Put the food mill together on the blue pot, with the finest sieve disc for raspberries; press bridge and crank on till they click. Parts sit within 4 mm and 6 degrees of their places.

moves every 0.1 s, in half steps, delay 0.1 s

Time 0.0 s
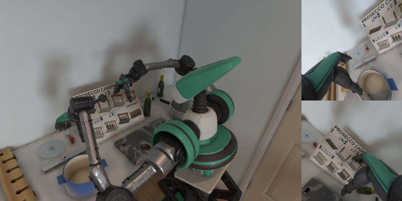C531 R470641489500600500422500563096t515488623i521606624m504606625r487607622l472604602e556604527 L431641408500600500577500437096t515512623i521394624m504394625r487393622l472396602e481653344

hold
B499499496
B498498487
L502498502 B496497474
B493495461
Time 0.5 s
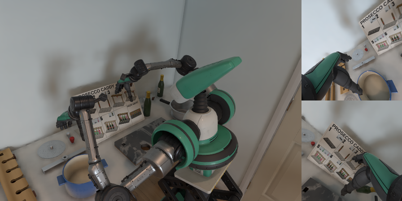C531 R472641492500600500424500565096t515488623i521606624m504606625r487607622l472604602e558604527 L431641412500600500576500435096t515512623i521394624m504394625r487393622l472396602e480653345

B491493449
B490491440
B488490433
B487490428
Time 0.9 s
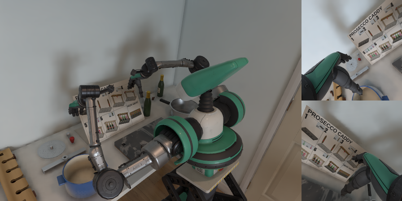C531 R489641508500600500436500577096t515488623i521606624m504606625r487607622l472604602e577604529 L435641437500600500564500423096t515512623i521394624m504394625r487393622l472396602e473653361

B487490426
B487490426
B487491429
B488491434
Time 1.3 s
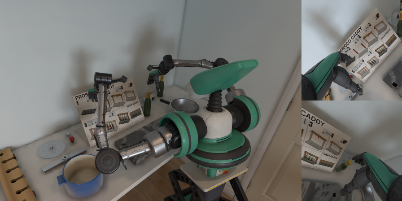C531 R517641526500600500455500589096t515488623i521606624m504606625r487607622l472604602e607604527 L448641468500600500545500411096t515512623i521394624m504394625r487393622l472396602e468653385

R500498498 B490492442
B492493452
B494495463
B496497476
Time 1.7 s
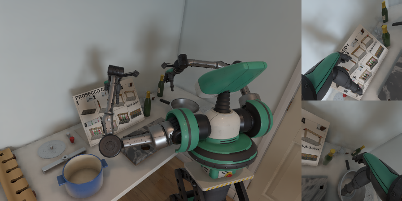C531 R539641534500600500470500595096t515488623i521606624m504606625r487607622l472604602e630604520 L462641488500600500530500405096t515512623i521394624m504394625r487393622l472396602e468653405

B498499489
hold
hold
hold
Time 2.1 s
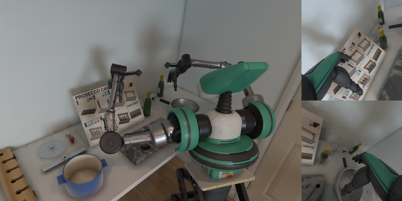C531 R543641535500600500473500596096t515488623i521606624m504606625r487607622l472604602e635604517 L464641492500600500527500404096t515512623i521394624m504394625r487393622l472396602e468653410

hold
hold
hold
hold
R516500507498506500500t500504501i500495501m500495500r500495500l500497502 L525500509502508500500t500495501i500505501m500505500r500505500l500503502
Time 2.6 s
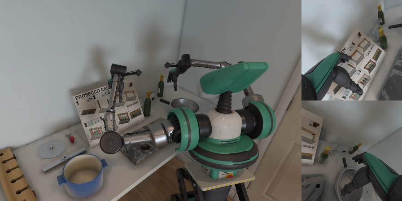C531 R543641535500600500473500596096t515488623i521606624m504606625r487607622l472604602e635604517 L464641492500600500527500404096t515512623i521394624m504394625r487393622l472396602e468653410

R537500516496514501500t500510501i500490501m500489500r500490500l500492504 L550500522504516499500t500490501i500510501m500511500r500511500l500508504
R551502525492522502500t500510501i500488501m500488500r500488500l500491504 L571500533508522500500t500489501i500512501m500512500r500512500l500509504
R558504530490526500500t500512500i500488500m500488500r500488500l501492504 L583502539510528500500t500487500i500512500m500512500r500512500l501508504
R558504530492526500500t500512500i500489500m500488500r500488500l501494503 L585504538510530498500t500488500i500511500m500512500r500512500l501506503
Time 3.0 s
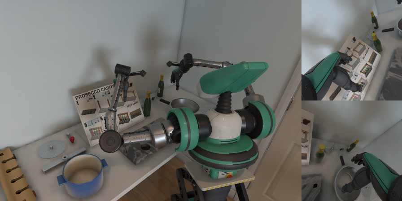C531 R549641538499600497482503598084t515497624i521595626m504596625r488597622l472597606e639604518 L474641496500600503517503401084t515503624i521404626m504404625r487403622l472403606e468651410

R558504530492526500500t500512500i500490500m500489500r500489500l500491502 L585506538510530498500t500492500i500505500m500507500r500507500l500508503
R556508530492526500500t500509500i500496500m500497500r500494500l500492502 L585510538510530498500t500490500i500505500r500507500l500509502
R554512531492526502500t500501500m500499500r500499500l500499500 L584510536510530498500t500498500i500501500m500502500r500502500l500501500
R554514531492526500500t500502500i500498500m500499500r500499500l500499499 L580508535511530495500i500500499m500501500r500503500l500500499
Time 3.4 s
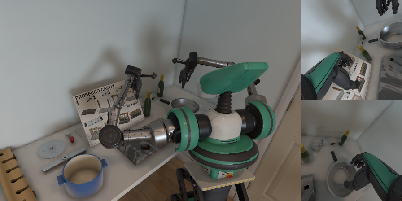C531 R563643546497599490504510599058t515511624i521584626m504585625r488584622l473584611e649607520 L495643506503599510492510401059t515489624i521415626m504414625r488415622l473416611e467642411

R552514529490526500500t501514498i500492499m500494499l499501498 L577508534511530495500t500488499i500507500m500505500r500502500l499499498
R546516531490528500500t500501500i500498500m500498500r500498500l499505499 L575510530510530498500t500499500i500502500m500502500l499495499
R543518529492528500500m500499500l499502499 L572512529510530498500t500493499i500505500m500503499l499499498
R543520529492526500500l499501499 L570514529512530497500t500505500i500499500m500501500l499499499
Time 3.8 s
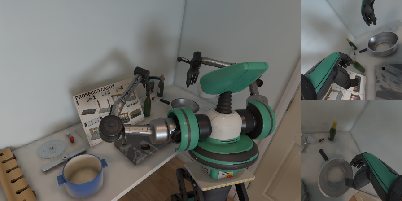C531 R574646552493598484525517595049t515517624i521580625m504581625r488583622l472587610e655609520 L511645513507599515470516406051t515484624i521419625m504417625r488418622l472413610e468630411

R543524527492526502500l500498499 L570516529512530497500t500504500l500500499e507454521
R541524528492526502500l500501499e521510501 L570518527509530496500l500501500
R541524528492526500500l500502498 L569522523509528494500
R539526528492528502500l499502498 L565530522509524494500
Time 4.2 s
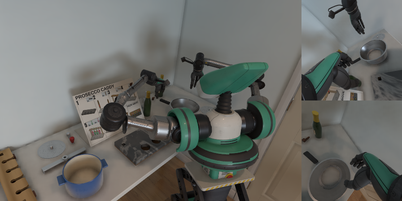C531 R582651557489597480540523589055t515512624i521581626m504582625r488582622l473582611e658612521 L525649519511598519452522415054t515487624i521418625m504418625r488418622l472414609e469621415

R536536525493526504500l499503498 L562546521509522494500
R533544527493526504500 L560556521509520494500
R533558527493526504500 L558566520509520494500
R530568526493526506500 L555574518507522494500
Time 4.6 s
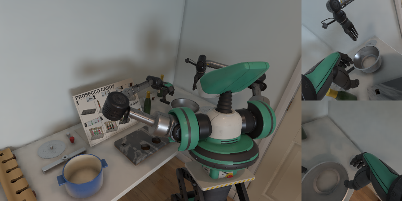C531 R591660564482595477559530575055t515512624i521581626m504582625r488582622l472584609e663617522 L541659524519596522438529427055t515488624i521418625m504418625r488418622l472416609e471613427

R528572522493526506500 L553576515506520492500
R522562517495522505500 L542562513507516494500
R515544513497514503500 L531544509505512497500
R508522506498508500500 L515524505503506497500
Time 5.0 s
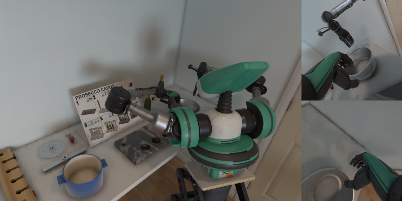C531 R595673568474594476569535563055t515512624i521581626m504582625r488582622l472585609e666623523 L551673527525594523431534437055t515488624i521418625m504418625r488418622l472416609e471615437

L504508501
hold
hold
hold
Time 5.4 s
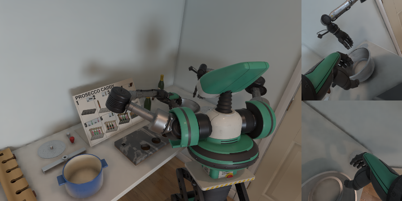C531 R596676569473593476571536560055t515512624i521581626m504582625r488582622l472585609e666624523 L553676527527593523429536439055t515488624i521418625m504418625r488418622l472416609e471617439

hold
R493510497 L503510503
R486522493 L508524506
R486534491 L510534510
R485540489 L511540514
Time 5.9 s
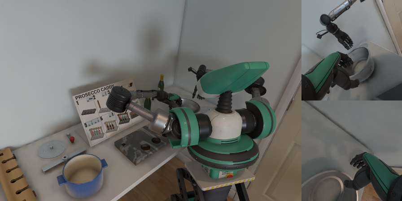C531 R595678568473593476571536561055t515512624i521581626m504582625r488582622l472585609e665625524 L554678528527593523429536439055t515488624i521418625m504418625r488418622l472416609e472617442

R483542487 L512544516
R481540488e491508504 L509542514
R485534489 L508534510
R490524494 L506522507
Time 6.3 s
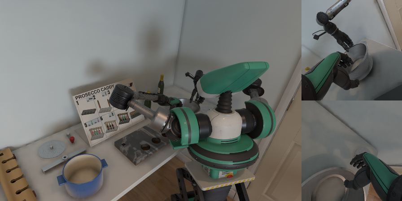C531 R591688566473593476571536561055t515512624i521581626m504582625r488582622l472585609e663628525 L556688531527593523429536439055t515488624i521418625m504418625r488418622l472416609e474618449

R495512497 L503510503
L502502500
hold
hold
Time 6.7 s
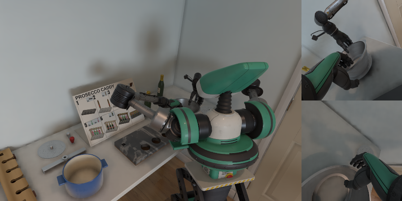C531 R590691565473593476571536561055t515512624i521581626m504582625r488582622l472585609e662629525 L557691532527593523429536439055t515488624i521418625m504418625r488418622l472416609e475619452

Rt500503500i500497500m500497500r500497500l500497500 Lt500497500i500503500m500503500r500503500l500502500
Rt500505500i500495500m500495500r500495500l500495500 Lt500495500i500505500m500505500r500505500l500505500
Rt500505500i500495500r500495500l500495500 Lt500495500i500505500m500505500r500505500
Rt500505500i500495500m500495500r500495500l500495500 Lt500496500i500505500m500505500r500505500l500505500
Rt500504500i500495500m500495500r500495500l500495500 Lt500496500i500505500m500505500r500505500l500505500
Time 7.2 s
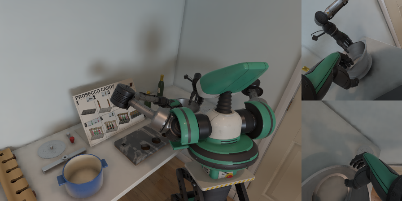C531 R590691565473593476571536561046t515516624i521577626m504577625r488577622l472579609e662629525 L557691532527593523429536439045t515484624i521423625m504423625r488423622l472421609e475618452

Rt500504500i500494500m500495500r500495500l500495500 Li500505500m500505500r500505500l500505500
Rt500504500i500494500m500495500r500495500l500495500 Lt500496500i500505500m500505500r500505500l500505500
Rt500504500i500494500m500495500r500495500l500495500 Lt500496500i500505500m500505500r500505500l500505500
Rt500504500i500494500m500495500r500495500l500495500 Lt500496500i500505500m500505500r500505500l500505500
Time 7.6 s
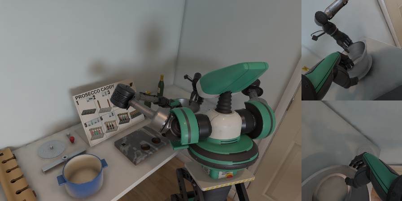C531 R590691565473593476571536561036t515520625i521570626m504571625r488572622l472574609e662629525 L557691532527593523429536439036t515480624i521429625m504429625r488428622l472426609e475618452

Rt500505500i500494500m500495500r500495500l500495500 Lt500496500i500505500m500505500r500505500l500505500
Rt500505500i500494500m500495500r500495500l500495500 Lt500496500i500505500m500505500r500505500l500505500
Rt500505500i500494500m500495500r500495500l500495500 Lt500496500i500505500m500505500r500505500l500505500
Rt500505500i500494500m500495500r500495500l500495500 Lt500496500i500505500m500505500r500505500l500505500
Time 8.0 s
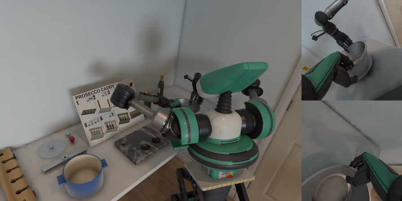C531 R590691565473593476571536561022t515526625i521562626m504564625r488565622l472567609e662629525 L557691532527593523429536439024t515475624i521436625m504436625r488435622l472433609e475618452

Rt500505500i500494500m500495500r500495500l500495500 Lt500496500i500505500m500505500r500505500l500506500
Rt499505500i500494500m500495500r500495500l500495500 Lt500496500i500505500m500505500r500505500l500506500
Rt499505500i500493500m500495500r500495500l500495500 Lt499495500i500506500m500505500r500505500l501506500
Rt500505500m500495500r500495500l501495500 Lt499495500i500506500m500505500r500505500l501506500
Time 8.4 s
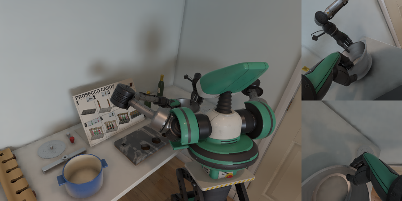C531 R590691565473593476571536561010t515532625i521555626m504558625r488559622l472560609e662629525 L557691532527593523429536439013t516470624i521442626m504442625r488441622l472440609e475618452

Rt500506500i500498499m500495500r500494500l501495500 Lt500495500i500506500m500505500r500505500l500506500
Rt500506500i500499499m500495500r500495500l500495500 Lt500495500i500505500m500505500r500505500
Rt500506500m500496500 Lt500495500r500504500l500500499
Rt501507498i500493498m500498499r500494500l500494500 Lt501493498i500504498m500501499r500506500l501502499
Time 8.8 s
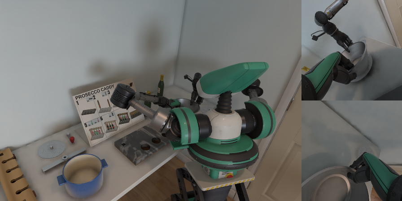C531 R590691565473593476571536561001t515537625i521551626m504554626r488553622l472555609e662629525 L557691532527593523429536439003t515466625i521448626m504447626r488447622l472446610e475618452

Rt502519492i499487495m500495497 Lt502481492i499510495m500503497
Rt504530484i498481491m501492494 Lt504470485i498515492m500506495r501505497l500501500
Rt504533483i497480491m501491495r501494497 Lt504468484i498515492m500506496r501507496l500501500
Rt504533483i497479490m501491495r501493496 Li497516493m501505498l500502500
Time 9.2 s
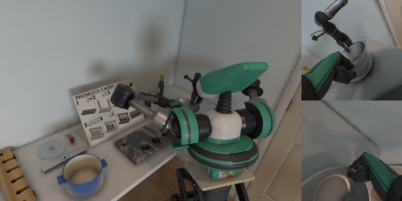C531 R590691565473593476571536561000t515539624i522550626m504553625r487549623l472549609e662629525 L557691532527593524429536439000t515464624i522451625m504451623r487449623l473446609e475618452

Lt502471487i494513494m501503499r501505498
Rm500491496r502494497 Lt503470486i496515493r502506497
L500500500500500500500t504469485i499516492m500504498r502507497l500503499
hold
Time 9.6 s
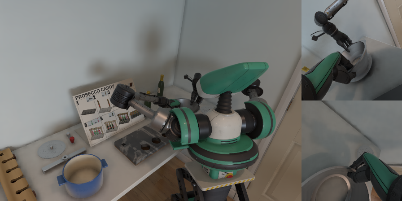C531 R590691565473593476571536561000t515539624i521549625m505552625r487549622l472549609e662629525 L557691532527593523429536439000t515463624i519451625m505452623r487449622l473446610e474619451

R500496498 L500498500r501506497
R500482498 L500482502
R502466500 L500466502
R502450498 L500450502
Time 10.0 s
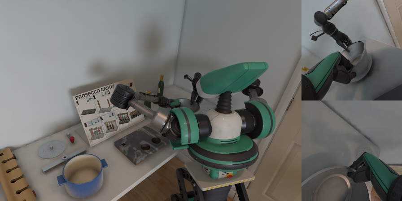C531 R590690565473593476571536561000t515539624i521550625m504552625r488548622l472549609e662628525 L557690532527593523429536439000t515463624i520451625m505452623r488450622l473448609e474619451

R502440498 L502442498
R500438492 L498438492
R497440486 L495438489e497480470
R495440479 L494440483
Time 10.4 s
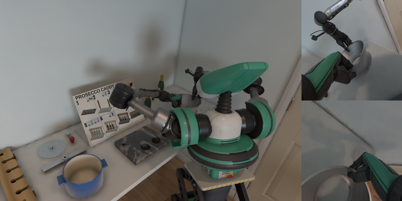C531 R590678564473593476571536561000t515539624i521550625m504551625r488548622l472549609e662624524 L557678532527593523429536439000t515463624i520451625m505452623r488450622l473448609e474616446

R494440473 L495440477
R493444469 L493442471
R490446465 L491442467
R489446461e498458484 L491444461
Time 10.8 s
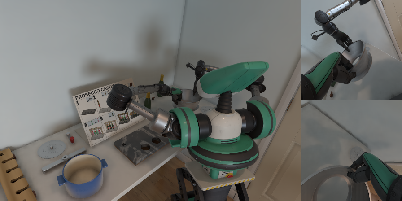C531 R589664558473593476571536561000t515539624i521550625m504551625r488548622l472549609e662618522 L555664526527593523429536439000t515463624i520451625m505452623r488450622l473448609e472614436

R488446458e497442476 L490446455t503469485i500515493m500505498l499501500e492508446
R487448452e497446476 L485448450
R486450448e497450476 L485450450
R487464454500500500500e495458479 L488464456l501503499
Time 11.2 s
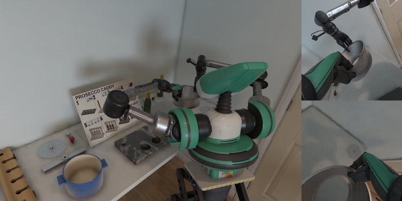C531 R586654550473593476571536561000t515539624i521550625m504551625r488547622l472549609e662609519 L553654518527593524429536439000t514463624i518451625m504452624r488450622l472448609e470616426

R491474467 L491474467
R496484484 L494486483
hold
hold
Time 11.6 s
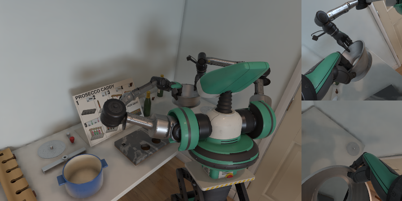C531 R584649543473593476571536561000t515539624i521550625m504551625r488547622l472549609e661603516 L550649510527593524429536440000t514463624i518451625m504452624r488450622l472448609e469621419

hold
Rt505534483m500493497r501496498
R500498498
R502496498503500503500 L500494498502498502500
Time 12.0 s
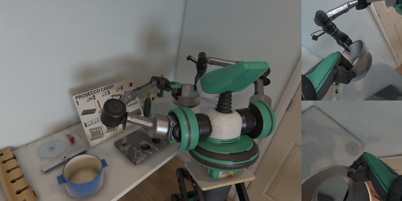C531 R584649543473593476571536561000t515539624i521550625m504551625r488547622l472549609e661603516 L551649510527593523429536440000t514463624i518451625m504452624r488450622l472448609e469621419

R503490497506500507500 L502490500506498507500
R504484499508500510500 L503484497508498510500
R503484497509500512500 L503482497510498510500
R503488497508502508500 L500486498508498508500
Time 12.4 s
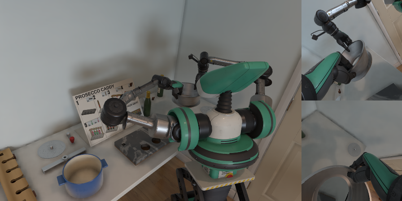C531 R584646543467593481568537563000t515539624i521550625m504551625r488547621l472549609e665603514 L551646510521593528427535441000t514463624i518451625m504452624r488450622l472448609e469619419

hold
Lt503470486m501506496l500503499
hold
hold
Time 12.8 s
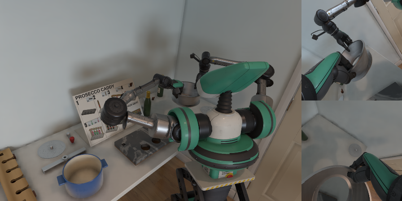C531 R584646543466592483568537563000t515538624i521550625m504551625r488547621l472549609e665602514 L550646511520593530426534442000t514463624i518451625m505452623r488450622l471449609e469619419

Rr500497498 B500500502
B500502507
L500498498 B501504515
R498498498 B501506524
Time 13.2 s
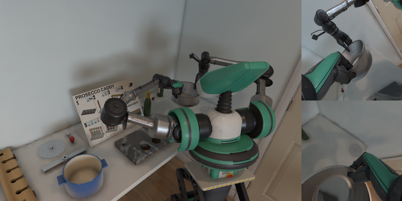C531 R583646543466592482567537564000t515538624i521550625m504551625r488547621l472549609e664602515 L549646510519594530427534440000t514463624i518451625m505452623r488450622l471449609e469619417

B501507533
B501509540
Ll502503499 B502511547
B502513554
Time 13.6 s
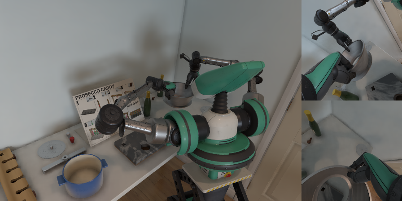C531 R563646539468592478558537572000t515539624i521550625m504551625r487547621l472549609e647602522 L534646502515593532435534432000t514463624i518451625m505452623r488450622l471449609e466619400

B502514561
B501515566
B501516571
B502517575
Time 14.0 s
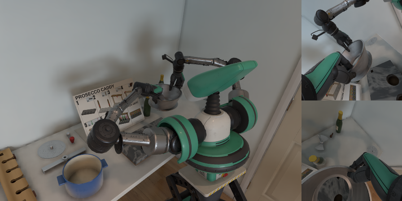C531 R538646531473592473545537581000t515539624i521550625m504551625r487547621l472549609e628602528 L516646490510593534448534422000t514463624i518451625m505452623r488450622l472449609e467619381

B502518578
B502519580
Rt505534482m501493496r501498499 B502519582
Lm499507496 B502519582
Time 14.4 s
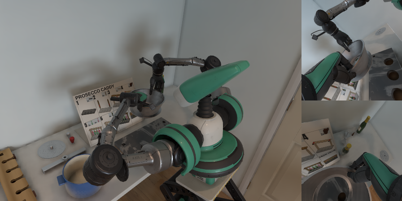C531 R502646509481592467522537590000t515539624i521550625m504551625r488547621l472549609e586602530 L492646463500593536471534411000t514463624i518451625m505452623r488450622l472449609e475619342

B502519582
B502519581
Lm501504497 B502518578
B502517575
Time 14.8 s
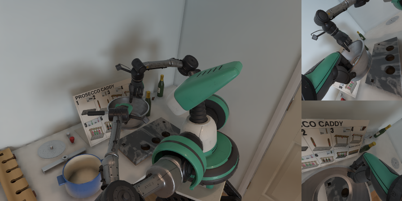C531 R476646481490592463499537593000t515539624i521550625m505551625r488547621l472549609e552602522 L478646434492593535494534406000t514463624i518451625m503452623r488450622l472449609e491619313

B502516571
Li501516492m501505497 B502515567
Lt502471487 B502514562
Li501514493l501504499 B502513555
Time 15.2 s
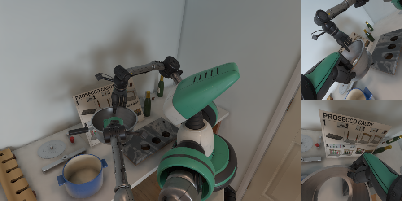C531 R462646457497592462482537591000t515539624i521550625m505551625r488547621l472549609e532602513 L472646411485593532511534407000t515463624i520451625m504452623r488450622l472449609e505619296

Li499511495 B501512548
B501510541
Li501515493l502504498 B501507534
Li499512495 B501505526
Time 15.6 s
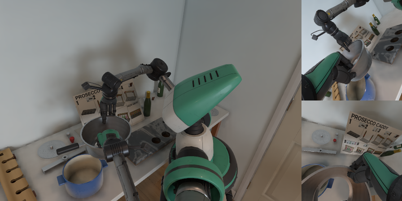C531 R453646435502593462468537588000t515539624i521550625m505551625r488547621l472549609e512602499 L470646391480593530525534409000t515463624i521451625m504452623r488450622l472449610e523619281

R501498504498500500500 B501504517
R501498504r500499499 Li500514494r501504498 B501502508
Li499513494
hold
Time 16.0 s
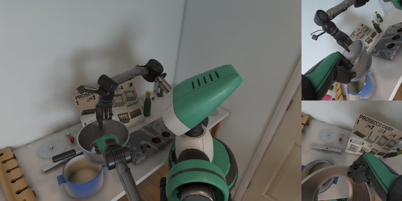C531 R452646430504592462465537586000t515539624i521550625m505551625r488548621l472549609e508603496 L470646387480593529528534410000t515463624i521451625m504452623r488450622l472450609e526619279

hold
hold
hold
R484498493500498500500 L489500496500496500500
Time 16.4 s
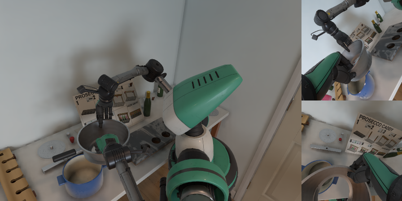C531 R452646431504592462466537586000t515539624i521550625m505551625r488548621l472549609e508603496 L470646388480593529528534410000t515463624i520451625m504452623r488450622l472449609e526619279

R469500489500494500500 L476502493500492500500
R455504483500492502500 L464506488500490502500
R446506479498490502500 L460510486500488502500
R446510479498488502500 L460514486500486502500
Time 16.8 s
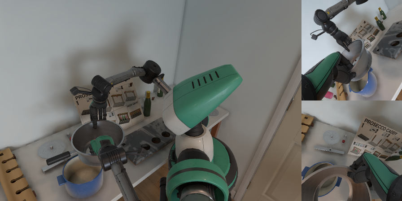C531 R444646428505592462462537585000t516539624i521550626m505551625r488548621l472549609e505603492 L464647386478593528532534412000t515463624i520451625m504452623r488450622l472450609e525618279

R450514480498488502500 L465516490500486502500
R453516482500488502500 L470518493501486504500
R457518483500488502500 L472520492501486504500
R462522484499490504500 L476522493500486502500
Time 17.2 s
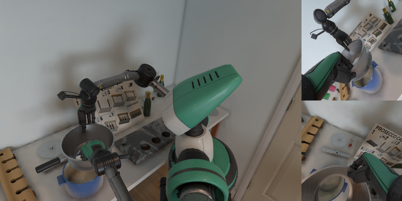C531 R433650424508593463454536581000t516539624i521550626m505552625r488548621l472549609e499606485 L456651384474593526540535415000t515463624i520451625m504452623r488450622l472450609e524617280

R463524484499490504500r500499500 L480524494498486502500
R468532487498490502500 L485530495498488502500
R475538487498492500500 L489534496500492502500
R482538492498494500500 L493530497500494500500
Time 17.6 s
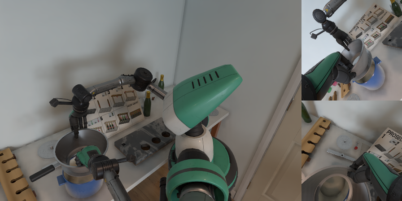C531 R426657421510592463448536577000t516539624i521550626m505552625r488548621l472549609e495609481 L452658383472593524546535418000t515463624i520451625m504452623r488450622l472450609e523615281

R488528494500494502500 L496520499500494500500
R495514497 L500510500
L502500500
Lt500471487i500514493r500504498
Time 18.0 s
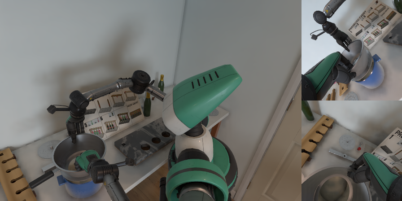C531 R423662420511593464445536575000t516539624i521550626m505552625r488548621l472549609e493612479 L451663383471593523548535419000t515463624i520451625m504452623r488450622l472450609e522614282

hold
hold
Li501515493l502504498
hold
L502494498
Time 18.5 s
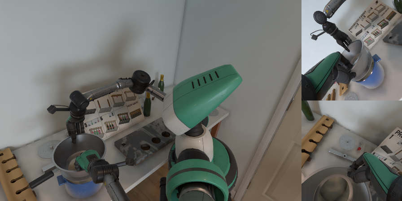C531 R423662420511593464445536575000t516539624i521550626m505552625r488548621l472549609e493612479 L451662383471593523548535419000t514463624i519451625m504452623r487450622l472450609e522614282

Li500513494
hold
Li498510496l502504499
Li495504499l502503499
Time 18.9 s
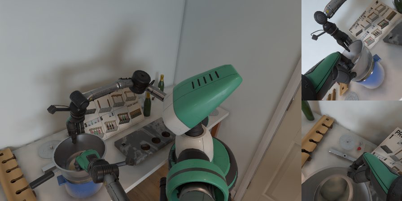C531 R423662420511593464445536575000t516539624i521550626m505551625r488548621l472549609e493612479 L451662382471593523548535420000t516464624i526451625m504453622r487451621l473451609e522614282

R500500502 L502502500i495505498l502504499
R500504500 L502506500t500472487i497511495
R502510500 L502510500i498514493
R502516500e498500498 L502514498502498500500
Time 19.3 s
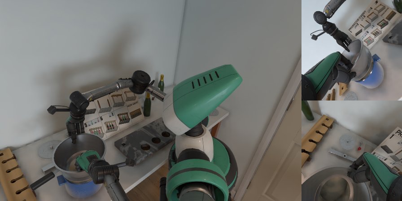C531 R423663420511593464445536575000t516539624i521550626m505551625r488548621l472549609e492613479 L451663382471593523548535419000t515463624i522449626m504452623r487450622l472450609e522614282

R502518500500500500500 L502518498i497512494
R500516500 L502518500t499472487i495509496
R500516500502502500500 L502514500i496510496
R500512500 L500510498502498502500i499514494
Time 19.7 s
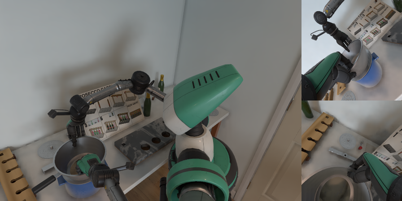C531 R423668420511593465445535576000t516539624i521550626m505551625r488548621l472549609e492614479 L451668382472593523548535420000t515463624i521449625m504452623r487450621l472451609e521614282

R500506500500500500500 L500506498i499515493
Li498512494l503505498
Li496510496
Li497511495
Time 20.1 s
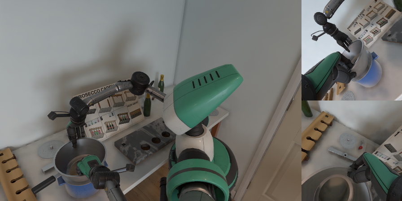C531 R423668420511593465445535576000t516539624i521550626m505552625r487548621l472549609e492614479 L451669382471593524548536420000t515463624i522450625m504452623r487451621l473450609e521615282

Li497512495l502505498
R502500500t501518493i499489495m500496498 L500500498502500498500t499485495i500506498m501502499r500502499l501503499
Rt500501500i500501500m500499500r500500501 Lt501500500i502500500m500501500r500501500l501500500
R500500500t500499500m500501500r500501500l500501500 Lt500501500i502499500m500499500r500499500l500499500
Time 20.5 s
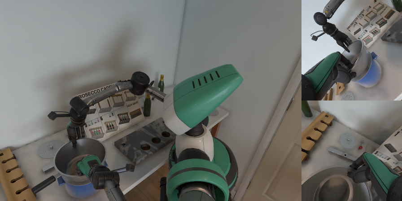C531 R423669420511593465445535576000t515538624i522551626m505552625r487549622l472549609e492614479 L451669382472593524548536420000t515464625i522450626m504452623r487450621l473450610e521615282

Rt500499500i499501500m500502500r500502500l500502500 Lt500501500i501497500m499498500r500498500l500498500
R500498500t500499499i500501500m500502499r500503499l500503500 Lt500501499i500497500m500497500r500497500l500497500
Rt500498499i500502500m500503499r500503500l500504500 Lt500501499i500497500m500497500r500497500l500497500
Rt500492500i500512499m500508500r500512500l500510500 Lt500507499i500489500m500489501r500489500l498487500
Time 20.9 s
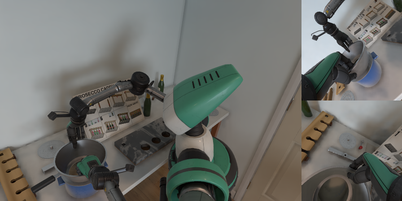C531 R423669420511593465445535576002t515536624i522553626m505554625r487551621l472551609e492614479 L451669382472593524548536420003t516467624i523447625m504450623r487448621l474447610e521615282

Rt500487500i499517499m500513500r500517500l500515500 Lt500512500i500483501m500488501r500484500l499482500
Rt500484500i500520500m500513500r500520500l500520500 Lt500516501i499482500m500483502r501482500l499480500
Rt500486500i500515500m500514500l499518500 Li499485500m500482502l500488500
Rt500492500i500508500m500511501r500510500l501512500 Lt500506500r500490500l500490499
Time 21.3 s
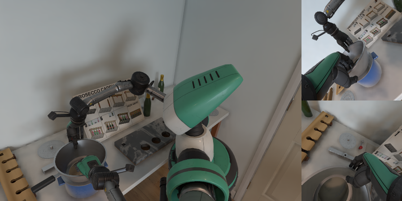C531 R423669420511593465445535576037t515520624i521574626m505570625r487572622l472573609e492614479 L451669382472593524548536420038t515482625i522427626m504430625r488429621l473426610e521615281

Rl500507500
hold
Ll500499500
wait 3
Li499500500
hold
hold
R494472510 L507486494
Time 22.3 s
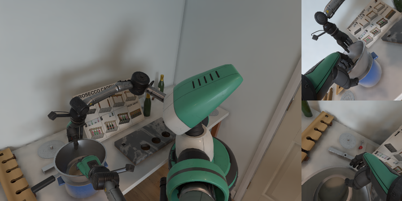C531 R423669420511593465445535576046t515517624i521577625m505577625r487577622l472580609e492614479 L451669382472593525548536420045t515483624i521423626m503423626r487423622l473420609e521615281

R490444519 L514472489
R496432526502498502500 L520458487
R506438534507498503500 L520452487
R523452546515496503500 L510450492497500497500
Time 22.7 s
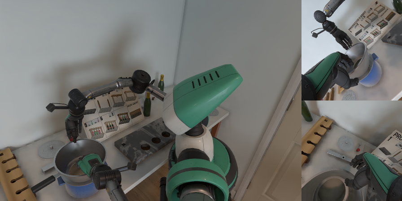C531 R422659423511593465445535576046t515517624i521577625m505577625r487577622l472580609e493611479 L454664380472593525548536420045t515483624i521423626m503423626r487423622l473420609e525619279

R541468556522492505500 L503452497496500493500
R557478569522490507500 L496454501491500488500
R567482579522490507500e556476567 L493454504488502482500
R570486581524492505500 L488454509487502480500
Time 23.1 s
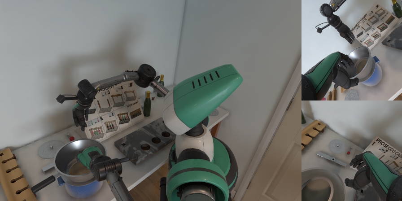C531 R430651436508597479440522577046t515517624i521577625m505577625r487577622l472580609e500606488 L455653379476595521550531419045t515483624i521423626m504423626r487423622l473420609e526615280

R566490575522492505500 L484458512489500480500
R560494575515492505500 L484466512490500484500
R556500577512492506500 L488476509493500489500
R553502578510494506500 L493486506497500495500
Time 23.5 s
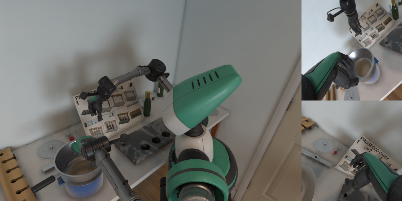C531 R444649453504600494434507575046t515517624i521577625m505577625r487577622l472580609e514604503 L452645381490599513553516417045t515483624i521423626m504423626r487423622l473420609e521604287

R551502579508494506500
R551502579507494505500
R551500581507494505500e580544554
R550500583508492506500
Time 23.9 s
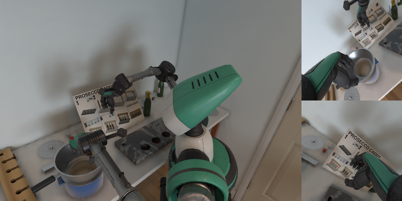C531 R455650471499600500430499572046t515517624i521577625m505577625r487577622l472580609e529612518 L452643381493599512553514416045t515483624i521423626m504423626r487423622l473420609e519602289

R547500582508492506500
R549500581508494506500
R552502583508494506500
R552502583508494506500
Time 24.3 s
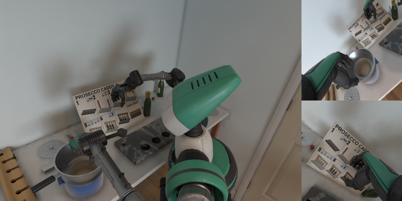C531 R465650489493600505427492568046t515517624i521577625m505577625r487577622l472580609e547627527 L451643381493599512553514416045t515483624i521423626m504423626r487423622l473420609e519603289

R551502581508494506500e583582504
R549502579507496505500
R549502579507498505500
R551504579504502501500e568558483
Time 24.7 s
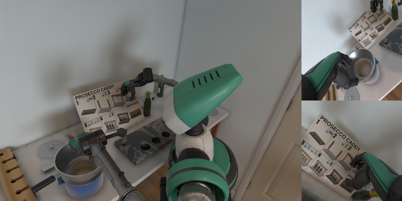C531 R476650507487599509424484564046t515517624i521577625m505577625r487577622l472580609e565646528 L451642381492599512553514416045t515483624i521423626m504423626r487423622l473420609e520601289

R551498581502506500500
R552496583500508500500
R553492582500508500500
R554494584500508500500
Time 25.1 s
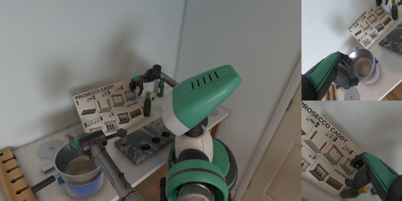C531 R489650528487598511427483566046t515517624i521577625m505577625r487577622l472580609e581659523 L451643381493599512553514416045t515483624i521423626m504423626r487423622l473420609e519602289

R552494583500508500500
R547494580502508500500
R540494579502508500500
R535498580500510498500
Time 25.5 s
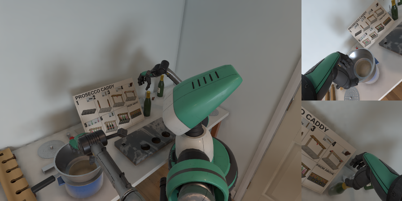C531 R499649543487598512430483570046t515517624i521577625m505577625r487577622l472580609e586661519 L452643381493599512553514416045t515483624i521423626m504423626r487423622l473420609e519602289

R529506582495510495500
R518516588492510494500e493488506
R509528596492510492500
R501542596490512490500e481480515
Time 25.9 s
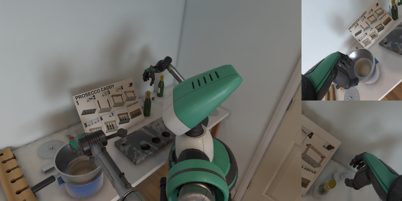C531 R505651564492599508436489576046t515517624i521577625m505577625r487577622l472580609e587659520 L452643381493599512553514416045t515483624i521423626m504423626r487423622l473420609e519601289

R496554589490512490500
R486562565492510492500
R478566540495506495500e489498505
R482562519
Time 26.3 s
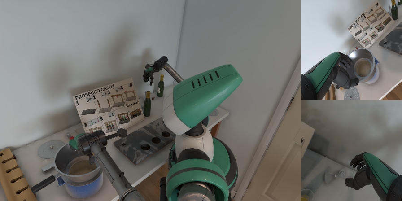C531 R505662580499600501441499580046t515517624i521577625m505577625r487577622l472580609e583655522 L451643381493599512553514416045t515483624i521423626m504423626r487423622l473420609e519602289

R487552507500502500500
R494532501
hold
hold
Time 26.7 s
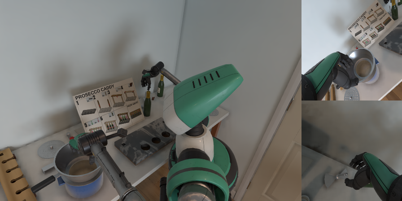C531 R502673583500600499442501581046t515517624i521577625m505577625r487577622l472580609e583656522 L452643381493599512553514416045t515483624i521423626m504423626r487423622l473420609e519602289

hold
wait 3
R498498500
hold
hold
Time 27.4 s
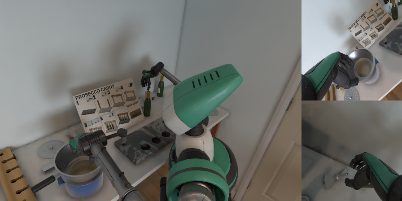C531 R502672583500600500442500581046t515517624i521577625m505577625r487577622l472580609e583656522 L452643381493599512553514416045t515483624i521423626m504423626r487423622l473420609e519602289

hold
R502510498t500505500i500495500m499495500r500496500l500496500
R502522498t500509499i500496499m500497499l500495500
R502534500t500502500i500498500m500498500r500498500l500499500
R500540500t500504500i500497500m500498500r500498500l500499500e507514494
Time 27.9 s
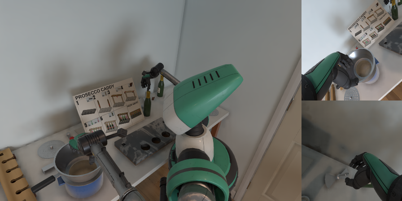C531 R502675583500600500442500581038t515521624i521574625m504574625r487574622l472576609e584657522 L452643381493599512553514416045t515483624i521423626m504423626r487423622l473420609e519602289

R502542500t501513497i500492499m500495499r500499500
R502540502t500502500i500499500m500499500
R500532502t500496501
R502526502
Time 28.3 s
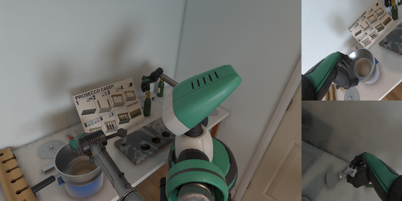C531 R502685583500600500442500581027t516528623i521569625m504571625r487573622l472576609e587659520 L451643381493599512553514416045t515483624i521423626m504423626r487423622l473420609e519603289

R502514500
hold
hold
hold
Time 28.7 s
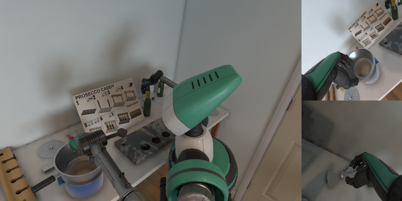C531 R502687583500600500442500581035t515522624i521572625m504573625r487573622l472575609e587659520 L451643381493599512553514416045t515483624i521423626m504423626r487423622l473420609e519603289

Rt500505500i500496500m500495500r500495500l501496500
hold
Rt500505500i500496500m500495500r500495500l500496500
Rt500505500i500496500m500495500r500495500l500496500
Ri500496500m500495500r500495500l500495500
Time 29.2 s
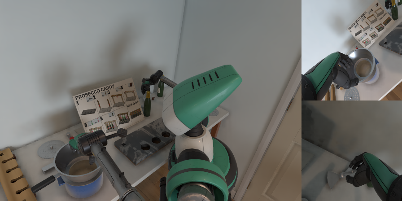C531 R502687583500600500442500581026t515527624i521568625m504567625r487568622l472571610e587659520 L452643381493599512553514416045t515483624i521423626m504423626r487423622l473420609e519603289

Rt500504500i500496500m500495500r500495500l500495500
Rt499504500i500496500m500495500r500495500l500494500
Rt499504500i500496500m500495500r500495500l500494500
Rt500505500i500496500m500495500r500495500l500494500
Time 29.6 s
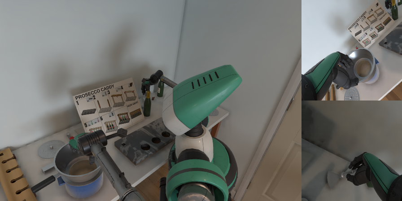C531 R502687583500600500442500581015t515532625i521563625m504561625r487561622l472564610e587659520 L452643381493599512553514416045t515483624i521423626m504423626r487423622l473420609e519603289

Rt500505500i500495500m500495500r500495500l500494500
Rt500505500i500495500m500495500r500495500l500494500
Rt500500499i500495500m500499500r500495500l500494500
Rt500500499i500495500r500495500l500495500
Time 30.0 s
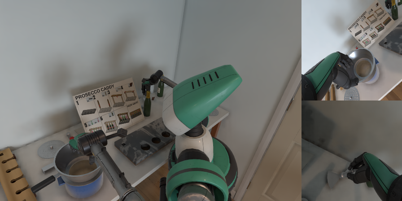C531 R502687583500600500442500581006t515536625i521557625m504556626r487555622l472557610e587659520 L452643381493599512553514416045t515483624i521423626m504423626r487423622l473420609e519602289

Ri500495500
Rt500502499i500499499m500498499r500497500l501498500
Rt501510497i500497498m500496498
Rt502518494i499493497m500494498
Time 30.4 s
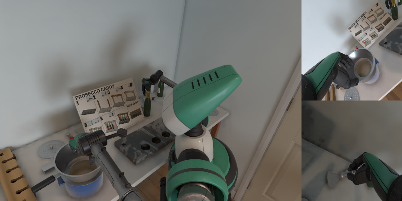C531 R502687583500600500442500581005t515535624i521554625m504556625r487550622l473552610e587659520 L452643381493599512553514416045t515483624i521423626m504423626r487423622l473420609e519603289

R500490500t502522492i499490496m500493497
R500474498t502519493e494502501
R500460498i499490496m501491496l500499500
R500450500t501515494m501489495
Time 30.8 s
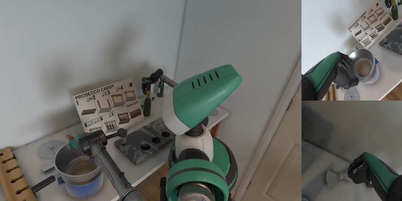C531 R502684583500600500442500581000t516541623i521551624m503558626r487550622l473552610e586659520 L451643381493599512553514416045t515483624i521423626m504423626r487423622l473420609e519602289

R504446501500502500500i499493497m502488494r500499500
R508444500500504500500t500515494e489494507
R516446500500506498500
R526446498500506500500
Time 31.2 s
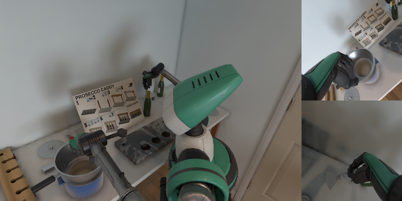C531 R503672583500600500443500582000t516541623i521550624m504558627r487549622l473551610e584657521 L451643381493599512553514416045t515483624i521423626m504423626r487423622l473420609e519602289

R536448494500506500500
R543452492500506500500e505504497
R542458495500506498500i500495498m500486493
R533468499500504498500
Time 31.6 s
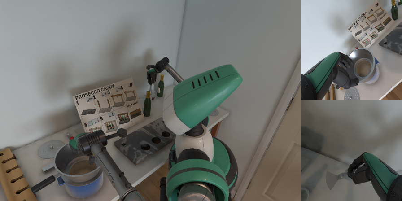C531 R512662582499600500448500585000t516541623i521550624m504558627r487549622l473551610e585657521 L452643381493599512553514416045t515483624i521423626m504423626r487423622l473420609e519602289

R520480499500502500500
R508492500500502500500
Rt499513495i499494498l500499500
hold
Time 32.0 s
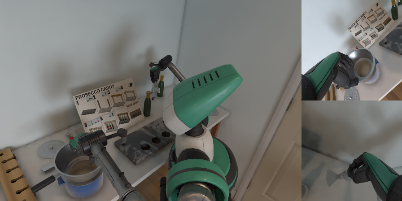C531 R515658582500600500449500586000t516542623i521549624m502557626r487549622l473551610e586657521 L452643381493599512553514416045t515483624i521423626m504423626r487423622l473420609e519602289

hold
hold
hold
hold
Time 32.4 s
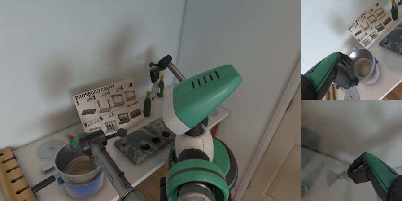C531 R515658582500600500449500586000t516541623i521548624m502557626r487549622l473550610e586657521 L452643381493599512553514416045t515483624i521423626m504423626r487423622l473420609e519602289

Rt498514494i499494497m502486493r500499500
hold
hold
hold
hold
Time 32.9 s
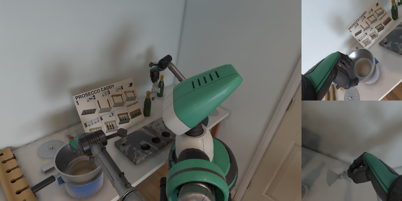C531 R515658582500600500449500586000t515541623i520548623m501556626r487548622l473550610e586657521 L452643381493599512553514416045t515483624i521423626m504423626r487423622l473420609e519602289

hold
hold
Rt497514495m504486493
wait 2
Rt499516494i500497499m500486493
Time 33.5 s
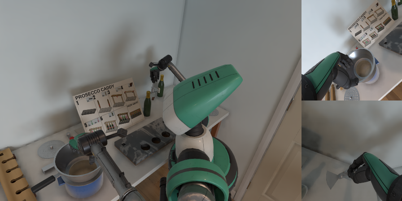C531 R515658582500600500449500586000t514539624i520545622m505559627r487548622l473550610e586657521 L452643381493599512553514416045t515483624i521423626m504423626r487423622l473420609e519602289

hold
Rt500516494i500498499m500485492
Ri499496498m501484491l500499500
hold
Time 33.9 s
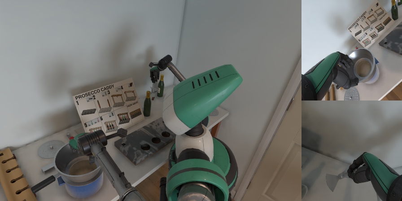C531 R515658582500600500449500586000t514540624i521546623m504558627r487548622l473550610e586657521 L452643381493599512553514416045t515483624i521423626m504423626r487423622l473420609e519602289

hold
hold
hold
hold
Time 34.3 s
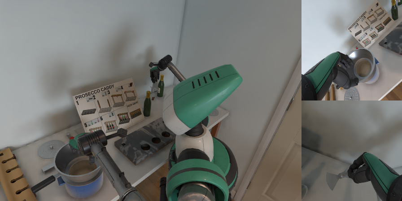C531 R515658582500600500449500586000t513540624i520546623m503558626r487548622l473549610e586657521 L452643381493599512553514416045t515483624i521423626m504423626r487423622l473420609e519602289

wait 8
B500501499
Rt501515494m502483491 B502505493
B505511482
B508518471
B510525461
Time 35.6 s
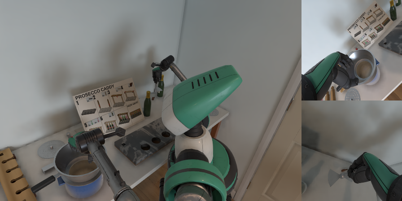C531 R521659581500600500453500588000t514540624i520546623m500555626r487548622l473549610e588657518 L450643383493599512550514414045t515483624i521423626m504423626r487423622l473420609e515602288

Rt499516494 B513530451
B516535442
B519540434
B520543429
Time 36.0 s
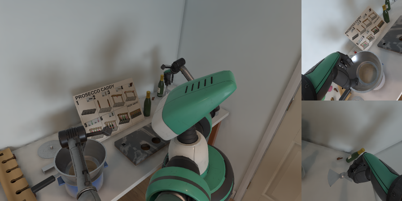C531 R542658573500600500467500594000t514540624i520546623m500555626r487548622l473549610e598657502 L441643388495599513536514408045t515483624i521423626m504423626r487423622l473420609e493602285

B521545425
B522547422
Rt498515494m505484491r500499500 B523548421
B523547423
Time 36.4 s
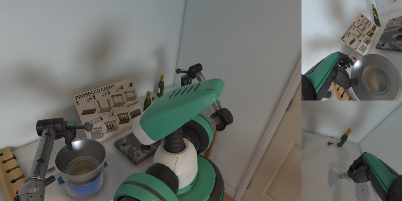C531 R574658552500600500493500600000t514540624i520546623m500555626r487548622l473549610e610657467 L428643401498599514511514402045t515483624i521423626m504423626r487423622l473420609e448602288

B521545426
B520543430
B518539436
Rt497515494m505485492 B515534444
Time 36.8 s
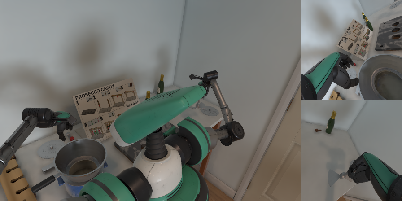C531 R592658533500600500512500599000t514540624i520546623m500555626r487547622l473549610e612657445 L421643412501599514492514401045t515483624i521423626m504423626r487423622l473420609e423602296

B513529453
Rm503485492 B510523463
Rt500517494i500501501m497485493 B507516473
Rt504518493i501503501m496483491 B504510484
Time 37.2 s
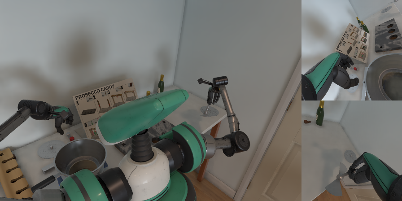C531 R603658518500600500525500597000t509538624i520542621m508559627r487547622l473549610e611657426 L417643420503599513479514403045t515483624i521423626m504423626r487423622l473420609e402602307

Rt505517494i500499500
hold
hold
hold
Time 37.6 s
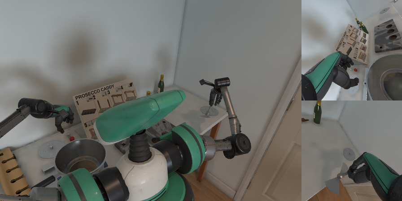C531 R605658516500600500526500596000t511539624i520543622m506559627r487547622l473549610e611657422 L417643422503599513477514404045t515483624i521423626m504423626r487423622l473420609e398602309

Rt504517494i500498499m499482490
hold
hold
Rt505517494i500499499
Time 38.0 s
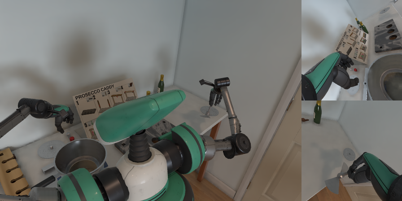C531 R605658516500600500526500596000t512538624i520543622m507558627r487547622l473549610e611657422 L417643422503599513477514404045t515483624i521423626m504423626r487423622l473420609e398602309

hold
hold
R475500497500498500500t506517494 L482504510498498500500t500496500i500505500m500505500r500504500l500505500
R447502493500496500500 L462508523498496500500t500495500m500506500r500505500
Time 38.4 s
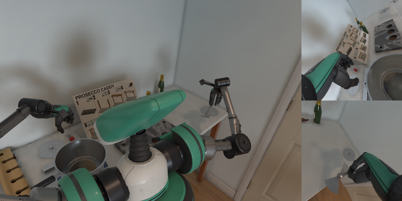C531 R604658516500600500526500596000t512538624i520543621m507558627r487547622l473549610e611657422 L416643422503599513477514404045t515483624i521423626m504423626r487423622l473421609e398602309

R424502491500492500500 L448516534496496501500i500506500r500505500l500505500
R411502487500490500500e497502507 L441522540494494501500t499496500r500503500l500503500
R406504484500490500500t507518494 L442526542494494501500t500494499i500504499m501502499
R408504484498492500500 L446530543496494501500t500499500i500501500m500501500
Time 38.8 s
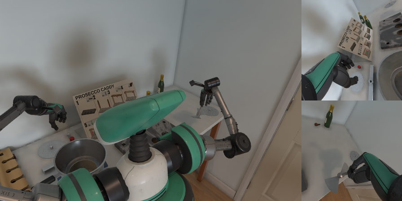C531 R585659513501600500520500598000t513538624i520543621m507558627r487547622l473549610e610656423 L403648431502600509481509402032t515477624i521430625m504429625r487429621l473427609e396601319

R410504483498492500500e494494518 L450532540496492501500t500500501
R409504480500490500500 L453534535496492501500
R409502478500490502500 L456538532497494503500
R410506475498490500500t508518494e493488524 L458544530497496503500
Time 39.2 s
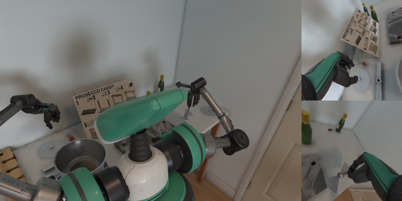C531 R567660509501600500514500599000t513538624i520543622m507558627r487547622l473549610e609655426 L394654438502600506486506401032t515477625i521430626m504430626r487429621l473427609e395601327

R410500473500490500500 L458546532496496501500e486530540
R411498471500490502500 L458554532496496501500
R415496468498490502500 L461560529497496503500
R418500465498490500500t509518493 L466564524498496502500
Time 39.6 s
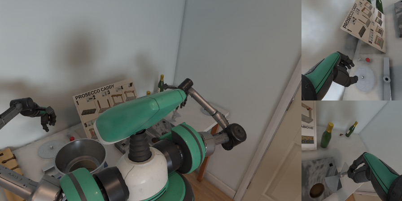C531 R545661502500600500506500600000t513538625i520543622m507558627r487547622l473549610e607650433 L384668446501600502489502401032t515477625i521430626m504430626r487429621l473427609e392608339

R417500461500490500500 L473566518498496500500
R415498460500490500500e476478540 L478568513498496500500
R415498460498490500500 L486570509
R415498462498490502500 L491570506
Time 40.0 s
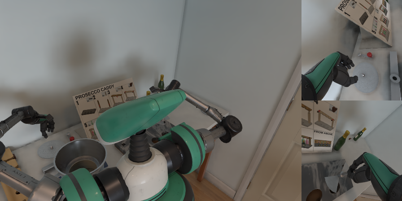C531 R529661495501600500499500600000t514538624i520543622m507558627r487547622l473549610e604645440 L379681449501600500491500400032t515477625i521430626m504430626r487429621l473427609e391612344

R417496459500490502500 L497554503
R418498455500490500500 L500540500
R418496453500490500500 L500520500
R415496452500490500500e446452543
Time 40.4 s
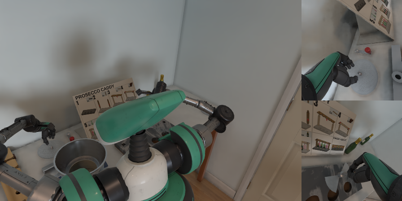C531 R508661485501600500491500600000t514538624i520543622m507558627r487547622l473549610e593636452 L378692449500600500491500400032t515477625i521430626m504430626r487429621l473427609e389618347

R417498449498488502500
R423498450498490502500
R439502458500492500500t510518493m498483491
R455500471500494500500
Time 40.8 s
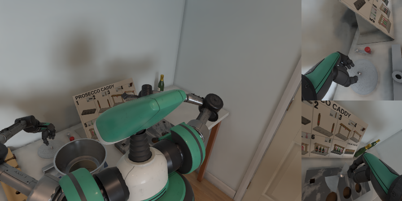C531 R492661474501600500483500599000t514539624i520544622m505558627r487547622l473549610e580626460 L378692449500600500491500400032t515477625i521430626m504430626r487429621l473427609e389618347

R476498485
Rt502521491m503491496
Rm504493498
Rt502521491
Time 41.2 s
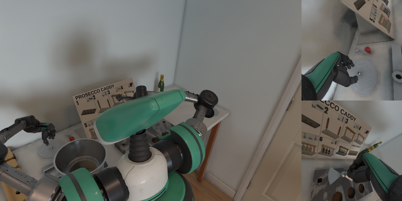C531 R489661472501600500482500598000t515539624i520545622m502555626r487547622l473549610e577625462 L378692450500600500491500400032t515477625i521430626m504430626r487429621l473427609e389618347

Rt503519492m502489495
Rt504518493m501486493
Rt505518493
hold
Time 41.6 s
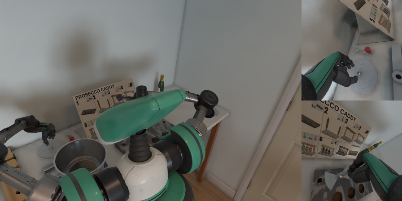C531 R489661472500600500482500598000t514540624i520545622m503558628r487547622l473549610e577625462 L378692450500600500491500400032t515477625i521430626m504430626r487429621l473427609e389618347

L500500500
Rt503520492i500496499m502488494
hold
hold
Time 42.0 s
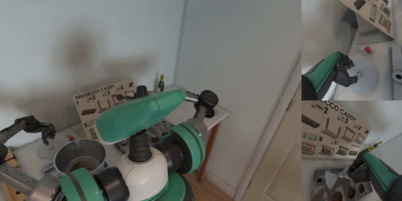C531 R489661472500600500482500598000t514540624i521545623m503558628r487547622l473549610e577625462 L378692450500600500491500400032t515477625i521430626m504430626r487429621l473427609e389618347

Rm501487494 L502508500
Rt504520492 L504518499
Rm501486493 L504528499
L502534502
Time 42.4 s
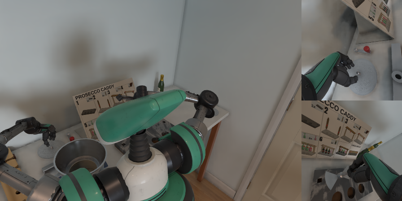C531 R489661472500600500482500598000t514541624i521545623m503558628r487547622l473549610e577625462 L379696450500600500491500400032t515477625i521430626m504430626r487429621l473427609e389619348

L500536502
L500532502
L502524502
L502518502
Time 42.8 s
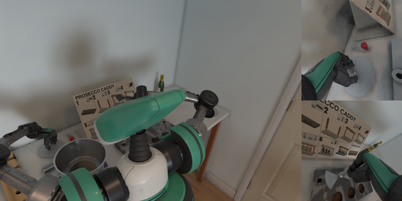C531 R489661472500600500482500598000t514541624i521545623m503558628r487547622l473549610e577625462 L379702450500600500491500400032t515477625i521430626m504430626r487429621l473427609e389622349

L502510500
hold
Rt505519492i499495498
hold
Lt500495500i500504500m500503500r500503500l500503500
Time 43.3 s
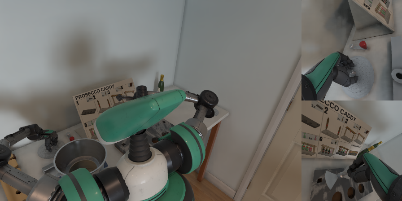C531 R489661472500600500482500598000t514541624i521545623m503558628r487547622l473549610e577625462 L379704450500600500491500400032t515477625i521430626m504430626r487429621l473427609e389623350

Rt503520491 Lt500489500i500509500m500509500r500508500l500508500
Lt500489499i500510500m500510500r500509500l500509500
Lt500493498i500504499m501503499r500508500l500508500
Rt504520492 Lt500499499i500503499m500502499r500501500l500501500
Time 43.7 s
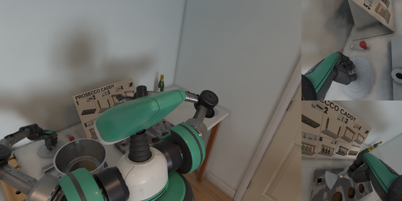C531 R489661472500600500482500598000t514541624i520545623m503558628r487547622l473549610e577625462 L379704450500600500491500400016t515468625i521438626m504437626r487436622l473434609e389623350

Rm502486493 Lt500499500m500501500r500505500l500505500
Lt500493498i500505499m500504499l500504500
Lt501487496i500508498m500505499
Lt501485495i500508498r500504500l500504500
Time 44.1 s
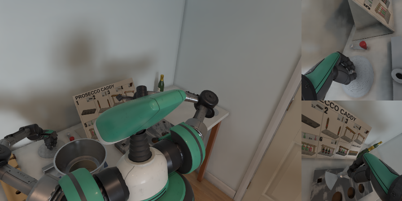C531 R489661472500600500482500598000t514540624i520545623m503558628r487547622l473549610e577625462 L379704450500600500491500400008t515464623i521442624m504440625r487442622l473440609e389623350

Lm500505498
Rt505520492m501485493 Lm501506498r500503500
Li499506498l500502500
Lt501488496m501507498
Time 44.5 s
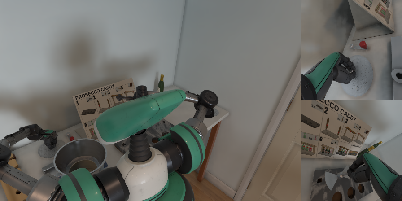C531 R489661472500600500482500598000t514540624i520545623m503558628r487547622l473549610e577625462 L379704450500600500491500400004t515462623i521444624m503440625r487445622l473443609e389623350

Lr500501500
Rt503521491m502487493 Li500506498
L500498500
Rt505520491m502486493 L500492500
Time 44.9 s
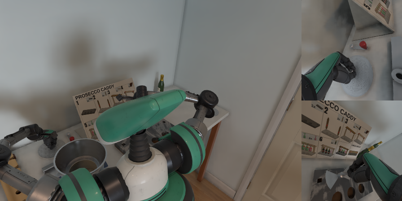C531 R489661472500600500482500598000t514540624i520545623m502557627r487547622l473549610e577625462 L379704450500600500491500400004t516462623i521445624m504440626r487447622l473445609e389623350

Rt505520492 L500486500
L502480500
Rt503520492m503487494 L502476498t500490496i499505498
L500472498m500508496l500501500
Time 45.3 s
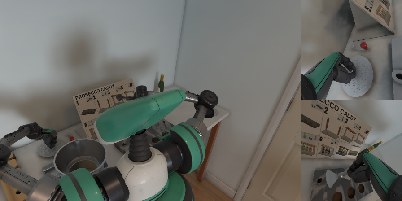C531 R489661472500600500482500598000t514541624i520545623m501557627r487547622l473549610e577625462 L379701450500600500491500400003t516461623i521445624m504440626r487447622l473445609e389622349

Rt505520491m503486493 L500468500t500490497r500501500
Rt505520492 L500466500
L500466498t500489497
Rt503521491m502486493 L500478498
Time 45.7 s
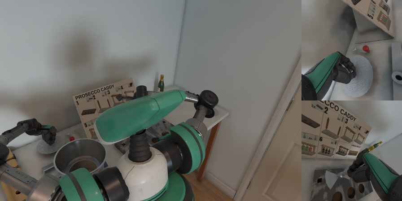C531 R489661472500600500482500598000t514541624i520545623m503557628r487547622l473549610e577625462 L379696450500600500491500400003t516461623i520445624m503441625r487448622l473446609e389619348

L500490500
Rt505520491m502485492 Lt500492497i500504499m501506498
Rt506520492 Lt499493497i500503499
L502494500t499495498i500502500
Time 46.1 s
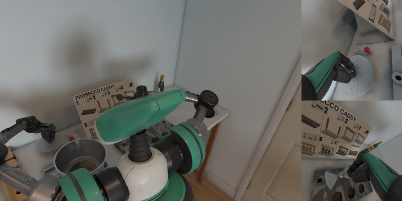C531 R489661472500600500482500598000t514541624i520545623m504558628r487547622l473549610e577625462 L379693450500600500491500400003t516461624i521445624m503441626r487448622l473446609e389618347

Rt503521491m501485493 L502470500t499496499m501506498
L502442498498502500500m501506497
Rt505520492m501484492 L505414495500504500500i500501499
Rt506520492 L510398490500506500500t499496499m500505498
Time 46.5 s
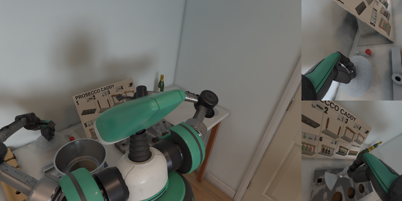C531 R489661472500600500482500598000t514540624i520545623m504558628r487547622l473549610e577625462 L379684450500600500490500400005t515463624i521446625m504441626r487448622l473446609e390615345

L515400486500506500500t499497499i500499500m500504498
Rt504521491m501485492 L517414484500506500500
L519428483500508500500t499496499m501505498e501488479
Rm501485493 L522442481498508500500
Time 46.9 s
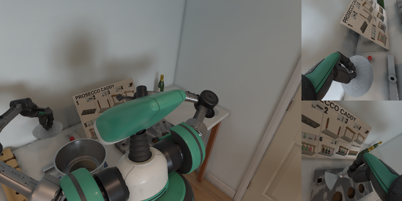C531 R489661472500600500482500598000t514540624i520545623m504558628r487547622l473549610e577625462 L383664447500600501486501401006t515464624i521445625m504441626r487448622l473446609e392609340

Rt506520492m501484492 L529452473498510498500t499494498i500501500r500501500l500501500
L542456466500514498500
L557464454500518500500t499495498
Rt503521491m501485493 L567472444500518500500t499496499
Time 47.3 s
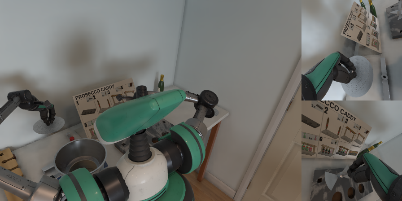C531 R489661472500600500482500598000t514540624i520545623m504558628r487547622l473549610e577625462 L390654441500600500477500403005t515463624i521445625m504441626r487449622l473446609e392607333

L569482441500520500500
Rt505520491m501484492 L566490440500522500500
Rt506520492 L570496437500522498500
L574498436500524498500t499496499i500499500m500504498
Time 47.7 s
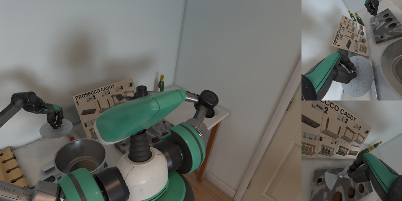C531 R489661472500600500482500598000t514541624i520545623m503558628r487547622l473549610e577625462 L403651429499600501464500407006t515464624i521445625m504441626r487449622l473447609e392607324

Rt503521491m502486493 L573500434500526500500t499497499
L571502435500526500500
Rt505520491m502485492 L570504437500526498500t500498499
Rt506520492 L567506442500526498500t500496499i500502500
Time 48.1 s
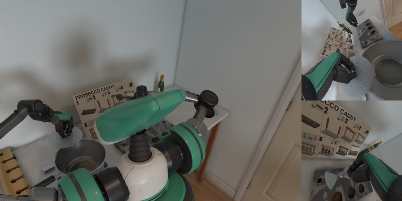C531 R489661472500600500482500598000t514541624i520545623m504558628r487547622l473549610e577625462 L419651415499600502447501415006t515464624i521444625m504441626r487449622l473447609e392611313

L560506447500526500500t500495499
Rt504521492m500485493 L553510455500524500500t500493498i500503499
L545528461498516498500t499494498
Rt505520491m501484492 L536550467498508498500t499495499i500501500m500504499
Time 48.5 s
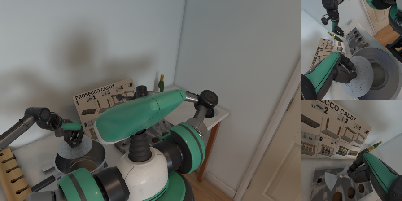C531 R489661472500600500482500598000t514541624i520545623m503558628r487547622l473549610e577625462 L433653403499600502431501427005t516463624i521446625m504441625r487449622l473447609e392616306

Ri499494497 L520570479t499497499
Rt505520492 L508578490
Rt504521491m502485493 L503568497t499497499i499500500
L502550498t499498499i500499500
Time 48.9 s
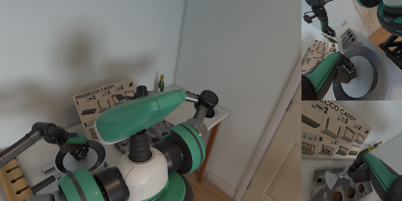C531 R489661472500600500482500598000t513541624i520545623m503558628r487547622l473549610e577625462 L437667399500600501430501429005t515464624i521446625m504441626r487449622l473447609e391620304

Rt506521492m501484492 L502526498m500503499
hold
Rm502484492 Lt499498500
Rt504521491m504487493 L500498500
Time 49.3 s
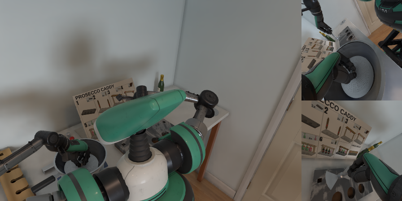C531 R489661472500600500482500598000t513541624i520545623m501557627r487547622l473549610e577625462 L438674399500600501430501429006t515465624i521445625m503442626r487449622l473447609e391622304

L500502500
Rm502485493 L500514502502500500500
Rt506520492m501483492 L503524503502500498500m501502499
Rt507520492 L503526503t500498499
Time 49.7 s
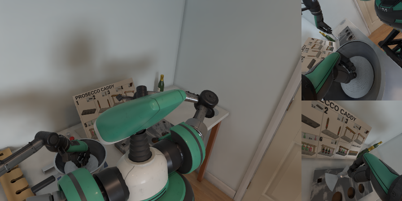C531 R489661472500600500482500598000t513541624i520545623m503559628r487547622l473549610e577625462 L438676399500600502430502429007t515465625i521445625m503442626r487449622l473447609e390623304

Rm502484492 L502524502
Rt504521491m503486493 L502518500
L500512500
L500506500
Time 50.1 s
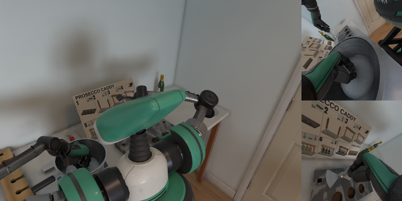C531 R489661472500600500482500598000t513541624i520546623m501557628r487547622l473549610e577625462 L438681399501600502430502429007t516465625i521445625m504442626r487449622l473447609e390623305

Rt506520492 L500502500
Lt499497499i500501500
Rt504521491
hold
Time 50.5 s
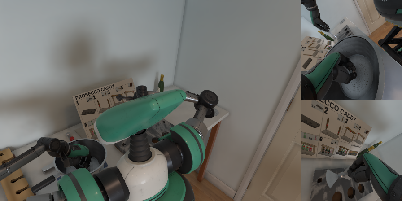C531 R489661472500600500482500598000t513541624i520546623m501557628r487547622l473549610e577625462 L438681399501600502430502429007t516465624i521445625m504442626r487449622l473447609e390623305

Lt500499500m500501500
Rt506520492 Lt500501500i500499500m500499500r500499500l500499500
Lt500502500i500498500m500498500r500498500l500498500
Rt504521491 Lt500502500i500497500m500498500r500497500l500497500
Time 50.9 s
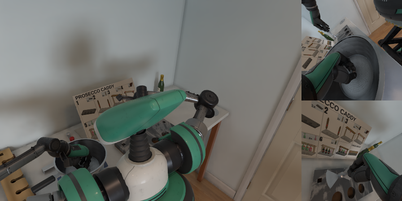C531 R489661472500600500482500598000t513541624i520546623m501557628r487547622l473549610e577625462 L438681399501600502430502429007t516465625i521445625m504441626r487449622l473446609e390623305

Lt500503500i500496500m500497500r500497500l500497500
Lt500505500i500493500m500495500r500493500l500494500
Rt506520492 Lt500507500i500491500m500493500r500487500l498487500
Ll499489500
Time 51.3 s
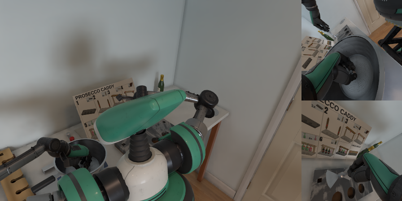C531 R489661472500600500482500598000t513541624i520546623m501557628r487547622l473549610e577625462 L438682399501600502430502429015t516469625i521440625m504438626r487444622l473442609e390623305

Rt504521491 Lt500503500m500497499r500492500l500492500
hold
Li500499500
Rt506520492
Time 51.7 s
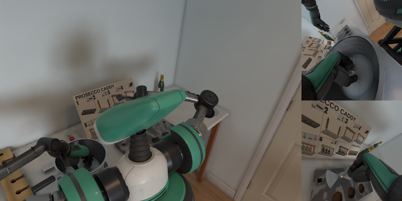C531 R489661472500600500482500598000t513541624i520546623m501557628r487547622l473549610e577625462 L438682399501600502430502429026t515474624i521433625m504433625r487433622l473431609e390623305

Rm503485493
Rt504521491m503486493
hold
hold
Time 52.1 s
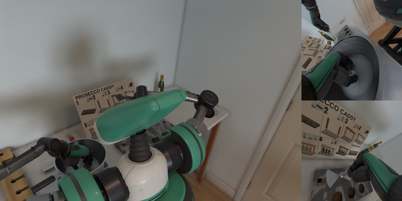C531 R489661472500600500482500598000t513541624i520546623m501557628r487547622l473549610e577625462 L438682399501600502430502429027t515474624i521433625m504432625r487432622l473430609e390623305

Rt505520492 L502478498
L502454498
Rm504485492 L498434500
Rt504521491m503486493 L496422501
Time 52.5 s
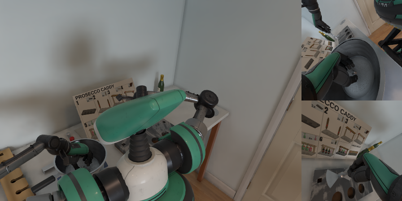C531 R489661472500600500482500598000t513541624i520546623m501557628r487547622l473549610e577625462 L438675399501600502430502429027t515474624i521433625m504432625r487432622l473430609e391621304

L490414500498500500500
Rt506520492m502484492 L484414502496500501500
Rt504521491m503486493 L478428503
L471444507498502500500
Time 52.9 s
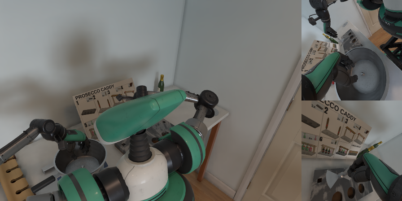C531 R489661472500600500482500598000t513541624i520546623m501557628r487547622l473549610e577625462 L436659399500600501430501429027t515474624i521433625m504432625r487432622l473430609e392617304

Rm503485493 L452458513
Rt506520491m503485492 L435468519
Rt506520492m503484492 L420474520498502500500e494500518
Rt504521491m502484492 L413478522
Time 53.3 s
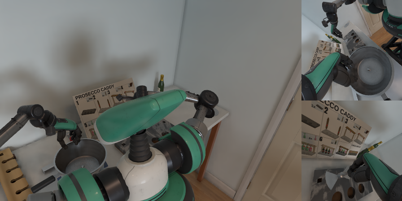C531 R489661472500600500482500598000t513541624i520545623m502558628r487547622l473549610e577625462 L424648402500600500429500430027t515474624i521433625m504432625r487432622l473430609e392615307

L413486522
L414492519
Rt506520492 L420500516
L422502516
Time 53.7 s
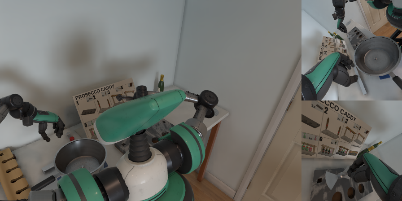C531 R489661472500600500482500598000t513541624i520545623m502558628r487547622l473549610e577625462 L407646407500600500428500430027t515474624i521433625m504432625r487432622l473430609e391614311

L422506516
Rt504521491 L422508516
L435508513
L455508508
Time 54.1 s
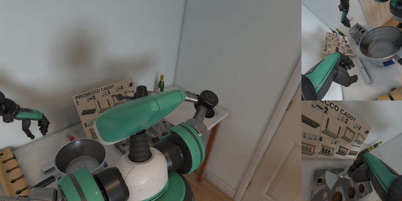C531 R489661472500600500482500598000t513541624i520545623m502558628r487547622l473549610e577625462 L389647410500600500429500430027t515474624i521433625m504432625r487432622l473430609e390614317

Rt506520492 L478506503
L494502499
hold
Rt504521491
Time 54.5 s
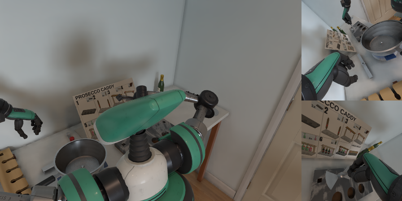C531 R489661472500600500482500598000t513541624i520545623m502558628r487547622l473549610e577625462 L383648411500600500429500430027t515474624i521433625m504432625r487432622l473430609e389614319

hold
hold
R493486487503498497500t506520492e490482502
R484470475507496496500
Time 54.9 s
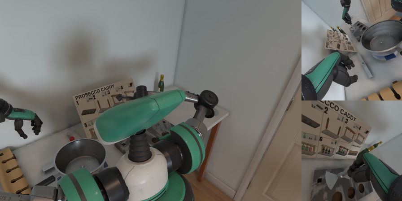C531 R488660472501600501482500598000t513541624i520545623m502558628r487547622l473549610e576624462 L383648411500600500429500430027t515474624i521433625m504432625r487432622l473430609e389613319

R473456463509494494500
R467450454510494492500t504521491
R464448451513494493500
R466452450513494493500e442438490
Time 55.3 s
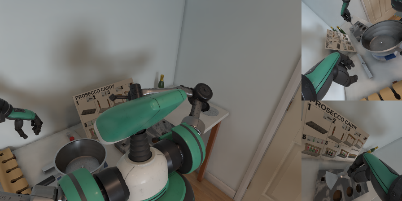C531 R483651464505600508478494597000t513541624i520545623m502558628r487547622l473549610e568617463 L383648411500600500429500430027t515474624i521433625m504432625r487432622l473430609e390613319

R466458448510494492500t506520492e444430480
R466462448509494494500e447430473
R463466447505496497500e450434470
R463470447t504521491
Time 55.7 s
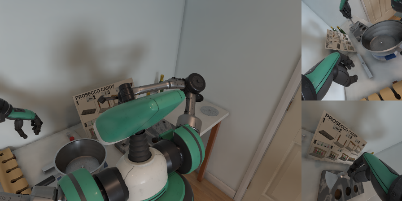C531 R475642453510598516473487595000t513541624i520545623m502558628r487547622l473549610e555603460 L383648411500600500429500430027t515474624i521433625m504432625r487432622l473430609e389614319

R463474445
R460474441
R458478440t506520492e442464468
R457482438
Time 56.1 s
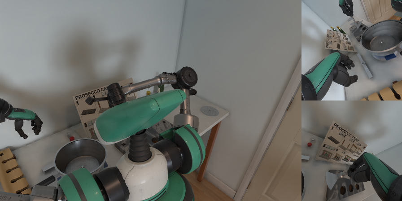C531 R467637441510598516473487595000t513541624i520545623m502558628r487547622l473549610e543593454 L383648411500600500429500430027t515474624i521433625m504432625r487432622l473430609e389614319

R459486437
R460492439t504521491
R458496440
R455498438
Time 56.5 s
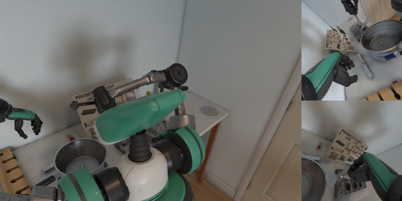C531 R456634426510598516473487595000t513541624i520545623m502558628r487547622l473549610e526586445 L383648411500600500429500430027t515474624i521433625m504432625r487432622l473430609e389614319

R452502435t506520492
R450506433e439490448
R452508435
R457508438t504521491
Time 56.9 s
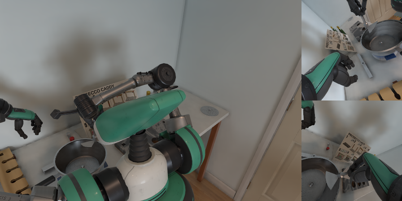C531 R445636411511598516473487595000t513541624i520545623m502558628r487547622l473549610e512585434 L383648411500600500429500430027t515474624i521433625m504432625r487432622l473430609e389614319

R463508445
R469514454
R475536461t506520492
R478558466
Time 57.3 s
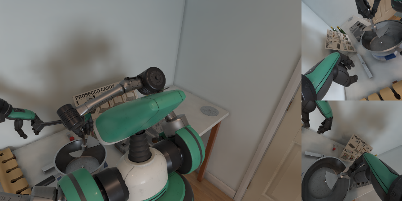C531 R439638402510598516473487595000t513541624i520545623m502558628r487547622l473549610e505585427 L383648411500600500429500430027t515474624i521433625m504432625r487432622l473430609e389614319

R485568481
R492568494t504521491
R500556500
R502540502e486516509
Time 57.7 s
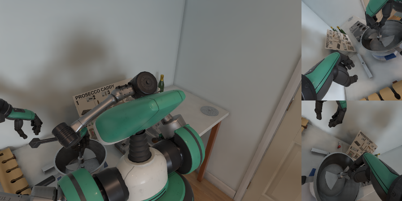C531 R436654398510598516473487595000t513541624i520545623m502558628r487547622l473549610e496590424 L383648411500600500429500430027t515474624i521433625m504432625r487432622l473430609e389614319

R502520502t506520492
hold
R502500500
Rt504521491
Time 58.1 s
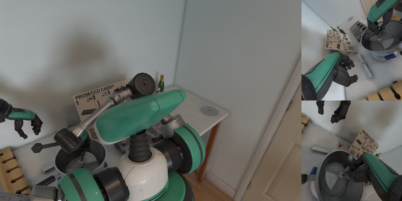C531 R436657398510598516473487595000t513541624i520545623m502558628r487547622l473549610e495592425 L383648411500600500429500430027t515474624i521433625m504432625r487432622l473430609e390613319

hold
hold
R502498500t506520492
hold
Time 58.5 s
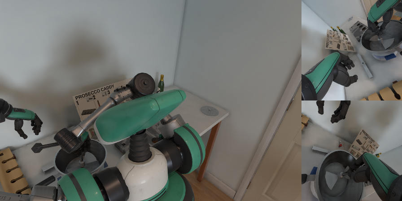C531 R436657398510598516473487595000t513541624i520545623m502558628r487547622l473549610e495592426 L383648411500600500429500430027t515474624i521433625m504432625r487432622l473430609e390613319

hold
Rt504521491
hold
hold
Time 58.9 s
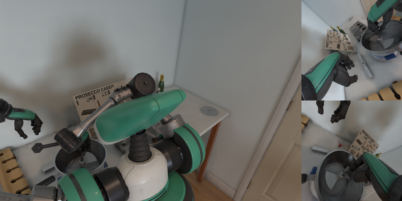C531 R436657398510598516473487595000t513541624i520545623m502558628r487547622l473549610e495592426 L383648411500600500429500430027t515474624i521433625m504432625r487432622l473430609e390613319

R500502500t506520492
R500506502
R500510502
R500510502t504521491
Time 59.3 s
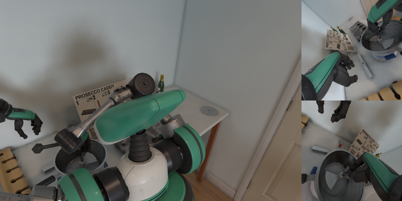C531 R436659399510598516473487595000t513541624i520545623m502558628r487547622l473549610e495592426 L383648411500600500429500430027t515474624i521433625m504432625r487432622l473430609e390613319

R502510500
R502512500
R500512500t506520492
R500512500
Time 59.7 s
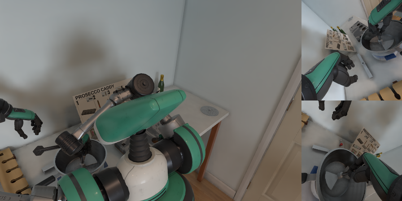C531 R436661399510598516473487595000t513541624i520545623m502558628r487547622l473549610e494593426 L383648411500600500429500430027t515474624i521433625m504432625r487432622l473430609e390613319

R500514500
R500512500t504521491
R500506500
Rt506520492
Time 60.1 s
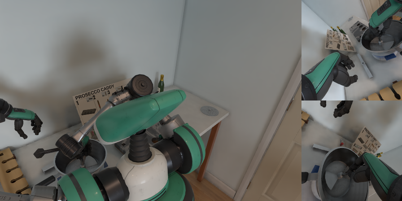C531 R436664399510598516473487595000t513541624i520545623m502558628r487547622l473549610e494594426 L383648411500600500429500430027t515474624i521433625m504432625r487432622l473430609e390613319

hold
hold
Rt503510497i500497499m501492497
Rt499500500i500499500m500499500
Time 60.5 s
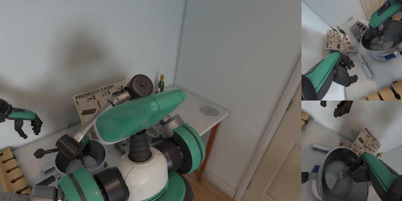C531 R436664399510598516473487595000t513541624i520545623m502558628r487547622l473549610e493594426 L383648411500600500429500430027t515474624i521433625m504432625r487432622l473430609e390613319

Rt500499500i500501500m500501500r500501500l500501500
Rt500499500i500502500m500502500r500502500l500502500
Rt501499499i500505500m500502499r500503500l500503500
Rt501498500i500504500m500502499r500504500l500504500
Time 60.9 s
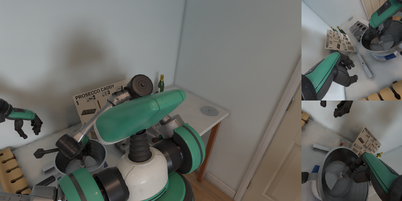C531 R436664399510598516473487595000t511539624i520546623m502561629r487548622l473551610e494594426 L383648411500600500429500430027t515474624i521433625m504432625r487432622l473430609e390613319

Rt502492500i500511502m501508499r500512500l499511500
R502500500t503487501i500522503m502511498r500517500l499518500
Rt502485500i500522501m502512497r500520501l500518500
Ri501523500m502507497r500513500l501512500
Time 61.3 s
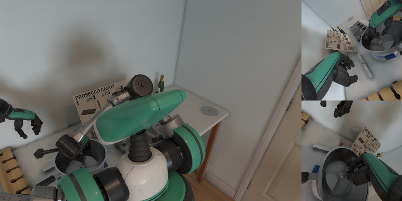C531 R436664399510598516473487595022t514529625i520562625m503570627r487562622l472565610e494594426 L383648411500600500429500430027t515474624i521433625m504432625r487432622l473430609e389613319

Rt501495500i501508500m501501499r500507500l501507499
Ri501501501m500498500
hold
hold
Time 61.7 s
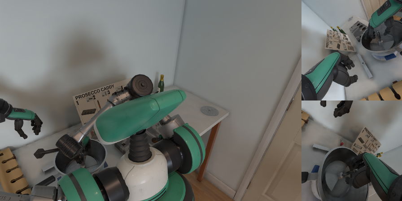C531 R436664399510598516473487595037t515522625i521574625m504573625r487572622l473575609e494594426 L383648411500600500429500430027t515474624i521433625m504432625r487432622l473430609e390613319

Rm500499500
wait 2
R500480498 Lt500505500i500494500m500494500r500494500l500494500
R500456500 Lt500508500i500491500m500491500r500491500l500491500
R501434506
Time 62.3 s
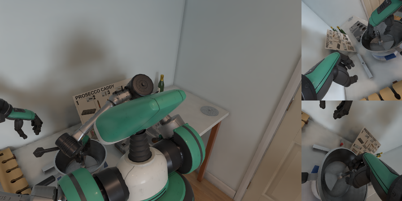C531 R436661398510598516473487595036t515522625i521573626m504572625r487573622l473575609e494594426 L383648411500600500429500430032t515476625i521430625m504429625r487429622l473427609e390613319

R503424514
R506436525499498504500
R510458537494496512500 L502500502500502500500
R515476558492494518500 L513510511500504500500
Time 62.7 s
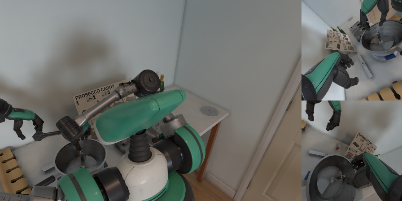C531 R437647402507599515472487595036t515522625i521573626m504572625r487573622l473575609e500589428 L383648411500600500428500430043t515482624i521424625m504424625r487423622l473422609e390613319

R518484578489492523500 L524520523500506500500
R524490589487492525500 L532532534500510500500
R529492592487492525500 L537538537500512500500
R531494583489492525500 L539544534500512500500
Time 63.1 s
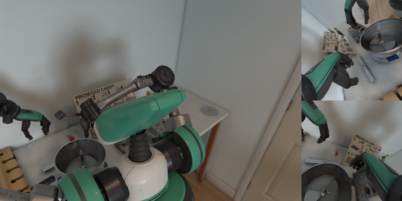C531 R440644419489599506469490595036t515522625i521573626m504572625r487573622l473575609e516590445 L388654417500600500424500435043t515482624i521424625m504424625r487423622l473422609e389613323

R534498570489492525500e605536558 L536544533500512500500
R535500556486488522500 L533546529502512500500
R535500545484486518500 L533550527502512500500
R534502542482486519500 L528552524500512500500
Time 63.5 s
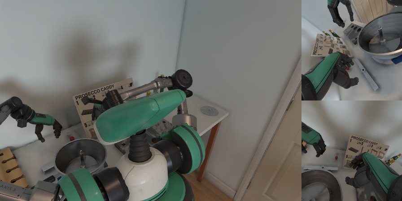C531 R448644434470595493461495592036t515522625i521573626m504572625r487573622l473575609e544602461 L397665424500600500418500443043t515482624i521424625m504424625r487423622l473422609e388615331

R534504540482486519500 L523554521500510500500
R533502538481486517500 L521554520
R533500536481484517500 L520556518
R532502534481484517500 L518560514
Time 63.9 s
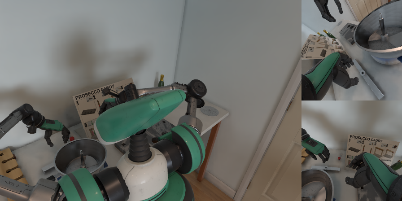C531 R454644441461589478453501588036t515522625i521573626m504572625r487573622l473575609e560613464 L401676428500600499415500447043t515482624i521424625m504424625r487423622l473422609e388617336

R530502532481486517500 L517560511
R527500529481486517500 L510550506
R527500527481486517500 L505536503
R526502523481486517500 L502520500
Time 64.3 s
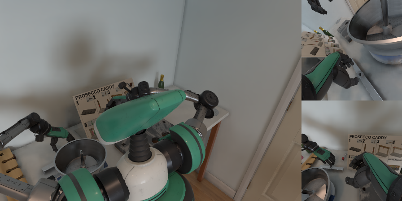C531 R460644447453579461442506582036t515522625i521573626m504572625r487573622l473575609e577625462 L404688431500600499415500447043t515482624i521424625m504424625r487423622l473422609e387621339

R523502519481486517500 L502506500
R518500514485488514500
R512500509490492510500
R507500505495496505500
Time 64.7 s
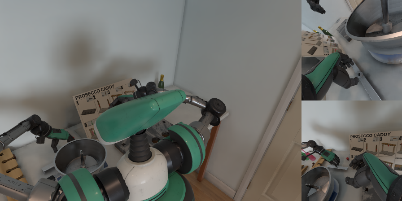C531 R465644451449568447434509574036t515522625i521573626m504572625r487573622l473575609e588634456 L405689431500600500415500447043t515482624i521424625m504424625r487423622l473422609e387622340

hold
hold
hold
L500508500t500498500r500503500l500503500
L500518500t500493499i500503500m500501500
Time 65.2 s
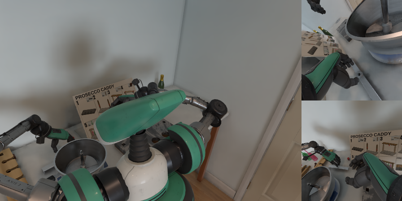C531 R465644451449567446433509574036t515522625i521573626m504572625r487573622l473575609e588634456 L405690431500600500415500447043t515482624i521424625m504424625r487423622l473422609e387622340

L500526500t500498500i500502500m500502500l500501500
L500532500t500497500m500501500l499500500
L500534500t500492499i500504500m500503500
L500532498t500499500i500501500m500500501
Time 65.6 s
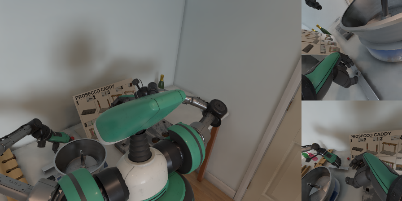C531 R465644451449567446433509574036t515522625i521573626m504572625r487573622l473575609e588634456 L405696431500600500415500447037t515478624i521426625m504425625r487426622l473424609e386624341

L500526500t500503500m500501500
L500516500
L500508500
hold
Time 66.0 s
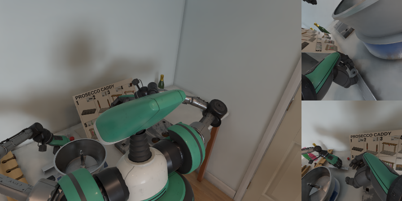C531 R465644451449567446433509574036t515522625i521573626m504572625r487573622l473575609e588634456 L405701431500600500415500447037t515478624i521427625m504426625r487426622l472424609e386626342

Lt499502500
hold
Lt499499500i500502500m500502500r500503500l500503500
Lt500497500i500505500m500504500r500505500l500505500
Lm500504500r500505500
Lt500496500i500505500m500504500r500505500l500505500
Li500505500m500504500r500504500l500505500
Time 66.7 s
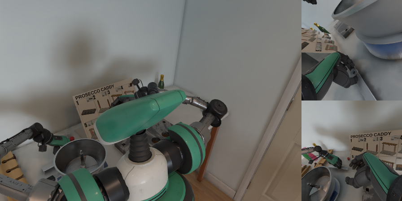C531 R465644451449567446433509574036t515522625i521573626m504572625r487573622l473575609e588634456 L405701431500600500415500447032t515477624i521430625m504430625r487430622l472428609e386627342

Lt500497500i500505500m500504500
Lt500496500m500503500
Lt500496499i500504499m499500500r500504500l500504500
Lt500494499i500504499
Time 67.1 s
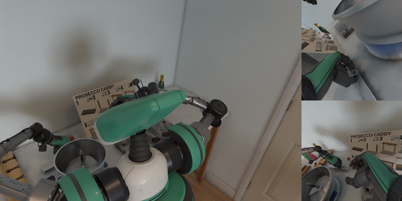C531 R465644451449567446433509574036t515522625i521573626m504572625r487573622l473575609e588634456 L405701431500600500415500447026t515475624i521433626m504434625r487434622l472433609e386627342

Lt500493499i500504499m500501500r500505500l500504500
hold
Ll500502500
Lt500494499i499504500m500502500r500501500l500502500
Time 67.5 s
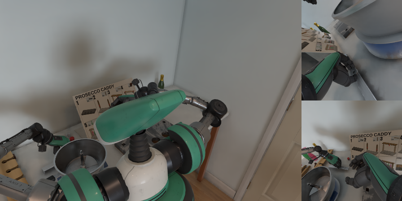C531 R465644451449567446433509574036t515522625i521573626m504572625r487573622l473575609e588634456 L404701431500600500416500446022t515472624i521436625m504435625r487440622l472437609e386626342

L502496502r500501500
L502490502t500493499i500504499m500502500r500502500
L502484502t501493498i500505498m500503499r500502500l500502500
L502484500t500497500i500500499m500501500r500497500l500498500
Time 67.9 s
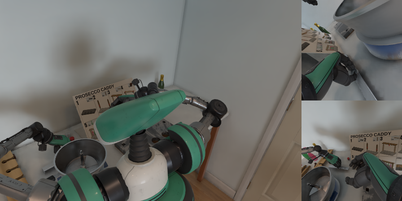C531 R465644451449567446433509574036t515522625i521573626m504572625r487573622l473575609e588634456 L405699431500600500415500447013t516466623i521440624m504437625r487442622l472439609e386626342

L502480498t499505501i500495501m500498500r500493500l500494500
L500476498
L500474500l500496500
L502476500
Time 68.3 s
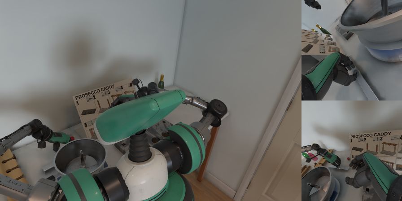C531 R465644451449567446433509574036t515522625i521573626m504572625r487573622l473575609e588634456 L405695431500600500416500446019t515470624i521436625m504436625r487435622l472434609e386624341

L502484500
hold
hold
hold
R498500498 L498500498
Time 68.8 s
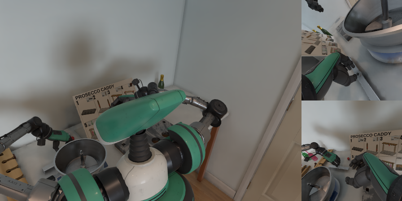C531 R465644451449567446433509574036t515522625i521573626m504572625r487573622l473575609e588634456 L405692431500600500415500447021t515471624i521436625m504435625r487435622l472433609e387623340

R493500497500498500500 L495500495 B499500497
R487500495500496500500 L490500490500498500500 B499499494
R482498494500496500500 L484498485500496500500 B498498491
R476498493500496500500 L480498482500494500500 B498497488
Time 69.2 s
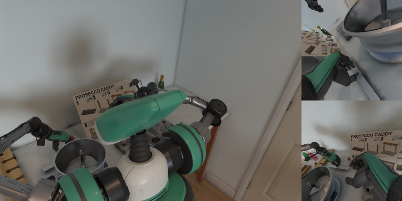C531 R464644451450567446433509573036t515522625i521573626m504572625r487573622l473575609e588633456 L404692430500600500415500447021t515471624i521436625m504435625r487435622l472433609e387623340

R471500490500494500500 L477500479500494500500 B497497485
R467500489500492502500e471482515 L472500476500492500500 B496496482
R462498488500492502500 L467500473500492500500 B496496480
R462496486500492500500 L466496469500492500500 B496496479
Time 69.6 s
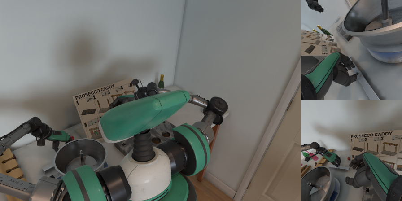C531 R464644451449567445432509573036t515522625i521573626m504572625r487573622l473575609e589631456 L405692431500600500416500446021t515471624i521436625m504435625r487435622l472433609e387624340

R458502487500492500500 L464500467498492500500 B495496479
R456500487500492500500 L462500470500492500500 B495496478
R456500487500492500500 L464500469500492500500 B496496478
R458498487500494500500 L466500469500492500500 B496495479
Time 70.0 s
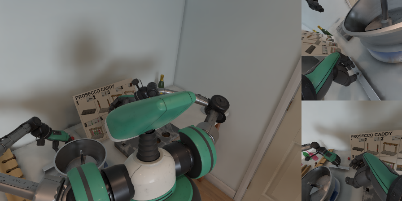C531 R464644451450567445433509573036t515522625i521573626m504572625r487573622l473575609e589628456 L404692431500600500415500447021t515471624i521436625m504435625r487435622l472433609e388625340

R460498488500494500500 L467498471500492500500 B496495480
R465498490500494502500 L471498474498492500500 B496496481
R469500491500494502500e470490513 L474500477498494500500 B496497483
R473500490500494500500 L477500479500494500500 B497497486
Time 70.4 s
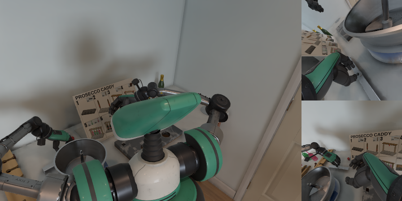C531 R465644451449567446433509574036t515522625i521573626m504572625r487573622l473575609e590625455 L405692431500600500415500447021t515471624i521436625m504435625r487435622l472433609e390626340

R478498493500496500500 L480498484 B498498489
R485500495 L488500491500498500500 B499499492
R491500498500498500500 L492502494 B499499495
L497500497
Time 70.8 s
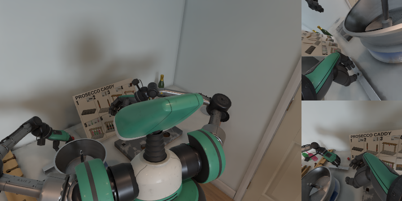C531 R465644451449567446433509574036t515522625i521573626m504572625r487573622l473575609e590625454 L405692431500600500415500447021t515471624i521436625m504435625r487435622l472433609e390627340

hold
hold
hold
L500500500500508500500t500504500i500496500m500496500r500496500l500495500
L500500500500518500500t500510500i500490500m500490500r500490500l500490500
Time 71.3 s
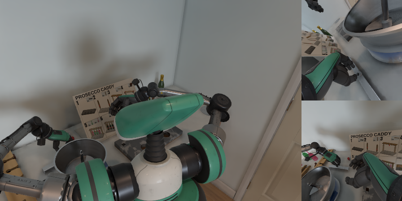C531 R465644451449567446433509574036t515522625i521573626m504572625r487573622l473575609e590625454 L405692431500600500415500447021t515471624i521436625m504435625r487435622l472433609e390627340

L500502500500528500500t500514500i500486500m500486500r500486500l500487500
L500502500500532500500l500490500
L500502500500534500500
L498500500500534500500
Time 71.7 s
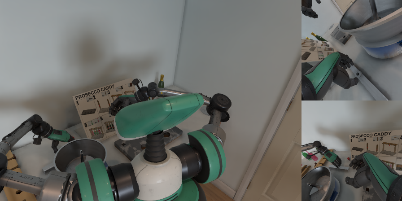C531 R465644451449567446433509574036t515522625i521573626m504572625r487573622l473575609e590625454 L405693431500600500406500467048t514485624i521422625m504421625r487421622l472419610e391627347

L500500500500534500500
L500502500500536500500
L500502500500536500500
L500502500500534500500
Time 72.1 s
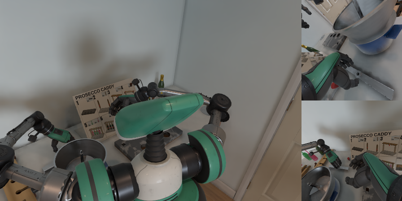C531 R465644451449567446433509574036t515522625i521573626m504572625r487573622l473575609e590625454 L405693431500600500400500490050t514486624i521421625m504421625r487420622l472419610e392627353

L500502500500534500500
L500504500498534500500
L500502500498534502500
L500502498500534502500
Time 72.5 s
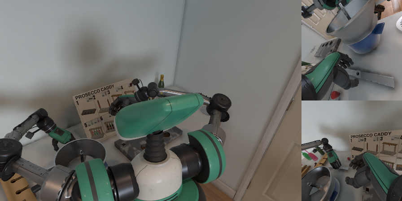C531 R465644451449567446433509574036t515522625i521573626m504572625r487573622l473575609e590625454 L405694431501600500401501516050t514486624i521421625m504421625r487420622l472419610e393627360

L500502498500534500500
L500502500500534500500
L498502500500534500500
L500504500500534500500
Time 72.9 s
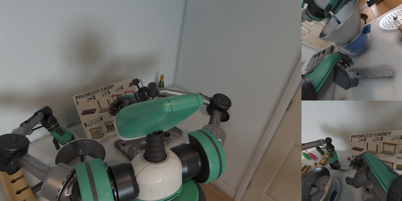C531 R465644451449567446433509574036t515522625i521573626m504572625r487573622l473575609e590625454 L404694431500600500410500544050t514486624i521421625m504421625r487420622l472419610e396627367

L500504500500534500500
L500502498500534500500
L500500498500528500500
L500500500498520502500
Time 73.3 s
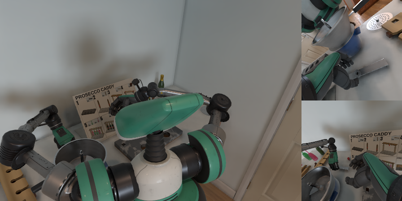C531 R465644451449567446433509574036t515522625i521573626m504572625r487573622l473575609e590625454 L404695431501600500425501566050t514486624i521421625m504421625r487420622l472419610e398627371

hold
L500500500500502500500
L500500498
hold
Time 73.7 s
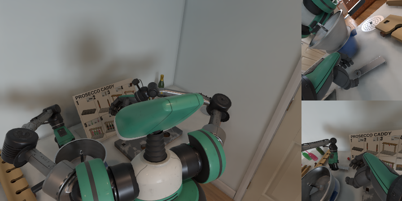C531 R465644451449567446433509574036t515522625i521573626m504572625r487573622l473575609e590625454 L404695431500600500429500570050t514486624i521421625m504421625r487420622l472419610e398627372

L502502500
L500514500
L500526498
L498532498e504500509
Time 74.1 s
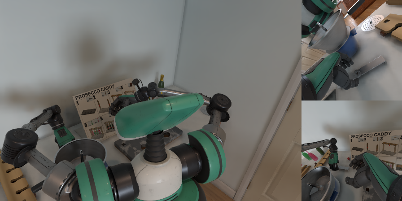C531 R465644451449567446433509574036t515522625i521573626m504572625r487573622l473575609e590625454 L404697431500600500429500570050t514486624i521421625m504421625r487420622l472419610e398628373

L498530500
L498518500
hold
hold
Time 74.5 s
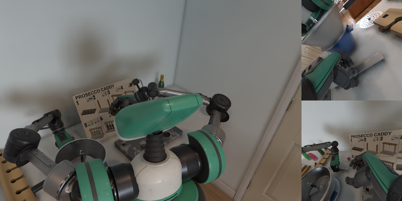C531 R465644451449567446433509574036t515522625i521573626m504572625r487573622l473575609e590625454 L404703431500600500429500570050t514486624i521421625m504421625r487420622l472419610e399629374

hold
Lt501496500i500503500m500502500r500503500l500501500
Lt501491500i500508500m500508500r500509500l500507500
Lt500488500i500512500m500512500r500512500l500511500
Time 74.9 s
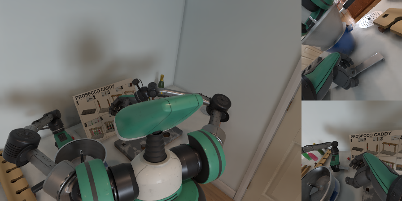C531 R465644451449567446433509574036t515522625i521573626m504572625r487573622l473575609e590625454 L404703431500600500429500570047t515484624i521422625m504422625r487422622l473419610e399629374

Lt500489500i500512500m500512500r500512500l500510500
Lt500490500i500505500m500510500r500505500l500510500
Lt500502500i500505500m500505500r500505500l500505500
Lt500497499i500503499m500500499r500505500l500506500
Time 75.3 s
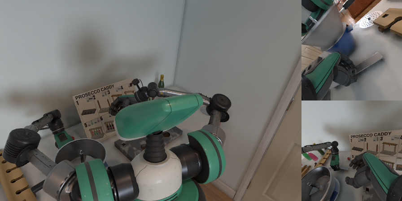C531 R465644451449567446433509574036t515522625i521573626m504572625r487573622l473575609e590625454 L404703431500600500429500570023t515473625i521434626m504435625r487434622l472432610e399629374

Lt501484495i500510497m500503498
Lt503470489i499514495m500505497
Lt503469487i499515494m501507497r501506498
Lt503470488i499517494m501509497l500502500
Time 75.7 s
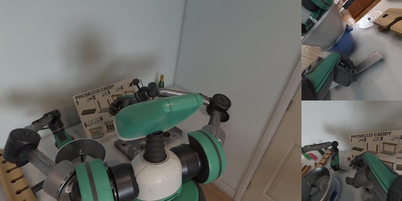C531 R465644451449567446433509574036t515522625i521573626m504572625r487573622l473575609e590625454 L404703431500600500429500570020t516470623i521436625m504435624r487437622l473437610e399629374

Lr501507497
Li500518494m500510497r501506498
Lt501472489m500509497r500505498
Lt501474490i499516495m500508497r500503499
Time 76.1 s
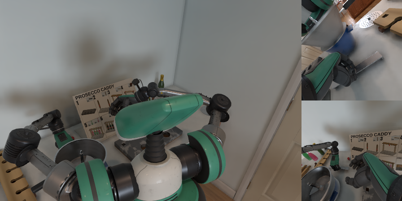C531 R465644451449567446433509574036t515522625i521573626m504572625r487573622l473575609e590625454 L404703431501600500429500570019t516470624i522436625m504436625r488439621l473439610e399629374

Lt501476491i499515495
Lt500478492i499514495m501507497r500502500
Lt500480493i499513496r500501500
Lt500481494i499512496m501506498
hold
Lt500482494
Li499511496
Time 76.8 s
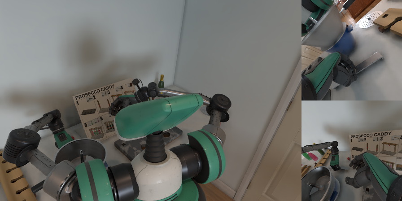C531 R465644451449567446433509574036t515522625i521573626m504572625r487573622l473575609e590625454 L404702430501600500429500570020t516471624i521436625m504436625r487439621l473439610e399629374

hold
L500500500i499511497
L500494500
L500488502t500481494i500512496m500507497
L502482502
L502478500
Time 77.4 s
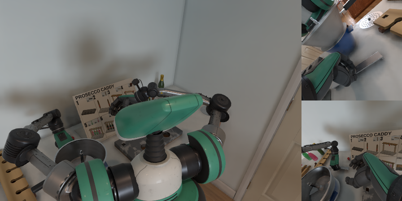C531 R465644451449567446433509574036t515522625i521573626m504572625r487573622l473575609e590625454 L404701431500600500429500570020t516471624i521436625m504436625r487439621l473439610e399628374

L500474498
L500472500
L502472500
L502472502
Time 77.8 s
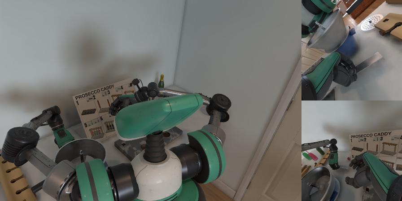C531 R465644451449567446433509574036t515522625i521573626m504572625r487573622l473575609e590625454 L404696431500600500429500570020t515471624i521437625m504436625r487439621l473439610e399626373

L500480502
hold
hold
hold
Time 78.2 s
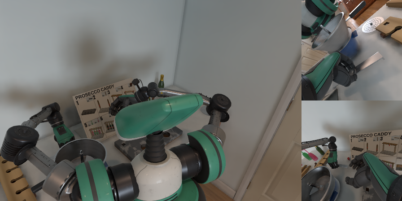C531 R465644451449567446433509574036t515522625i521573626m504572625r487573622l473575609e590625454 L404693431500600500429500570020t515471624i521437625m504436625r487439621l473439610e399625373

hold
hold
L502498500
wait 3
L500482500500492498500
L498464500497484495500
L496450501496478493500
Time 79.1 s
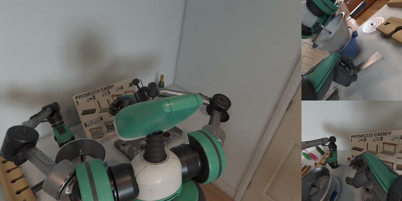C531 R465644451449567446433509574036t515522625i521573626m504572625r487573622l473575609e590625454 L404690431502600499426502567020t515471624i521437625m504436625r487439621l473439610e399624372

L497444503498474490500
L496442501498470490500
L498440498496470491500
L500442498496470491500
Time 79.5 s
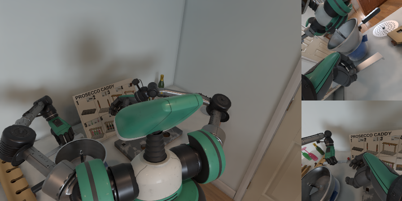C531 R465644451449567446433509574036t515522625i521573626m504572625r487573622l473575609e590625454 L404680431508600498416508553020t515471624i521437625m504436625r487439621l473439610e398622370

L502444498498470492500
L501440496499470496500
L503436493500470500500
L505438493500468500500
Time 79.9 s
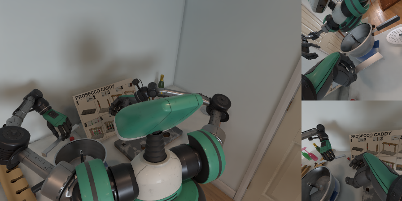C531 R465644451449567445433509574036t515522625i521573626m504572625r487573622l473575609e590625454 L404665431513599499405513530020t515471624i521437625m504436625r487439621l473439610e397618362

L506442492500468500500
L508450492500468500500
L508460492500468500500
L511472487500470498500
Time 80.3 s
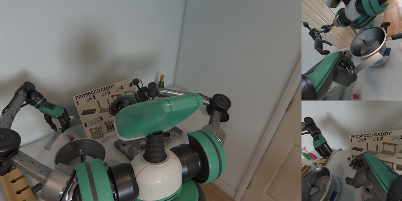C531 R465644451449567445433509574036t515522625i521573626m504572625r487573622l473575609e590625454 L405653429512599502401512506020t515471624i521437625m504436625r487439621l473439610e395615353

L514480482500470498500
L517484478500468500500i499510497m500508496
L525486474500468500500
L533488466500468500500
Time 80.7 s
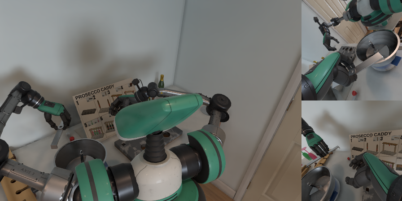C531 R465644451449567445433509574036t515522625i521573626m504572625r487573622l473575609e590625454 L408650426512599505402513485020t515471624i521437625m504436625r487439621l473439610e394615344

L538490461500468500500
L542490460502470500500
L543492462502470500500
L543494462500468498500
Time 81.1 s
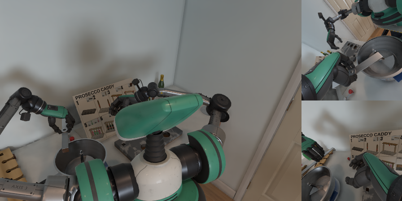C531 R465644451449567445433509574036t515522625i521573626m504572625r487573622l473575609e590625454 L416648419510599508408512462020t515471624i521437625m504436624r487439621l473439610e393621328

L542496460500468498500
L544500459500470500500
L546504459500470500500
L550510456500468498500
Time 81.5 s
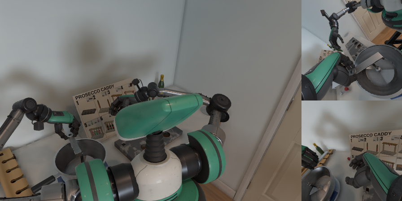C531 R465644451449567445433509574036t515522625i521573626m504572625r487573622l473575609e590625454 L425647410508599510420513442020t515471624i521437625m504436624r487439621l473439610e393632316

L551514454500470498500
L543512462500476500500
L531510473498482500500
L517506484
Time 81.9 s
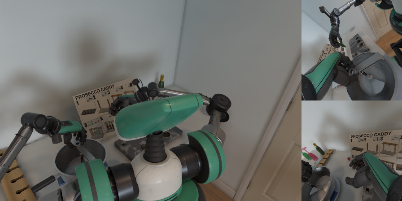C531 R465644451449567446433509574036t515522625i521573626m504572625r487573622l473575609e590625454 L436650400506599512436513424020t515471624i521437625m504436624r487439621l473439610e396648308

hold
hold
hold
L502506502493500504500
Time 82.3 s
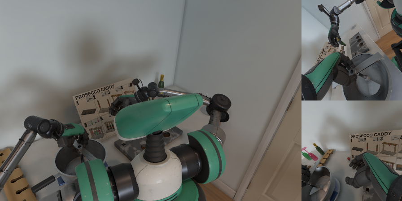C531 R465644451449567446433509574036t515522625i521573626m504572625r487573622l473575609e590625454 L438651399505599512437512423020t515471624i521437625m504436624r487439621l473439610e397649308

L505516503487500507500
L505518503489500507500
L502518500
L502516498
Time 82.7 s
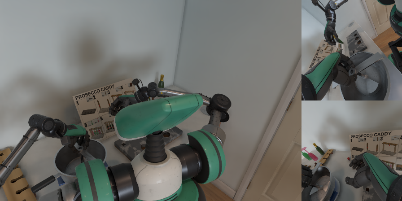C531 R465644451449567446433509574036t515522625i521573626m504572625r487573622l473575609e590625454 L438654399502600505437505422020t515471624i521437625m504436624r487439621l473439610e396645309

L500514498
L500512500
L500510500
hold
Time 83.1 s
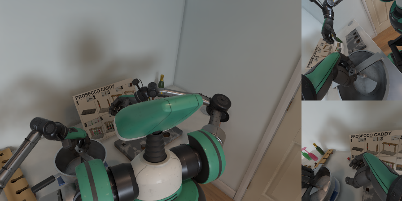C531 R465644451449567446433509574036t515522625i521573626m504572625r487573622l473575609e590625454 L438657399502600505437505422020t515471624i521437625m504436624r487439621l473439610e396647309

L500500500
hold
hold
L500502500
L500506500
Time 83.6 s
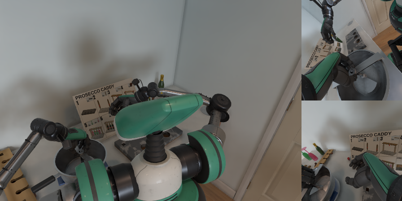C531 R465644451449567446433509574036t515522625i521573626m504572625r487573622l473575609e590625454 L438658399502600505437505422020t515471624i521437625m504436624r487439621l473439610e396648309

L500508500e503500493
L500510500
L500508500
L502506498
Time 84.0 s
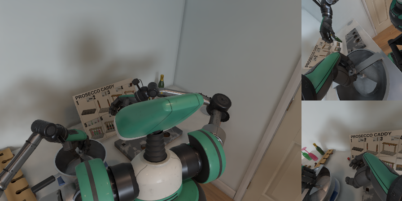C531 R465644451449567446433509574036t515522625i521573626m504572625r487573622l473575609e590625454 L438660399502600505437505422020t515471624i521437625m504436624r487439621l473439610e397648308

hold
L500500500
hold
Lt500480493i499511496m501509496
L500500500
L500502500
L500504500t500479493i500512497
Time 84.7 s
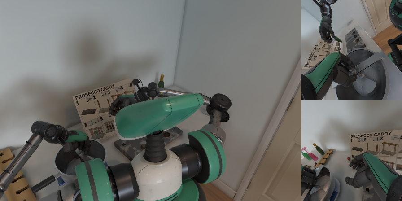C531 R465644451449567446433509574036t515522625i521573626m504572625r487573622l473575609e590625454 L438661399502600505437505422019t515471624i521437625m504436624r487439621l473439610e397648308

L500506500t500478493
L500508500i500512496r501500501
L500510498
L500512498t500479493i499511496
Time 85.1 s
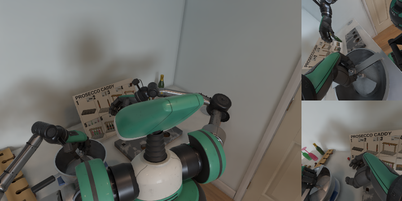C531 R465644451449567446433509574036t515522625i521573626m504572625r487573622l473575609e590625454 L438661399501600505437505422019t515471624i521437625m504436624r487439621l473439610e397649307

Lt499480494
L500512498498500498500
hold
hold
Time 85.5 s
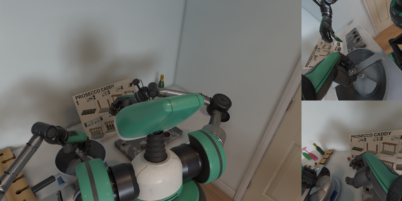C531 R465644451449567446433509574036t515522625i521573626m504572625r487573622l473575609e590625454 L438661399501600506438506422020t515471624i521437625m504436624r488439621l473439610e397650307

hold
L500514498
L500516498t500479493
L500518498
Lt502478492i500512496m500505499r500501500
Lt502477492
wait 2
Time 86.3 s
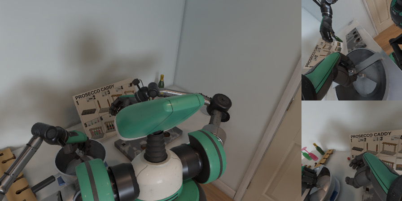C531 R465644451449567446433509574036t515522625i521573626m504572625r487573622l473575609e590625454 L438661399501600507438506422019t516471624i522437625m504436625r488439620l473439610e398650307

L500512500
L500506500
L500502500
L502498500
L502496500t502479493i499511496
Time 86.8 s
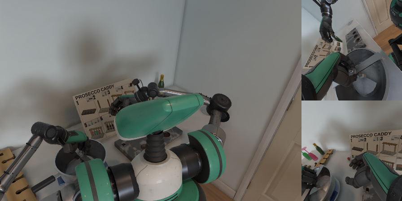C531 R465644451449567446433509574036t515522625i521573626m504572625r487573622l473575609e590625454 L438661399502600506437506422019t516471624i522437625m504436625r488439621l473439610e397649307

L500494500
L500492500t501480494i499511497
L500492500
L500492500
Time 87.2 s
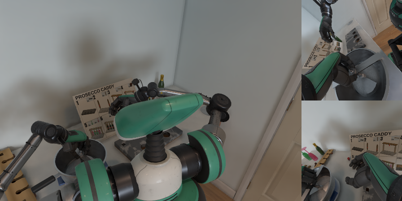C531 R465644451449567446433509574036t515522625i521573626m504572625r487573622l473575609e590625454 L438661399502600505437505422019t516470624i521437625m504435625r488439621l473439610e397649308

Lt501482494i499511496r500502499
Lt501484495i499510497m500505498
Lt501485495i499509497
Lt501486495r500501500
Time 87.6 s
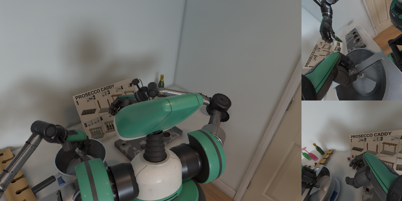C531 R465644451449567446433509574036t515522625i521573626m504572625r487573622l473575609e590625454 L438660399502600505437505422020t516471624i521437625m504435625r488439621l473439610e397649308

L502498500m501504498
L502502500
L500502500t501483495m501505498r500501500
L500502498t501481494i500511497r500502499
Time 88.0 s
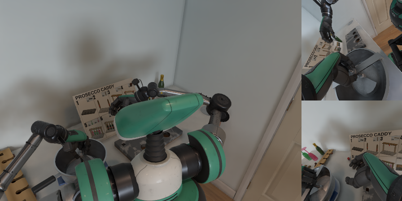C531 R465644451449567446433509574036t515522625i521573626m504572625r487573622l473575609e590625454 L438661400502600505437505422020t516471624i521437625m504435625r488439621l473439610e397649307

Lt501480493i500512496m500506498
Lt501478493i500513496m500508498l500502500
Lt501479493
hold
Lt500485496i499509497m500505498r500501500
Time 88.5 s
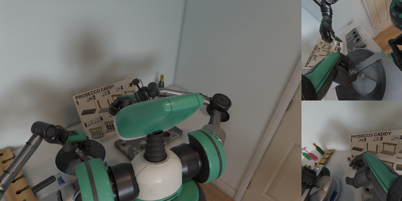C531 R465644451449567446433509574036t515522625i521573626m504572625r487573622l473575609e590625454 L438661399502600505437505422020t516471624i521436625m504435626r487439621l473440610e397649307

Lt500495499i500503499m500502499l500499500
Lt500501500i500499500m500499500r500499500
Lt500501500i500499500m500499500r500498500l500498500
Lt500502500i500498500m500498500r500497500l500497500
L500502500t500502500i500498500m500498500r500497500l500496500
Lt500505500i500494500m500494500r500492500l500492500
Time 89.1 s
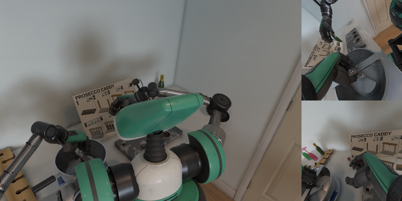C531 R465644451449567446433509574036t515522625i521573626m504572625r487573622l473575609e590625454 L438661399502600505437505422024t516473624i522434626m504433626r487437621l473438610e397649307

Lt500506500i500493500m500493500r500490500l500490500
Ll500491500
Lm500498500r500496501l500493500
hold
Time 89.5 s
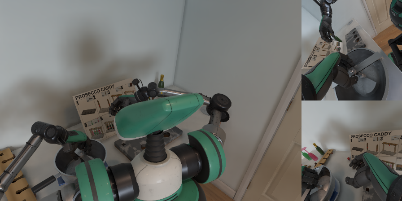C531 R465644451449567446433509574036t515522625i521573626m504572625r487573622l473575609e590625454 L438661399502600505437505422037t515479624i522427626m503426626r487427621l473427610e397649307

hold
hold
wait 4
Li499500500e499512504
Le498520511
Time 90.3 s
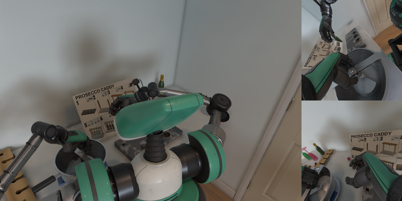C531 R465644451449567446433509574036t515522625i521573626m504572625r487573622l473575609e590625454 L438661399502600505437505422037t515479624i522427626m503426626r487426622l473424610e397649307

Le499524513
Le499526515
Le498530517
Le499534521
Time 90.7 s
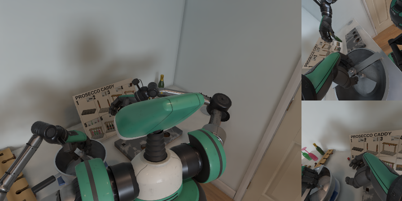C531 R465644451449567446433509574036t515522625i521573626m504572625r487573622l473575609e590624454 L438661399502600505437505422038t515479624i521427626m503426626r487426622l473424610e397654310

Le499538525
Le500542529
Le504548534
Le507550541
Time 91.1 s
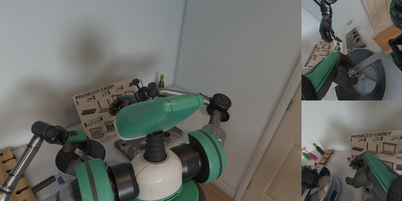C531 R465644451449567446433509574036t515522625i521573626m504572625r487573622l473575609e590625454 L438661399502600505437505422038t515479624i521427626m503426626r487426622l473424610e397665318

L500490500e503534540
L500468500
L500450498
L502448498
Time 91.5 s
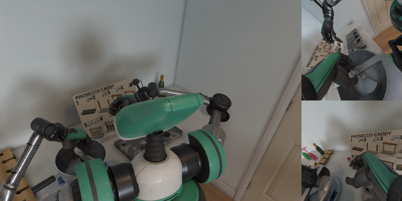C531 R465644451449567446433509574036t515522625i521573626m504572625r487573622l473575609e590624454 L438655399502600505437505422038t515479624i521427626m503426626r487426622l473424610e395664323

L496460501
L484480512498500500500
L473494525
L459500536498498500500
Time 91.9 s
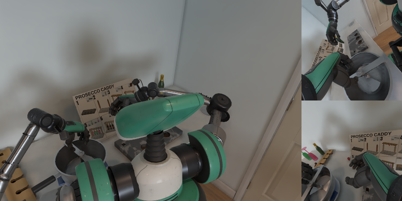C531 R465644451449567446433509574036t515522625i521573626m504572625r487573622l473575609e590624454 L436650401501600504437504422038t515479624i521427626m503426626r487426622l473424610e393657323

L447502547498498500500e492482518
L439502555
L434502560498500500500
L430500563
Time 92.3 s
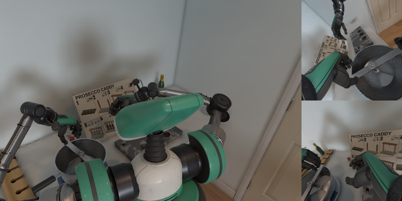C531 R465644451449567446433509574036t515522625i521573626m504572625r487573622l473575609e590625454 L422650413502600502438502422038t516479624i521427626m503426626r487426622l473424610e391654331

L428500561498498502500
L429500559498498502500
L437502557
L446506553498500502500
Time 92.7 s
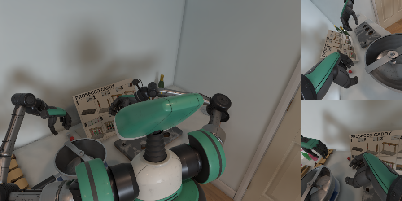C531 R465644451449567446433509574036t515522625i521573626m504572625r487573622l473575609e590625454 L407651426501600500438501421038t516479624i521427626m503426626r487426622l473424610e391656345

L452510550
L454518549
L456528549
L459536552
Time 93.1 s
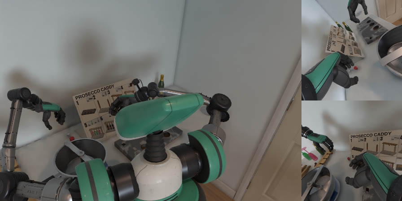C531 R465644451449567446433509574036t515522625i521573626m504572625r487573622l473575609e590625454 L397654436501600499438500421038t516479624i521427626m503426626r487426622l473424610e392655353

L461544556
L464548559
L468550558
L473550553
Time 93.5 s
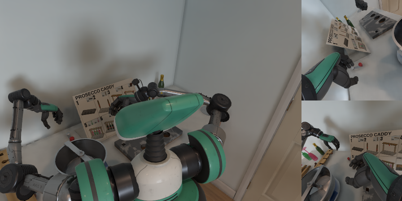C531 R465644451449567446433509574036t515522625i521573626m504572625r487573622l473575609e590625454 L388665450501600499438500421038t516479624i521427626m503426626r487426622l473424610e396656365

L480550550
L500498500500500500500
hold
hold
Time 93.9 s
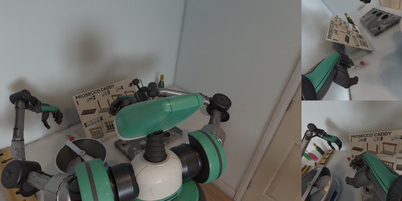C531 R465644451449567446433509574036t515522625i521573626m504572625r487573622l473575609e590625454 L387667451501600498438499421038t516479624i521427626m503426626r487426622l473424610e396656367

hold
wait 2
Le491486488
Le485470477
Le484464473
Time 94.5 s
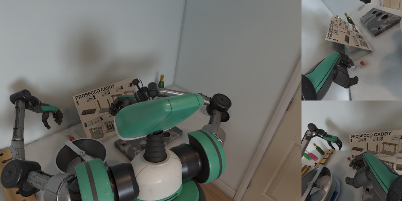C531 R465644451449567446433509574036t515522625i521573626m504572625r487573622l473575609e590625454 L387667452501600498438499421038t516479624i521427626m503426626r487426622l473424610e395653365

Le486462476
Le489462478
Le491460479
Le494462483
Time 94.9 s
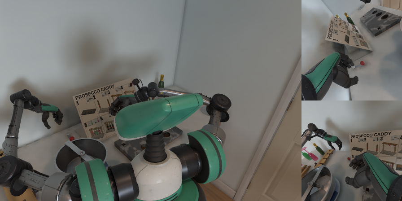C531 R465644451449567446433509574036t515522625i521573626m504572625r487573622l473575609e590625454 L387667452501600498438499421038t516479624i521427626m503426626r487426622l473424610e392644360

Le496464484
Le497464486
Le499464488
Le500464492
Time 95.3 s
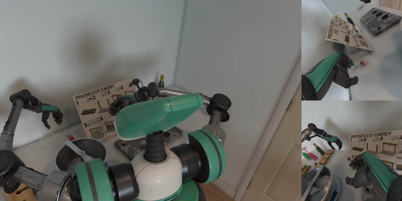C531 R465644451449567446433509574036t515522625i521573626m504572625r487573622l473575609e590625454 L387667452501600498438499421038t516479624i521427626m503426626r487426622l473424610e391636357

Le502462491
Le503464493
Le505462493
Le505464497
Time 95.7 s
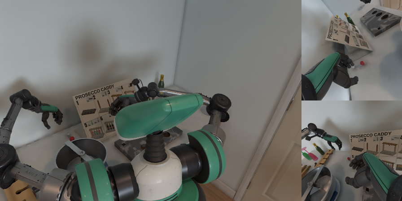C531 R465644451449567446433509574036t515522625i521573626m504572625r487573622l473575609e590625454 L387667452501600498438499421038t516479624i521427626m503426626r487426622l473424610e392630356

Re502494500 Le508462498
Le510462500
Le511462504
Le513462501
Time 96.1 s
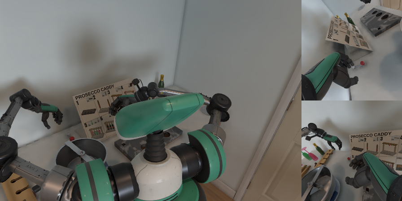C531 R465644451449567446433509574036t515522625i521573626m504572625r487573622l473575609e590624454 L387667452501600498438499421038t516479624i521427626m503426626r487426622l473424610e393622356

Le513466503
Le518460506
Le519460510
hold
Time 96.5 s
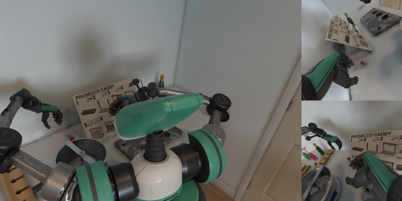C531 R465644451449567445433509574036t515522625i521573626m504572625r487573622l473575609e590625454 L387667452501600498438499421038t516479624i521427626m503426626r487426622l473424610e398611358

Le507486503
hold
hold
hold
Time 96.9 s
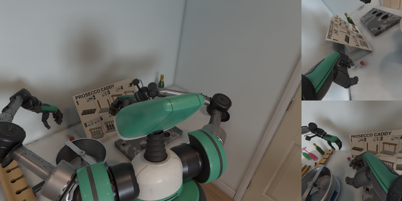C531 R465644451449567446433509574036t515522625i521573626m504572625r487573622l473575609e590624454 L387667452501600498438499421038t516479624i521427626m503426626r487426622l473424610e398610358

Re498510502 L500508510502498502500e497518503
L501518524503494503500e494528512
L500532537503492505500e492532518
L500530543505490505500e495526522
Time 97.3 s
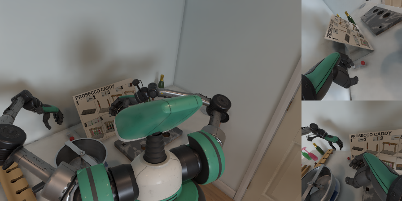C531 R465644450449567445433510574036t515522625i521573626m504572625r487573622l473575609e590626454 L387670454500600499440499420038t516479624i521427626m503426626r487426622l473424610e398613359

L503540540505490505500e495532524
L505544540504490507500e495536524
L503540542506490507500e496532519
Re500498502 L506544538505490505500e496534519
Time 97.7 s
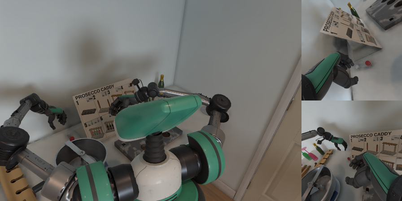C531 R465644451449567446433509574036t515522625i521573626m504572625r487573622l473575609e590626454 L387677464495600502446499416038t516479624i521427626m503426626r487426622l473424610e397619364

L510542537505490505500e498536519
L510546537504490507500
L510544537504490507500
L513544532503490505500
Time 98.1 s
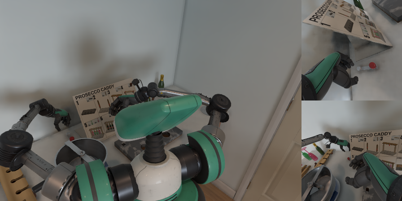C531 R465644451449567446433509574036t515522625i521573626m504572625r487573622l473575609e590625454 L389687472491599504453500412038t516479624i521427626m503426626r487426622l473424610e397626369

L512538526503492503500
L508528519503496503500
L504514509
L502504502
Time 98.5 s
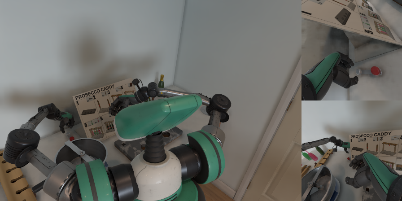C531 R465644451449567446433509574036t515522625i521573626m504572625r487573622l473575609e590625454 L391696478487599505458500409038t516479624i521427626m503426626r487426622l473424610e399629375

hold
hold
L500506500
L500514500
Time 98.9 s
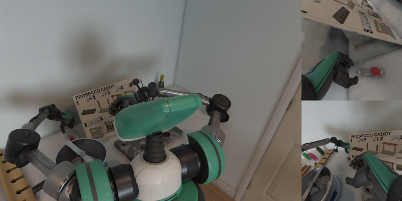C531 R465644451449567446433509574036t515522625i521573626m504572625r487573622l473575609e590625454 L391696478487599506458500409038t516479624i521427626m503426626r487426622l473424610e399629374

L502522502
L503526503
L502526502
L502524502
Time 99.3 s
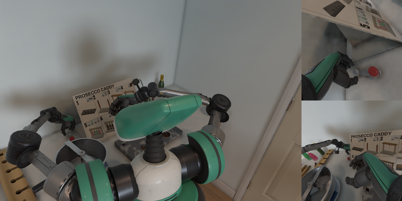C531 R465644451449567446433509574036t515522625i521573626m504572625r487573622l473575609e590625454 L392702479487599506458500409038t516479624i521427626m503426626r487426622l473424610e399633376

L502520500
L500516500
hold
hold
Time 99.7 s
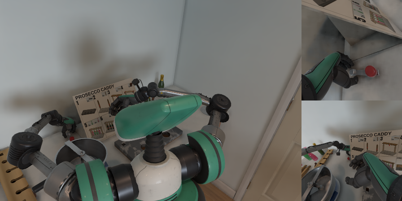C531 R465644451449567446433509574036t515522625i521573626m504572625r487573622l473575609e590625454 L392705479487599506458500409038t516479624i521427625m503426626r487426622l473424610e399634376

hold
Lt499495501i500506500m501507500r500506500l500504500
Lt499490501i500512500m501512500r500512500l500509500
Lt500489500i500513500m500513500r500513500l500510500
Lt500496499i500503499m500502499r500507500l500509499
Lt501486496i500507498m500504498r500504499l500507499
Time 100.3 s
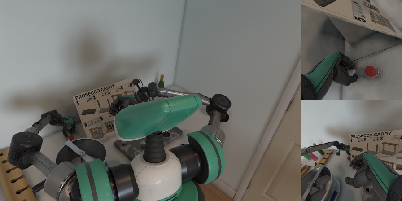C531 R465644451449567446433509574036t515522625i521573626m504572625r487573622l473575609e590625454 L392705479487599506458500409019t515471625i521436626m504437626r487437622l473432610e399634376

Lt502475491i500512496m500507497r500504500l500507500
Lt502477492
Lt502482494
Li499512496m501509496
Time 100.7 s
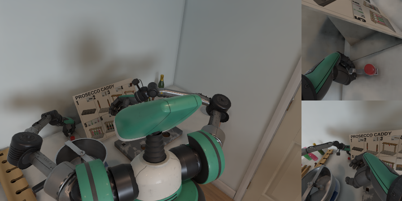C531 R465644451449567446433509574036t515522625i521573626m504572625r487573622l473575609e590625454 L392705479487599506458500409013t515466623i521438625m503437626r487442622l473441609e399634376

hold
Li499511496
hold
hold
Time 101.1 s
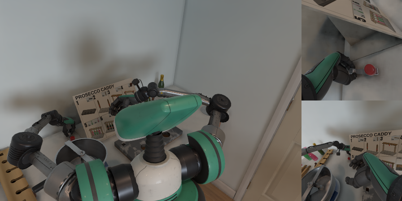C531 R465644451449567446433509574036t515522625i521573626m504572625r487573622l473575609e590625454 L392705479487599506458500409013t516466624i521439625m504437625r487443622l473442609e399634376

hold
hold
Lt501483494i499510497
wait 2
L500492498
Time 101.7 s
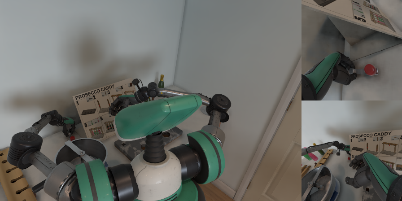C531 R465644451449567446433509574036t515522625i521573626m504572625r487573622l473575609e590625454 L392705479487599506458500409013t515467624i521439625m504438625r487443622l473442609e399634376

L499484496
L497476495t500484495
L494474493i500510497
L495474489
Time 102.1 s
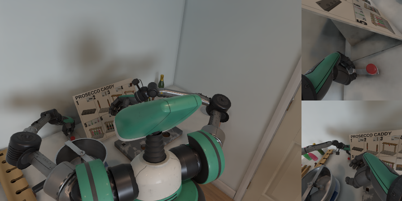C531 R465644451449567446433509574036t515522625i521573626m504572625r487573622l473575609e590625454 L391702478487599506458500409013t516467624i521439625m504438625r487443622l473442609e398633375

L495474487i499509497
L492476483
L492480481t500485495i499508497m501507498
L490484482
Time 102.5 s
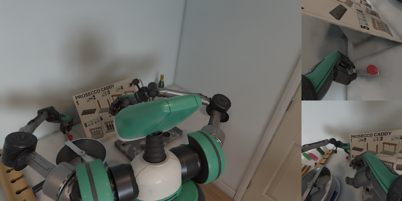C531 R465644451449567446433509574036t515522625i521573626m504572625r487573622l473575609e590625454 L390697476487599506458500409013t515467624i521440625m504438625r487443622l473442609e397631372

L492488483t500486495i500507497
hold
Lm500507497
Lt500484495i499508498
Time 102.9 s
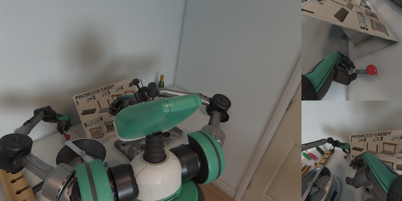C531 R465644451449567446433509574036t515522625i521573626m504572625r487573622l473575609e590625454 L388695473487599506458500409014t515467624i521439625m504438625r487443622l473442609e396630368

Lt500483494i499509497m500508497
L500496498t501482494
L495486489
L491476477500502500500t500483494
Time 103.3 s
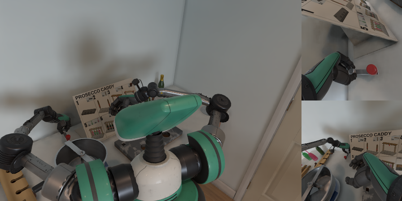C531 R465644451449567446433509574036t515522625i521573626m504572625r487573622l473575609e590625454 L388695473487599506458500409013t515467624i521440625m504438625r487443622l473442609e396630368

L487464468500506498500e493482471
L485458462498506498500
L489454459498506498500
L491456461498506498500
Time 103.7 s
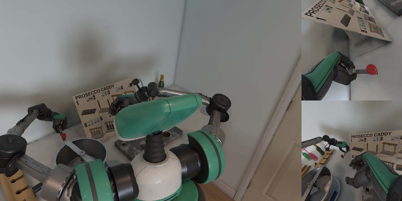C531 R465644451449567446433509574036t515522625i521573626m504572625r487573622l473575609e590625454 L385686465488599506454500411013t515467624i521440625m504438625r487443622l473442609e394626360

L494452464498506498500t501481493i499510496m501509496
L498452466498506498500t501478492i499511496m501510496
L505450466500508498500t501476490i499513495m501511495
L507450466498508498500t501475490
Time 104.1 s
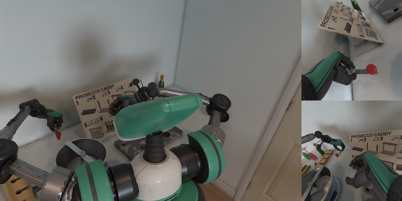C531 R465644451449567445433509574036t515522625i521573626m504572625r487573622l473575609e590625454 L385676457489599505450499413013t515467624i520440625m504438625r487443622l473442609e392624352

L510450465498506498500
L514448464498506498500t501476490e501484467
L518448463498506498500t501479492i500511496m501510496
L520448463498508498500
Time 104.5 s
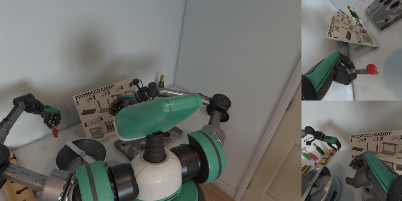C531 R465644451449567445433509574036t515522625i521573626m504572625r487573622l473575609e590625454 L387667451490599505446499416012t515466624i520440625m504438625r487443622l473442609e392622347

L522452462498508498500t501478492i500512496
L524454462498506498500i499511496
L524460462498506498500t500479492
L526464461500506498500
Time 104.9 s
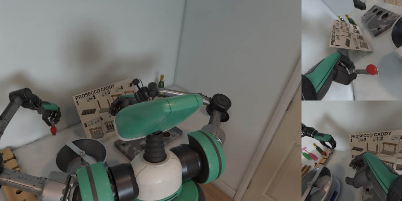C531 R465644451449567445433509574036t515522625i521573626m504572625r487573622l473575609e590625454 L392655441491599505442499419013t515467624i521440625m505438625r487443622l473442609e392621339

L528472461500508498500e501498469
Re498506502 L530478460498508498500
L532484460498508498500t500483494i500509497m500509496
L534488460498508498500t500481493m500510496
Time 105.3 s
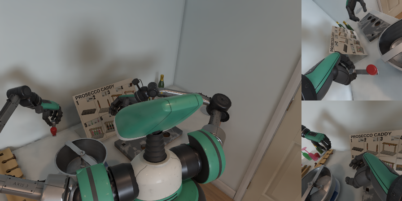C531 R465644451449567446433509574036t515522625i521573626m504572625r487573622l473575609e590626454 L398650432492600505437499422013t515467624i521440625m505438625r487443622l473442609e392623332

L537484457498508498500t501480492i500510496m500510495
L540488452498508498500
L542492451498510498500t500483494i499509497
L543492453498510498500t501478491i499511496m501511495
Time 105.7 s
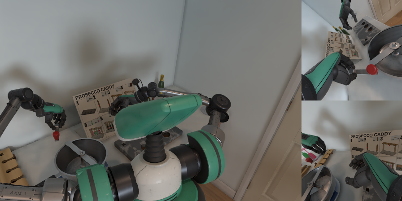C531 R465644451449567446433509574036t515522625i521573626m504572625r487573622l473575609e590626454 L406647424493600505433498426012t515466624i521440625m504438625r487443622l473442609e392625327

L543494455498508498500t501475490i499512496m501512495
L543494455498508498500t501474490i499513495r500501500
L544496457498508498500
L544500459t501475490
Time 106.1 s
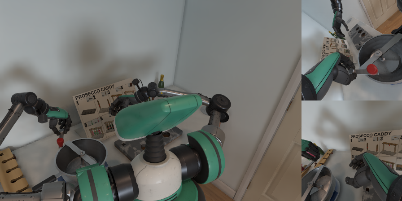C531 R465644451449567445433509574036t515522625i521573626m504572625r487573622l473575609e590626454 L415646414493600504428498430012t515466624i521440625m504438625r487443622l473442609e392630321

L545504461498504498500t501476491
L545504461498504498500t500484494i499509497m501511496
L545508461500504498500t500483494
L543510462500504498500t500484495i499508498m501510496
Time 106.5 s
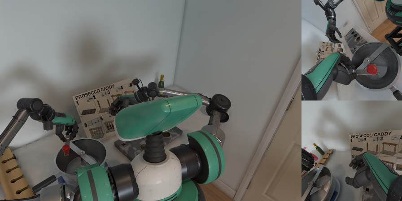C531 R465644451449567446433509574036t515522625i521573626m504572625r487573622l473575609e590626454 L425647405494600503426498433012t515466624i521440625m504438625r487444622l473442609e393634316

L534510468t499485495i500507498
L526508478t500483494i500508497
L514504489t500486496i500506498m500509497
hold
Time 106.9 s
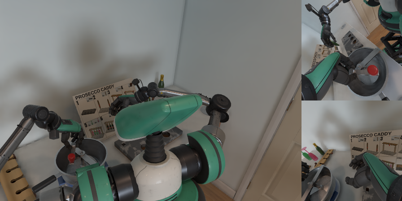C531 R465644451449567446433509574036t515522625i521573626m504572625r487573622l473575609e590626454 L432649398494600503425498434013t515467624i521441625m504438625r487444622l473442609e394638312

hold
hold
L505500503498502498500i499505498
L512500506497502497500t499487496m501508496
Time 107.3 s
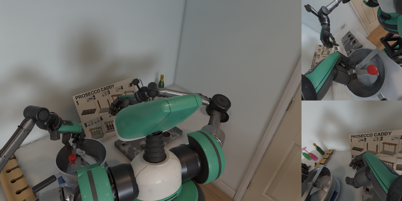C531 R465644451449567446433509574036t515522625i521573626m504572625r487573622l473575609e590626454 L433649398495600503425498434013t515468624i521440625m504438625r487444622l473442609e395639312

L514502507497500495500
L514504507494500493500
L513504505494502493500
L511506504495502495500t500485495i500506498
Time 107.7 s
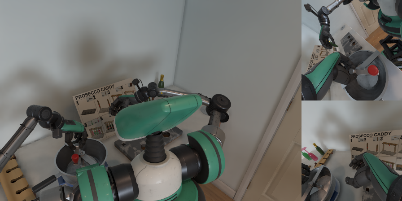C531 R465644451449567446433509574036t515522625i521573626m504572625r487573622l473575609e590626454 L436650399498600500424499435013t515468624i521440625m504438625r487444622l473442609e394637314

L507510505497500497500
L505510503m500509497
L502510500500500498500
L502510500
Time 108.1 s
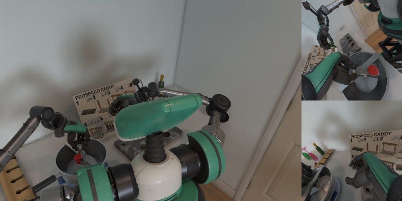C531 R465644451449567446433509574036t515522625i521573626m504572625r487573622l473575609e590626454 L438652400501600498424499435013t515467624i521440625m504438625r487444622l473442609e394636315

hold
hold
hold
L500500500
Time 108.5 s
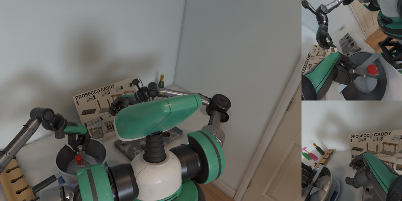C531 R465644451449567446433509574036t515522625i521573626m504572625r487573622l473575609e590626454 L438653400502600497424500435013t515467624i521440625m503438625r487444622l473442609e394637314

L500504502
L500506502
L502506500
L502508498m501509496
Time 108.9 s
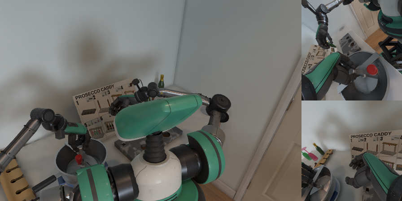C531 R465644451449567446433509574036t515522625i521573626m504572625r487573622l473575609e590626454 L438654400502600498424500435013t515467624i521440625m503438625r487444622l473442609e394637314

L500510498t500482494i499507498m501510496
L500510500t500479492i499508497m501511495
L500504502t499485495i499506498m501509496
L500504500
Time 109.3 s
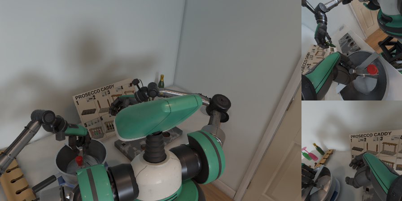C531 R465644451449567446433509574036t515522625i521573626m504572625r487573622l473575609e590626454 L438655400502600497424500435013t515467624i521440625m504439625r487444622l473442609e394637314

L498504500t500483494i500507498m501510495
Lt499485495i500506498m501509496
hold
L500500500t499482494i499507498m500510496
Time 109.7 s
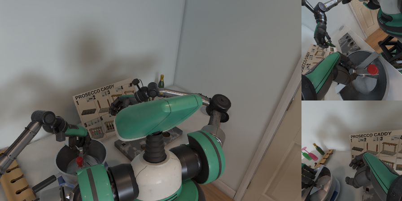C531 R465644451449567446433509574036t515522625i521573626m504572625r487573622l473575609e590626454 L438656400502600497424500435013t515467624i521440625m504438625r487444622l473442609e394638314

Lt500479492i499509497
Lt499482494i499507498
L498502500t499484495
L498504500t499482493i500508497m501511495
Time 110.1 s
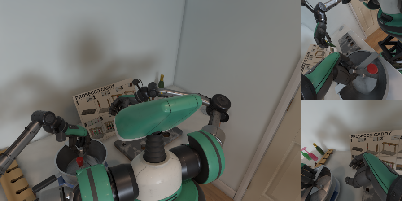C531 R465644451449567446433509574036t515522625i521573626m504572625r487573622l473575609e590626454 L438656400502600497424500435013t515467624i521440625m503438625r487444622l473442609e394638313

L498504502t499480493i500510497
L500506500t499479492
L500506500
L500508500
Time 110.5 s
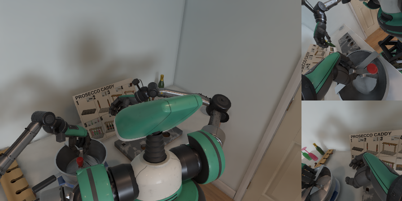C531 R465644451449567446433509574036t515522625i521573626m504572625r487573622l473575609e590626454 L438657400502600498424500435012t515467624i521441625m503439625r487444622l473442609e394638313

L498510502
L500510500t499480493i499508497
L500510500
hold
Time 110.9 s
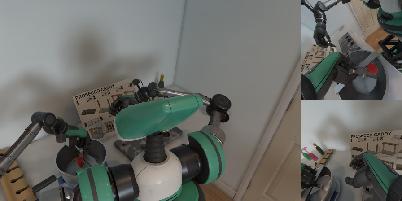C531 R465644450449567446433509574036t515522625i521573626m504572625r487573622l473575609e590626454 L438657400502600498424500435012t515467624i521441625m503439624r487444622l473442609e394638313

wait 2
L498512500
hold
L498514500
L498518500
L498518500
L498520500t502477491i499510496m501507498
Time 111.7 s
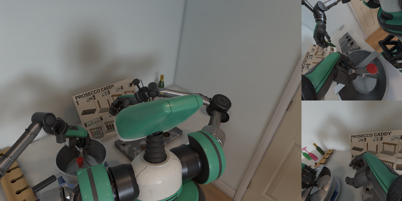C531 R465644450449567446433509574036t515522625i521573626m504572625r487573622l473575609e590626454 L438657400502600498424500435012t515467624i521441625m503439624r487444622l473442609e394639313

Lt502476491i499511496
Lt503476490
Lt503474489i500512495m501509497
hold
Lt503473489i499513495
L500520502t503473488
L500522502
L498524502
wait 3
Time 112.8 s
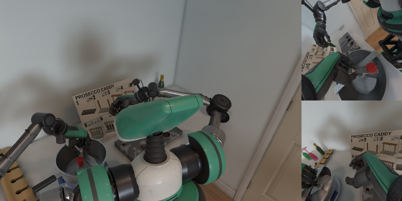C531 R465644450449567446433509574036t515522625i521573626m504572625r487573622l473575609e590626454 L438658400502600498424500435011t516466623i521441624m504438625r487444622l473442609e394639313

L498520502
L498516502
L498512502
L498508502
L498502502
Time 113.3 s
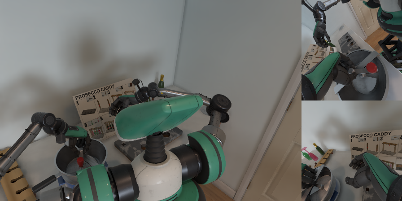C531 R465644450449567446433509574036t515522625i521573626m504572625r487573622l473575609e590626454 L438658400502600498424500435011t516465623i521440624m504438625r487444622l473442609e394639313

L498498502
L498496502
L500494500t501475490i499514495
L502494500
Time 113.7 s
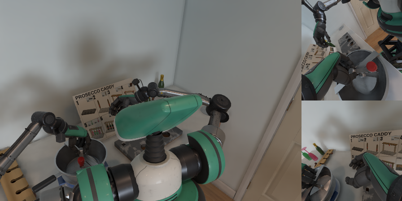C531 R465644451449567446433509574036t515522625i521573626m504572625r487573622l473575609e590626454 L438657400502600497424500436011t517465623i521440625m504438625r487444622l473442609e394638313

L502492502t500478491i499514495
Lt499485495i499510497m500508498
hold
Lt499483493m501508497
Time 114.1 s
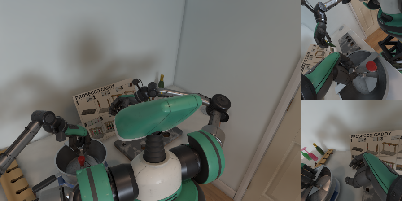C531 R465644451449567446433509574036t515522625i521573626m504572625r487573622l473575609e590626454 L438656400502600497424500435011t517465624i521440625m503438626r487444622l473442609e394638314

Lt499488496i500507498m501506498
Lt499487495m501506497
L500502500t498489497i500506498
L500504500t498490497m500505498
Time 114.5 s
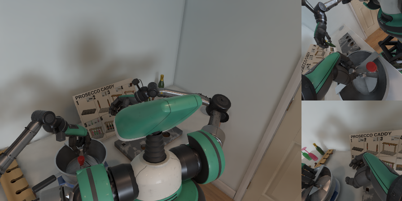C531 R465644451449567446433509574036t515522625i521573626m504572625r487573622l473575609e590626454 L438656400502600497424500435012t517466624i521440625m504438626r487444622l473442609e394638314

L500504500t498489497
L498504500t499488496
L498504498
hold
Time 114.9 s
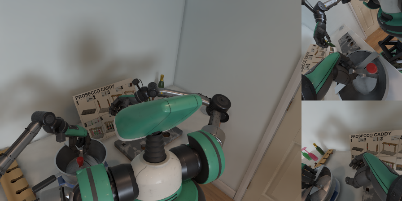C531 R465644451449567446433509574036t515522625i521573626m504572625r487573622l473575609e590626454 L438657400502600498424500435012t516466624i521440625m503437626r487444622l473442609e394638313

L498502498t500486495i499507497m501507497
Lt500483494i499508497m501508497
L498502498t500482493i499510496
Lt501480492i499511496m501510496
L498502498t501480492
Lt501479492i499512496
hold
Lt501480492
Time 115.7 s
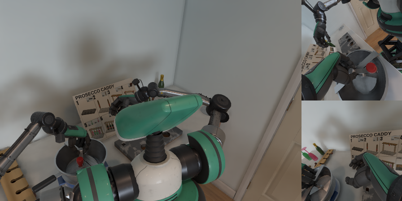C531 R465644451449567446433509574036t515522625i521573626m504572625r487573622l473575609e590626454 L438657400502600498424500435011t516464623i521440625m504437626r487444622l473442609e394639313

Lt501481493i499511496
L497502497
Lt500483493
L497500497
L495500497t500483494
L495500497i499510497
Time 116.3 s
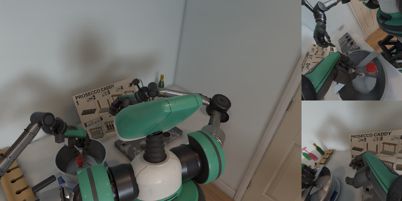C531 R465644451449567446433509574036t515522625i521573626m504572625r487573622l473575609e590626454 L437657399502600498424500435011t516464623i521440625m504437626r487444622l473442609e394639312

L497500497
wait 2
Lt500492497i500505498m500505498
L500502500t500500499i500500499m500501500
Lt500501500i500499500m500499500r500499500l500499500
Lt500501500i500498500m500498500r500498500l500498500
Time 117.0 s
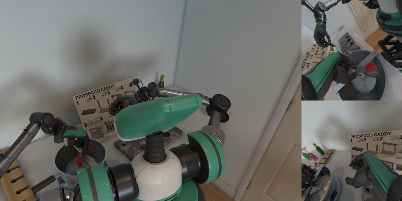C531 R465644451449567446433509574036t515522625i521573626m504572625r487573622l473575609e590626454 L437657399502600498424500435013t516465623i521439625m503436626r487444622l473442609e394639312

L500500500t500502500i500498500m500498500r500497500l500497500
L500498500t500502500i500497500m500497500r500496500l500496500
L500494500t500510500i500491500m500493499r500492499l500489500
L500488500t500516500i500487500m500489499r500487500l498483500
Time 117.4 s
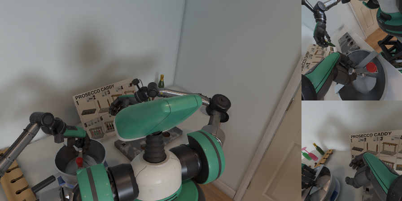C531 R465644451449567446433509574036t515522625i521573626m504572625r487573622l473575609e590626454 L437657399502600497424500435022t516469624i521434625m503431626r487439622l473436610e394639312

L500478500t499519500i500484500m500486499r500483500l499484500
L500466500t499513501m501491500l500489499
L500456500r500489500l501493499
L500448498
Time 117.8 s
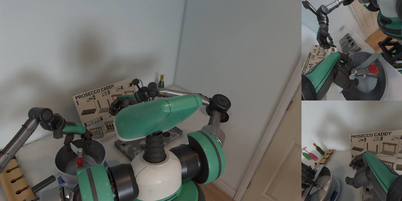C531 R465644451449567446433509574036t515522625i521573626m504572625r487573622l473575609e590626454 L437650399502600498424500435054t515488624i521418625m504419625r487422622l473418609e394636314

L495446495l500497500
L490446494
L488446492
L484448491
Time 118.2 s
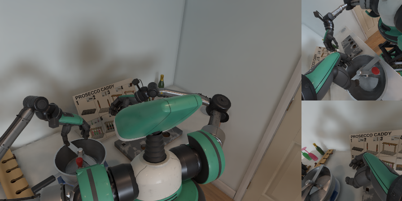C531 R465644451449567446433509574036t515522625i521573626m504572625r487573622l473575609e590626454 L435639398502600498424500435055t515488625i521418625m504419625r487418622l473415609e393633317

L475450489
L470450486
L467452483
L469456480
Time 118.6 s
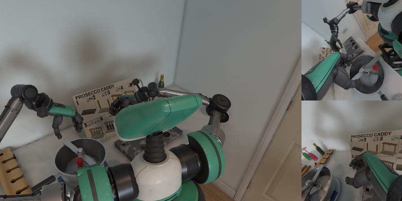C531 R465644451449567446433509574036t515522625i521573626m504572625r487573622l473575609e590626454 L430628396502600498424500435055t515488625i521418625m504418625r487418622l473415609e393630318

L472464484
L479474488
L488486494
hold
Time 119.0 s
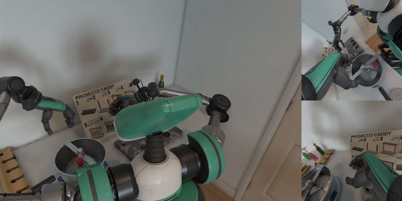C531 R465644451449567446433509574036t515522625i521573626m504572625r487573622l473575609e590626454 L424621393502600498424500435055t515488625i521418625m504419625r487418622l473415609e393628319

hold
hold
hold
hold
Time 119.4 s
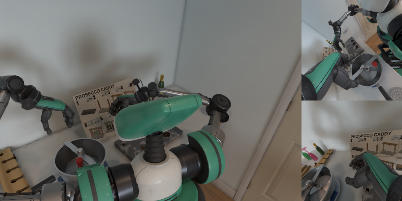C531 R465644451449567446433509574036t515522625i521573626m504572625r487573622l473575609e590626454 L424621393502600497424500435055t515488625i521418625m504418625r487418622l473415609e393628319

hold
hold
hold
hold
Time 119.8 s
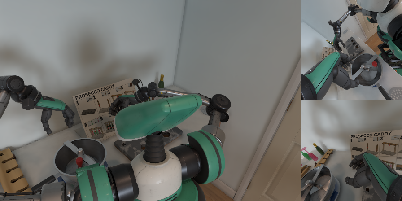C531 R465644451449567446433509574036t515522625i521573626m504572625r487573622l473575609e590626454 L424621393502600497424500435055t515488625i521418625m504418625r487418622l473415609e393628319

done
